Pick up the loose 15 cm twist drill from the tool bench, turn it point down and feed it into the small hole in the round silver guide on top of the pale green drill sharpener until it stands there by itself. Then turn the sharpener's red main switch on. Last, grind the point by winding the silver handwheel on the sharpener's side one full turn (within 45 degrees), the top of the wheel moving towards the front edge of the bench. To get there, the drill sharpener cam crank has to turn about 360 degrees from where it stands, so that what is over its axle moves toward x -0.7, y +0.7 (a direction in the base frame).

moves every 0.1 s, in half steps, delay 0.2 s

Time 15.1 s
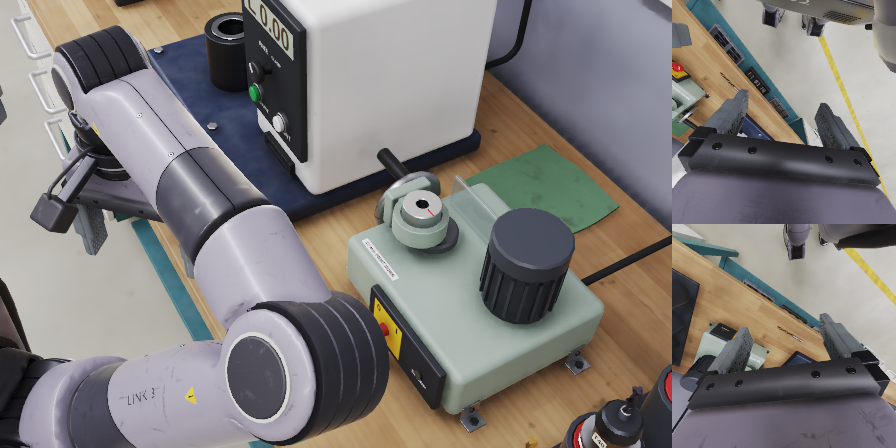C547 R455651372499600500404499529094e495607314 L407629400500600500404500528094e344608418

hold
R500494500 L500494500
R500480500e500482500 L500480500e500482500
R500464500e500464500 L500464500e500464500
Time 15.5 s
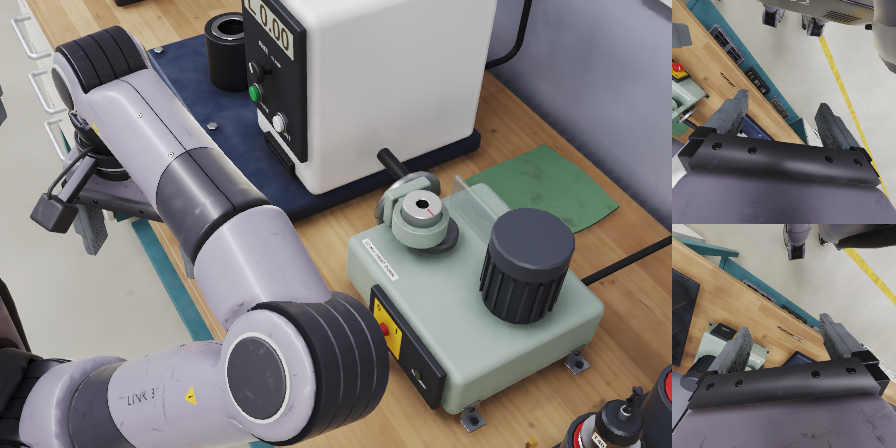C547 R455651372499600500404499529094e495607314 L407628400500600500404500528094e345607418

R500454500e500456500 L500454500e500456500
R500454500e498456499 L500454500e501456498
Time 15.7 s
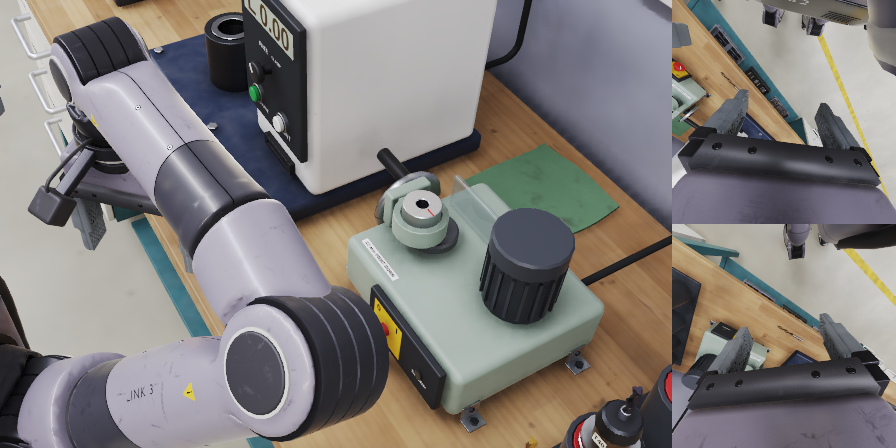C547 R455647372499600500404499529094e495606314 L407625400500600500404500528094e345606417

R500458500e500458500 L500458500e500458500
R500470500e503462500 L500470500e496464505
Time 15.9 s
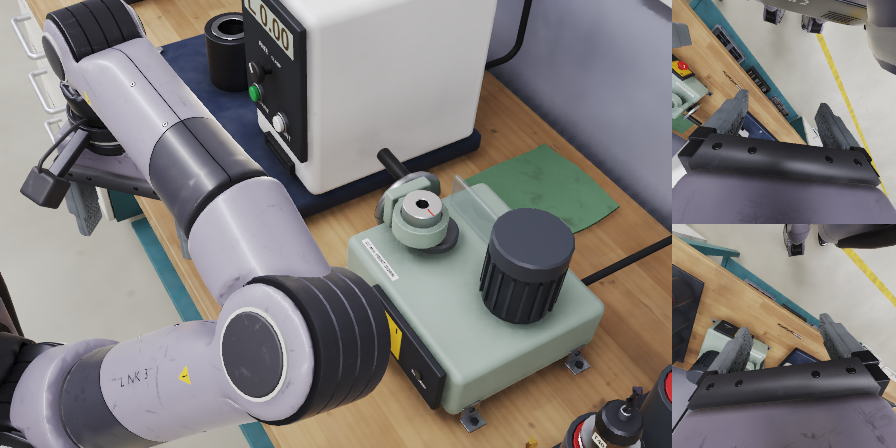C547 R455642372499600500404499529094e495601314 L407620400500600500404500528094e345601417

hold
hold
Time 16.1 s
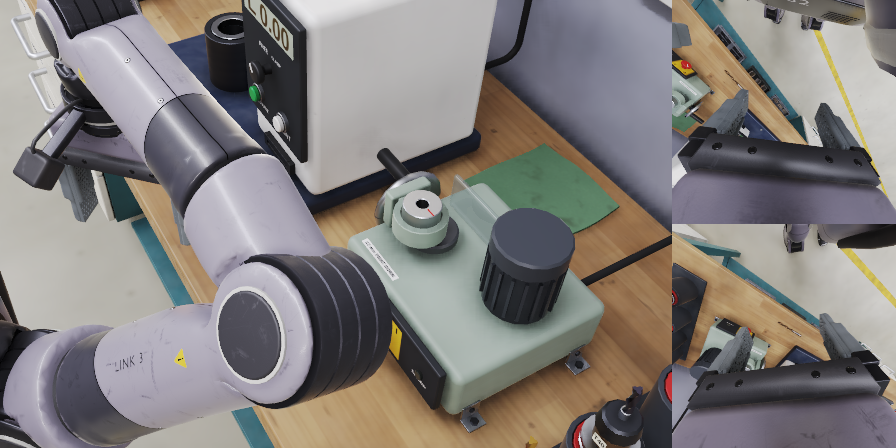C547 R455638372499600500404499529094e495596314 L407616400500600500404500528094e345596417

hold
hold
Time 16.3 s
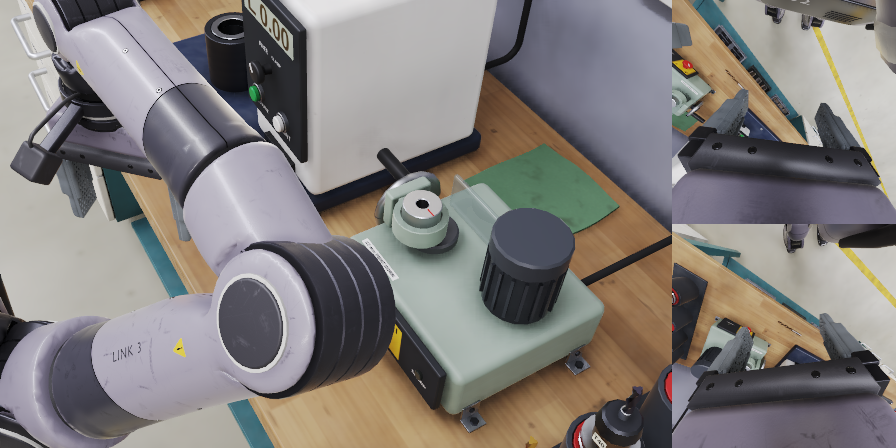C547 R455637372499600500404499529094e495593314 L407615400500600500404500528094e344594418

hold
hold
R503498502502502501500
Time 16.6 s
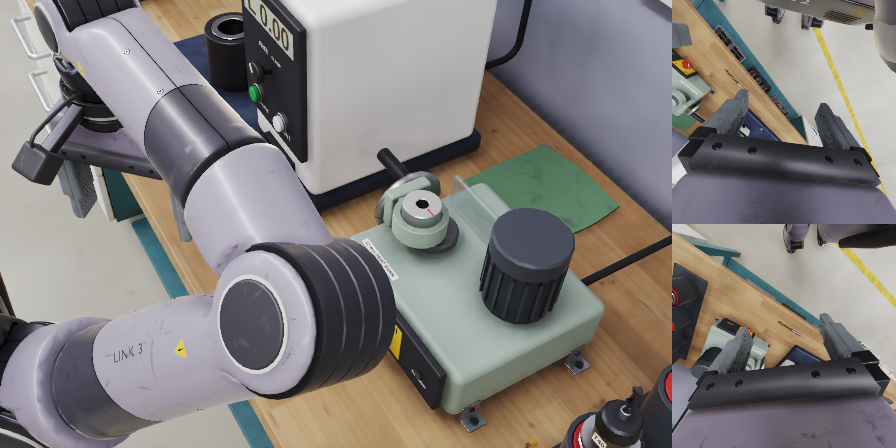C547 R455637372499600500404499529094e495594314 L407615400500600500404500528094e344594418

R509498504503508502500
R518498509505516504500
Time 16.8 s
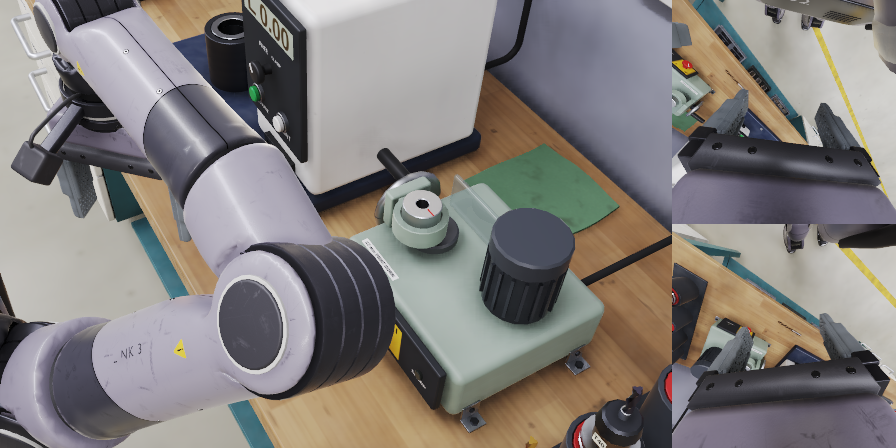C547 R455637372499600500404499529094e495594314 L407615400500600500404500528094e344594418

R528498513507526508500
R535500519510532510500
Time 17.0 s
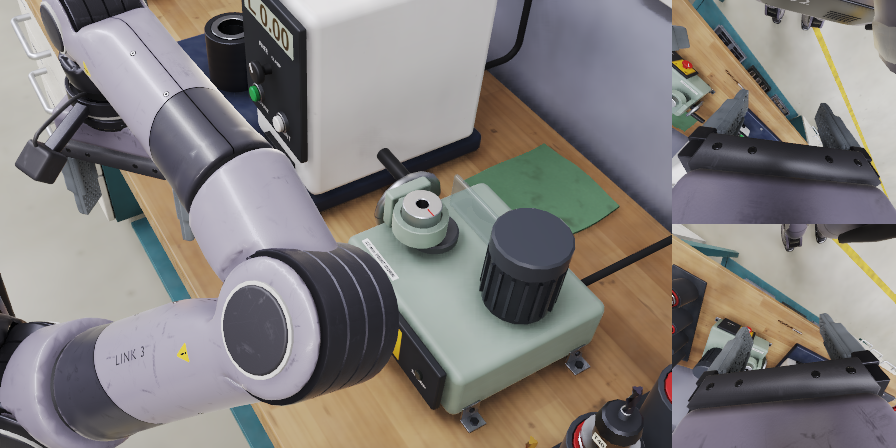C547 R457637373498600501405498533094e496594313 L407615400500600500404500528094e345594418

R546502522510540513500
R555506524511546516500
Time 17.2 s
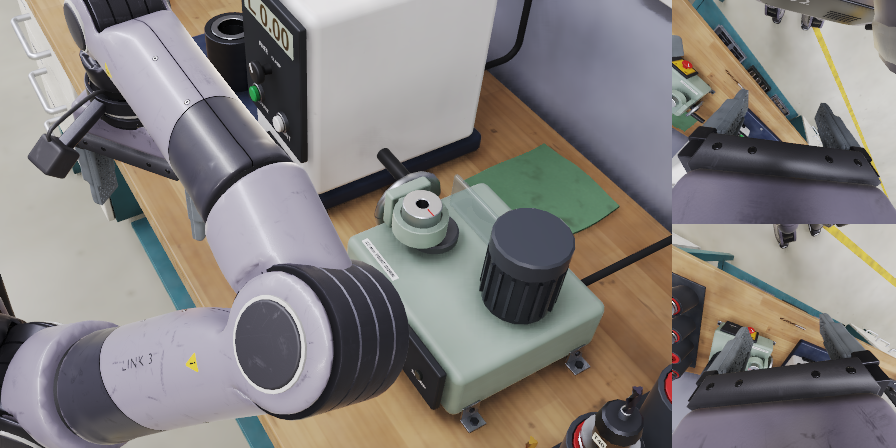C547 R460637375495600505410493543094e497597312 L407615400500600500404500528094e345594418

R565510527511552518500
R571518529509558522500
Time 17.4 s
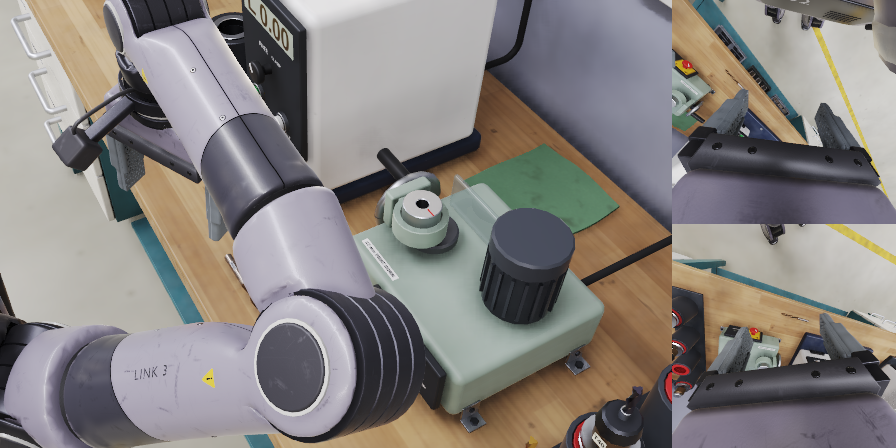C547 R465637377491599510418487556094e500601310 L407615400500600500404500528094e345594418

R573530530506562525500
R573542533503564525500
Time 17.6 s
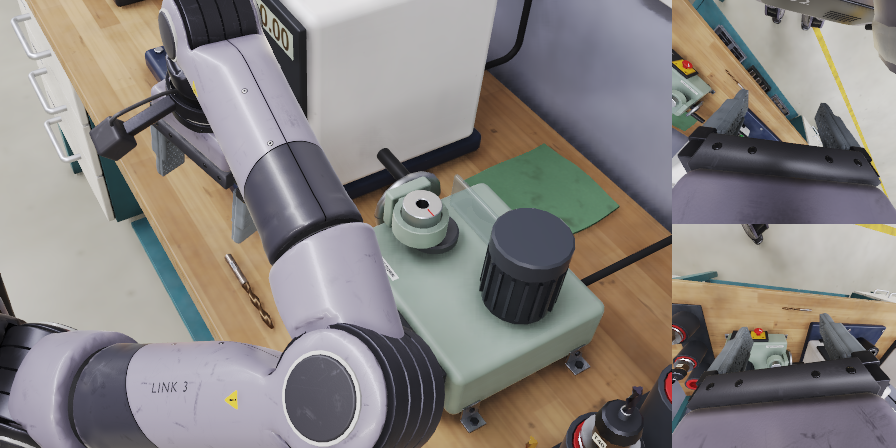C547 R472639380485598516432478571094e504607309 L407615400500600500404500528094e344594418

R571554536498566529500e528576503
R567568541494566531500e524578511
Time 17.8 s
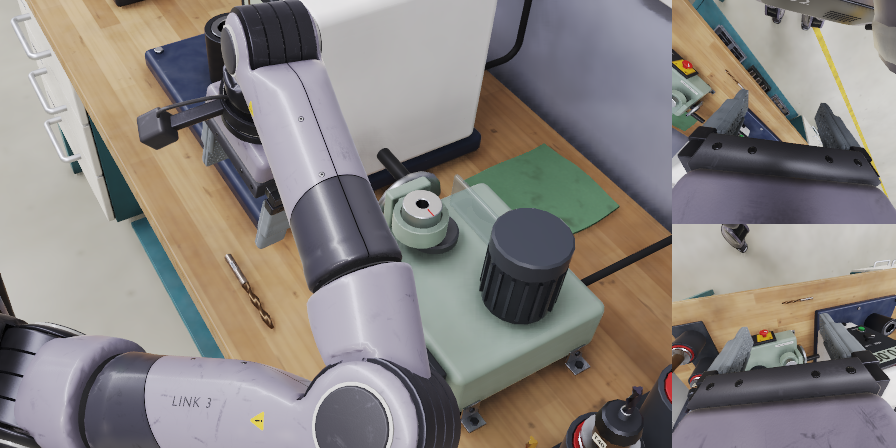C547 R480642384480596522453471584094e507615308 L407615400500600500404500528094e344594418

R556582545490564530500e525588524
R544594551485562529500e524590538
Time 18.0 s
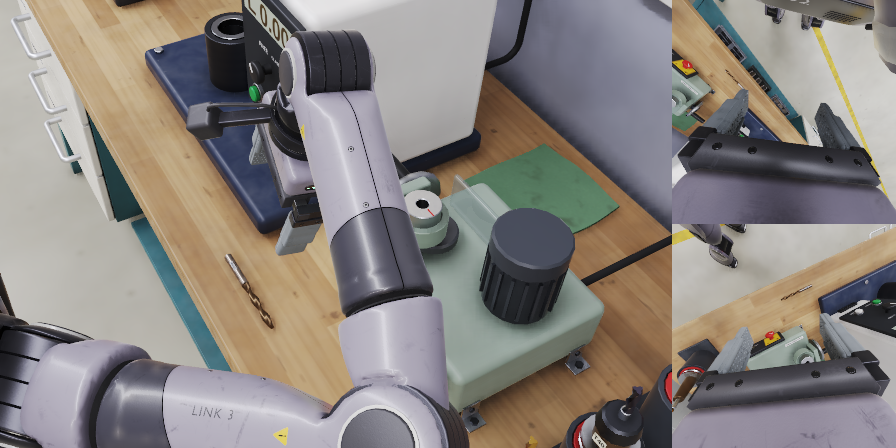C547 R488649388475593526479469593094e510624308 L407615400500600500404500528094e344594418

R529602557479558527500e519588547
R511608561476554525500e511584561
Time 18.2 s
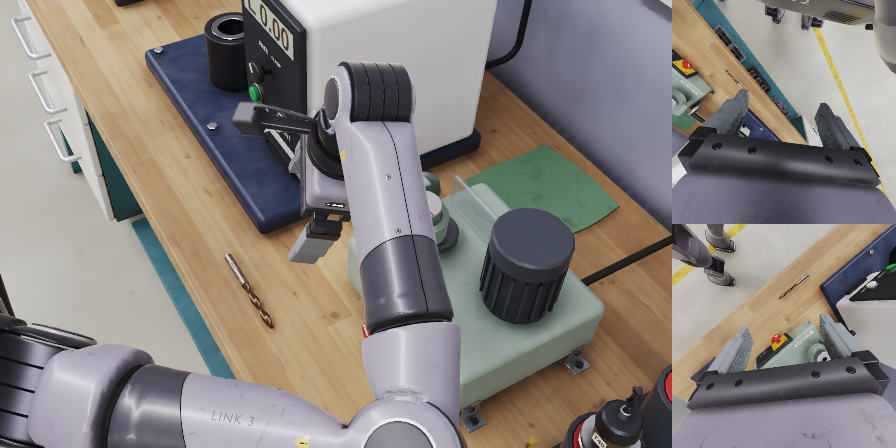C547 R493658393470591528505472596094e513633311 L407615400500600500404500528094e344594418

R493610565475550519500e504574564
R478608566473546512500e498570572
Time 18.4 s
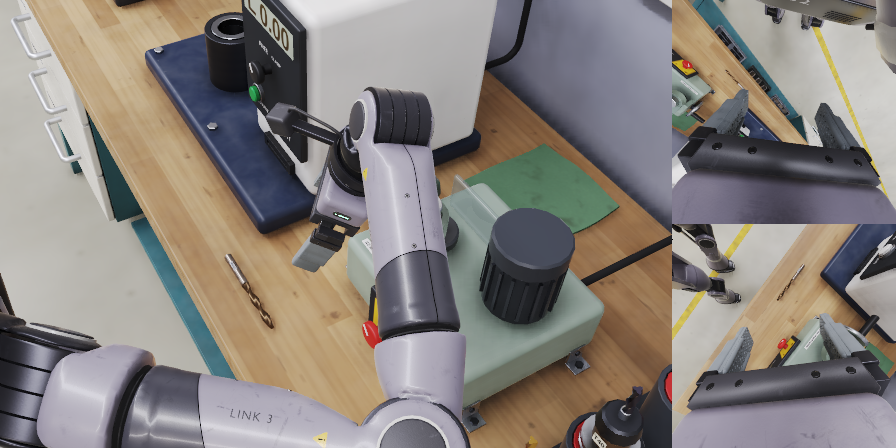C547 R496669400466590527528482595094e515643316 L407615400500600500404500528094e344594418

R464604568471542508500e492562580
R455600566472536504500e487552583
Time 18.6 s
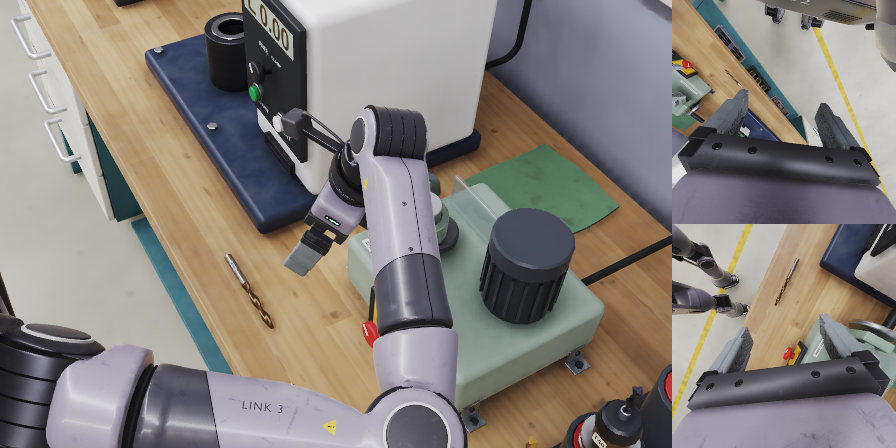C547 R494681407465591524545494589094e516652323 L407615400500600500404500528094e344594418

R447592563474532498500e482542584
R445582556477530490500e477532583
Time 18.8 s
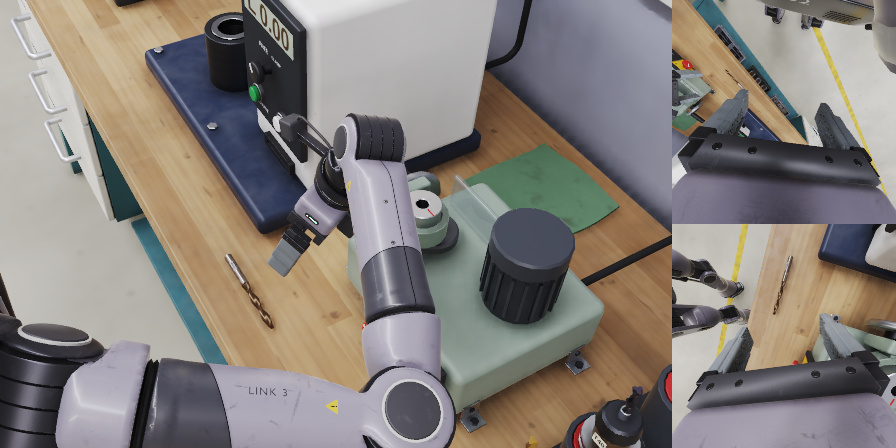C547 R490692415466592518558506582094e515659332 L407615400500600500404500528094e345594418

R446576552480526487500e475524576
R451568545482524484500e473516572
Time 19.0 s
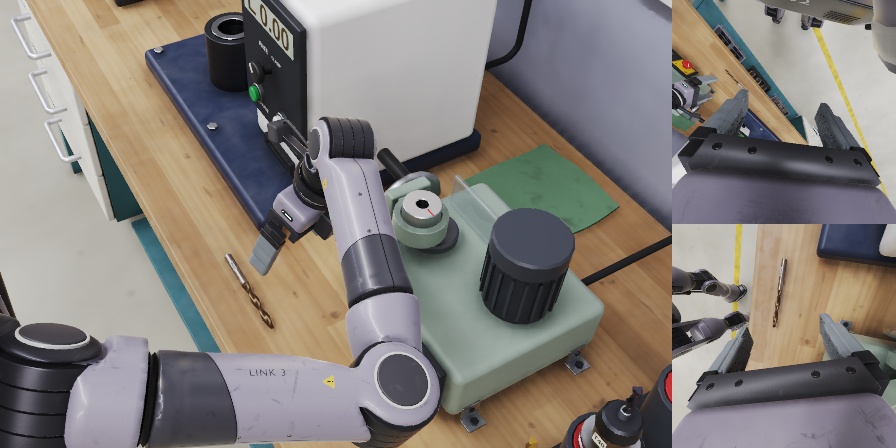C547 R484702421469594512566512574094e513664341 L407615400500600500404500528094e345594418

R458560539486522482500e473510565
R466552532489520482500e475506556
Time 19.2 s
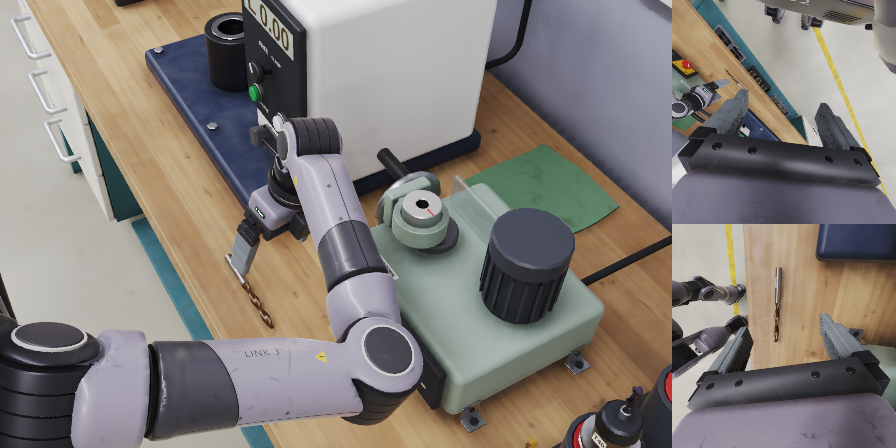C547 R478710426475596508574514566094e510666350 L407615400500600500404500528094e345594418

R473546525492518481500e475504549
R480538523493514482500e477502543
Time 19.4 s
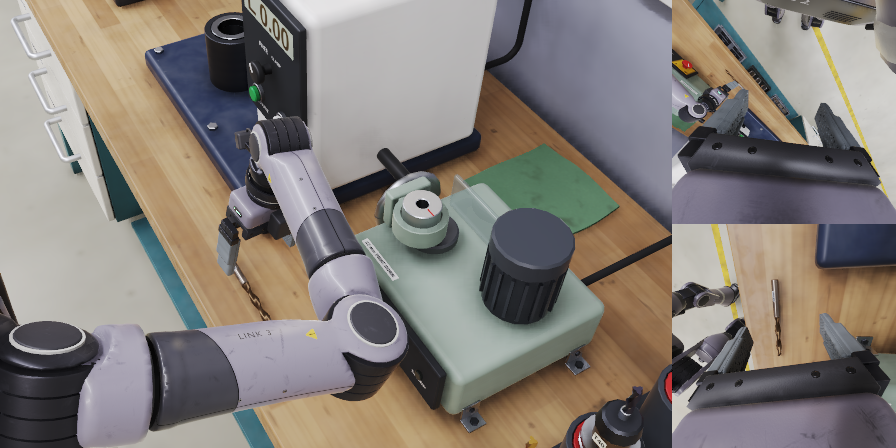C547 R474716430482598504580512559094e507668358 L407615400500600500404500528094e345594418

R485530516495512484500e481500535
R490522513498510486500e485500526
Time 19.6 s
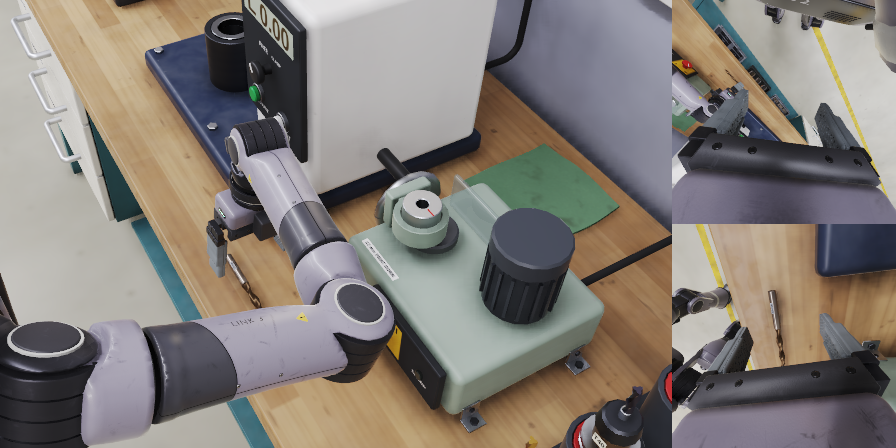C547 R471721433490599502584508553094e504668363 L407615400500600500404500528094e345594418

R493514510500506490500e488498519
R495510506499504494500
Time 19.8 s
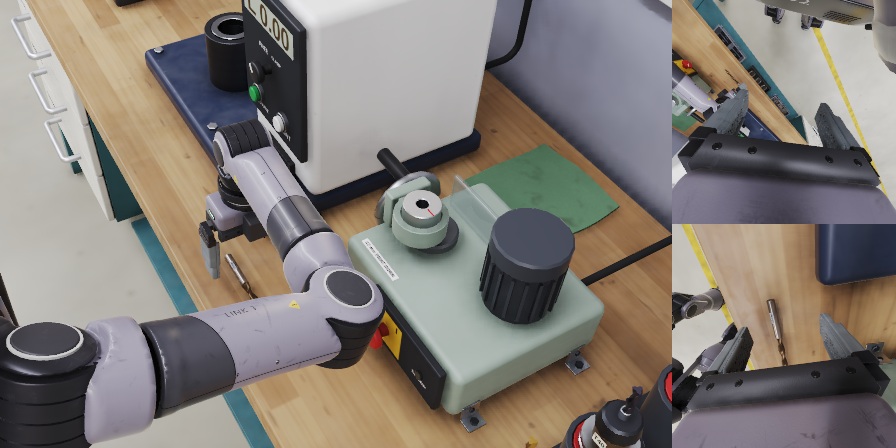C547 R469724435496600500587504550094e502668367 L407615400500600500404500528094e345594418

R498504503500502497500
R500502500
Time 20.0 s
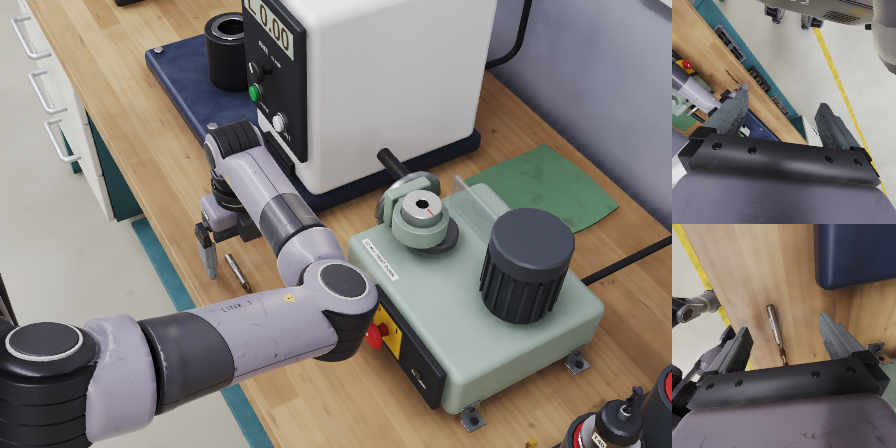C547 R469725436499600500588501548094e501668369 L407615400500600500404500528094e345594418

hold
hold
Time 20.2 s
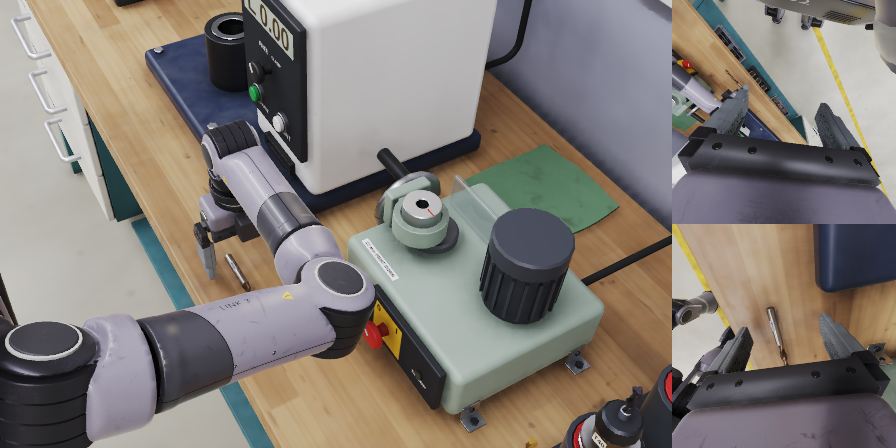C547 R469726436500600500588500547094e500668370 L407615400500600500404500528094e345594418

R500500500500500500460
R497504498500500500460
R492506497500500500460
R492508497500500500462
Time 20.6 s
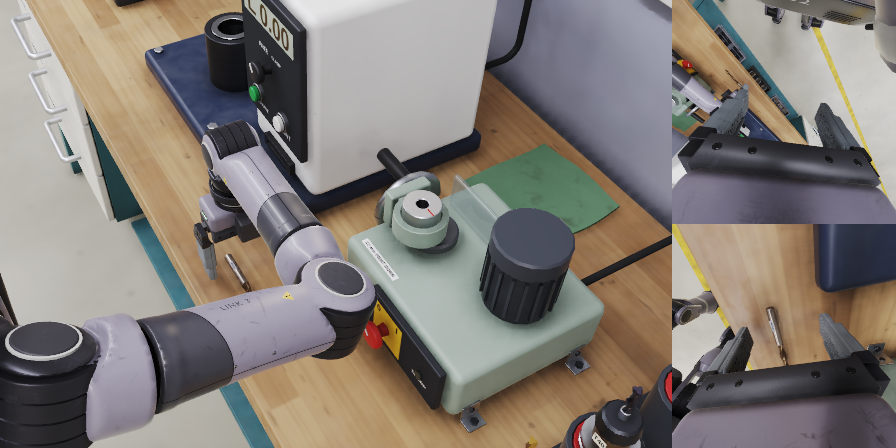C547 R469726436500600500588500547094e500668370 L407615400500600500404500528094e344594418

R492508497
R492508497
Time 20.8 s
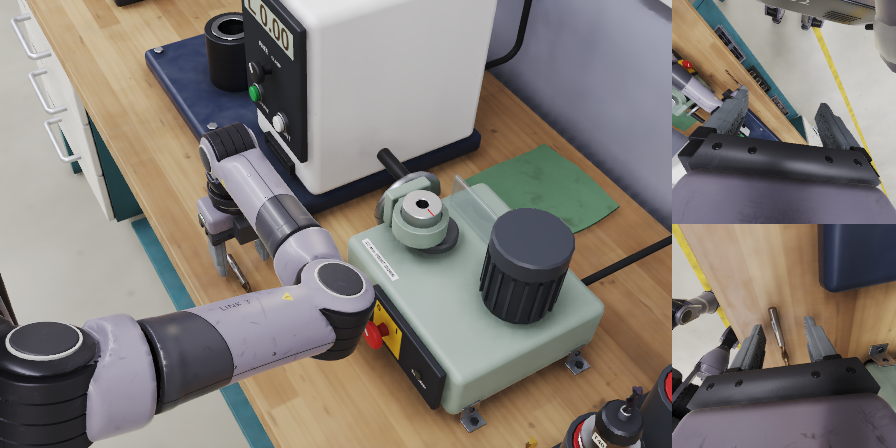C547 R468727436500600500588500547054e500668370 L407615400500600500404500528094e344594418

R491508498
R491508498500498500500
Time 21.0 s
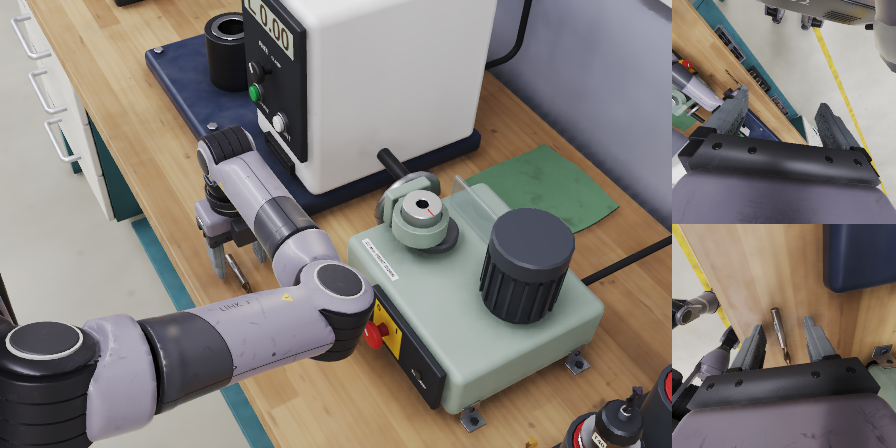C547 R467728435500600500588500547054e500669370 L407615400500600500404500528094e344594418

R494508498500498500486
R498510499
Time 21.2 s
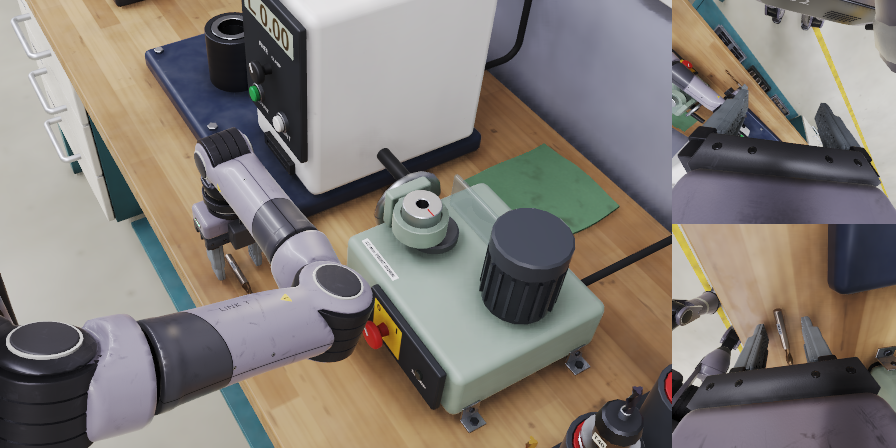C547 R466729435500600500588500547048e500669370 L407615400500600500404500528094e344594418

R500512500
R500512500
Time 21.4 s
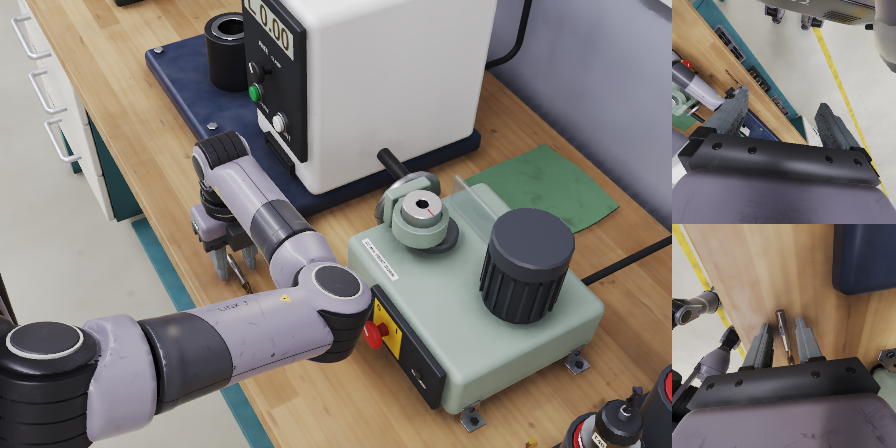C547 R466730435500600500588500548034e499670370 L407615400500600500404500528094e344594418

R498512499
R500500500
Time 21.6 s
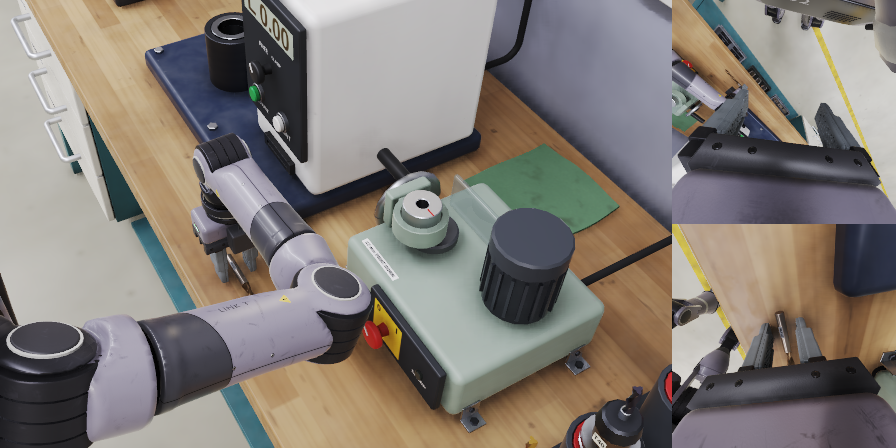C547 R466731435500600500588500548034e499670370 L407615400500600500404500528094e344594418

hold
hold
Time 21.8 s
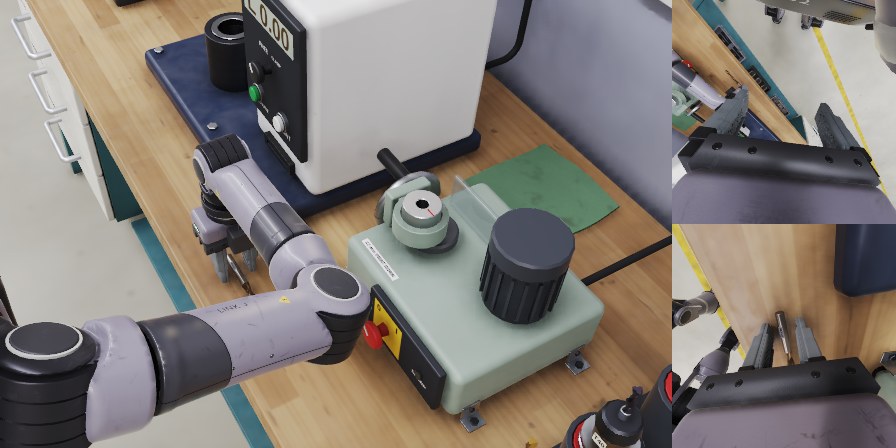C547 R466731435500600500588500548033e499670370 L406615400500600500404500528094e344594418

hold
hold
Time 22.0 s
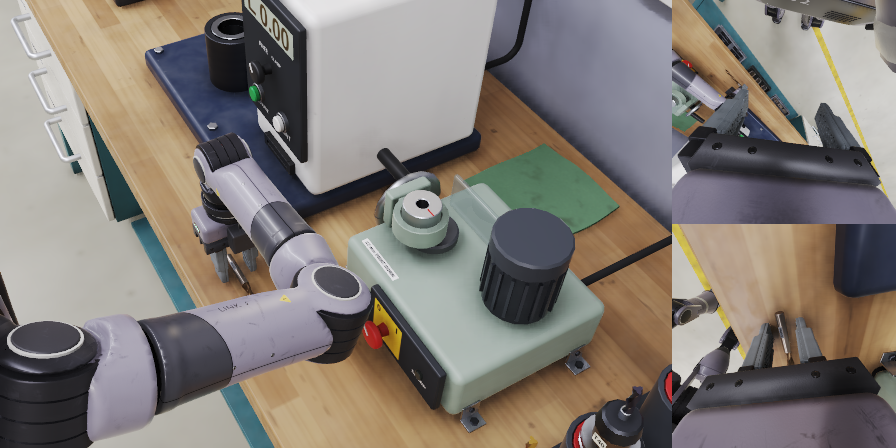C547 R466731435500600500588500548034e499670370 L407615400500600500404500528094e345594418

hold
hold
R500498500500500500466
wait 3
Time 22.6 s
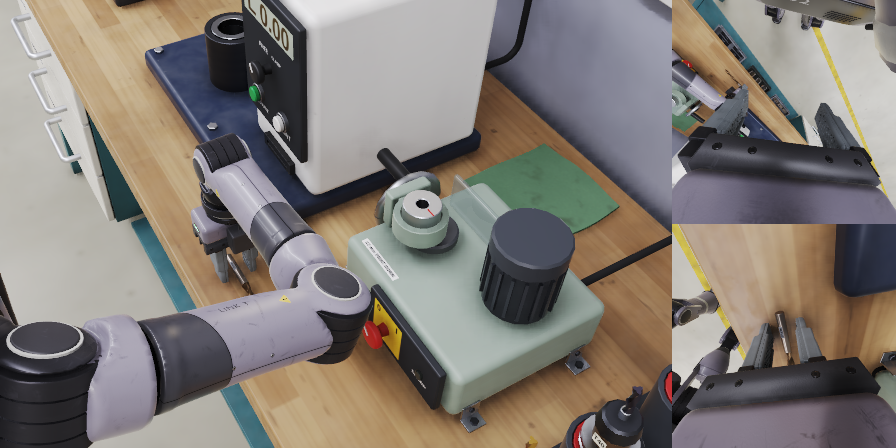C547 R466731435500600500588500548034e499670370 L407615400500600500404500528094e344594418

hold
hold
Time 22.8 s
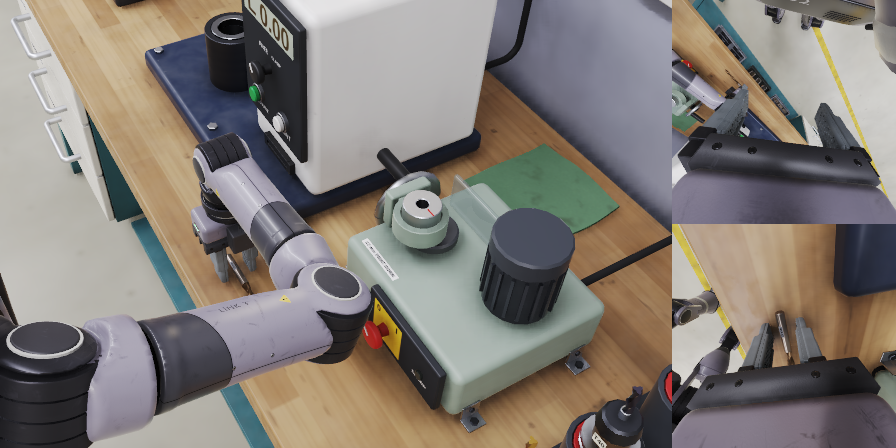C547 R466730435500600500588500548034e499670370 L407615400500600500404500528094e344594418

hold
hold
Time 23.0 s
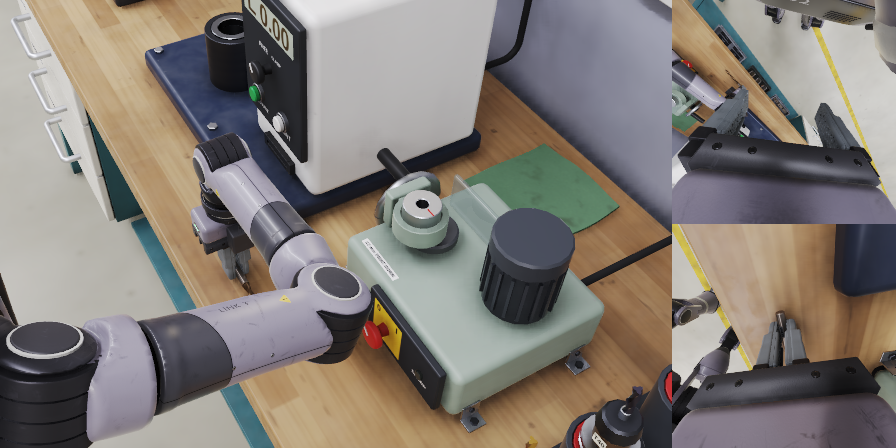C547 R466730435500600500588500548010e499670370 L407615400500600500404500528094e344594418

R497484500502500501500
R496462502504500505500
R498432503508500513500
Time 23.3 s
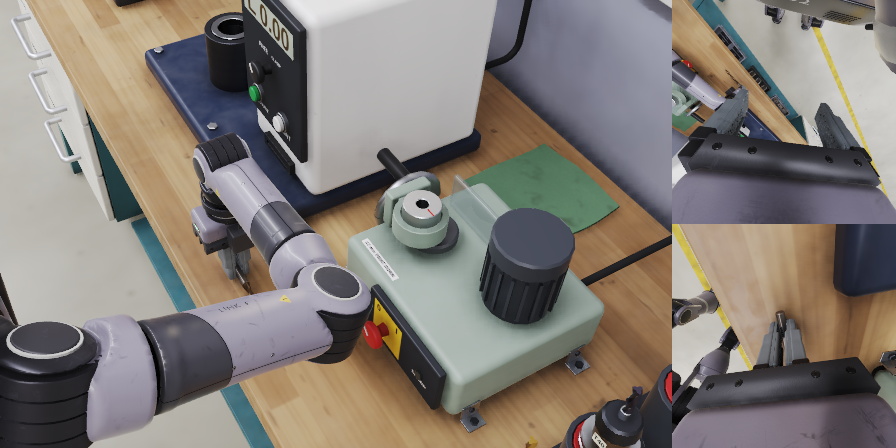C547 R466730435500600500588500548010e499670370 L407615400500600500404500528094e344594418

R499406504513500522500
R502392504521502531500
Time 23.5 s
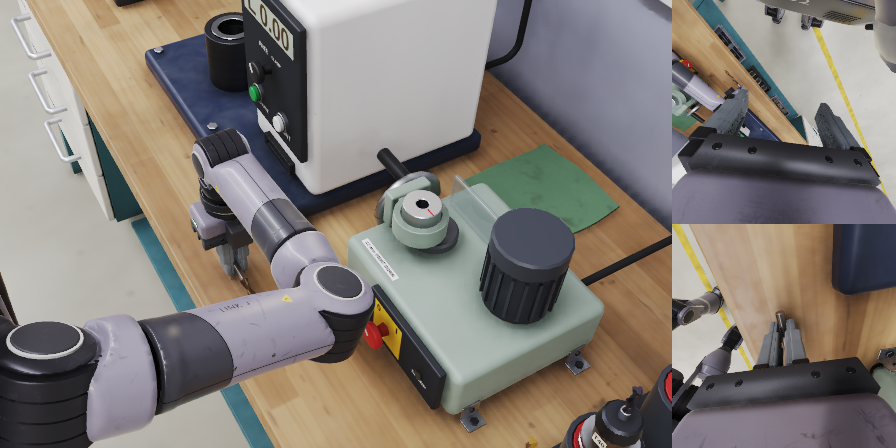C547 R465727435498600501588501548010e500669370 L407615400500600500404500528094e345594418

R507388500527504538500
R515388496531504539500
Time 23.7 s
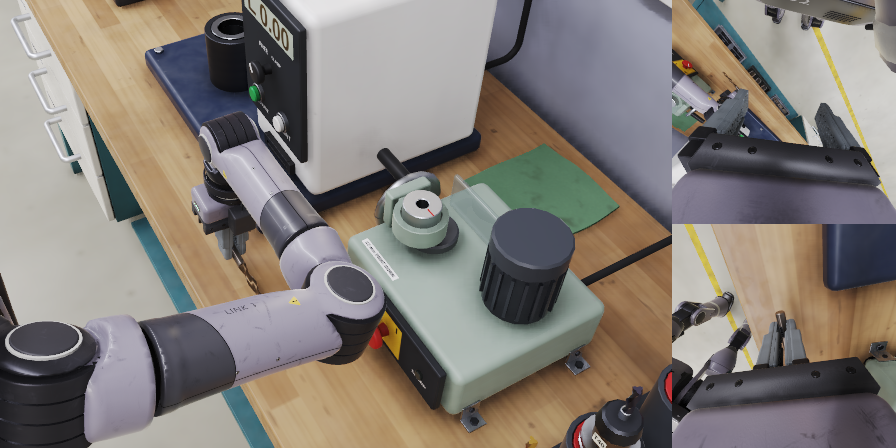C547 R465717435490599506587506548010e503666367 L407615400500600500404500528094e345594418

R524388495535508537500
R535390494540512533500
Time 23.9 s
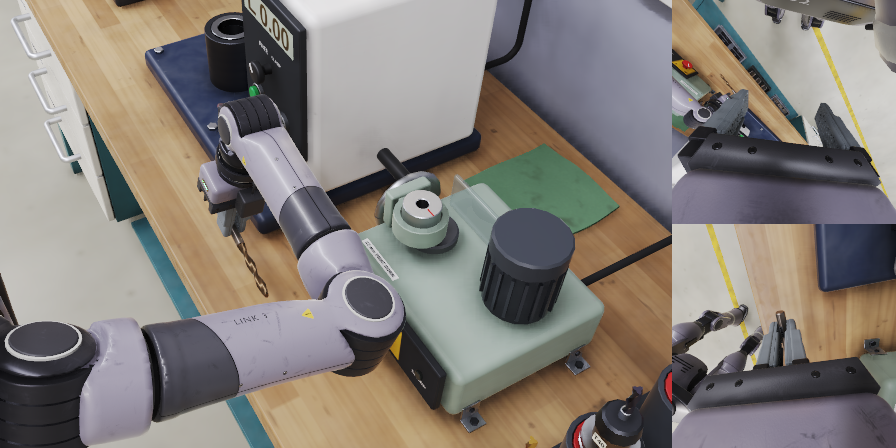C547 R466704435477596516587513548010e508663360 L407615400500600500404500528094e344594418

R544394491543514530500
R557400488543518525500
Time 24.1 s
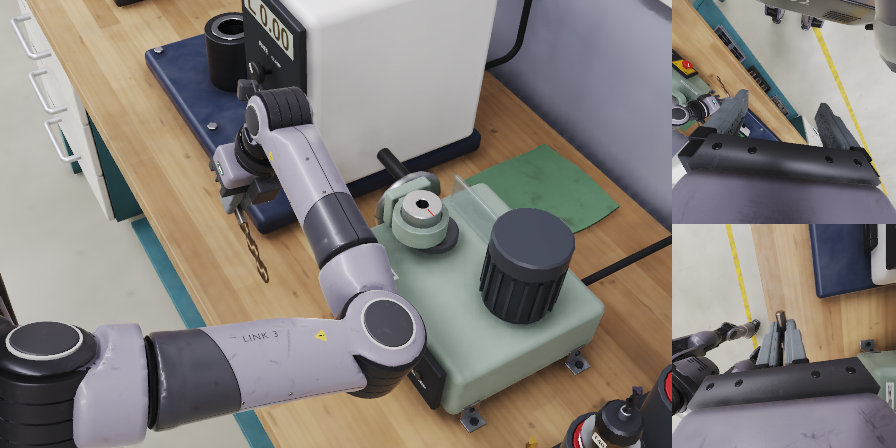C547 R468692435464589529586519547010e512660352 L407615400500600500404500528094e344594418

R566404485544524521500
R575410484548528516500
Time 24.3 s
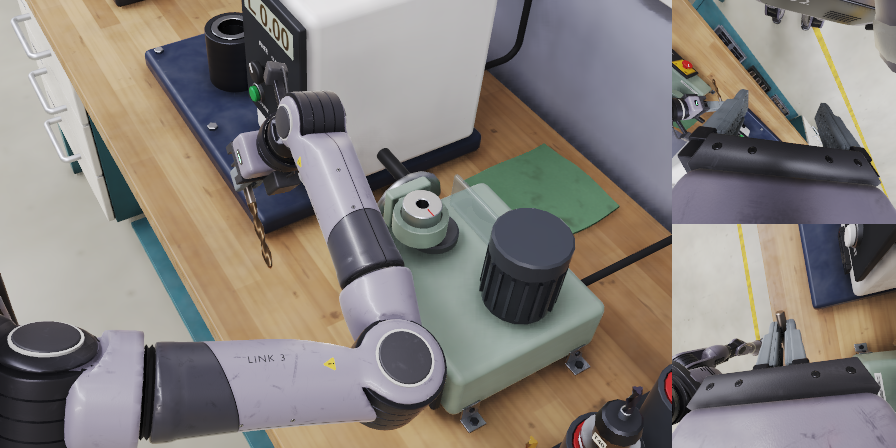C547 R473681434457578545586521546010e515657341 L407615400500600500404500528094e344594418

R579420482547530511500
R585430484546534505500
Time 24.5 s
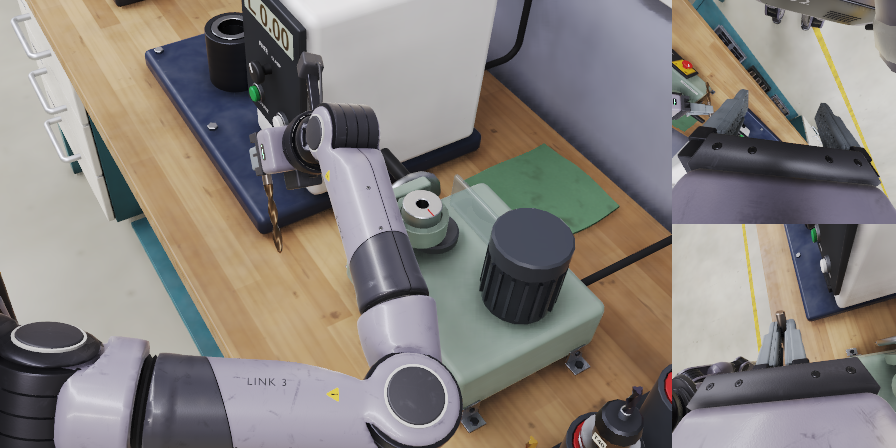C547 R480670432455565561588522542010e516652329 L407615400500600500404500528094e345594418

R591440486546538502500
R595454484542542497500
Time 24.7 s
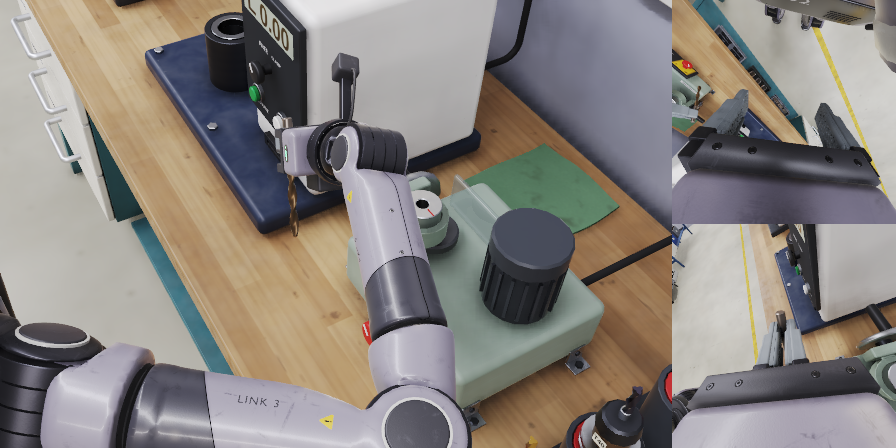C547 R489662430460551576592519535010e515644317 L407615400500600500404500528094e344594418

R596466485539546492500
R594480489534548488500
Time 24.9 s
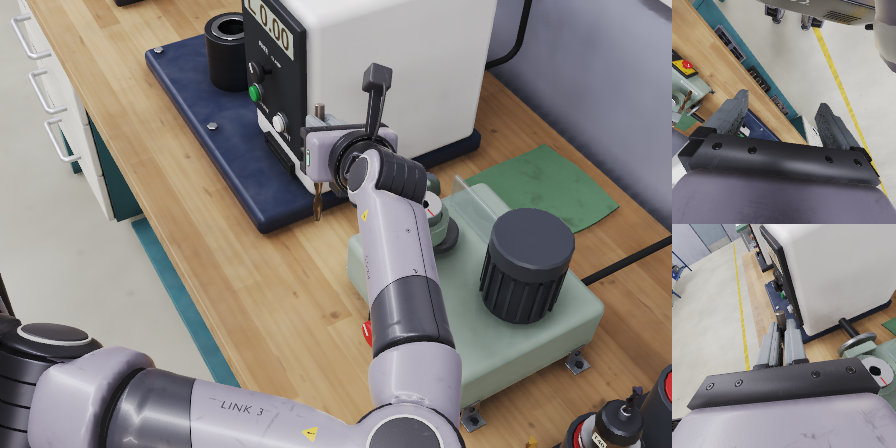C547 R498655429472536589596515525010e512635307 L407615400500600500404500528094e344594418

R586490493530546487500
R572500497525542487500
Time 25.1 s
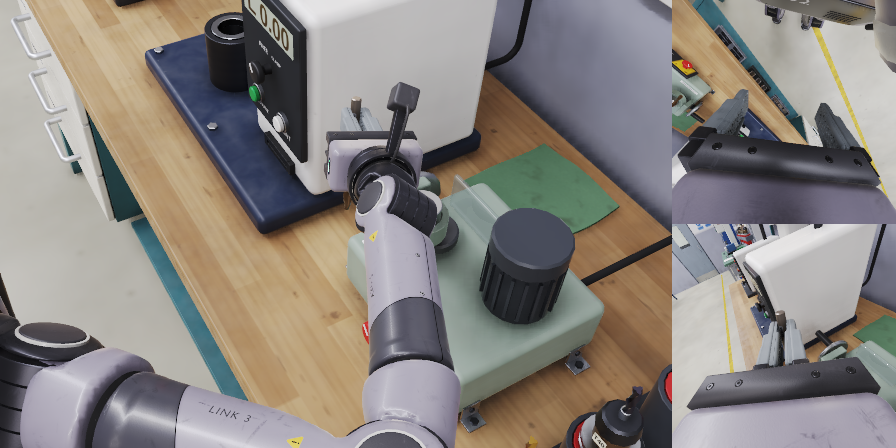C547 R509651427489523597599510509010e510632302 L407615400500600500404500528094e345594418

R561508499520536487500
R543510500513528490500
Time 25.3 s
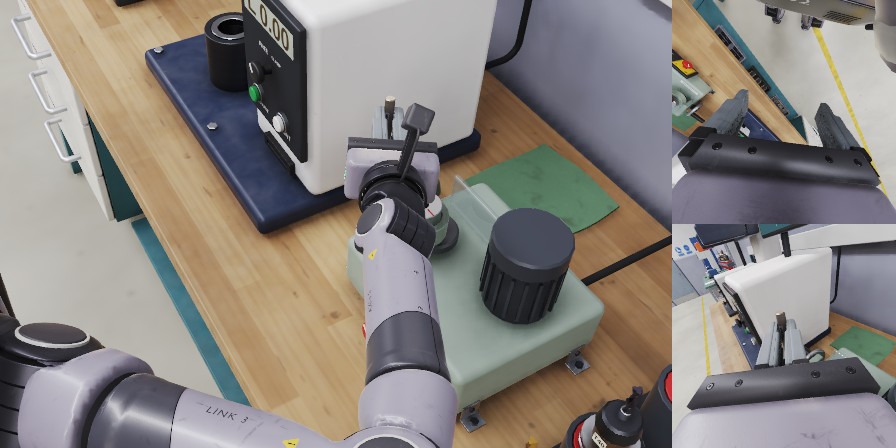C547 R518650427507512599600505493010e509630301 L407615400500600500404500528094e345594418

R527506501508518493500
R512502501
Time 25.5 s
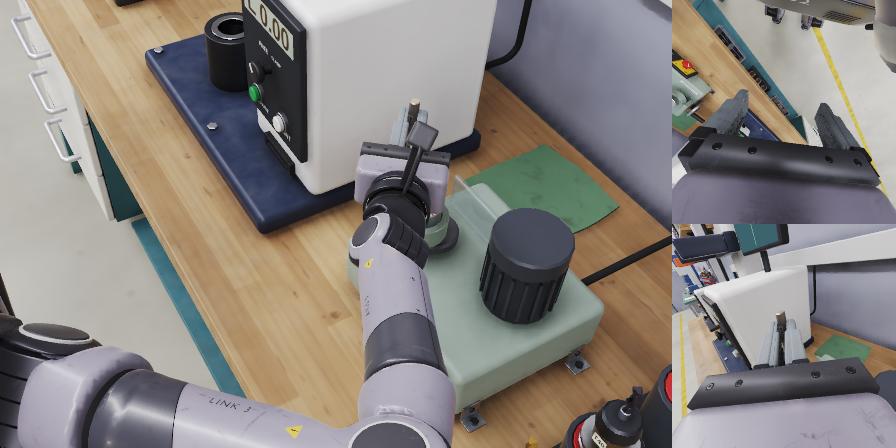C547 R525651426521504598598502479010e510629303 L407615400500600500404500528094e345594418

R503500500501502498500
hold
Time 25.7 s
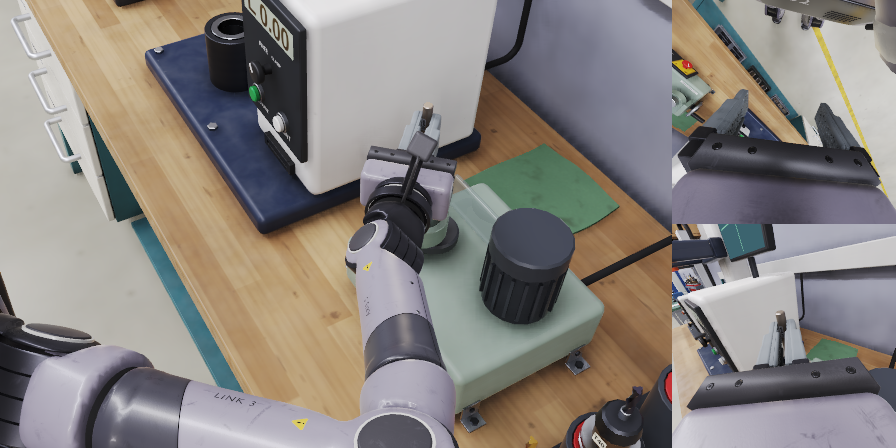C547 R529652426528501596596500472010e511630304 L407615400500600500404500528094e345594418

hold
hold
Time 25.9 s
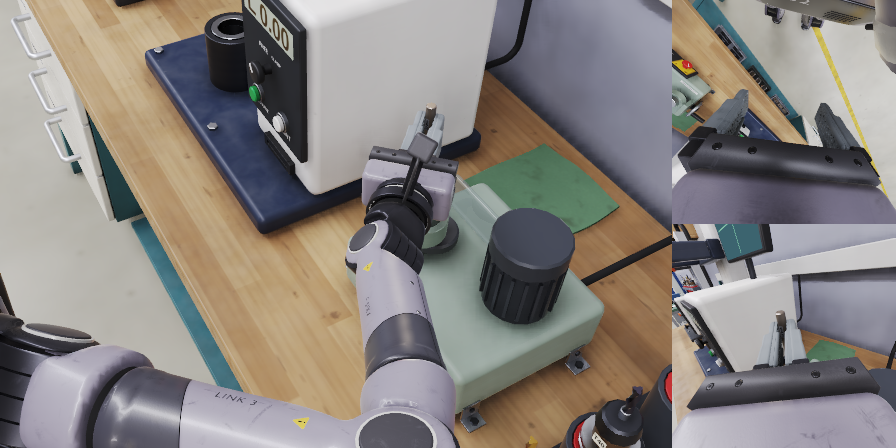C547 R529652426529500596596499471010e511630305 L407615400500600500404500528094e345594418

R502502501502500501500
R505506504500500503500
R504510505500500503500
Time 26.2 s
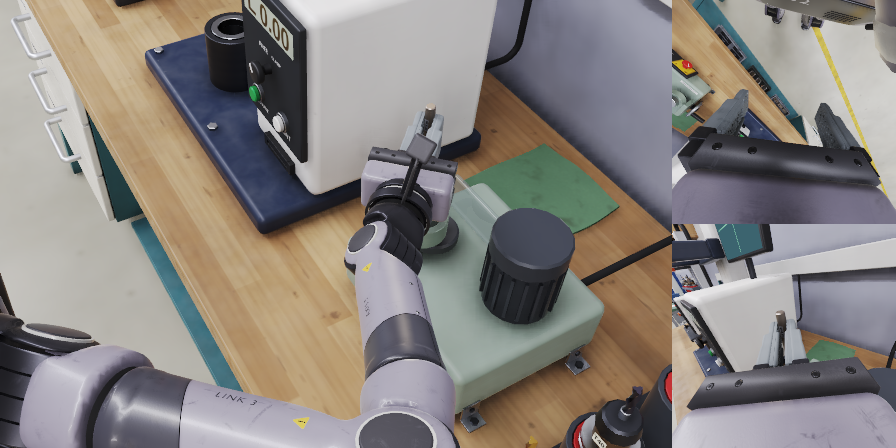C547 R529652426529500596596499471010e511630305 L407615400500600500404500528094e344594418

R504510505500500503500
R505510504500500503500
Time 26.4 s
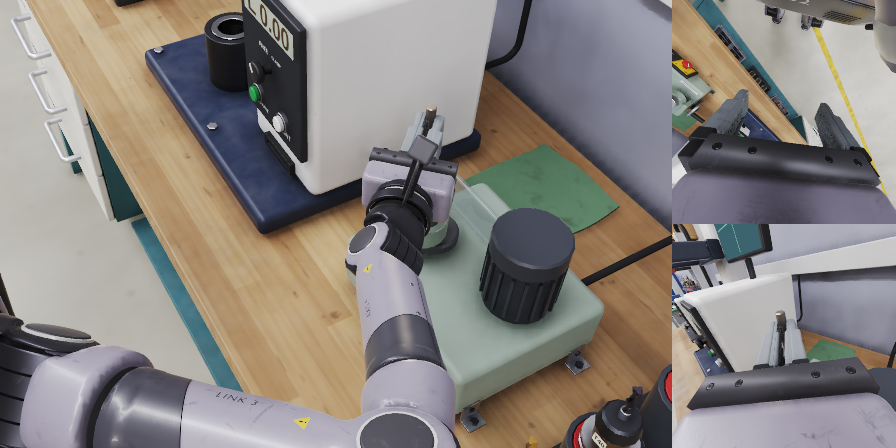C547 R529653427529500596596500471010e511631305 L407615400500600500404500528094e344594418

R503510502
R502510501
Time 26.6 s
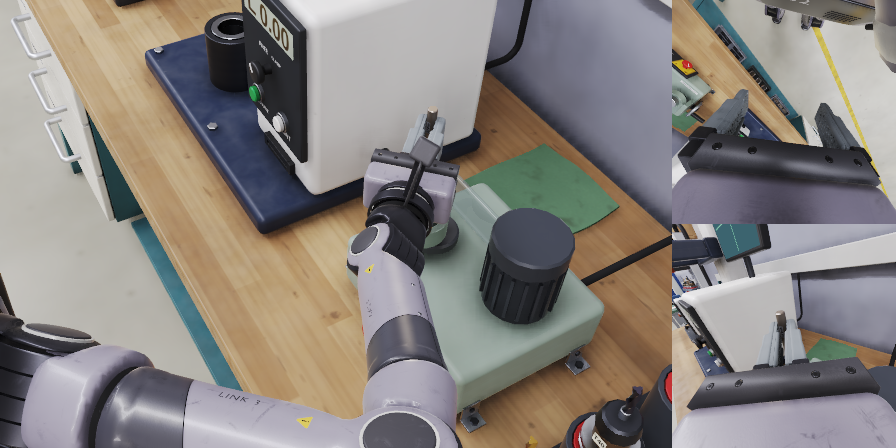C547 R530654427529500596596501471010e511632306 L407615400500600500404500528094e344594418

R502510501
R500512500
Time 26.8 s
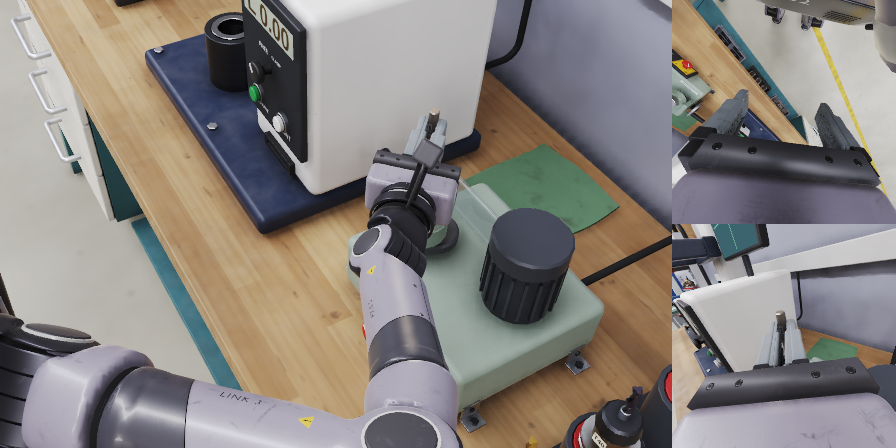C547 R530655428529500596596502471010e512633306 L407615400500600500404500528094e344594418

R498512499
R498510499
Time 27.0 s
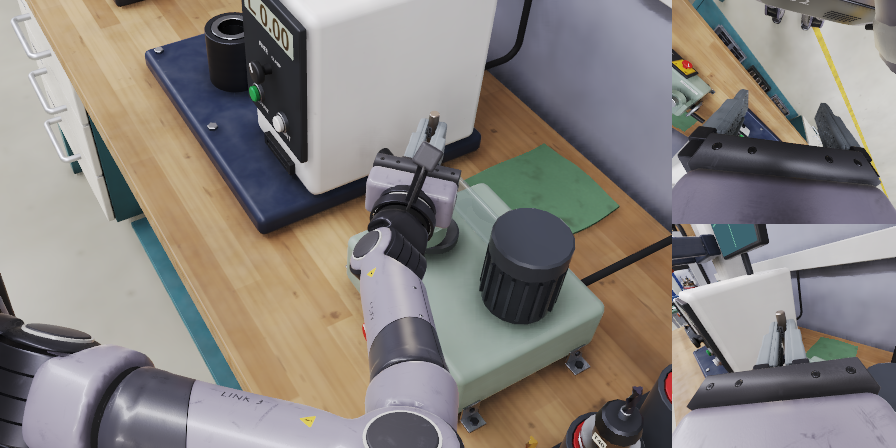C547 R530656428529500596596502471010e512633306 L407615400500600500404500528094e344594418

R499510502
R499512502
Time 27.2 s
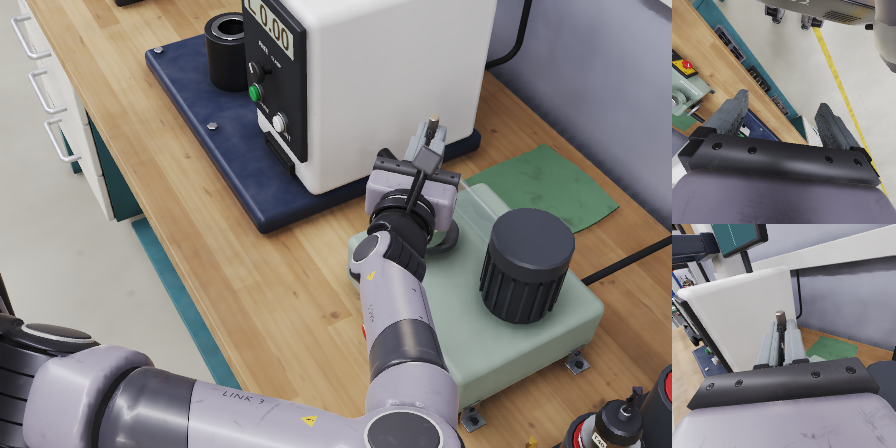C547 R530658428529500596596502471010e512634306 L407615400500600500404500528094e344594418

R500512500
R501510498
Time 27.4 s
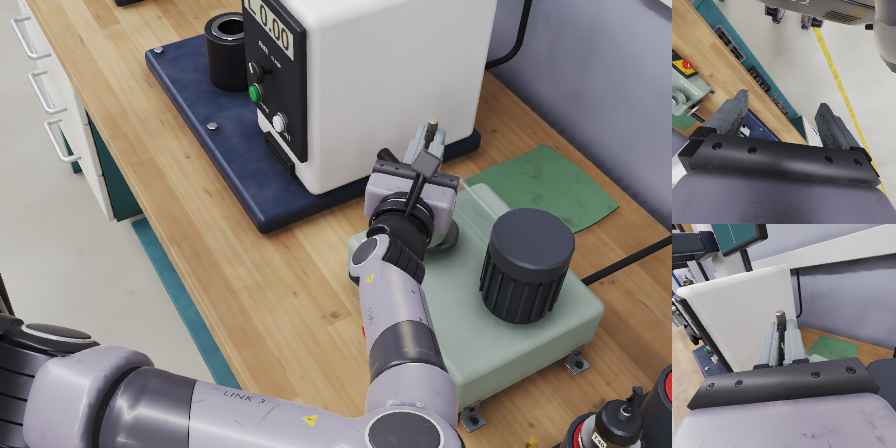C547 R530659428529500596596502471010e512634307 L407615400500600500404500528094e344594418

R500510500
R500512500
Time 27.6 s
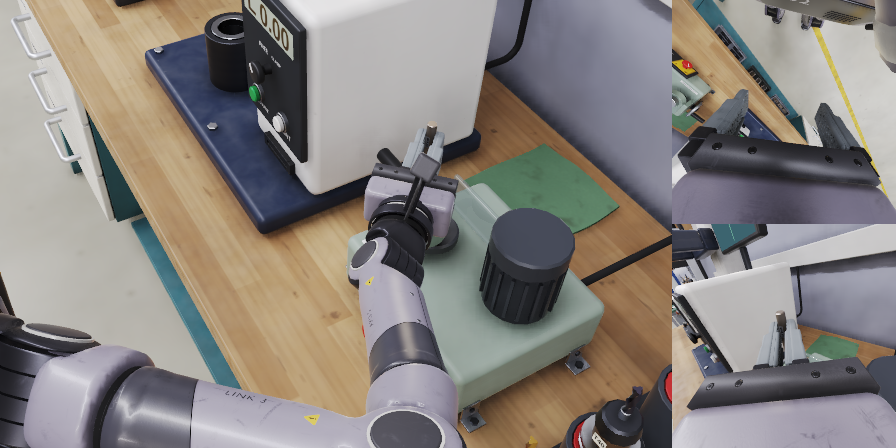C547 R530660428529500596596502471010e512635307 L407615400500600500404500528094e344594418

R500512500
R500510500
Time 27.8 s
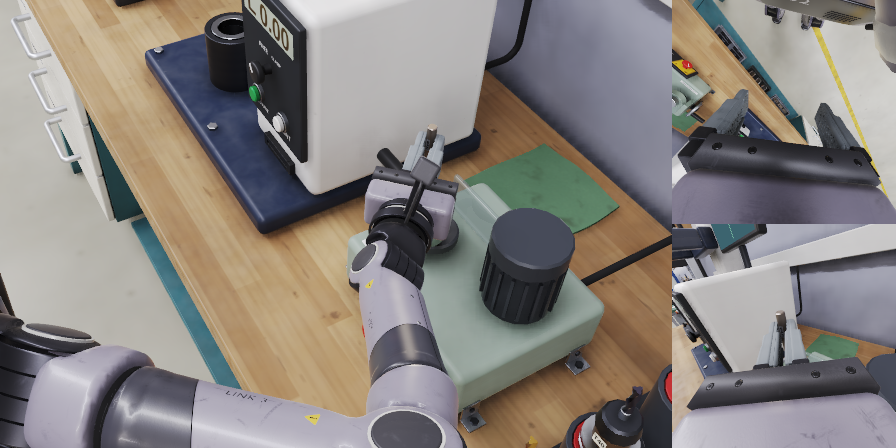C547 R530661428529500596596502471010e512635307 L407615400500600500404500528094e344594418

R500510500
R500510500
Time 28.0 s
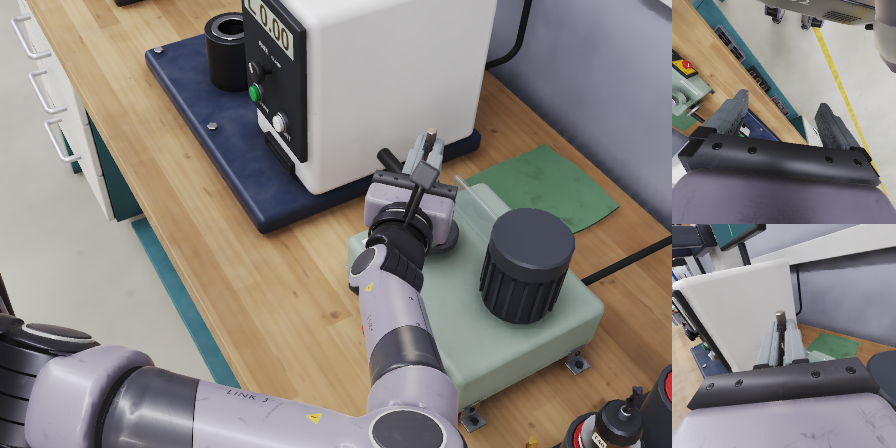C547 R530663428529500596596502471010e512635308 L407615400500600500404500528094e344594418

R500510500
R500512500
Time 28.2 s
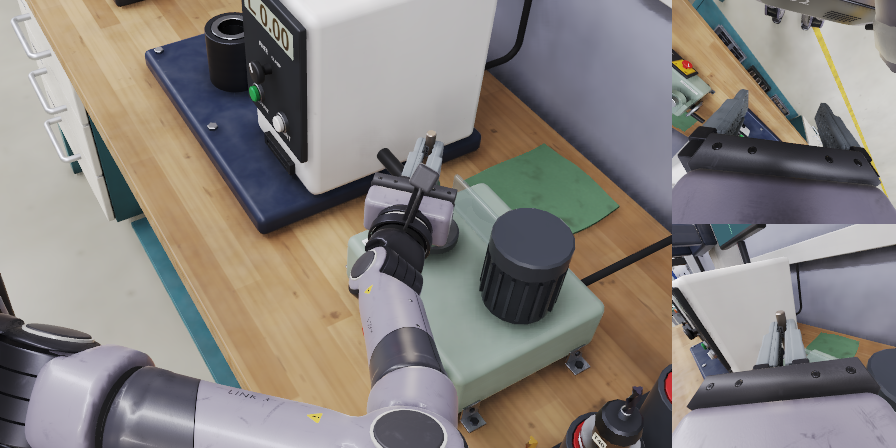C547 R530664428529500596596502471010e513636308 L407615400500600500404500528094e344594418

R500512500
R500510500
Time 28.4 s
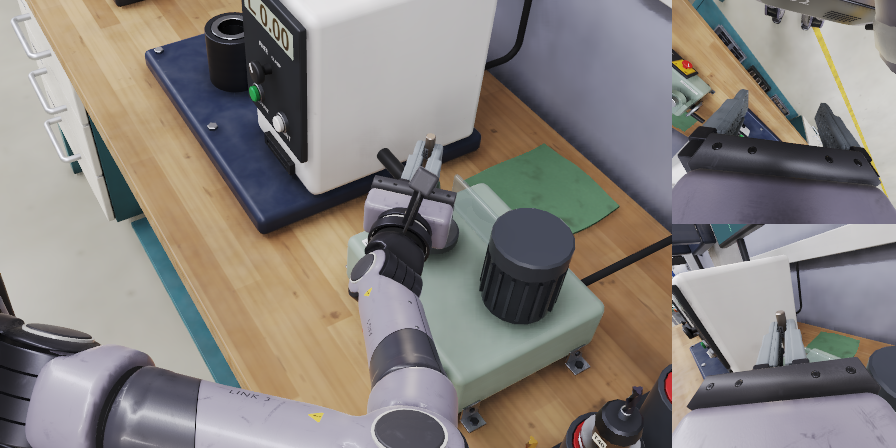C547 R530665428529500596596502471010e513636308 L407615400500600500404500528094e344594418

R500510500
R500510500
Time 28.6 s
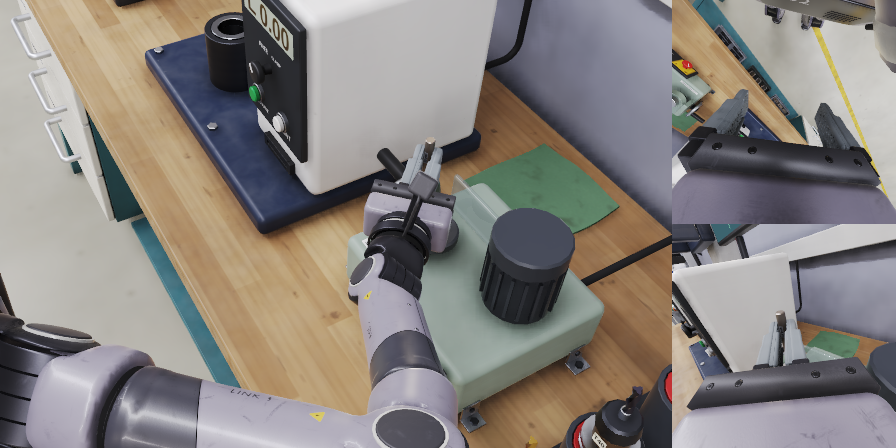C547 R530667428529500596596502471010e513637309 L407615400500600500404500528094e344594418

R500510500
R500512500
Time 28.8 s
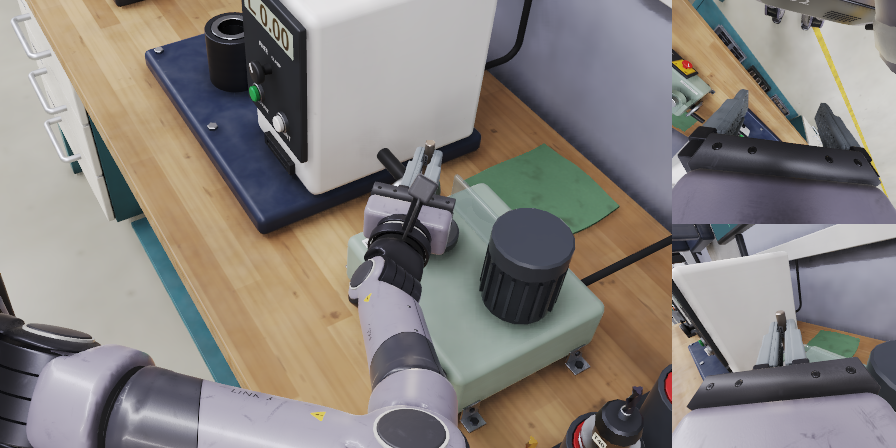C547 R530668428529500596596502471010e513637309 L407615400500600500404500528094e344594418

R498512499
R500512500
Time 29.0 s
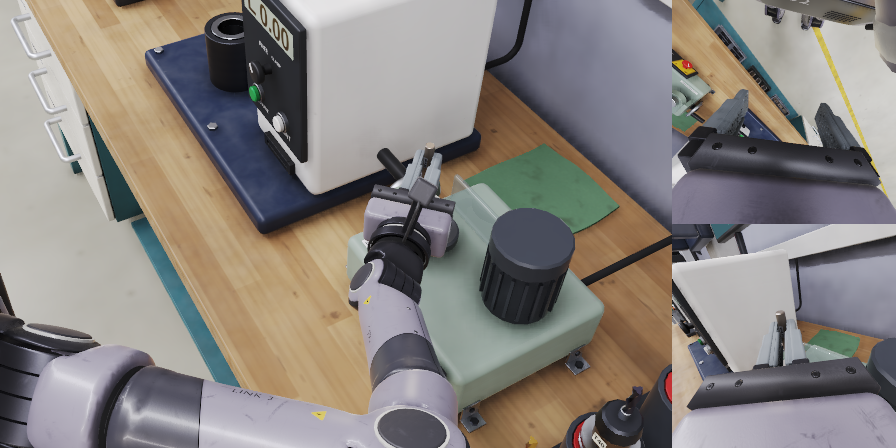C547 R530669428529500596596502471010e513638309 L407615400500600500404500528094e344594418

R500510500
R500510500
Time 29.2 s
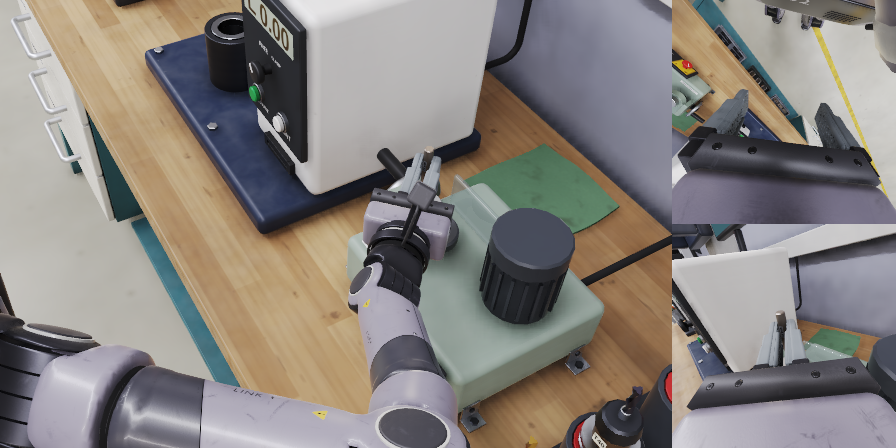C547 R530670428529500596596502471010e513638310 L407615400500600500404500528094e344594418

R500510500
R500516500
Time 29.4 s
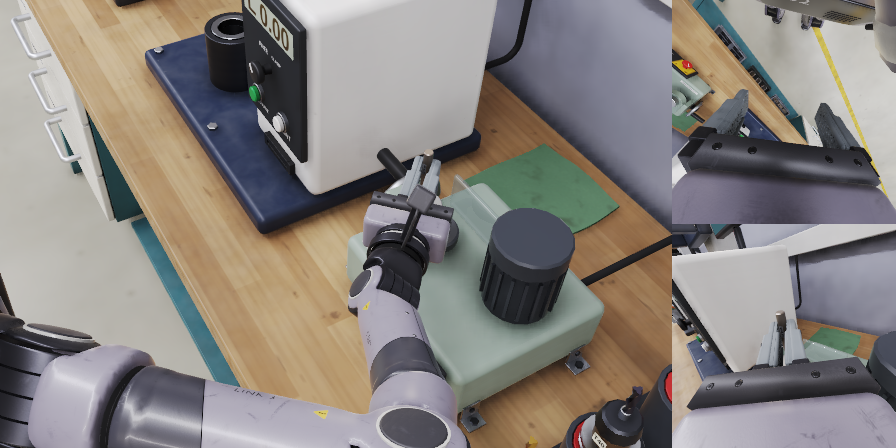C547 R530671428529500596596502471010e514639310 L407615400500600500404500528094e344594418

R502500501
hold
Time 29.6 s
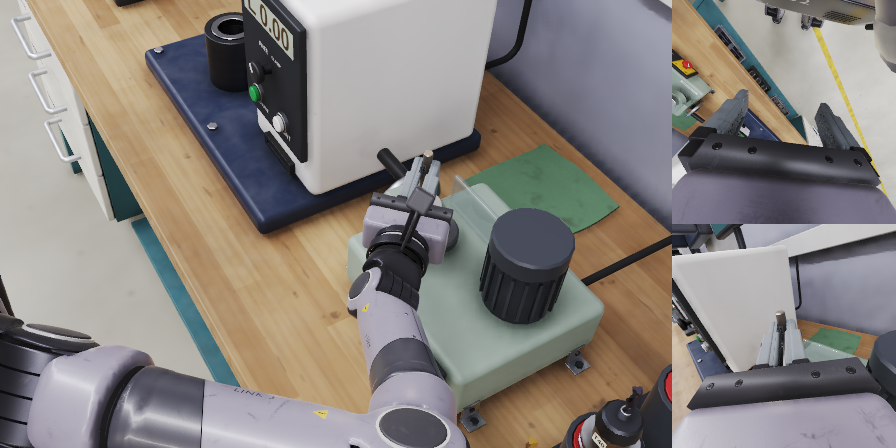C547 R530671428529500596596502471010e514639310 L406615400500600500404500528094e345594418

hold
hold
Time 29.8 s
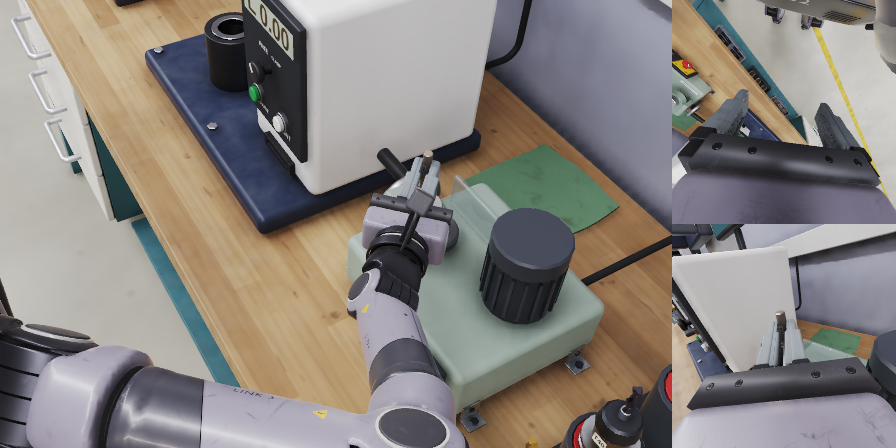C547 R530671428529500596596502471010e514639310 L406615400500600500404500528094e344594418

hold
hold
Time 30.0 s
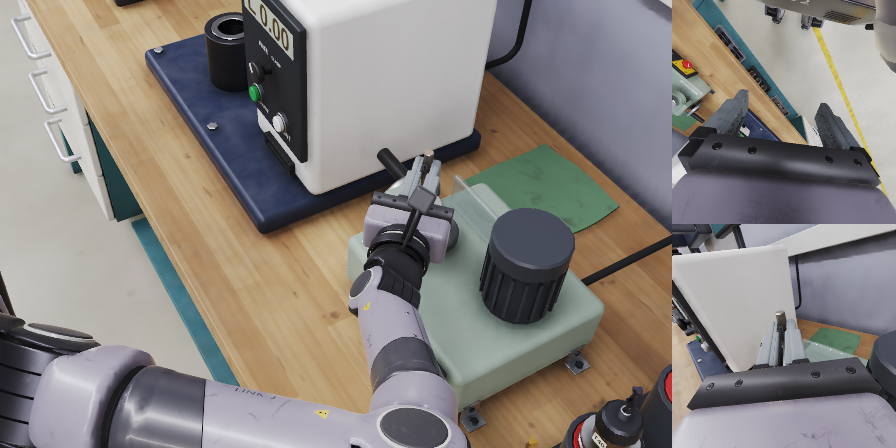C547 R530671428529500596596502471010e513639310 L407615400500600500404500528094e345594418

R500500500500500500524
hold
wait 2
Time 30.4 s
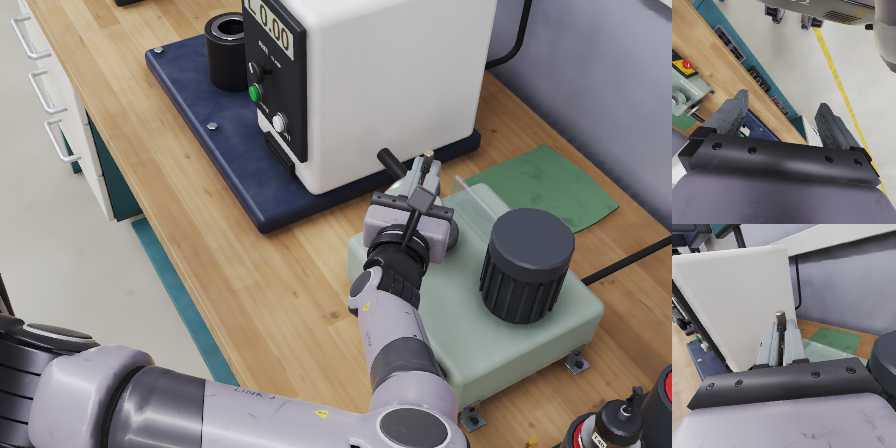C547 R530671428529500596596502471010e514639310 L407615400500600500404500528094e344594418

hold
hold
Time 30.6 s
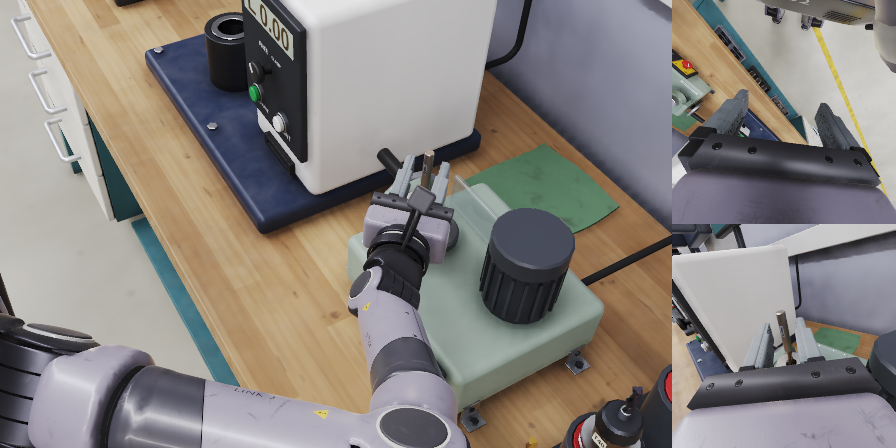C547 R530671428529500596596502471034e513639310 L407615400500600500404500528094e344594418

R498500496500500500524
R497500488498502499500
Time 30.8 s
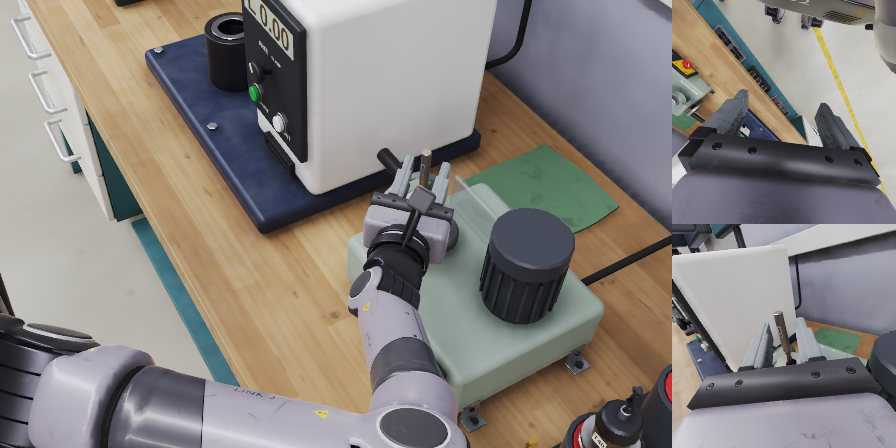C547 R530671428529500596596502471034e513639310 L407615400500600500404500528094e345594418

R489504472496508495500
R481510453491518488500
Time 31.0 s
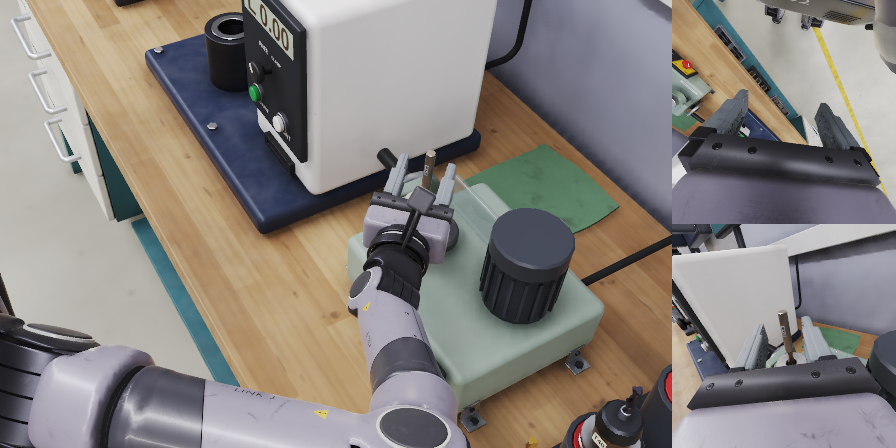C547 R530671428529500596596502471059e513639310 L407615400500600500404500528094e345594418

R467522437486530482500
R454540428480538477500
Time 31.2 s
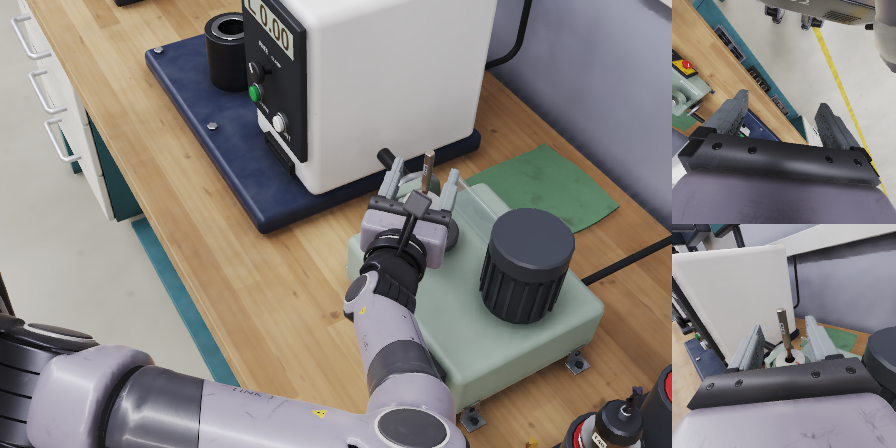C547 R529672425532501595595500468058e513637309 L407615400500600500404500528094e345594418

R446558426474542475500
R439572431471542475500
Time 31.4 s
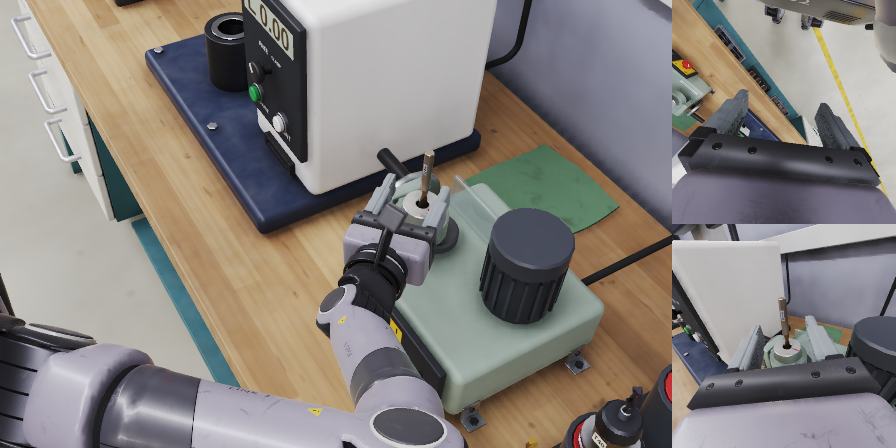C547 R526674418542503591591492459058e512634307 L407615400500600500404500528094e345594418

R438584440468542476500
R440592447466542479500
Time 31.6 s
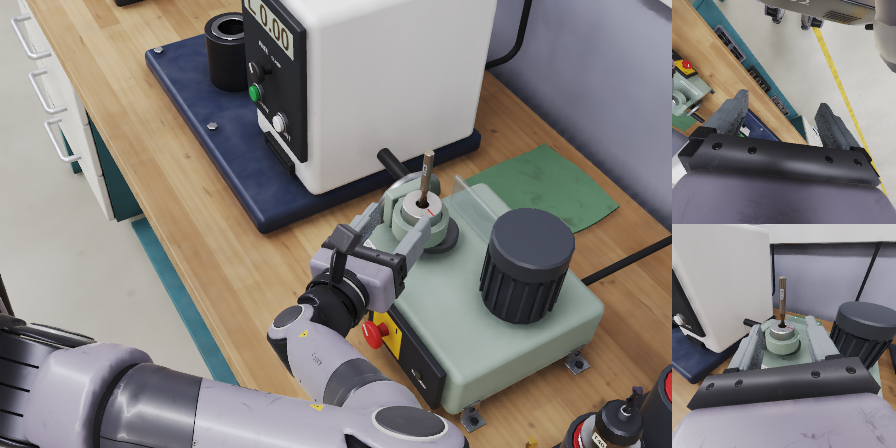C547 R520680410556507583582480447058e513635308 L407615400500600500404500528094e345594418

R447592454466542482500
R459584464466538485500
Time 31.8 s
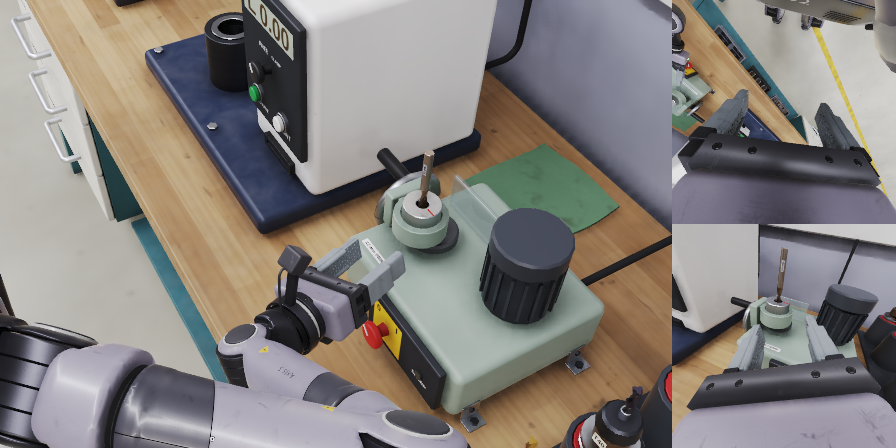C547 R513688403568511572571466438058e514646313 L407615400500600500404500528094e345594418

R473570477470532487500
R485554486476526492500
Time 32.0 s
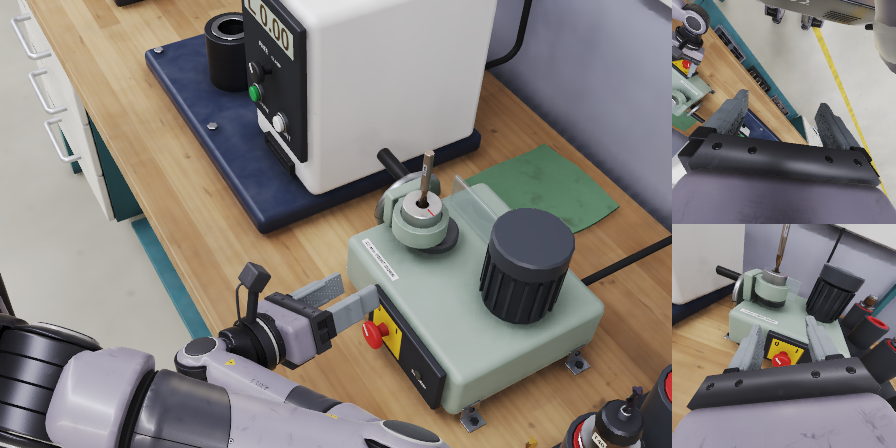C547 R507698398579514559558453434058e513662320 L407615400500600500404500528094e345594418

R500544493479522494500
R514540498479520494500e473546509
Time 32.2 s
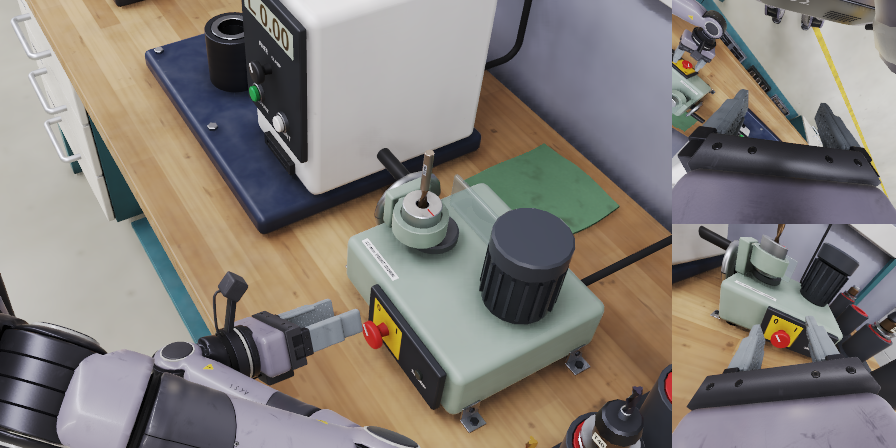C547 R504706395587516547547442434058e510674325 L407615400500600500404500528094e345594418

R519534502482516497500e476540499
R516524502491510498500
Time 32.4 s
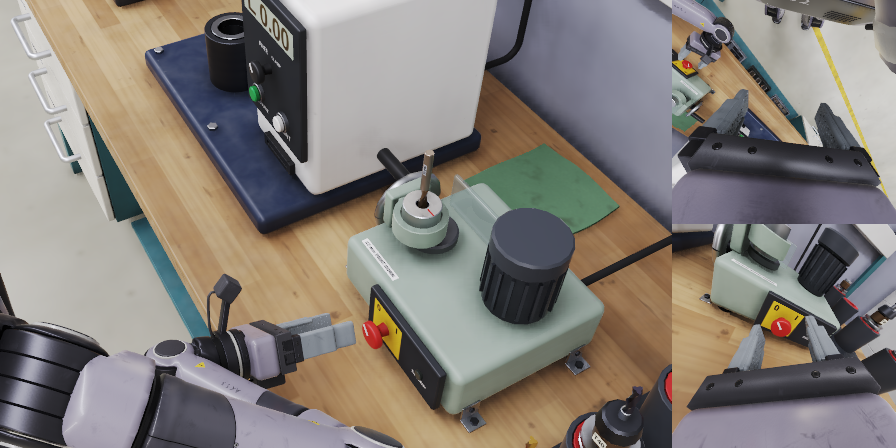C547 R504711394591518539540436435058e507679328 L407615400500600500404500528094e345594418

R512510501497504500500
R504502501
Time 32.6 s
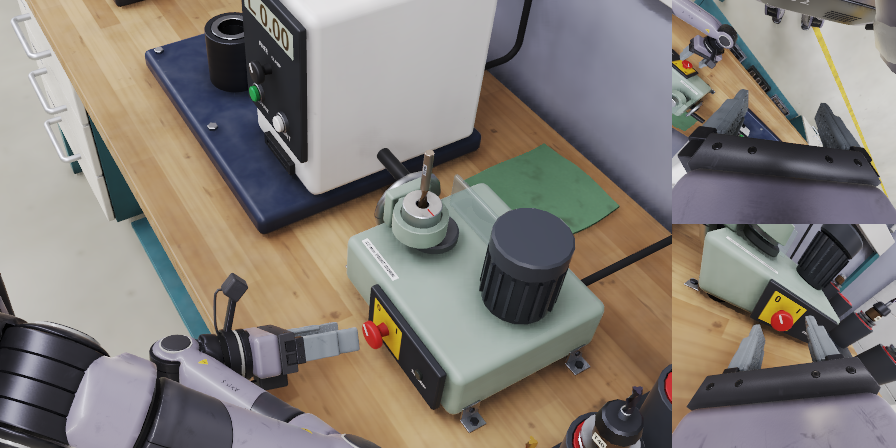C547 R506715394593519531535430437058e504684328 L407615400500600500404500528094e344594418

hold
hold
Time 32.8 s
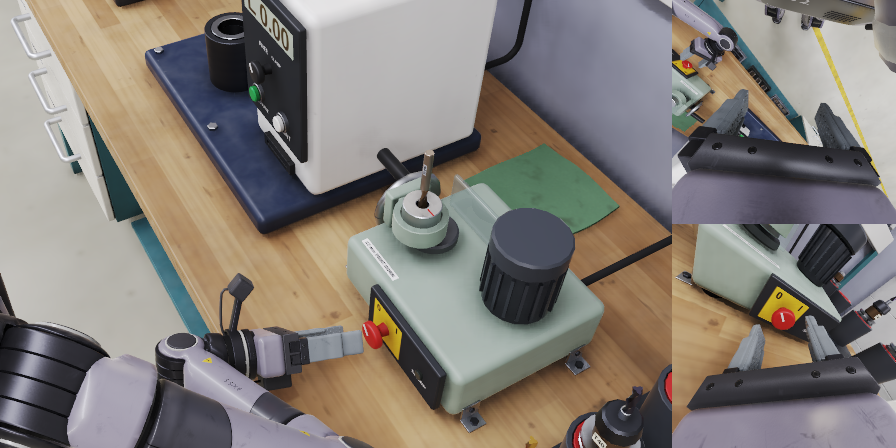C547 R508716395594519529534429438058e504684328 L407615400500600500404500528094e345594418

R512504507
R526506512500500497500
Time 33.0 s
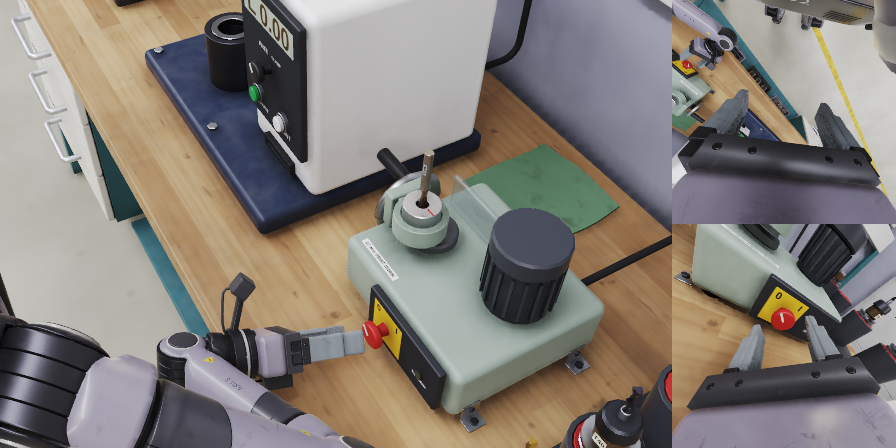C547 R508716395594519529534430438058e504684328 L407615400500600500404500528094e345594418

R533504513
R530504510500500500460
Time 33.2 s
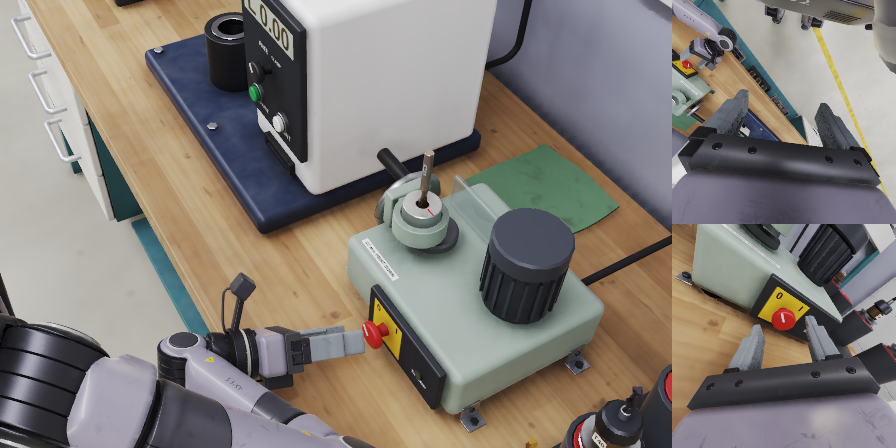C547 R509717395594519529534430438058e504684328 L407615400500600500404500528094e345594418

R518502506500500500460
R504502501500500500460
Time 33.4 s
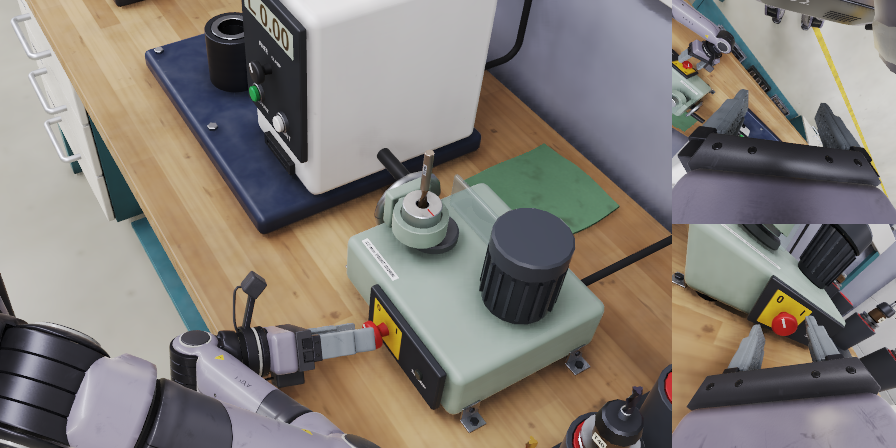C547 R512717397594518529533429438058e505683328 L407615400500600500404500528094e345594418

R500500500
R500500500500500500460
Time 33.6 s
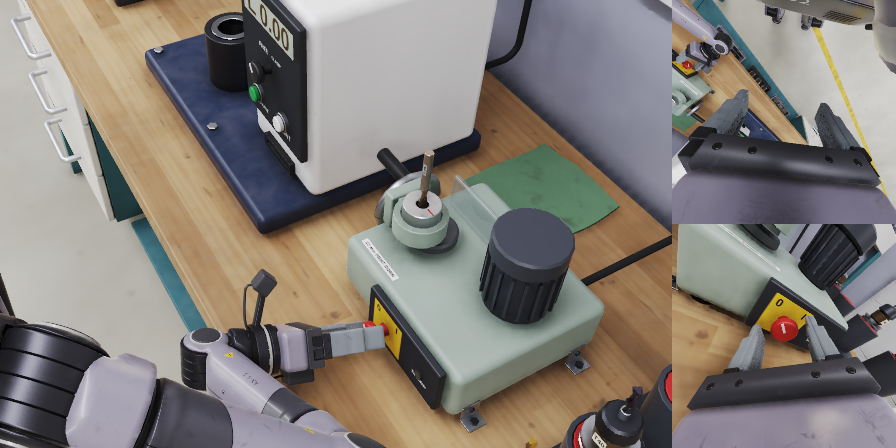C547 R515718397594518529533429438058e505682328 L407615400500600500404500528094e345594418

hold
R500500500502498501500
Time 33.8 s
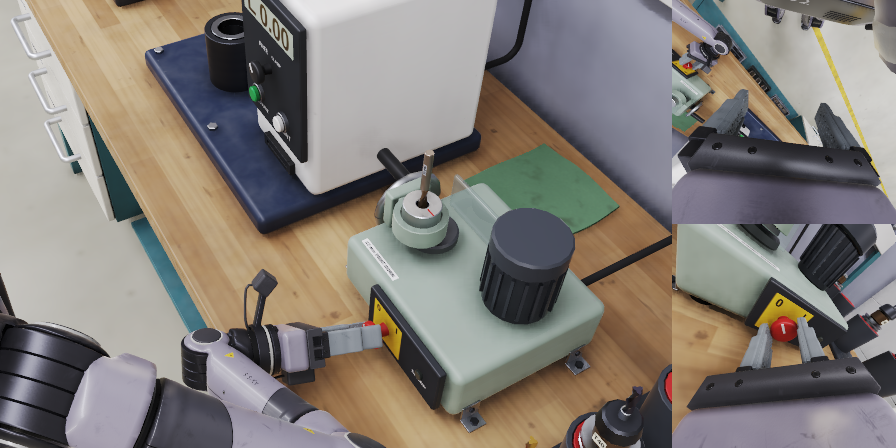C547 R515718397594518529533429437037e505682328 L407615400500600500404500528094e345594418

R500500500509498504500
R499502502519498512500
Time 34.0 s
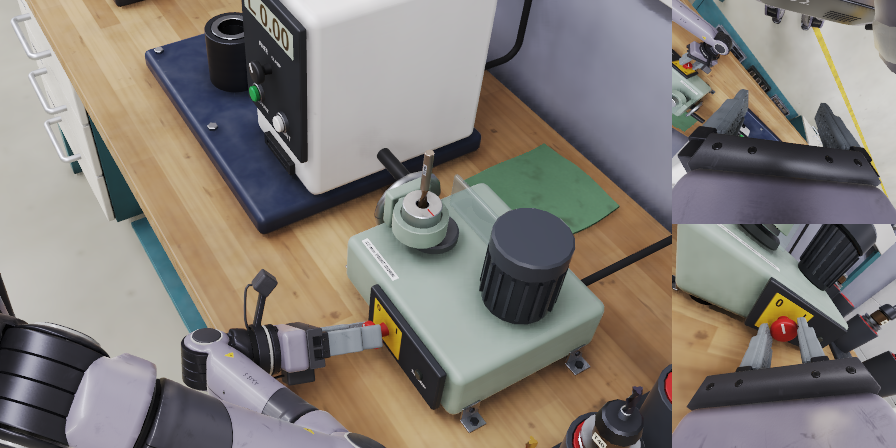C547 R515718397594518529533429437037e505682328 L407615400500600500404500528094e345594418

R499502502535498519500
R498502503546498525500
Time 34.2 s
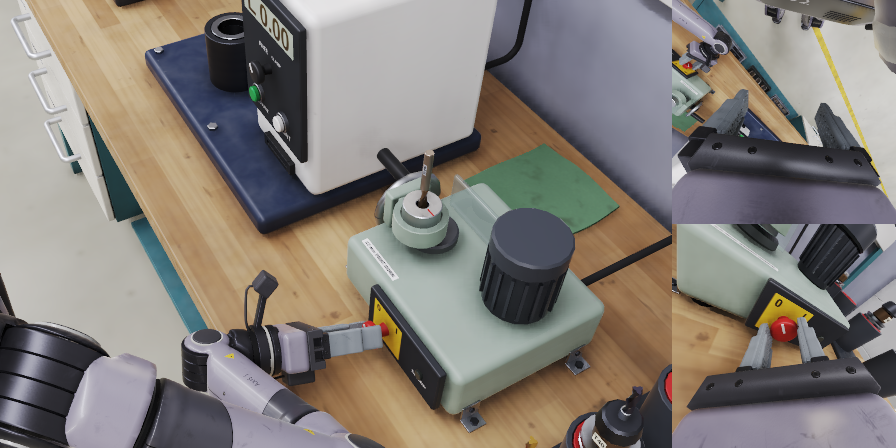C547 R515718397594518530534433434037e505682328 L407615400500600500404500528094e345594418

R498504503551498529500
R498504506554498531500
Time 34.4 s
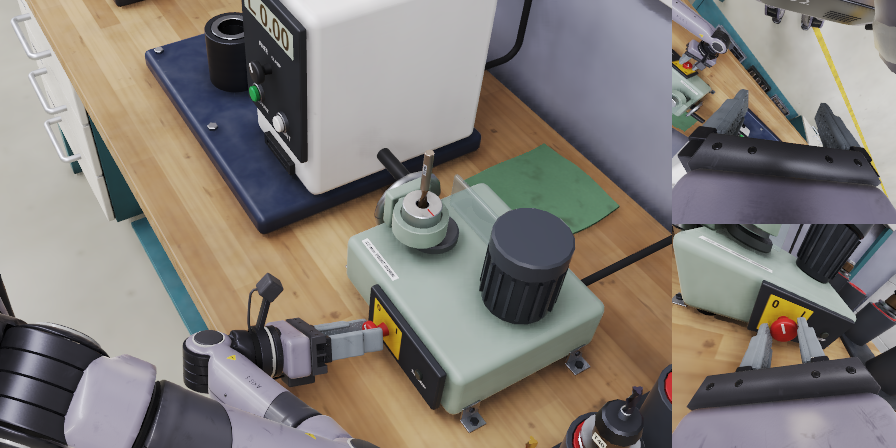C547 R515718397592521533539447425037e506681326 L407615400500600500404500528094e345594418

R498504506555496530500
R497504508554496528500
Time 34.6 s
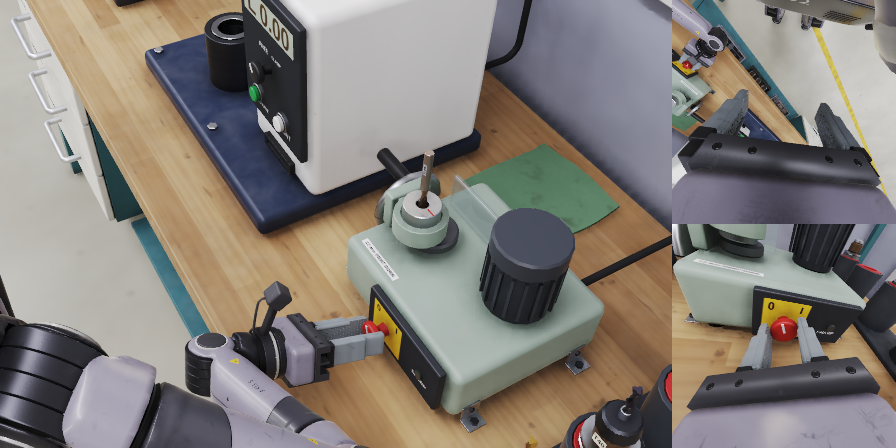C547 R515718397590524537543467416037e507680324 L407615400500600500404500528094e345594418

R496504509553494530500
R494504511554494531500
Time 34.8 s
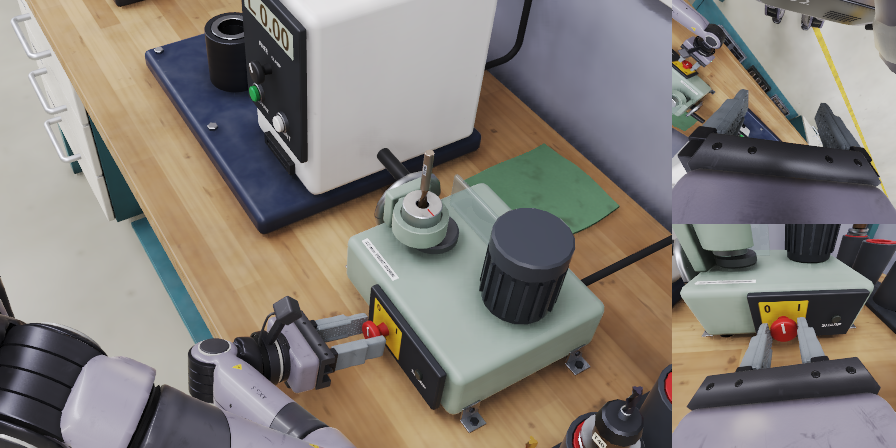C547 R515718397588525542545489411037e507678321 L407615400500600500404500528094e345594418

R494504511555492530500
R493502512555492530500
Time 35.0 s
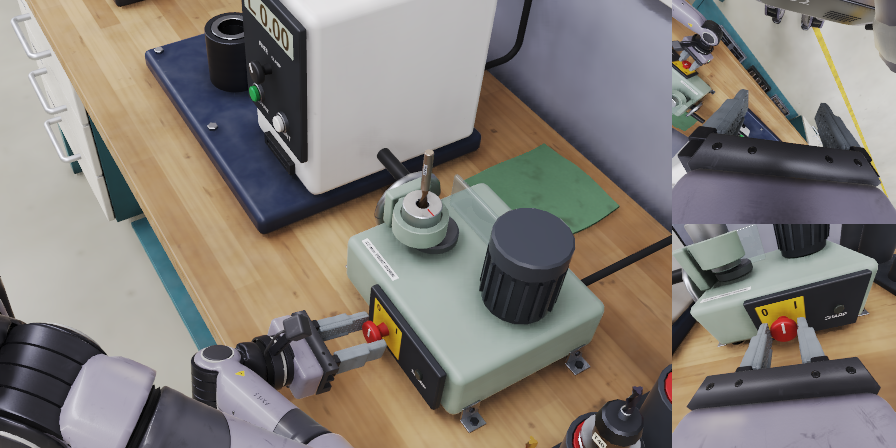C547 R515718397585525546545512411037e508676319 L407615400500600500404500528094e345594418

R494502515555492530500
R494502515554490528500
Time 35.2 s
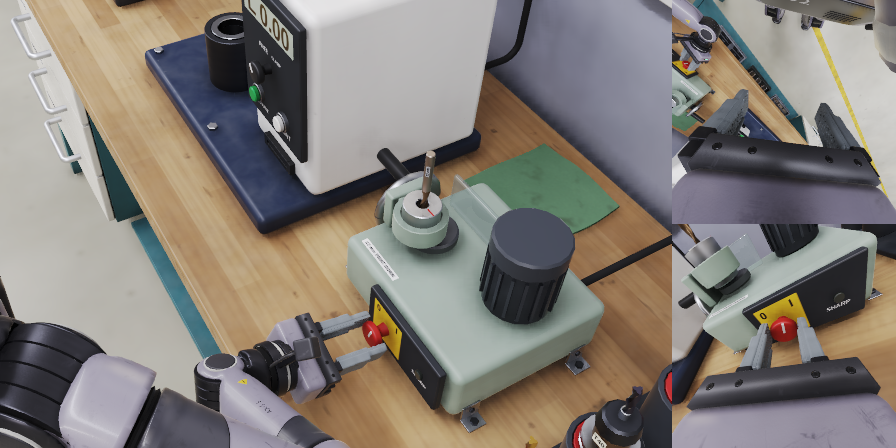C547 R515718397583524551542535416037e508674317 L407615400500600500404500528094e345594418

R494502515541490521500
R492502517529492515500
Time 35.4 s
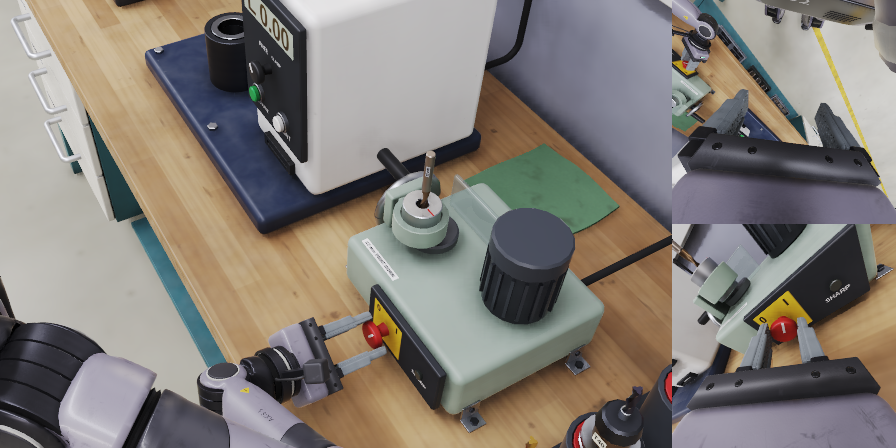C547 R515718397581521555537555425037e508673315 L407615399500600500404500528094e345594418

R492500517515492506500
hold
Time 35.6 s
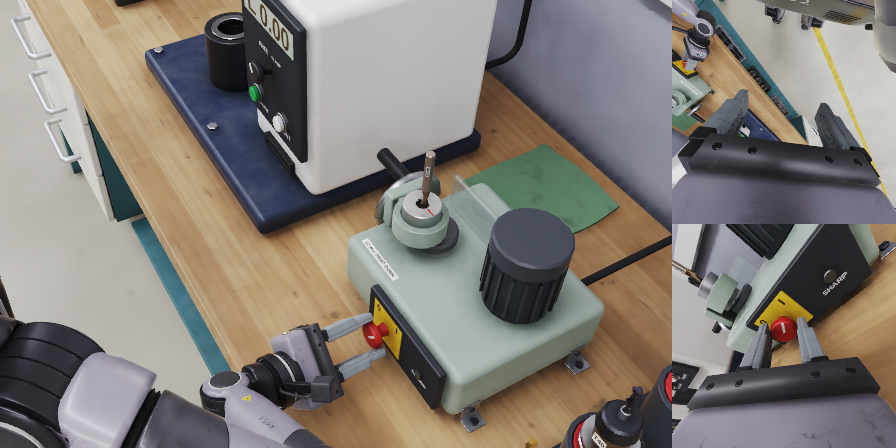C547 R515718397579519558532567433037e508672314 L407615399500600500404500528094e345594418

hold
hold
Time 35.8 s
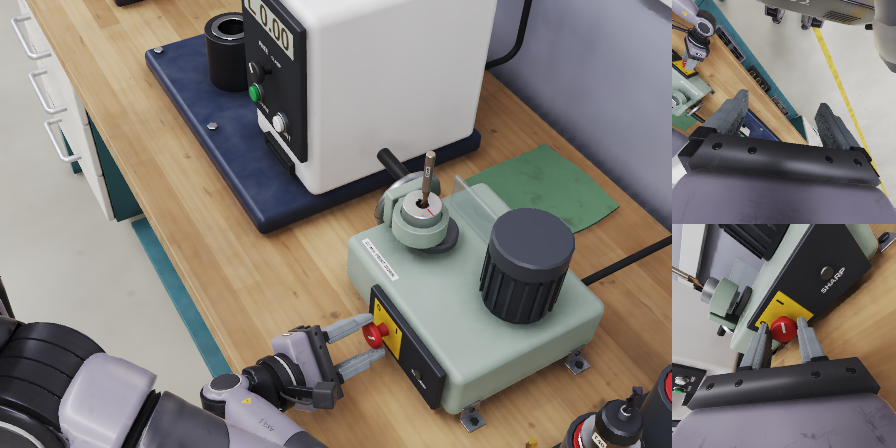C547 R515718397579519558531570436037e508672313 L407615399500600500404500528094e345594418

R500500503500500500500
hold
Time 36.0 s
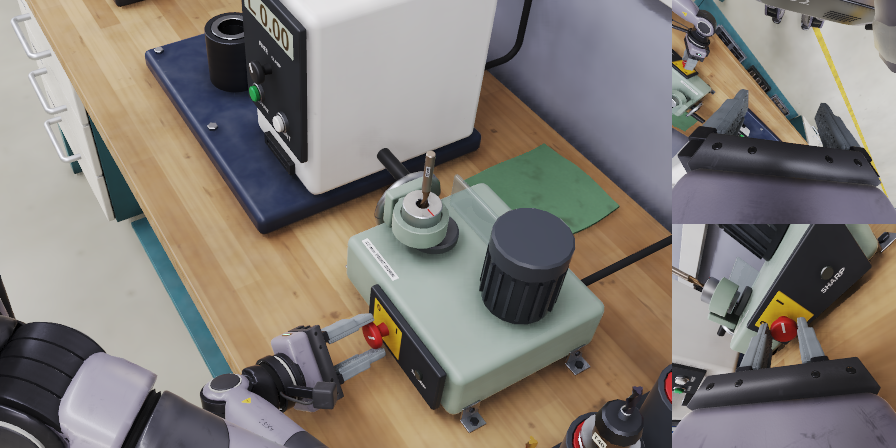C547 R515718397579519558531570436037e508672313 L407615399500600500404500528094e345594418

hold
hold
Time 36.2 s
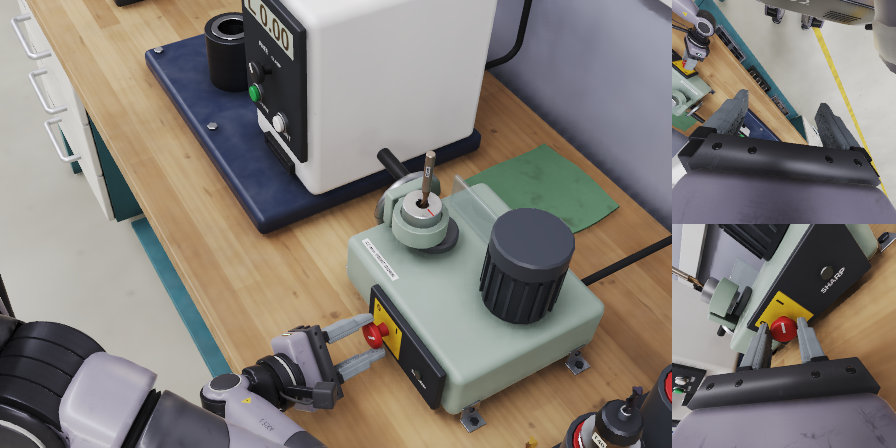C547 R515718397579519558531570436037e508672313 L407615400500600500404500528094e345594418

hold
R500500500
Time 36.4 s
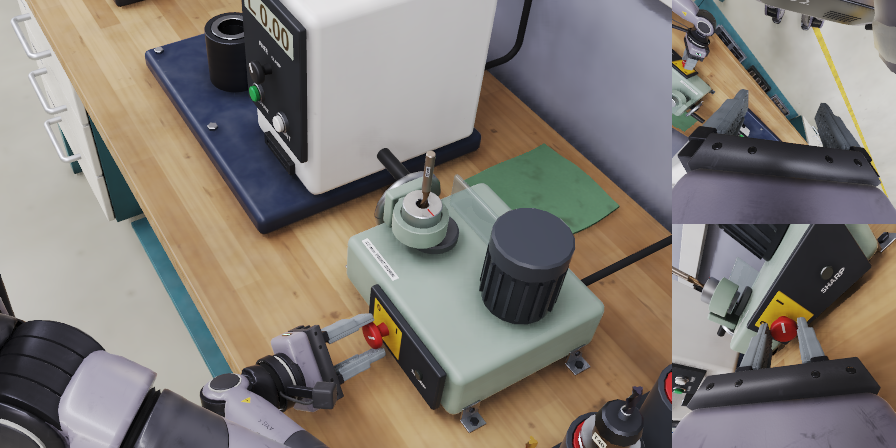C547 R515718397579519558531570436037e508672313 L407615400500600500404500528094e345594418

hold
hold
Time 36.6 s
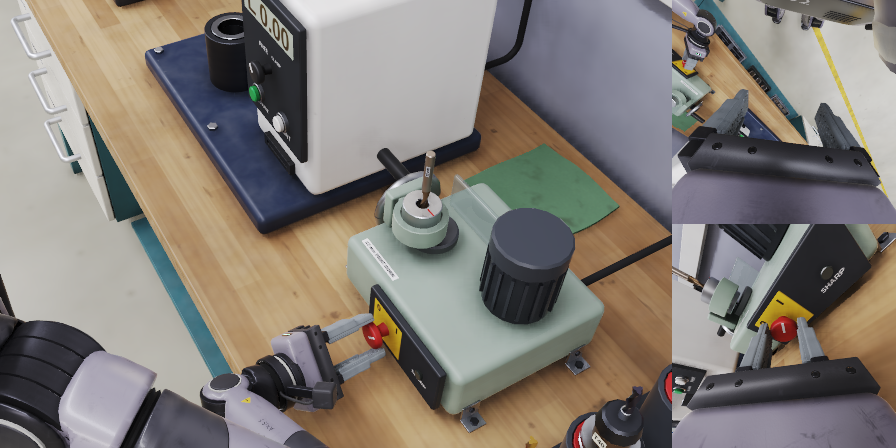C547 R515718397579519558531570436037e508672313 L407615400500600500404500528094e345594418

hold
R500500500500500500527
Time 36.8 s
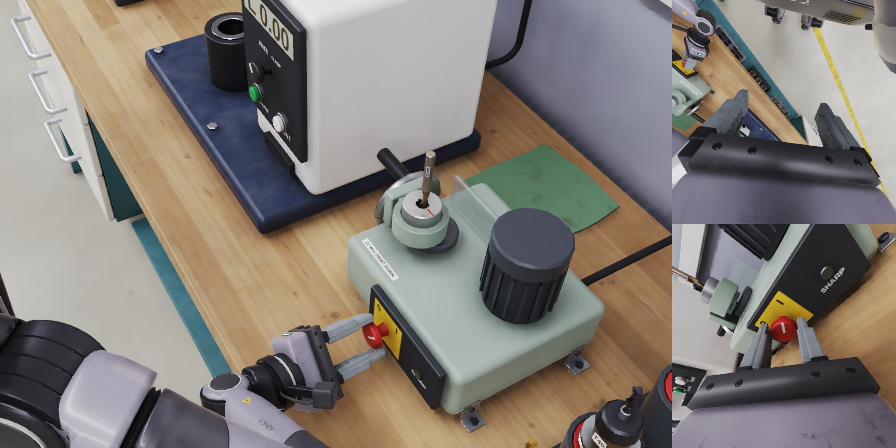C547 R515718397579519558531570436037e508672313 L407615400500600500404500528094e345594418

hold
hold
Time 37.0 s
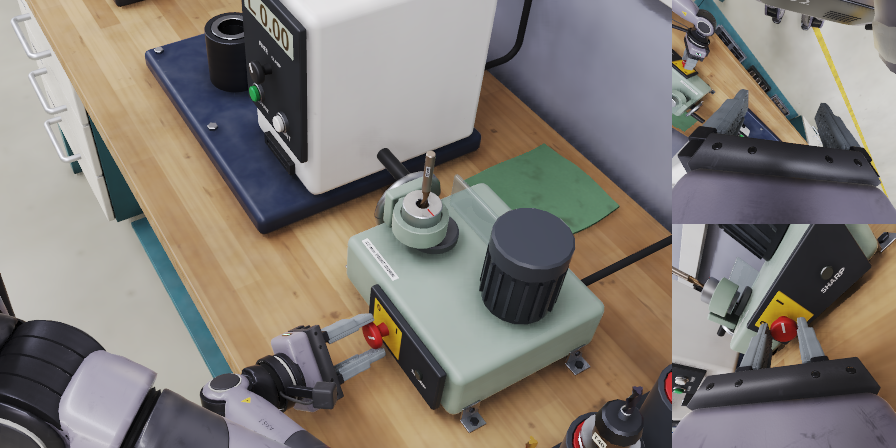C547 R515718397579519558531570436037e508672313 L407615400500600500404500528094e345594418

hold
hold
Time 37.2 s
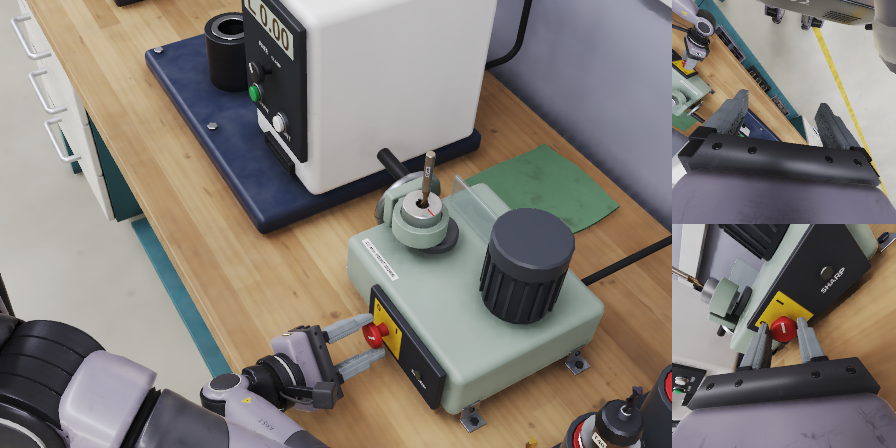C547 R515718397579519558531570436037e508672313 L407615400500600500404500528094e345594418

hold
R497500500
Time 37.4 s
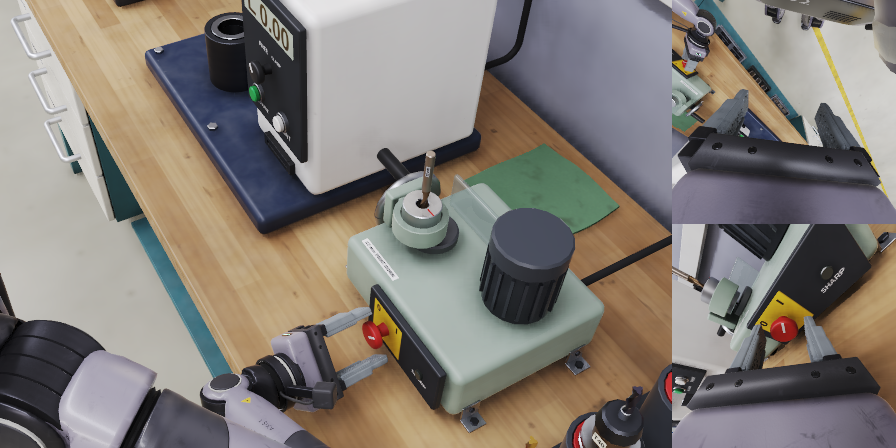C547 R515718397579519558531570436064e508672313 L407615400500600500404500528094e345594418

R488498503502494501500
R474496501502492501500
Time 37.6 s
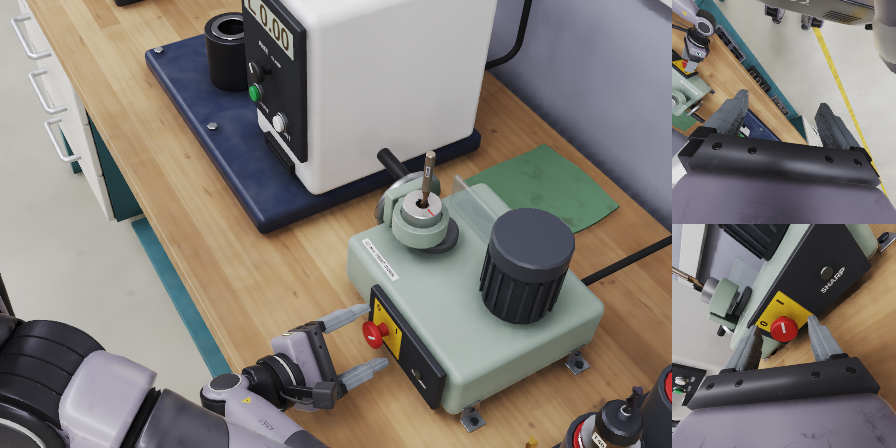C547 R515718397579519558531570436064e508672313 L407615400500600500404500528094e345594418

R462490491502496501500
R453482492505502506500
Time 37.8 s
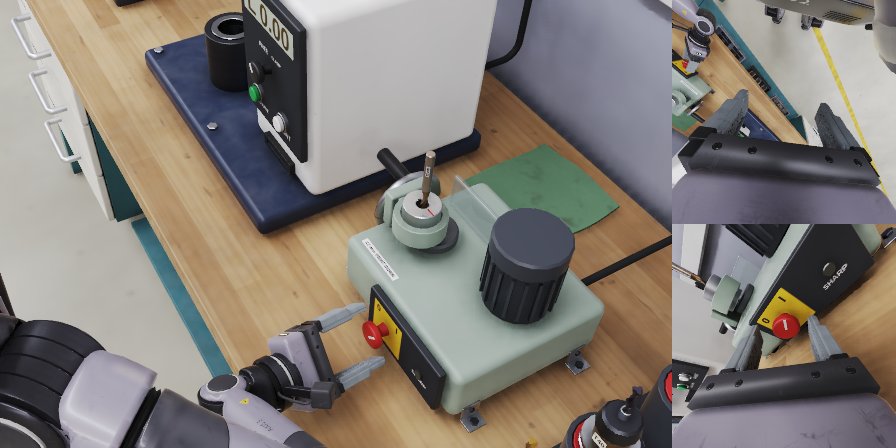C547 R513717397577519560532571437064e508672313 L407615400500600500404500528094e345594418

R452474517512512517500
R455466549521522526482
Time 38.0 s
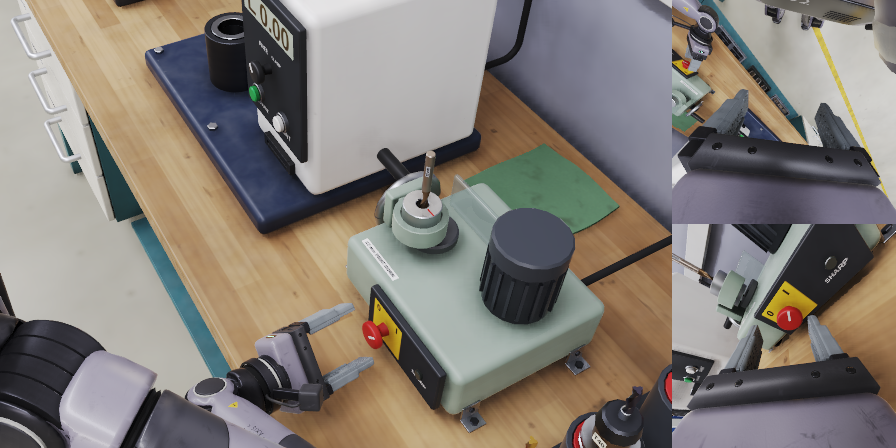C547 R508716396577519561532571438064e508673313 L407615400500600500404500528094e345594418

R464462578528530536500
R473460595534536541500
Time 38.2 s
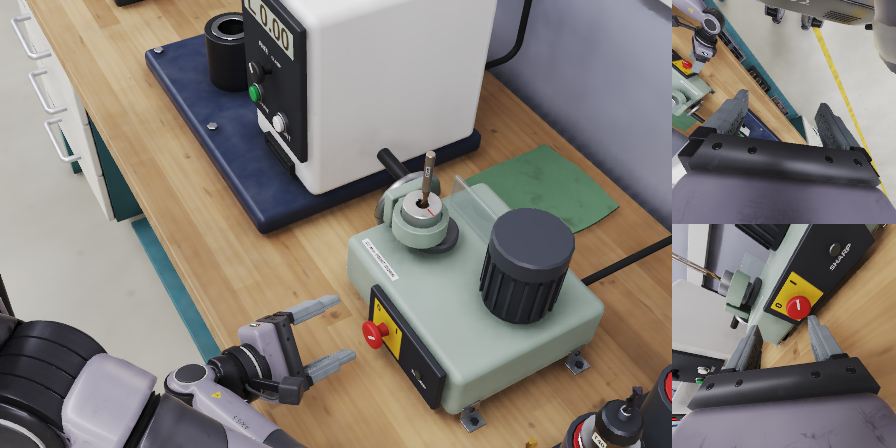C547 R503713399579521558523577440064e506677314 L407615400500600500404500528094e345594418

R485462606535538539500
R495462612533538535500
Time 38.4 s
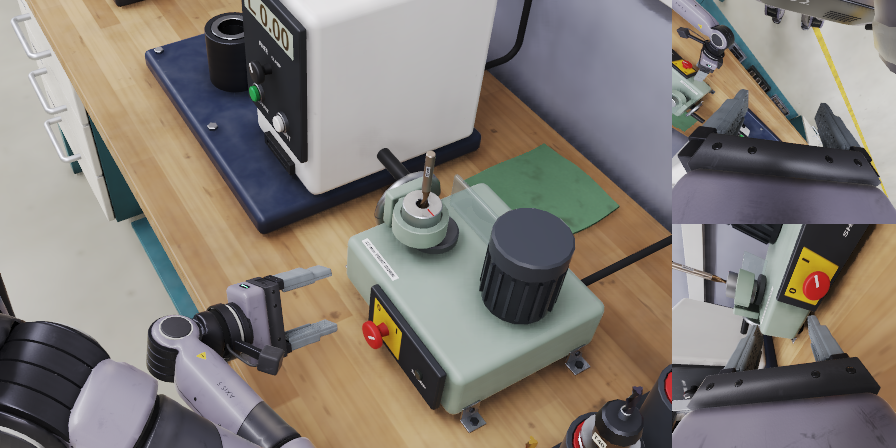C547 R499708408582527551504585448050e501688320 L407615400500600500404500528094e345594418

R509466614530534530500e440524635
R524472611525528524500
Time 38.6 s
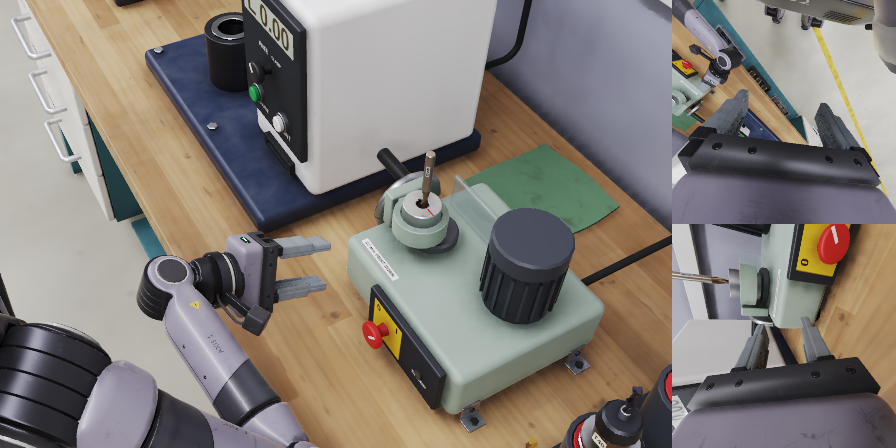C547 R498704420584533542484591461046e493698333 L407615400500600500404500528094e345594418

R540478606516520515500
R551486592510510507500
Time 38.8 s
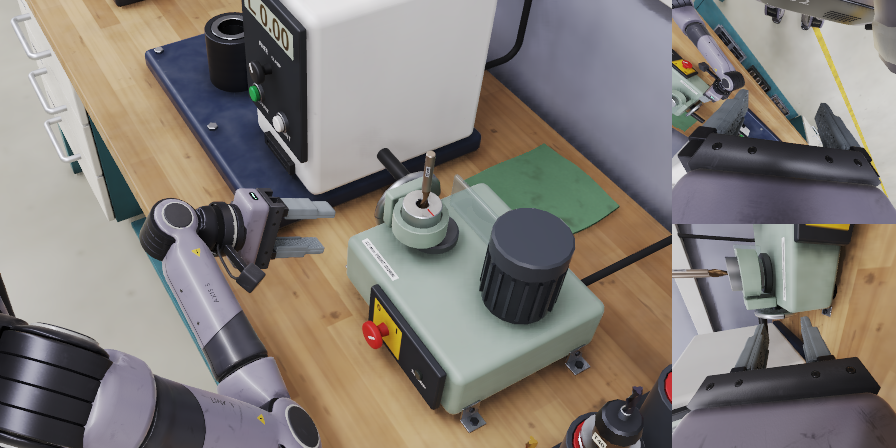C547 R499700433585538535470591473046e486701348 L407615400500600500404500528094e345594418

R555494570
R555498550
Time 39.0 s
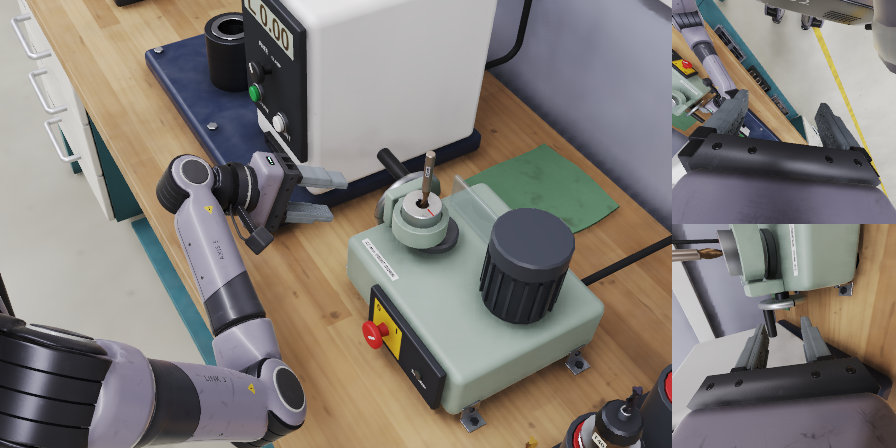C547 R504698444586541531464591479046e481699360 L407615400500600500404500528094e345594418

R553504533
R547506521
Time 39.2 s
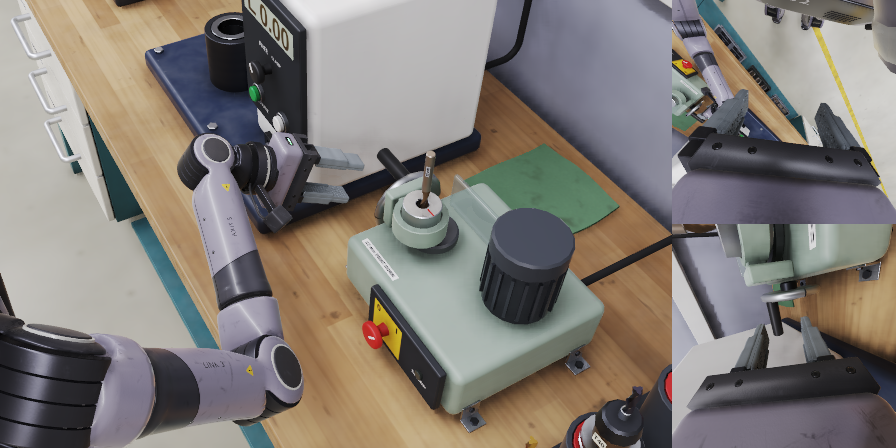C547 R510697451586541531463591481046e481696366 L407615400500600500404500528094e345594418

R536506512
R522504507
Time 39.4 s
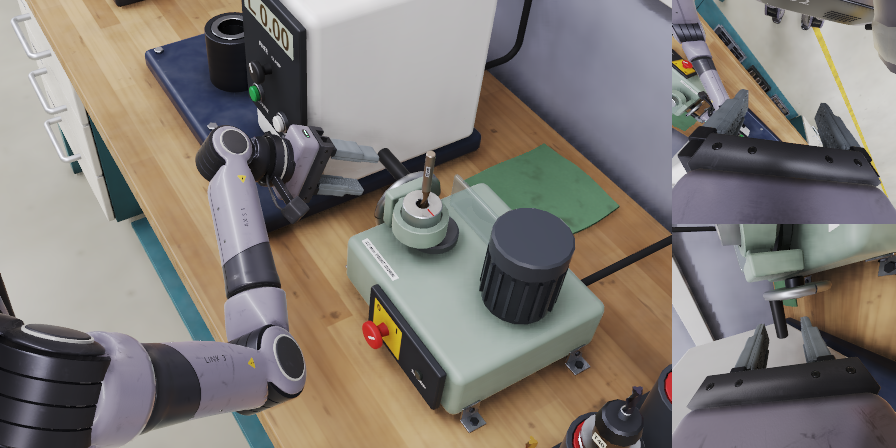C547 R515697455586541531463591481046e481694368 L407615400500600500404500528094e345594418

hold
hold
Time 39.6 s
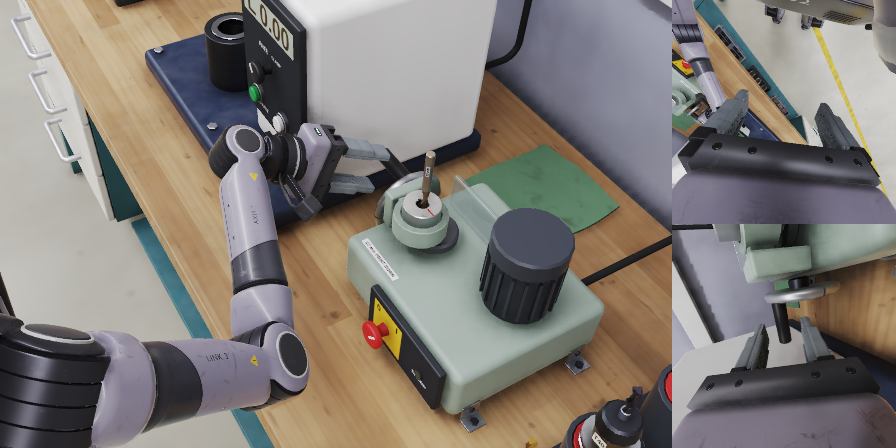C547 R518698456586541532464591481046e482693369 L407615400500600500404500528094e345594418

R501500498
hold
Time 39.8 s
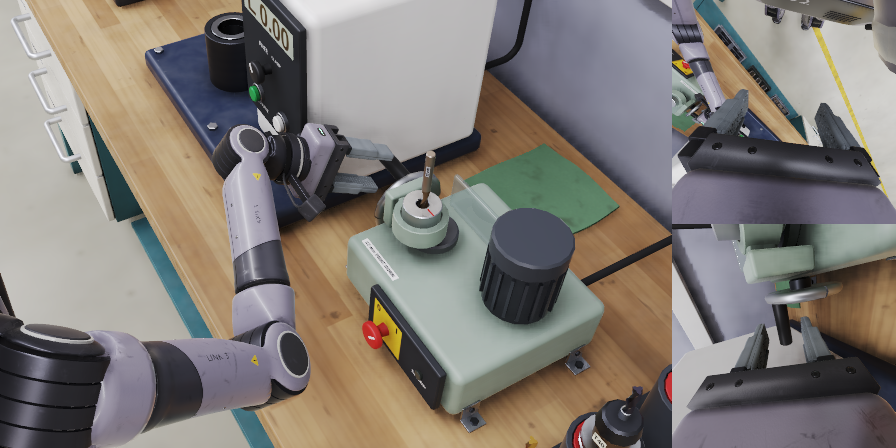C547 R519698456586541532464591481046e482693369 L407615400500600500404500528094e345594418

hold
hold
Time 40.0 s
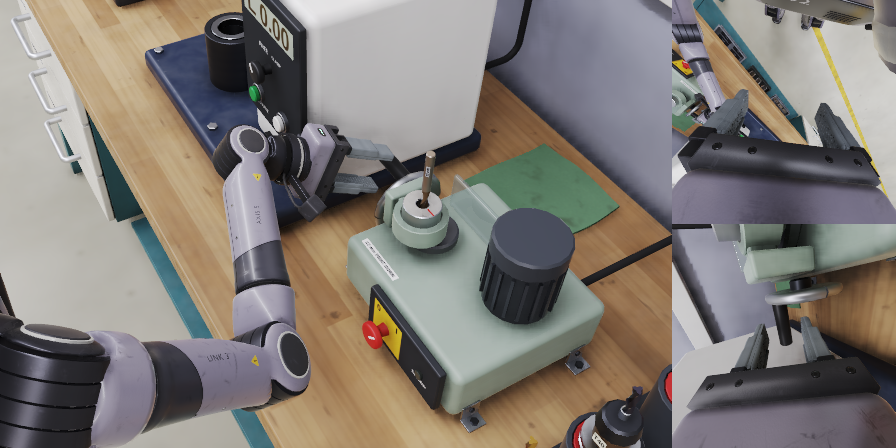C547 R519698456586541532464591481046e483693369 L407615400500600500404500528094e345594418

hold
hold
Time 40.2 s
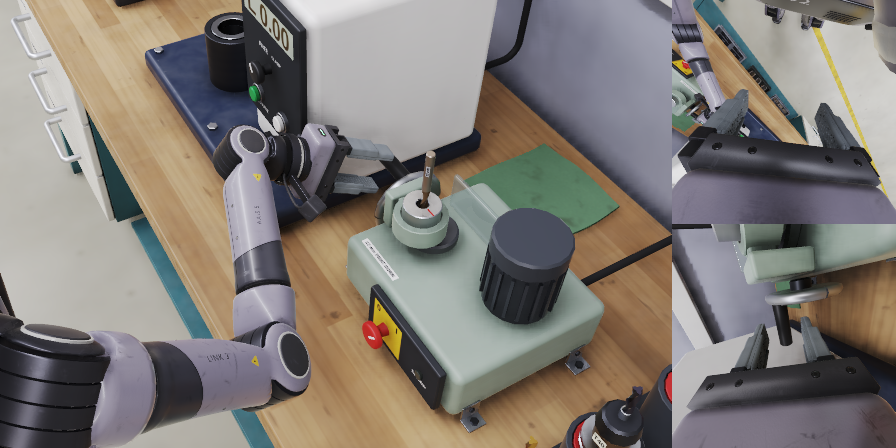C547 R519698456586541532464591480046e483693368 L407615400500600500404500528094e345594418

hold
R519508505
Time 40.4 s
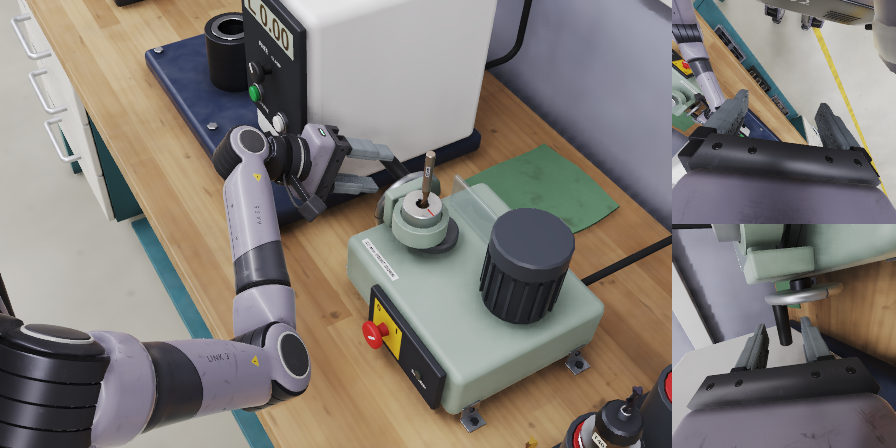C547 R519698456586541532464591480046e483693368 L407615400500600500404500528094e345594418

R538514509
R544516511
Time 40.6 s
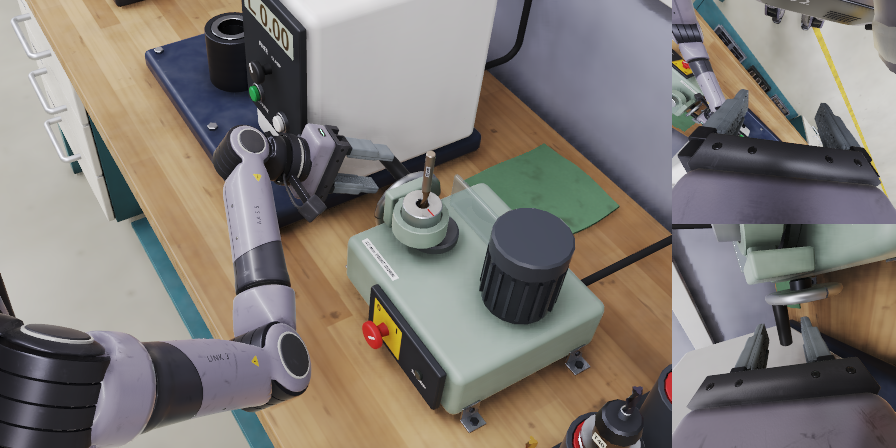C547 R519698456586541532464591480046e483693368 L407615400500600500404500528094e345594418

R536514512
R520508507
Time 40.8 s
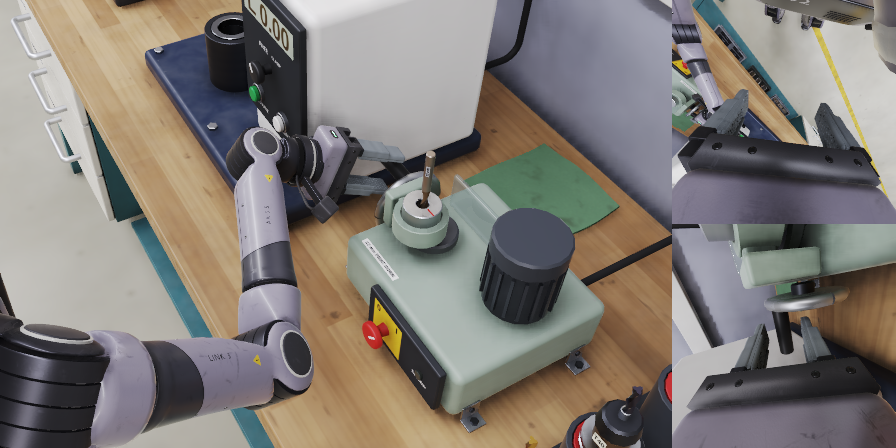C547 R524700457586541532464591480046e483692369 L407615400500600500404500528094e345594418

hold
hold
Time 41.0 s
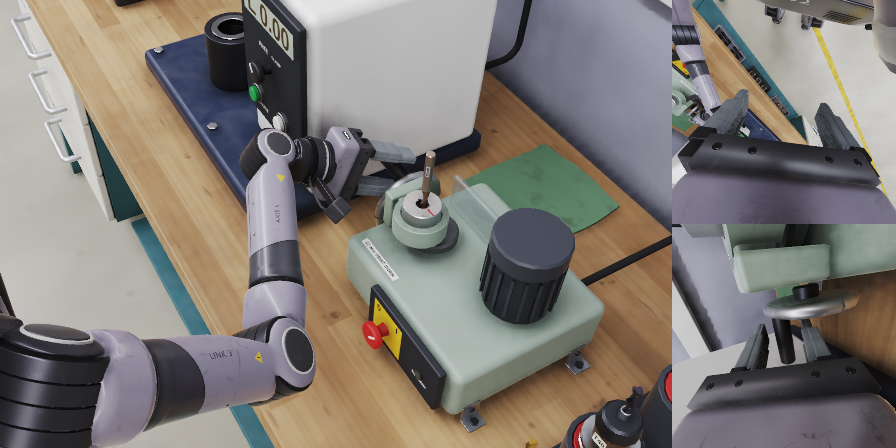C547 R528701459586541532464591480046e484691369 L407615400500600500404500528094e345594418

R500500500500500500474
hold
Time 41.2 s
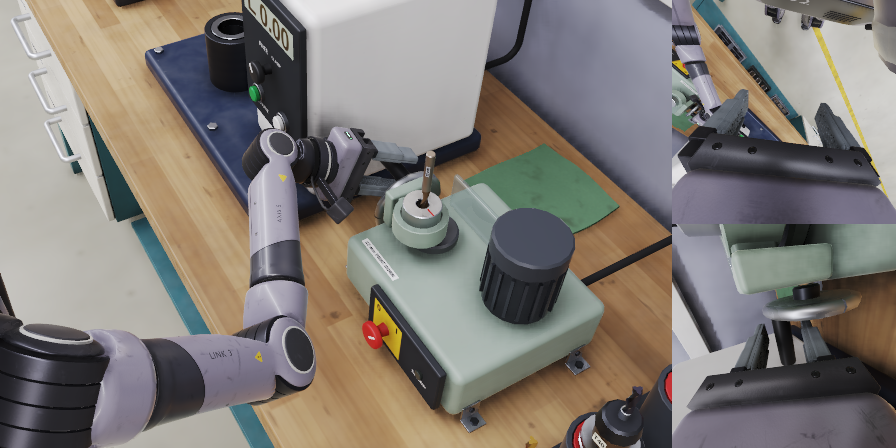C547 R528701459586541532464591481046e484691369 L407615400500600500404500528094e345594418

hold
hold
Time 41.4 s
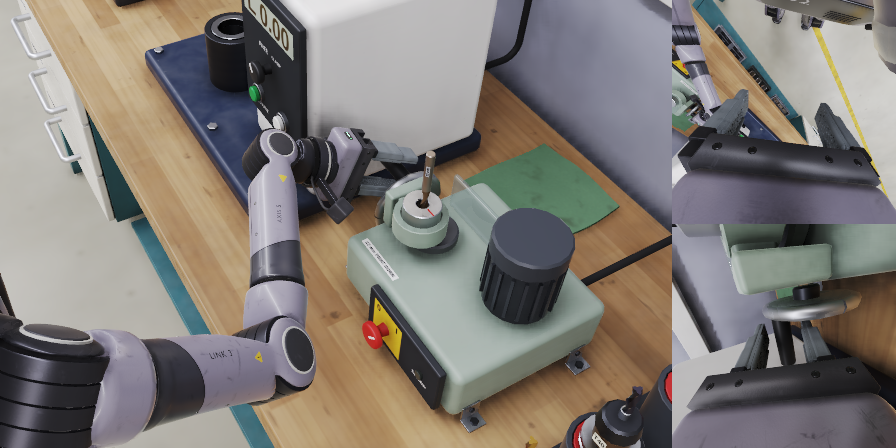C547 R528701459586541532464591481046e484691369 L407615400500600500404500528094e345594418

hold
hold
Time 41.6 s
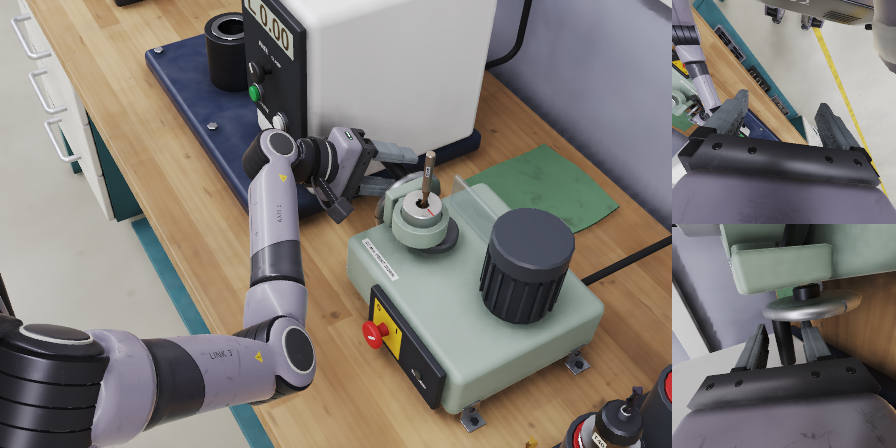C547 R528701459586541532464591481044e484691369 L407615400500600500404500528094e345594418

hold
R494502498498500503500
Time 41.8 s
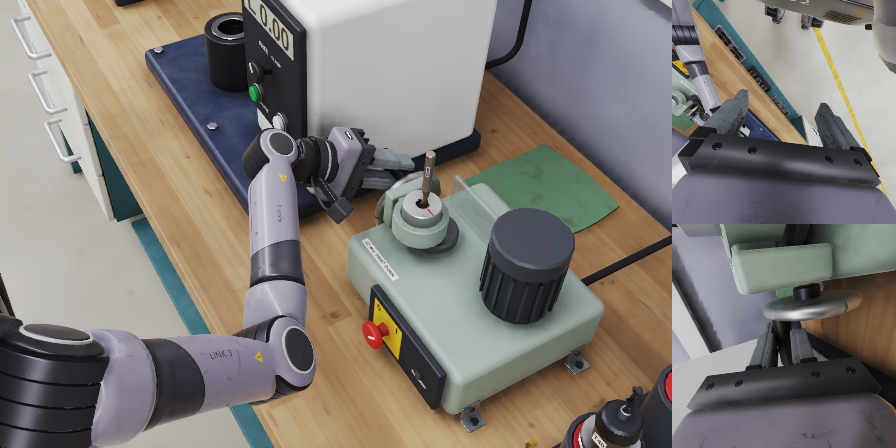C547 R528701459586540532464591481022e484691369 L407615400500600500404500528094e345594418

R488506493496500509500
R474514488491500516500
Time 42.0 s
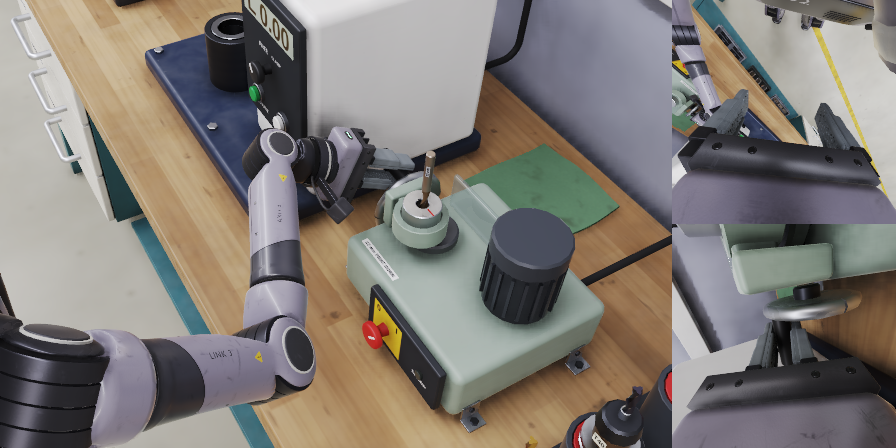C547 R528701459586541532464591481022e484691369 L407615400500600500404500528094e345594418

R466524482487500520500
R463540482485500526500
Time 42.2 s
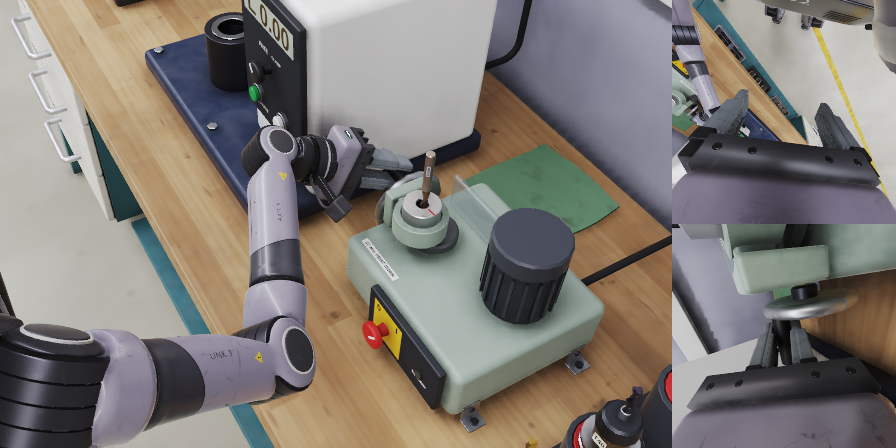C547 R527701458584545531460589480022e484691369 L407615400500600500404500528094e345594418

R469550484484500528500
R478556489484500528500
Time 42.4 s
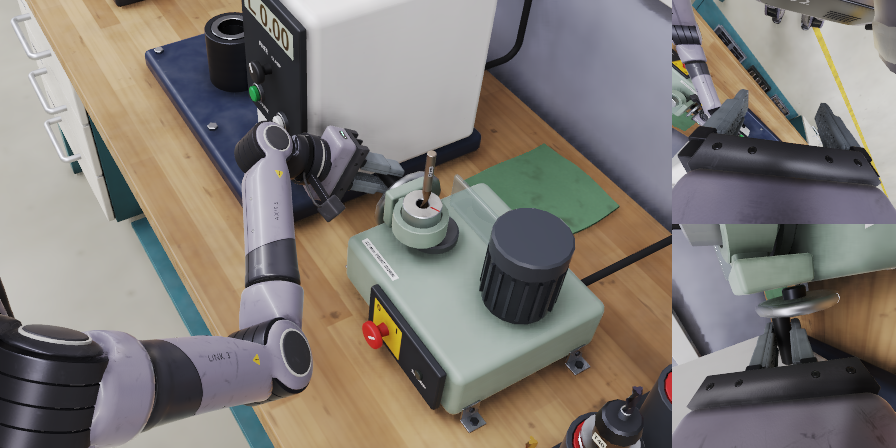C547 R523703456580552529454585476022e483692369 L406615400500600500404500528094e345594418

R489558492486500525500
R500552497487500520500
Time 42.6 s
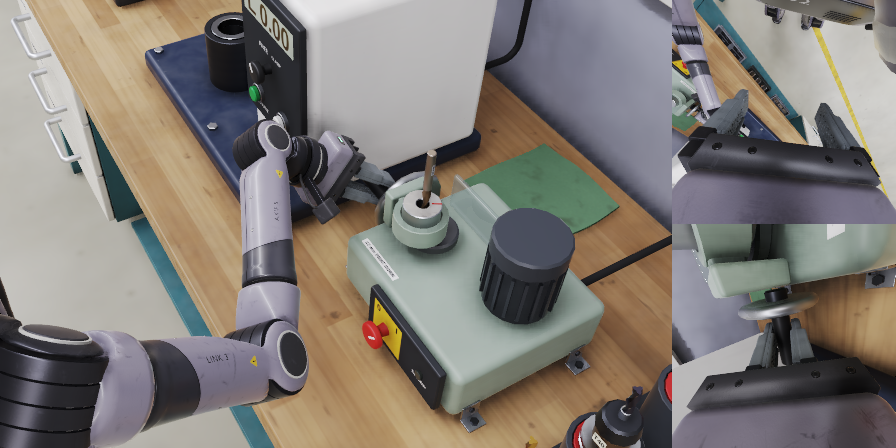C547 R520708454575561526445579472022e482693370 L406615400500600500404500528094e345594418

R506550502489500517500
R517542508
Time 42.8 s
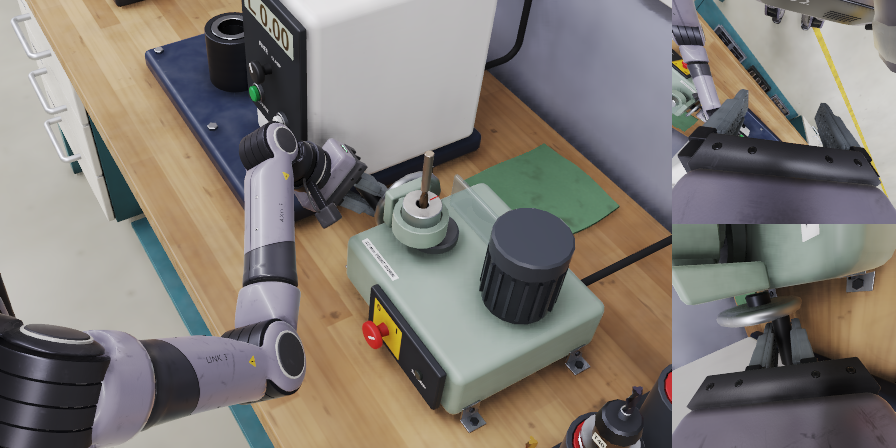C547 R519714454569568524439573468022e481693370 L407615400500600500404500528094e345594418

R526536512
R534526515500500497500
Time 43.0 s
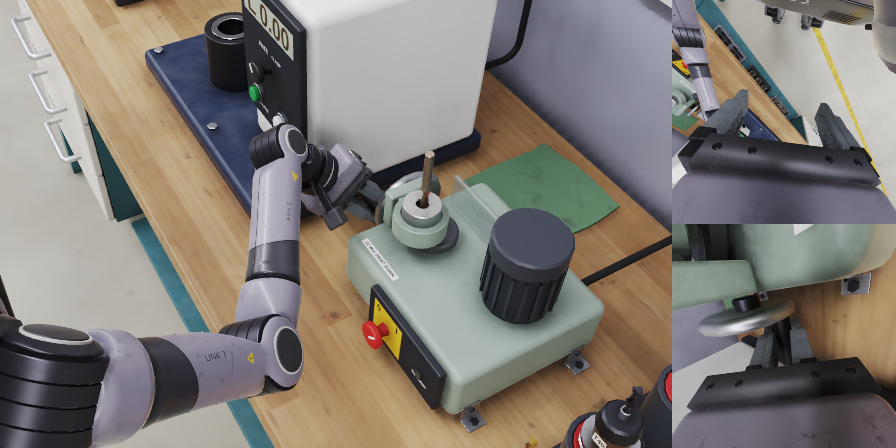C547 R521718455566572522436569466022e481692371 L406615400500600500404500528094e345594418

R538516519503500492500
R543500520506500485500
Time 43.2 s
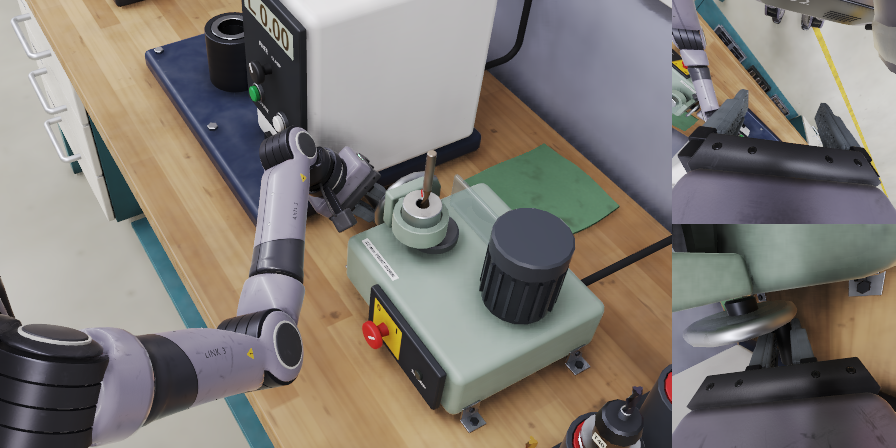C547 R524720457566572522436569466022e481691373 L406615400500600500404500528094e345594418

R543484520511500478500
R541466519512500474500
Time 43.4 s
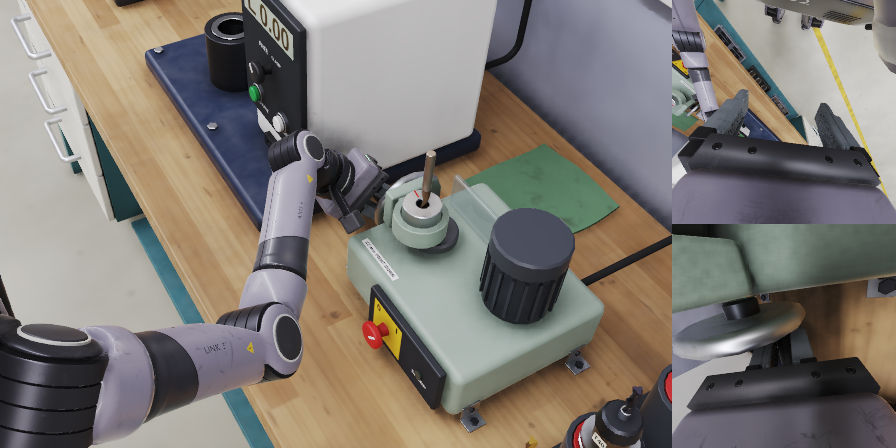C547 R527722459568569523438572468022e481690374 L406615400500600500404500528094e345594418

R535452517513498472500
R525442514513498472500
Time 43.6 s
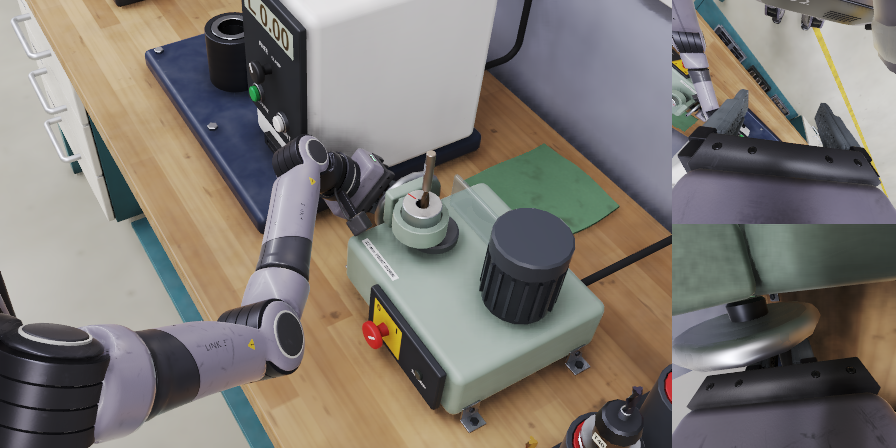C547 R531721461574562526444578471022e481690374 L407615400500600500404500528094e345594418

R514444508512500474500
R502444501513500477500
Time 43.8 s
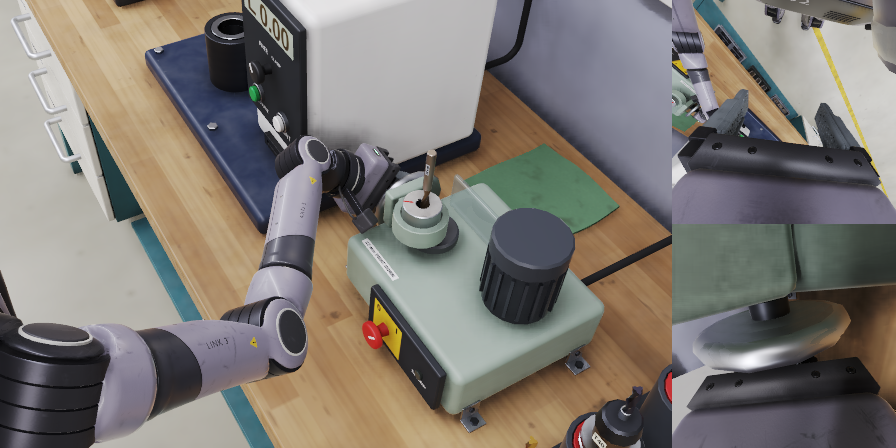C547 R535716462579553529452584475022e482689374 L407615400500600500404500528094e345594418

R491450496509500482500
R482456491504500488500
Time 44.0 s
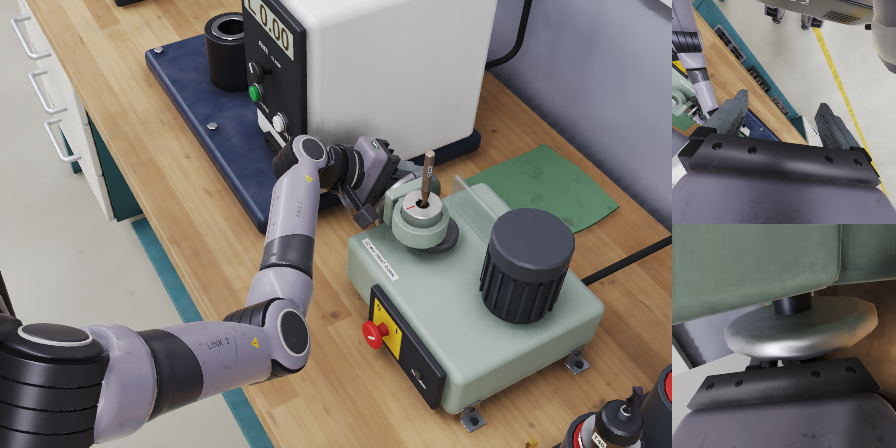C547 R536710463584545531460589479022e482689374 L407615400500600500404500528094e345594418

R474464488
R468474486497500500500
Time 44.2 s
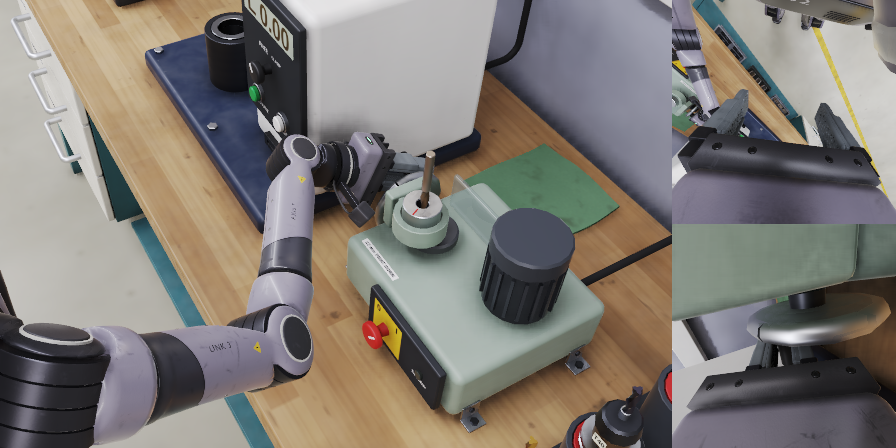C547 R535706462586539532465592482022e483690372 L407615400500600500404500528094e345594418

R466484485495500506500
R471492485495500506500
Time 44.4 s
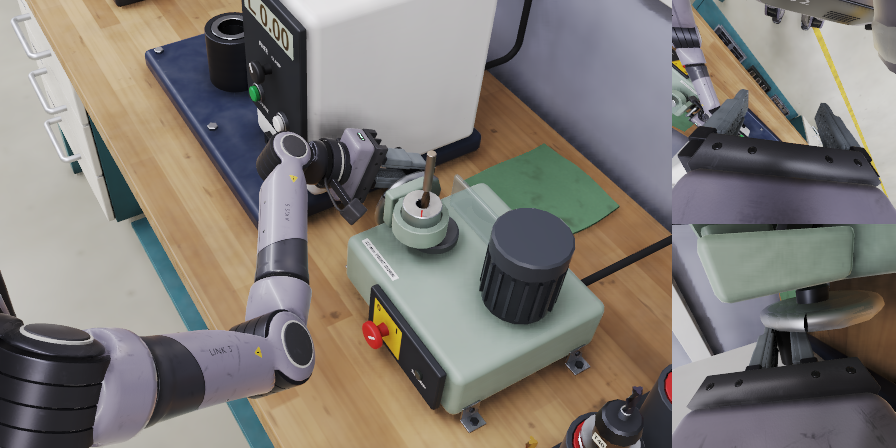C547 R532702461587538532466592482022e484690371 L407615400500600500404500528094e345594418

R478498489495500506500
hold
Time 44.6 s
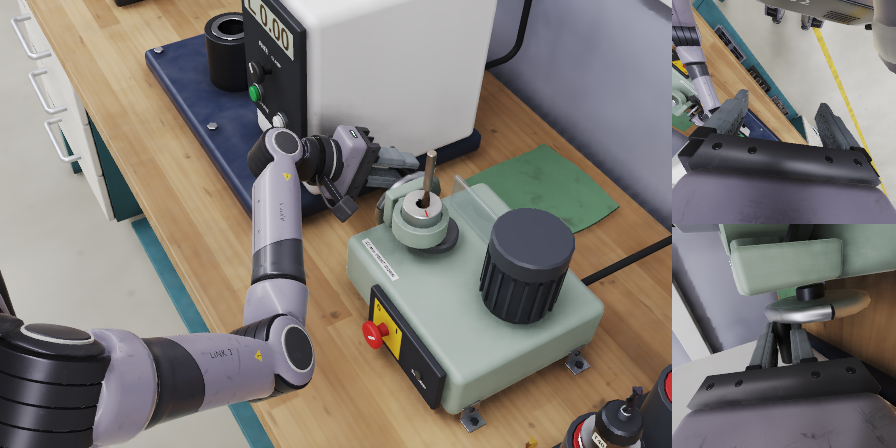C547 R529701459585541532463591481022e484691370 L407615400500600500404500528094e345594418

R494502498
hold
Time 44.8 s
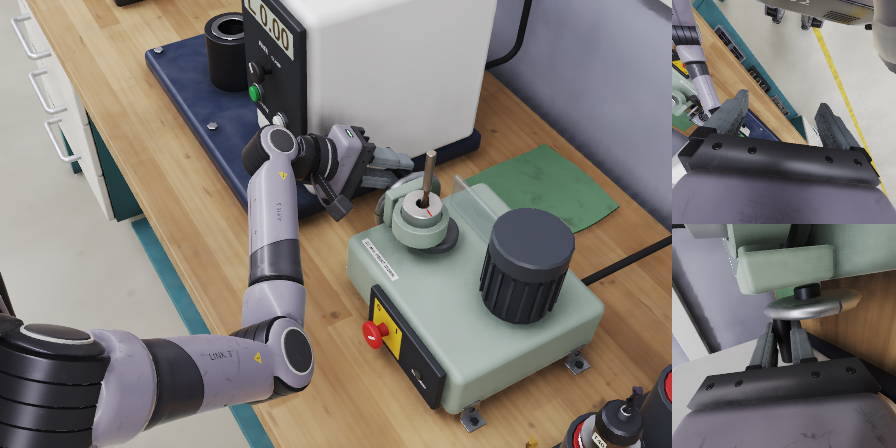C547 R527701458585543531461590480022e483692370 L407615400500600500404500528094e345594418

hold
hold
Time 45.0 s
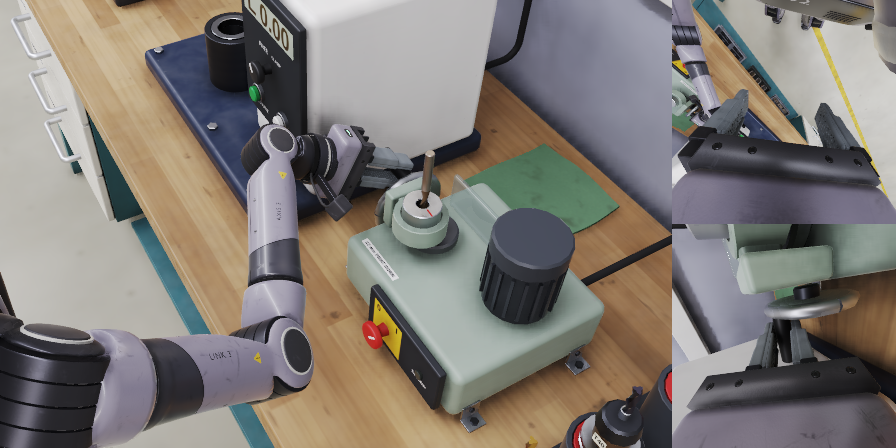C547 R527701458585543531461590480022e483692370 L407615400500600500404500528094e345594418

hold
R497502500497498500522
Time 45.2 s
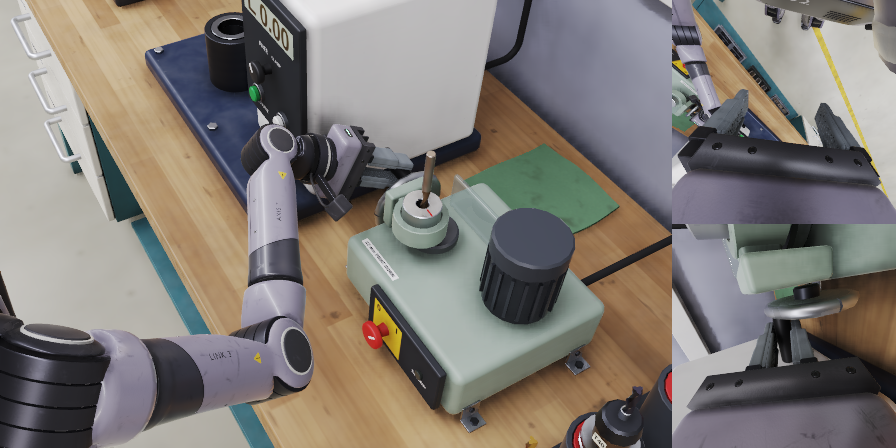C547 R527701458585543531461590480022e483692370 L407615400500600500404500528094e345594418

hold
hold
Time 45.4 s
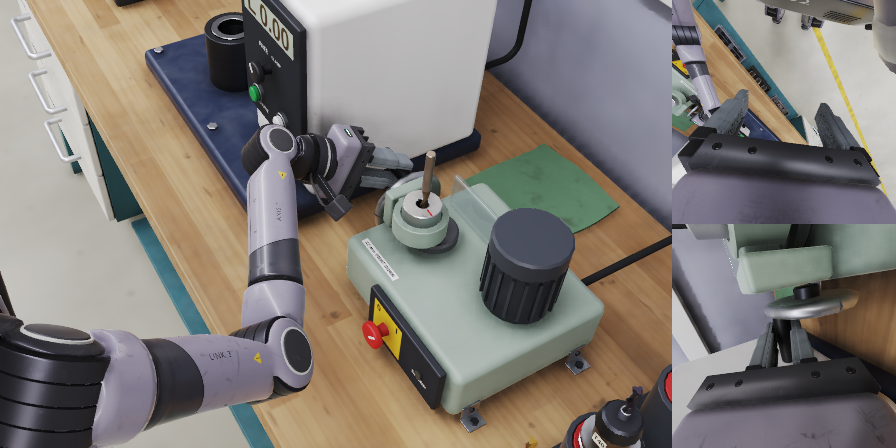C547 R527701458585543531461590480022e483692370 L407615400500600500404500528094e345594418

R497502500500500500500
hold
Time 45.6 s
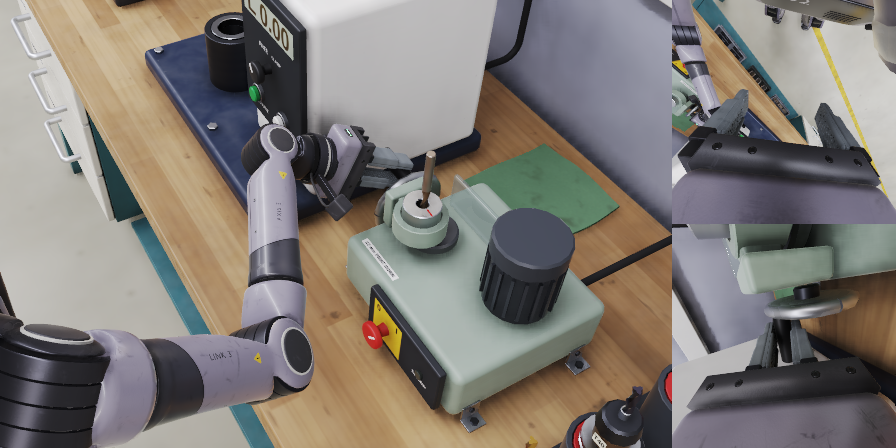C547 R527701458584543531461590480022e483692370 L407615400500600500404500528094e345594418

R498502499
R498502499
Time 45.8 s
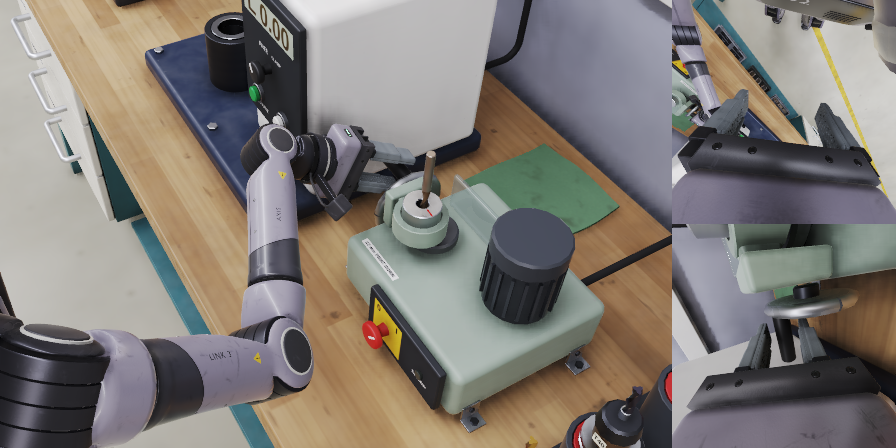C547 R527701458584543532461590480044e483692370 L407615400500600500404500528094e345594418

R494498495
R485492494500500500526
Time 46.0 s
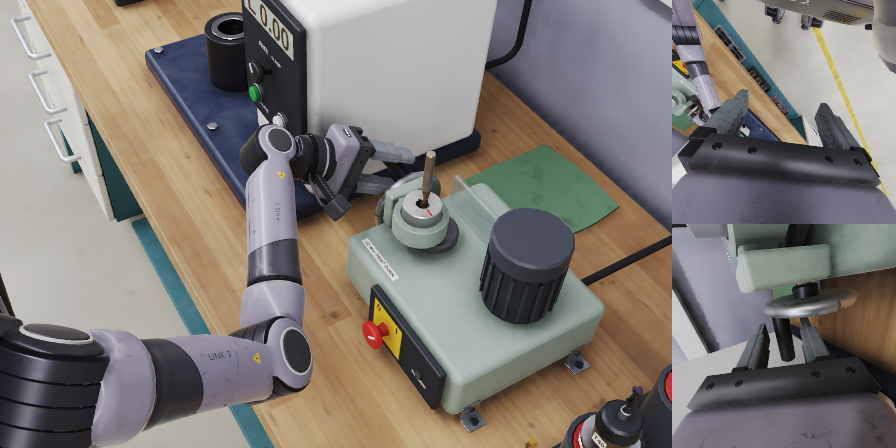C547 R527701458584543531461590480044e483692370 L407615400500600500404500528094e345594418

R468484489e502502494
R451476483
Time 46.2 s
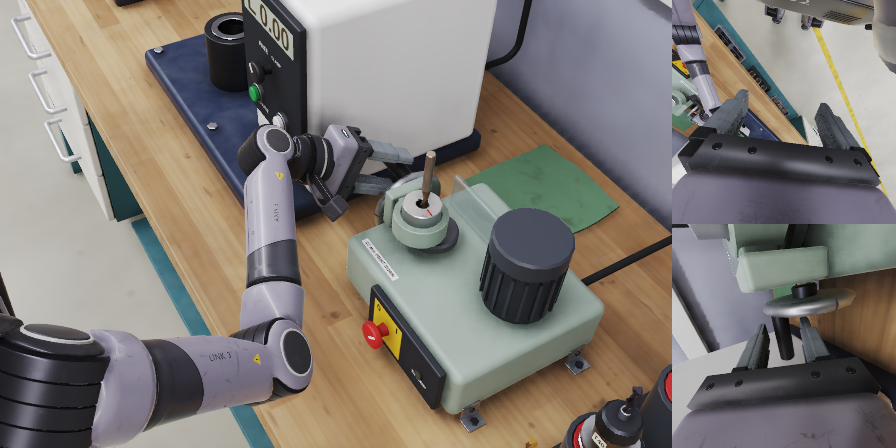C547 R526700458584543532461590480058e483692369 L407615400500600500404500528094e345594418

R434470475
R423468472
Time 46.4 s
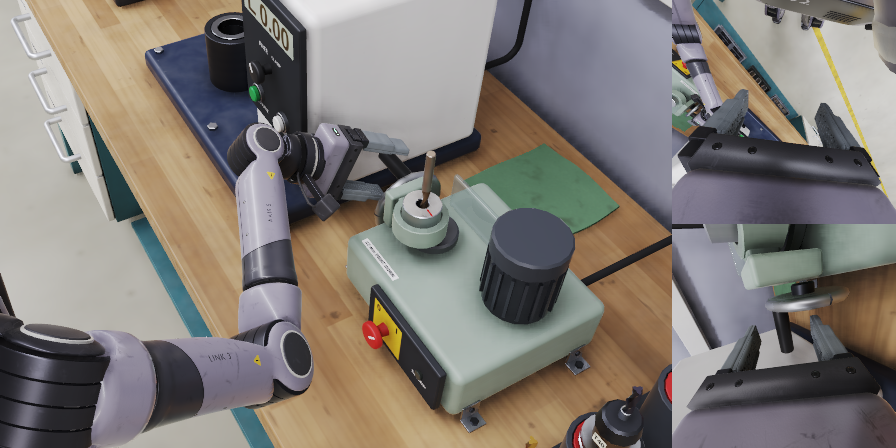C547 R522698456584543532461590480070e483692369 L407615400500600500404500528094e345594418

R423468472
R428468473
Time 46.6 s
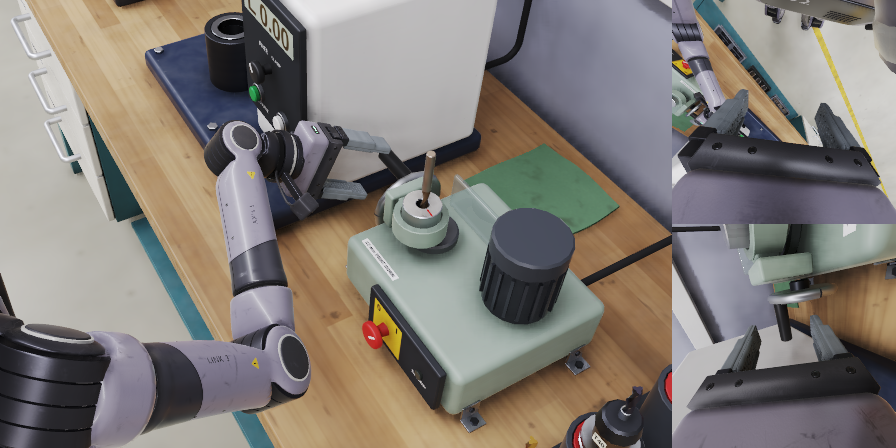C547 R514695453584543532461590480070e483693368 L407615400500600500404500528094e345594418

R446476479
R467486487
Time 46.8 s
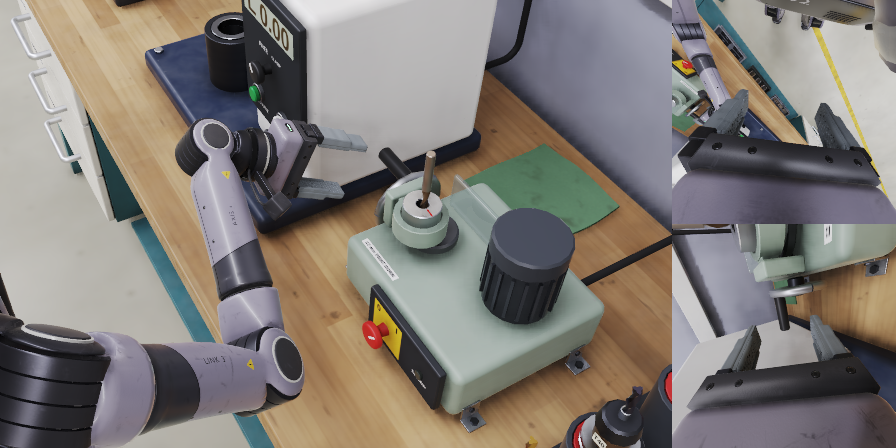C547 R506691450584543532461590480070e481695368 L407615400500600500404500528094e345594418

R484494495
R494498498
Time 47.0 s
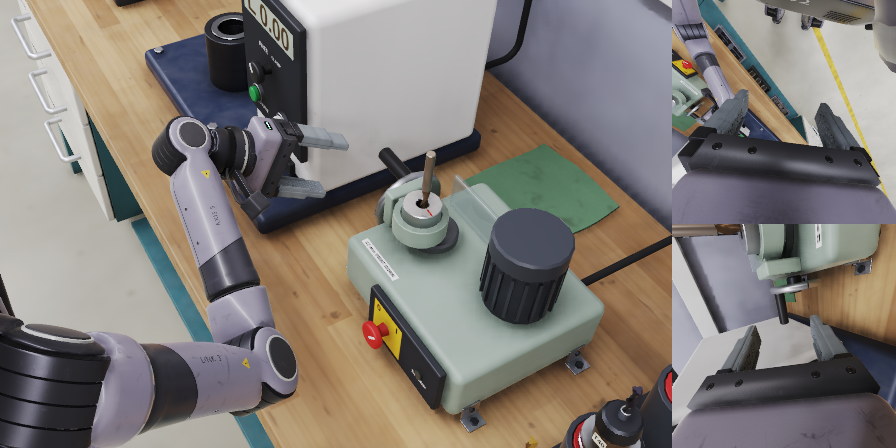C547 R501689448584543532461590480070e479696369 L407615400500600500404500528094e345594418

hold
hold
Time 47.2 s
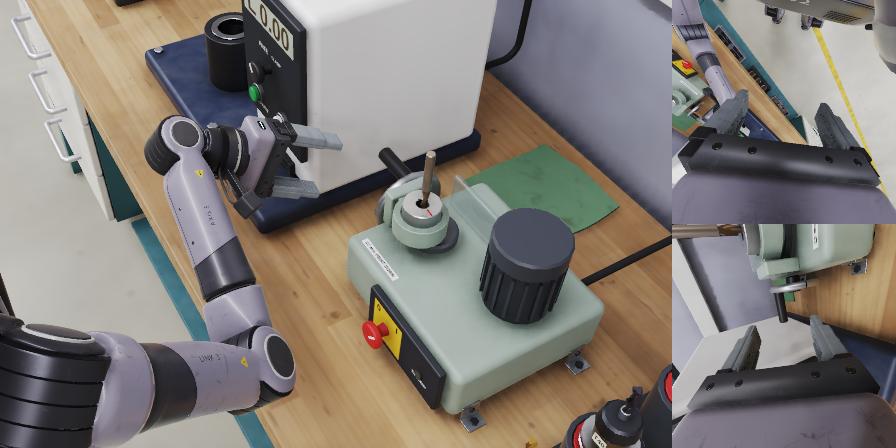C547 R499688447584543532461590480070e478696369 L407615400500600500404500528094e345594418

hold
hold
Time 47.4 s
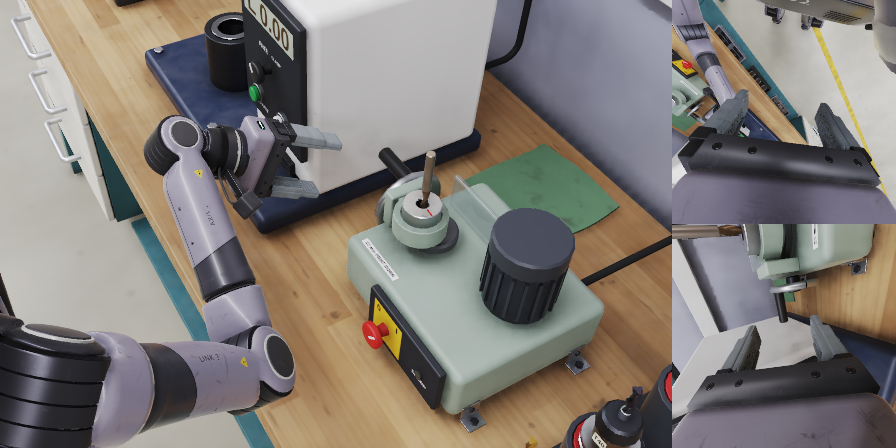C547 R499688447584543531461590480070e478696369 L407615400500600500404500528094e345594418

hold
hold
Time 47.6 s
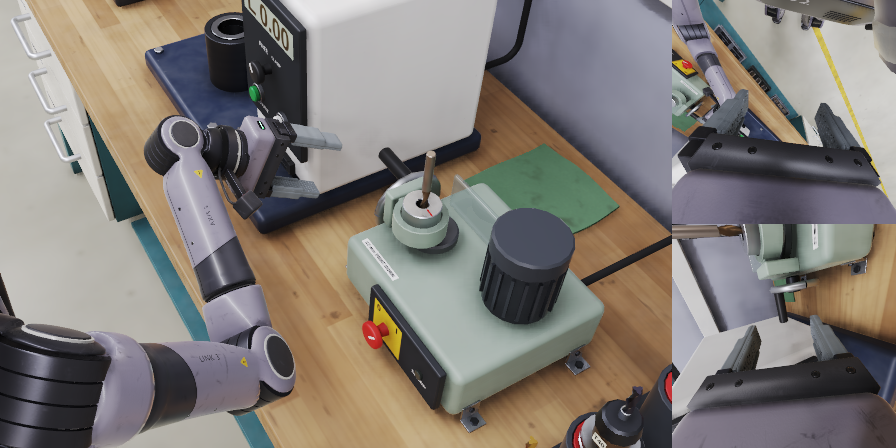C547 R499689447584543531461590480070e478696369 L407615400500600500404500528094e345594418

hold
hold
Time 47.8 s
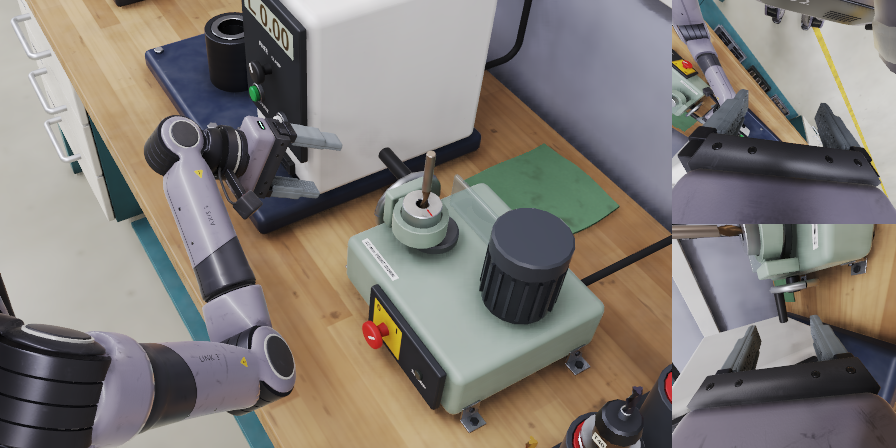C547 R499689447584543531461590480070e478696369 L407615400500600500404500528094e345594418

hold
hold
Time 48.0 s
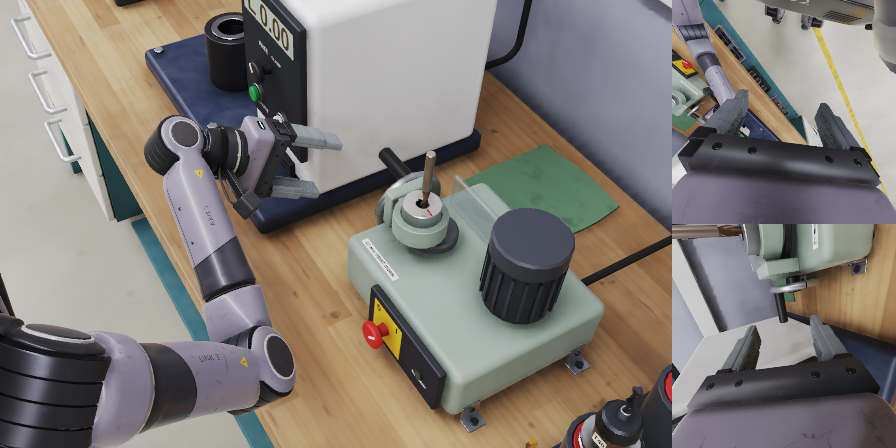C547 R499689447584543531461590480070e478696369 L407615400500600500404500528094e345594418

hold
hold
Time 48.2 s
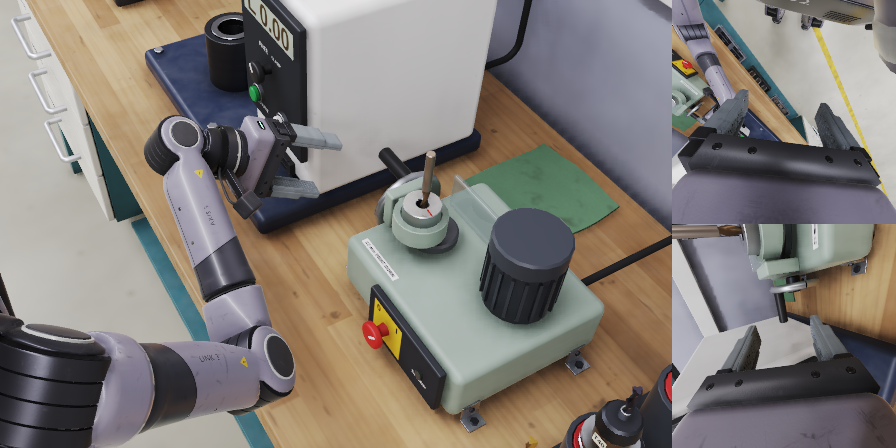C547 R499689447584543531461590480070e478696369 L407615400500600500404500528094e345594418

hold
hold
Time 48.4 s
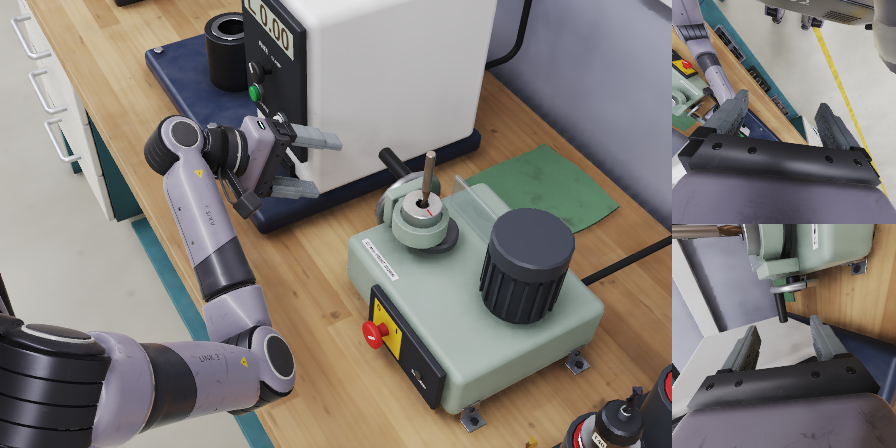C547 R499689447584543531461590480070e478696369 L407615400500600500404500528094e345594418

hold
hold
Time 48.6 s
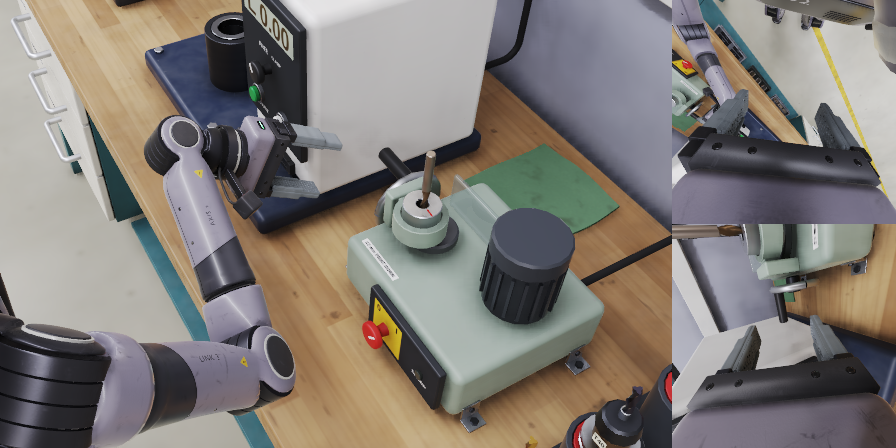C547 R499689447584543531461590480070e478696369 L407615400500600500404500528094e345594418

hold
hold
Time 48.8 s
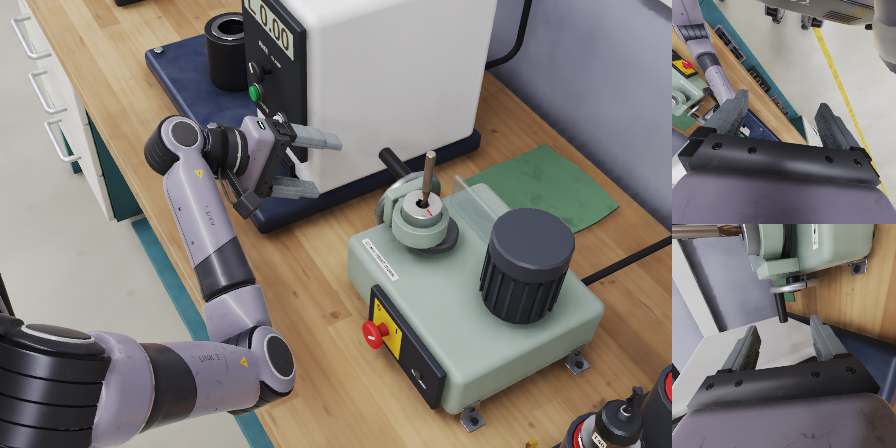C547 R499689447584543531461590480070e478696369 L407615400500600500404500528094e345594418

hold
hold
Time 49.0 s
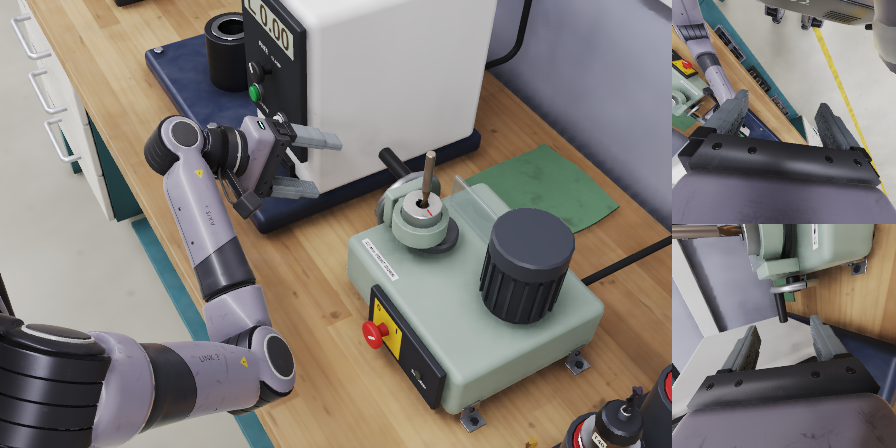C547 R499689447584543531461590480070e478696369 L407615400500600500404500528094e345594418

hold
hold
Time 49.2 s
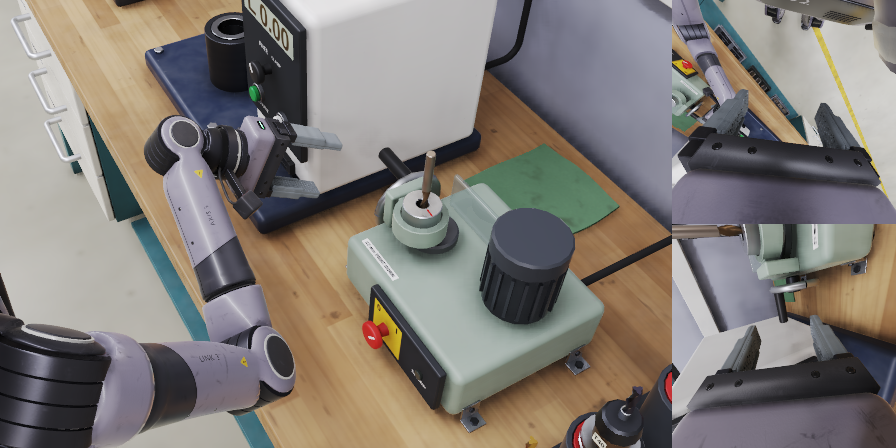C547 R499689447584543531461590480070e478696369 L407615400500600500404500528094e345594418

hold
hold
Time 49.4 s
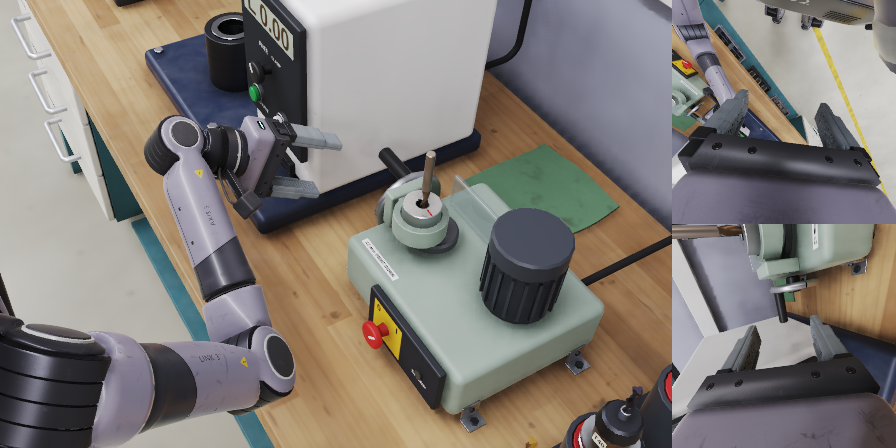C547 R499689447584543531461590480070e478696369 L407615400500600500404500528094e345594418

hold
hold
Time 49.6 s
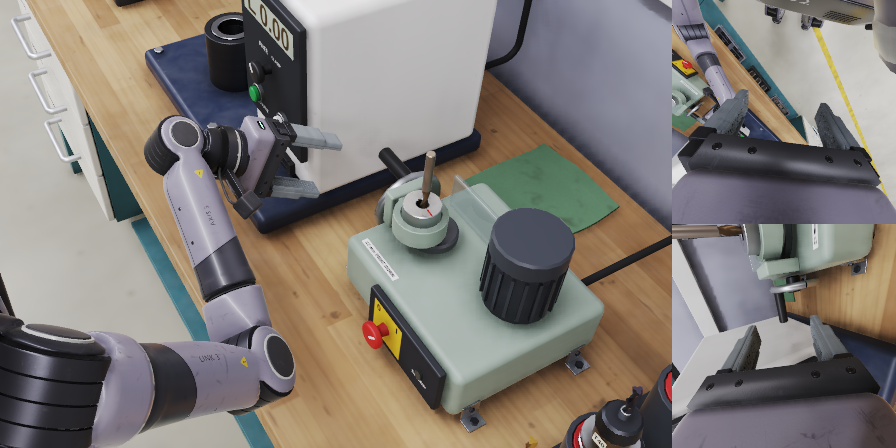C547 R499688447584543531461590480070e478696369 L407615400500600500404500528094e345594418

hold
hold
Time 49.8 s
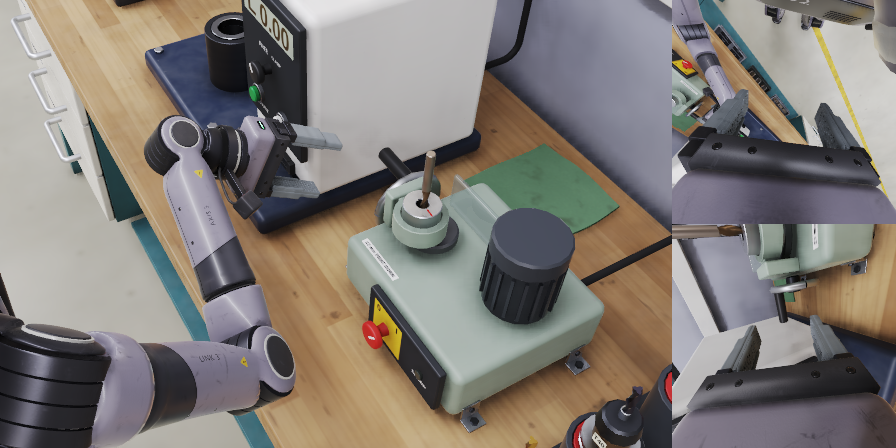C547 R499689447584543531461590480070e478696369 L407615400500600500404500528094e345594418

hold
hold
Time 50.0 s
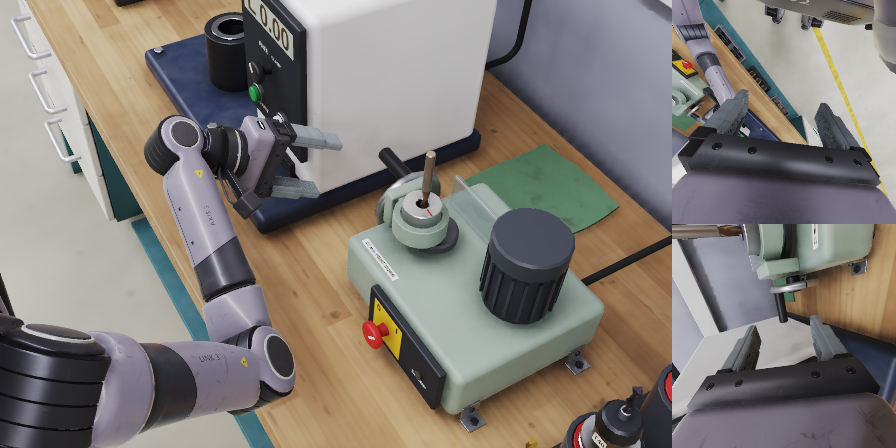C547 R499689447584543531461590480070e478696369 L407615400500600500404500528094e345594418

done
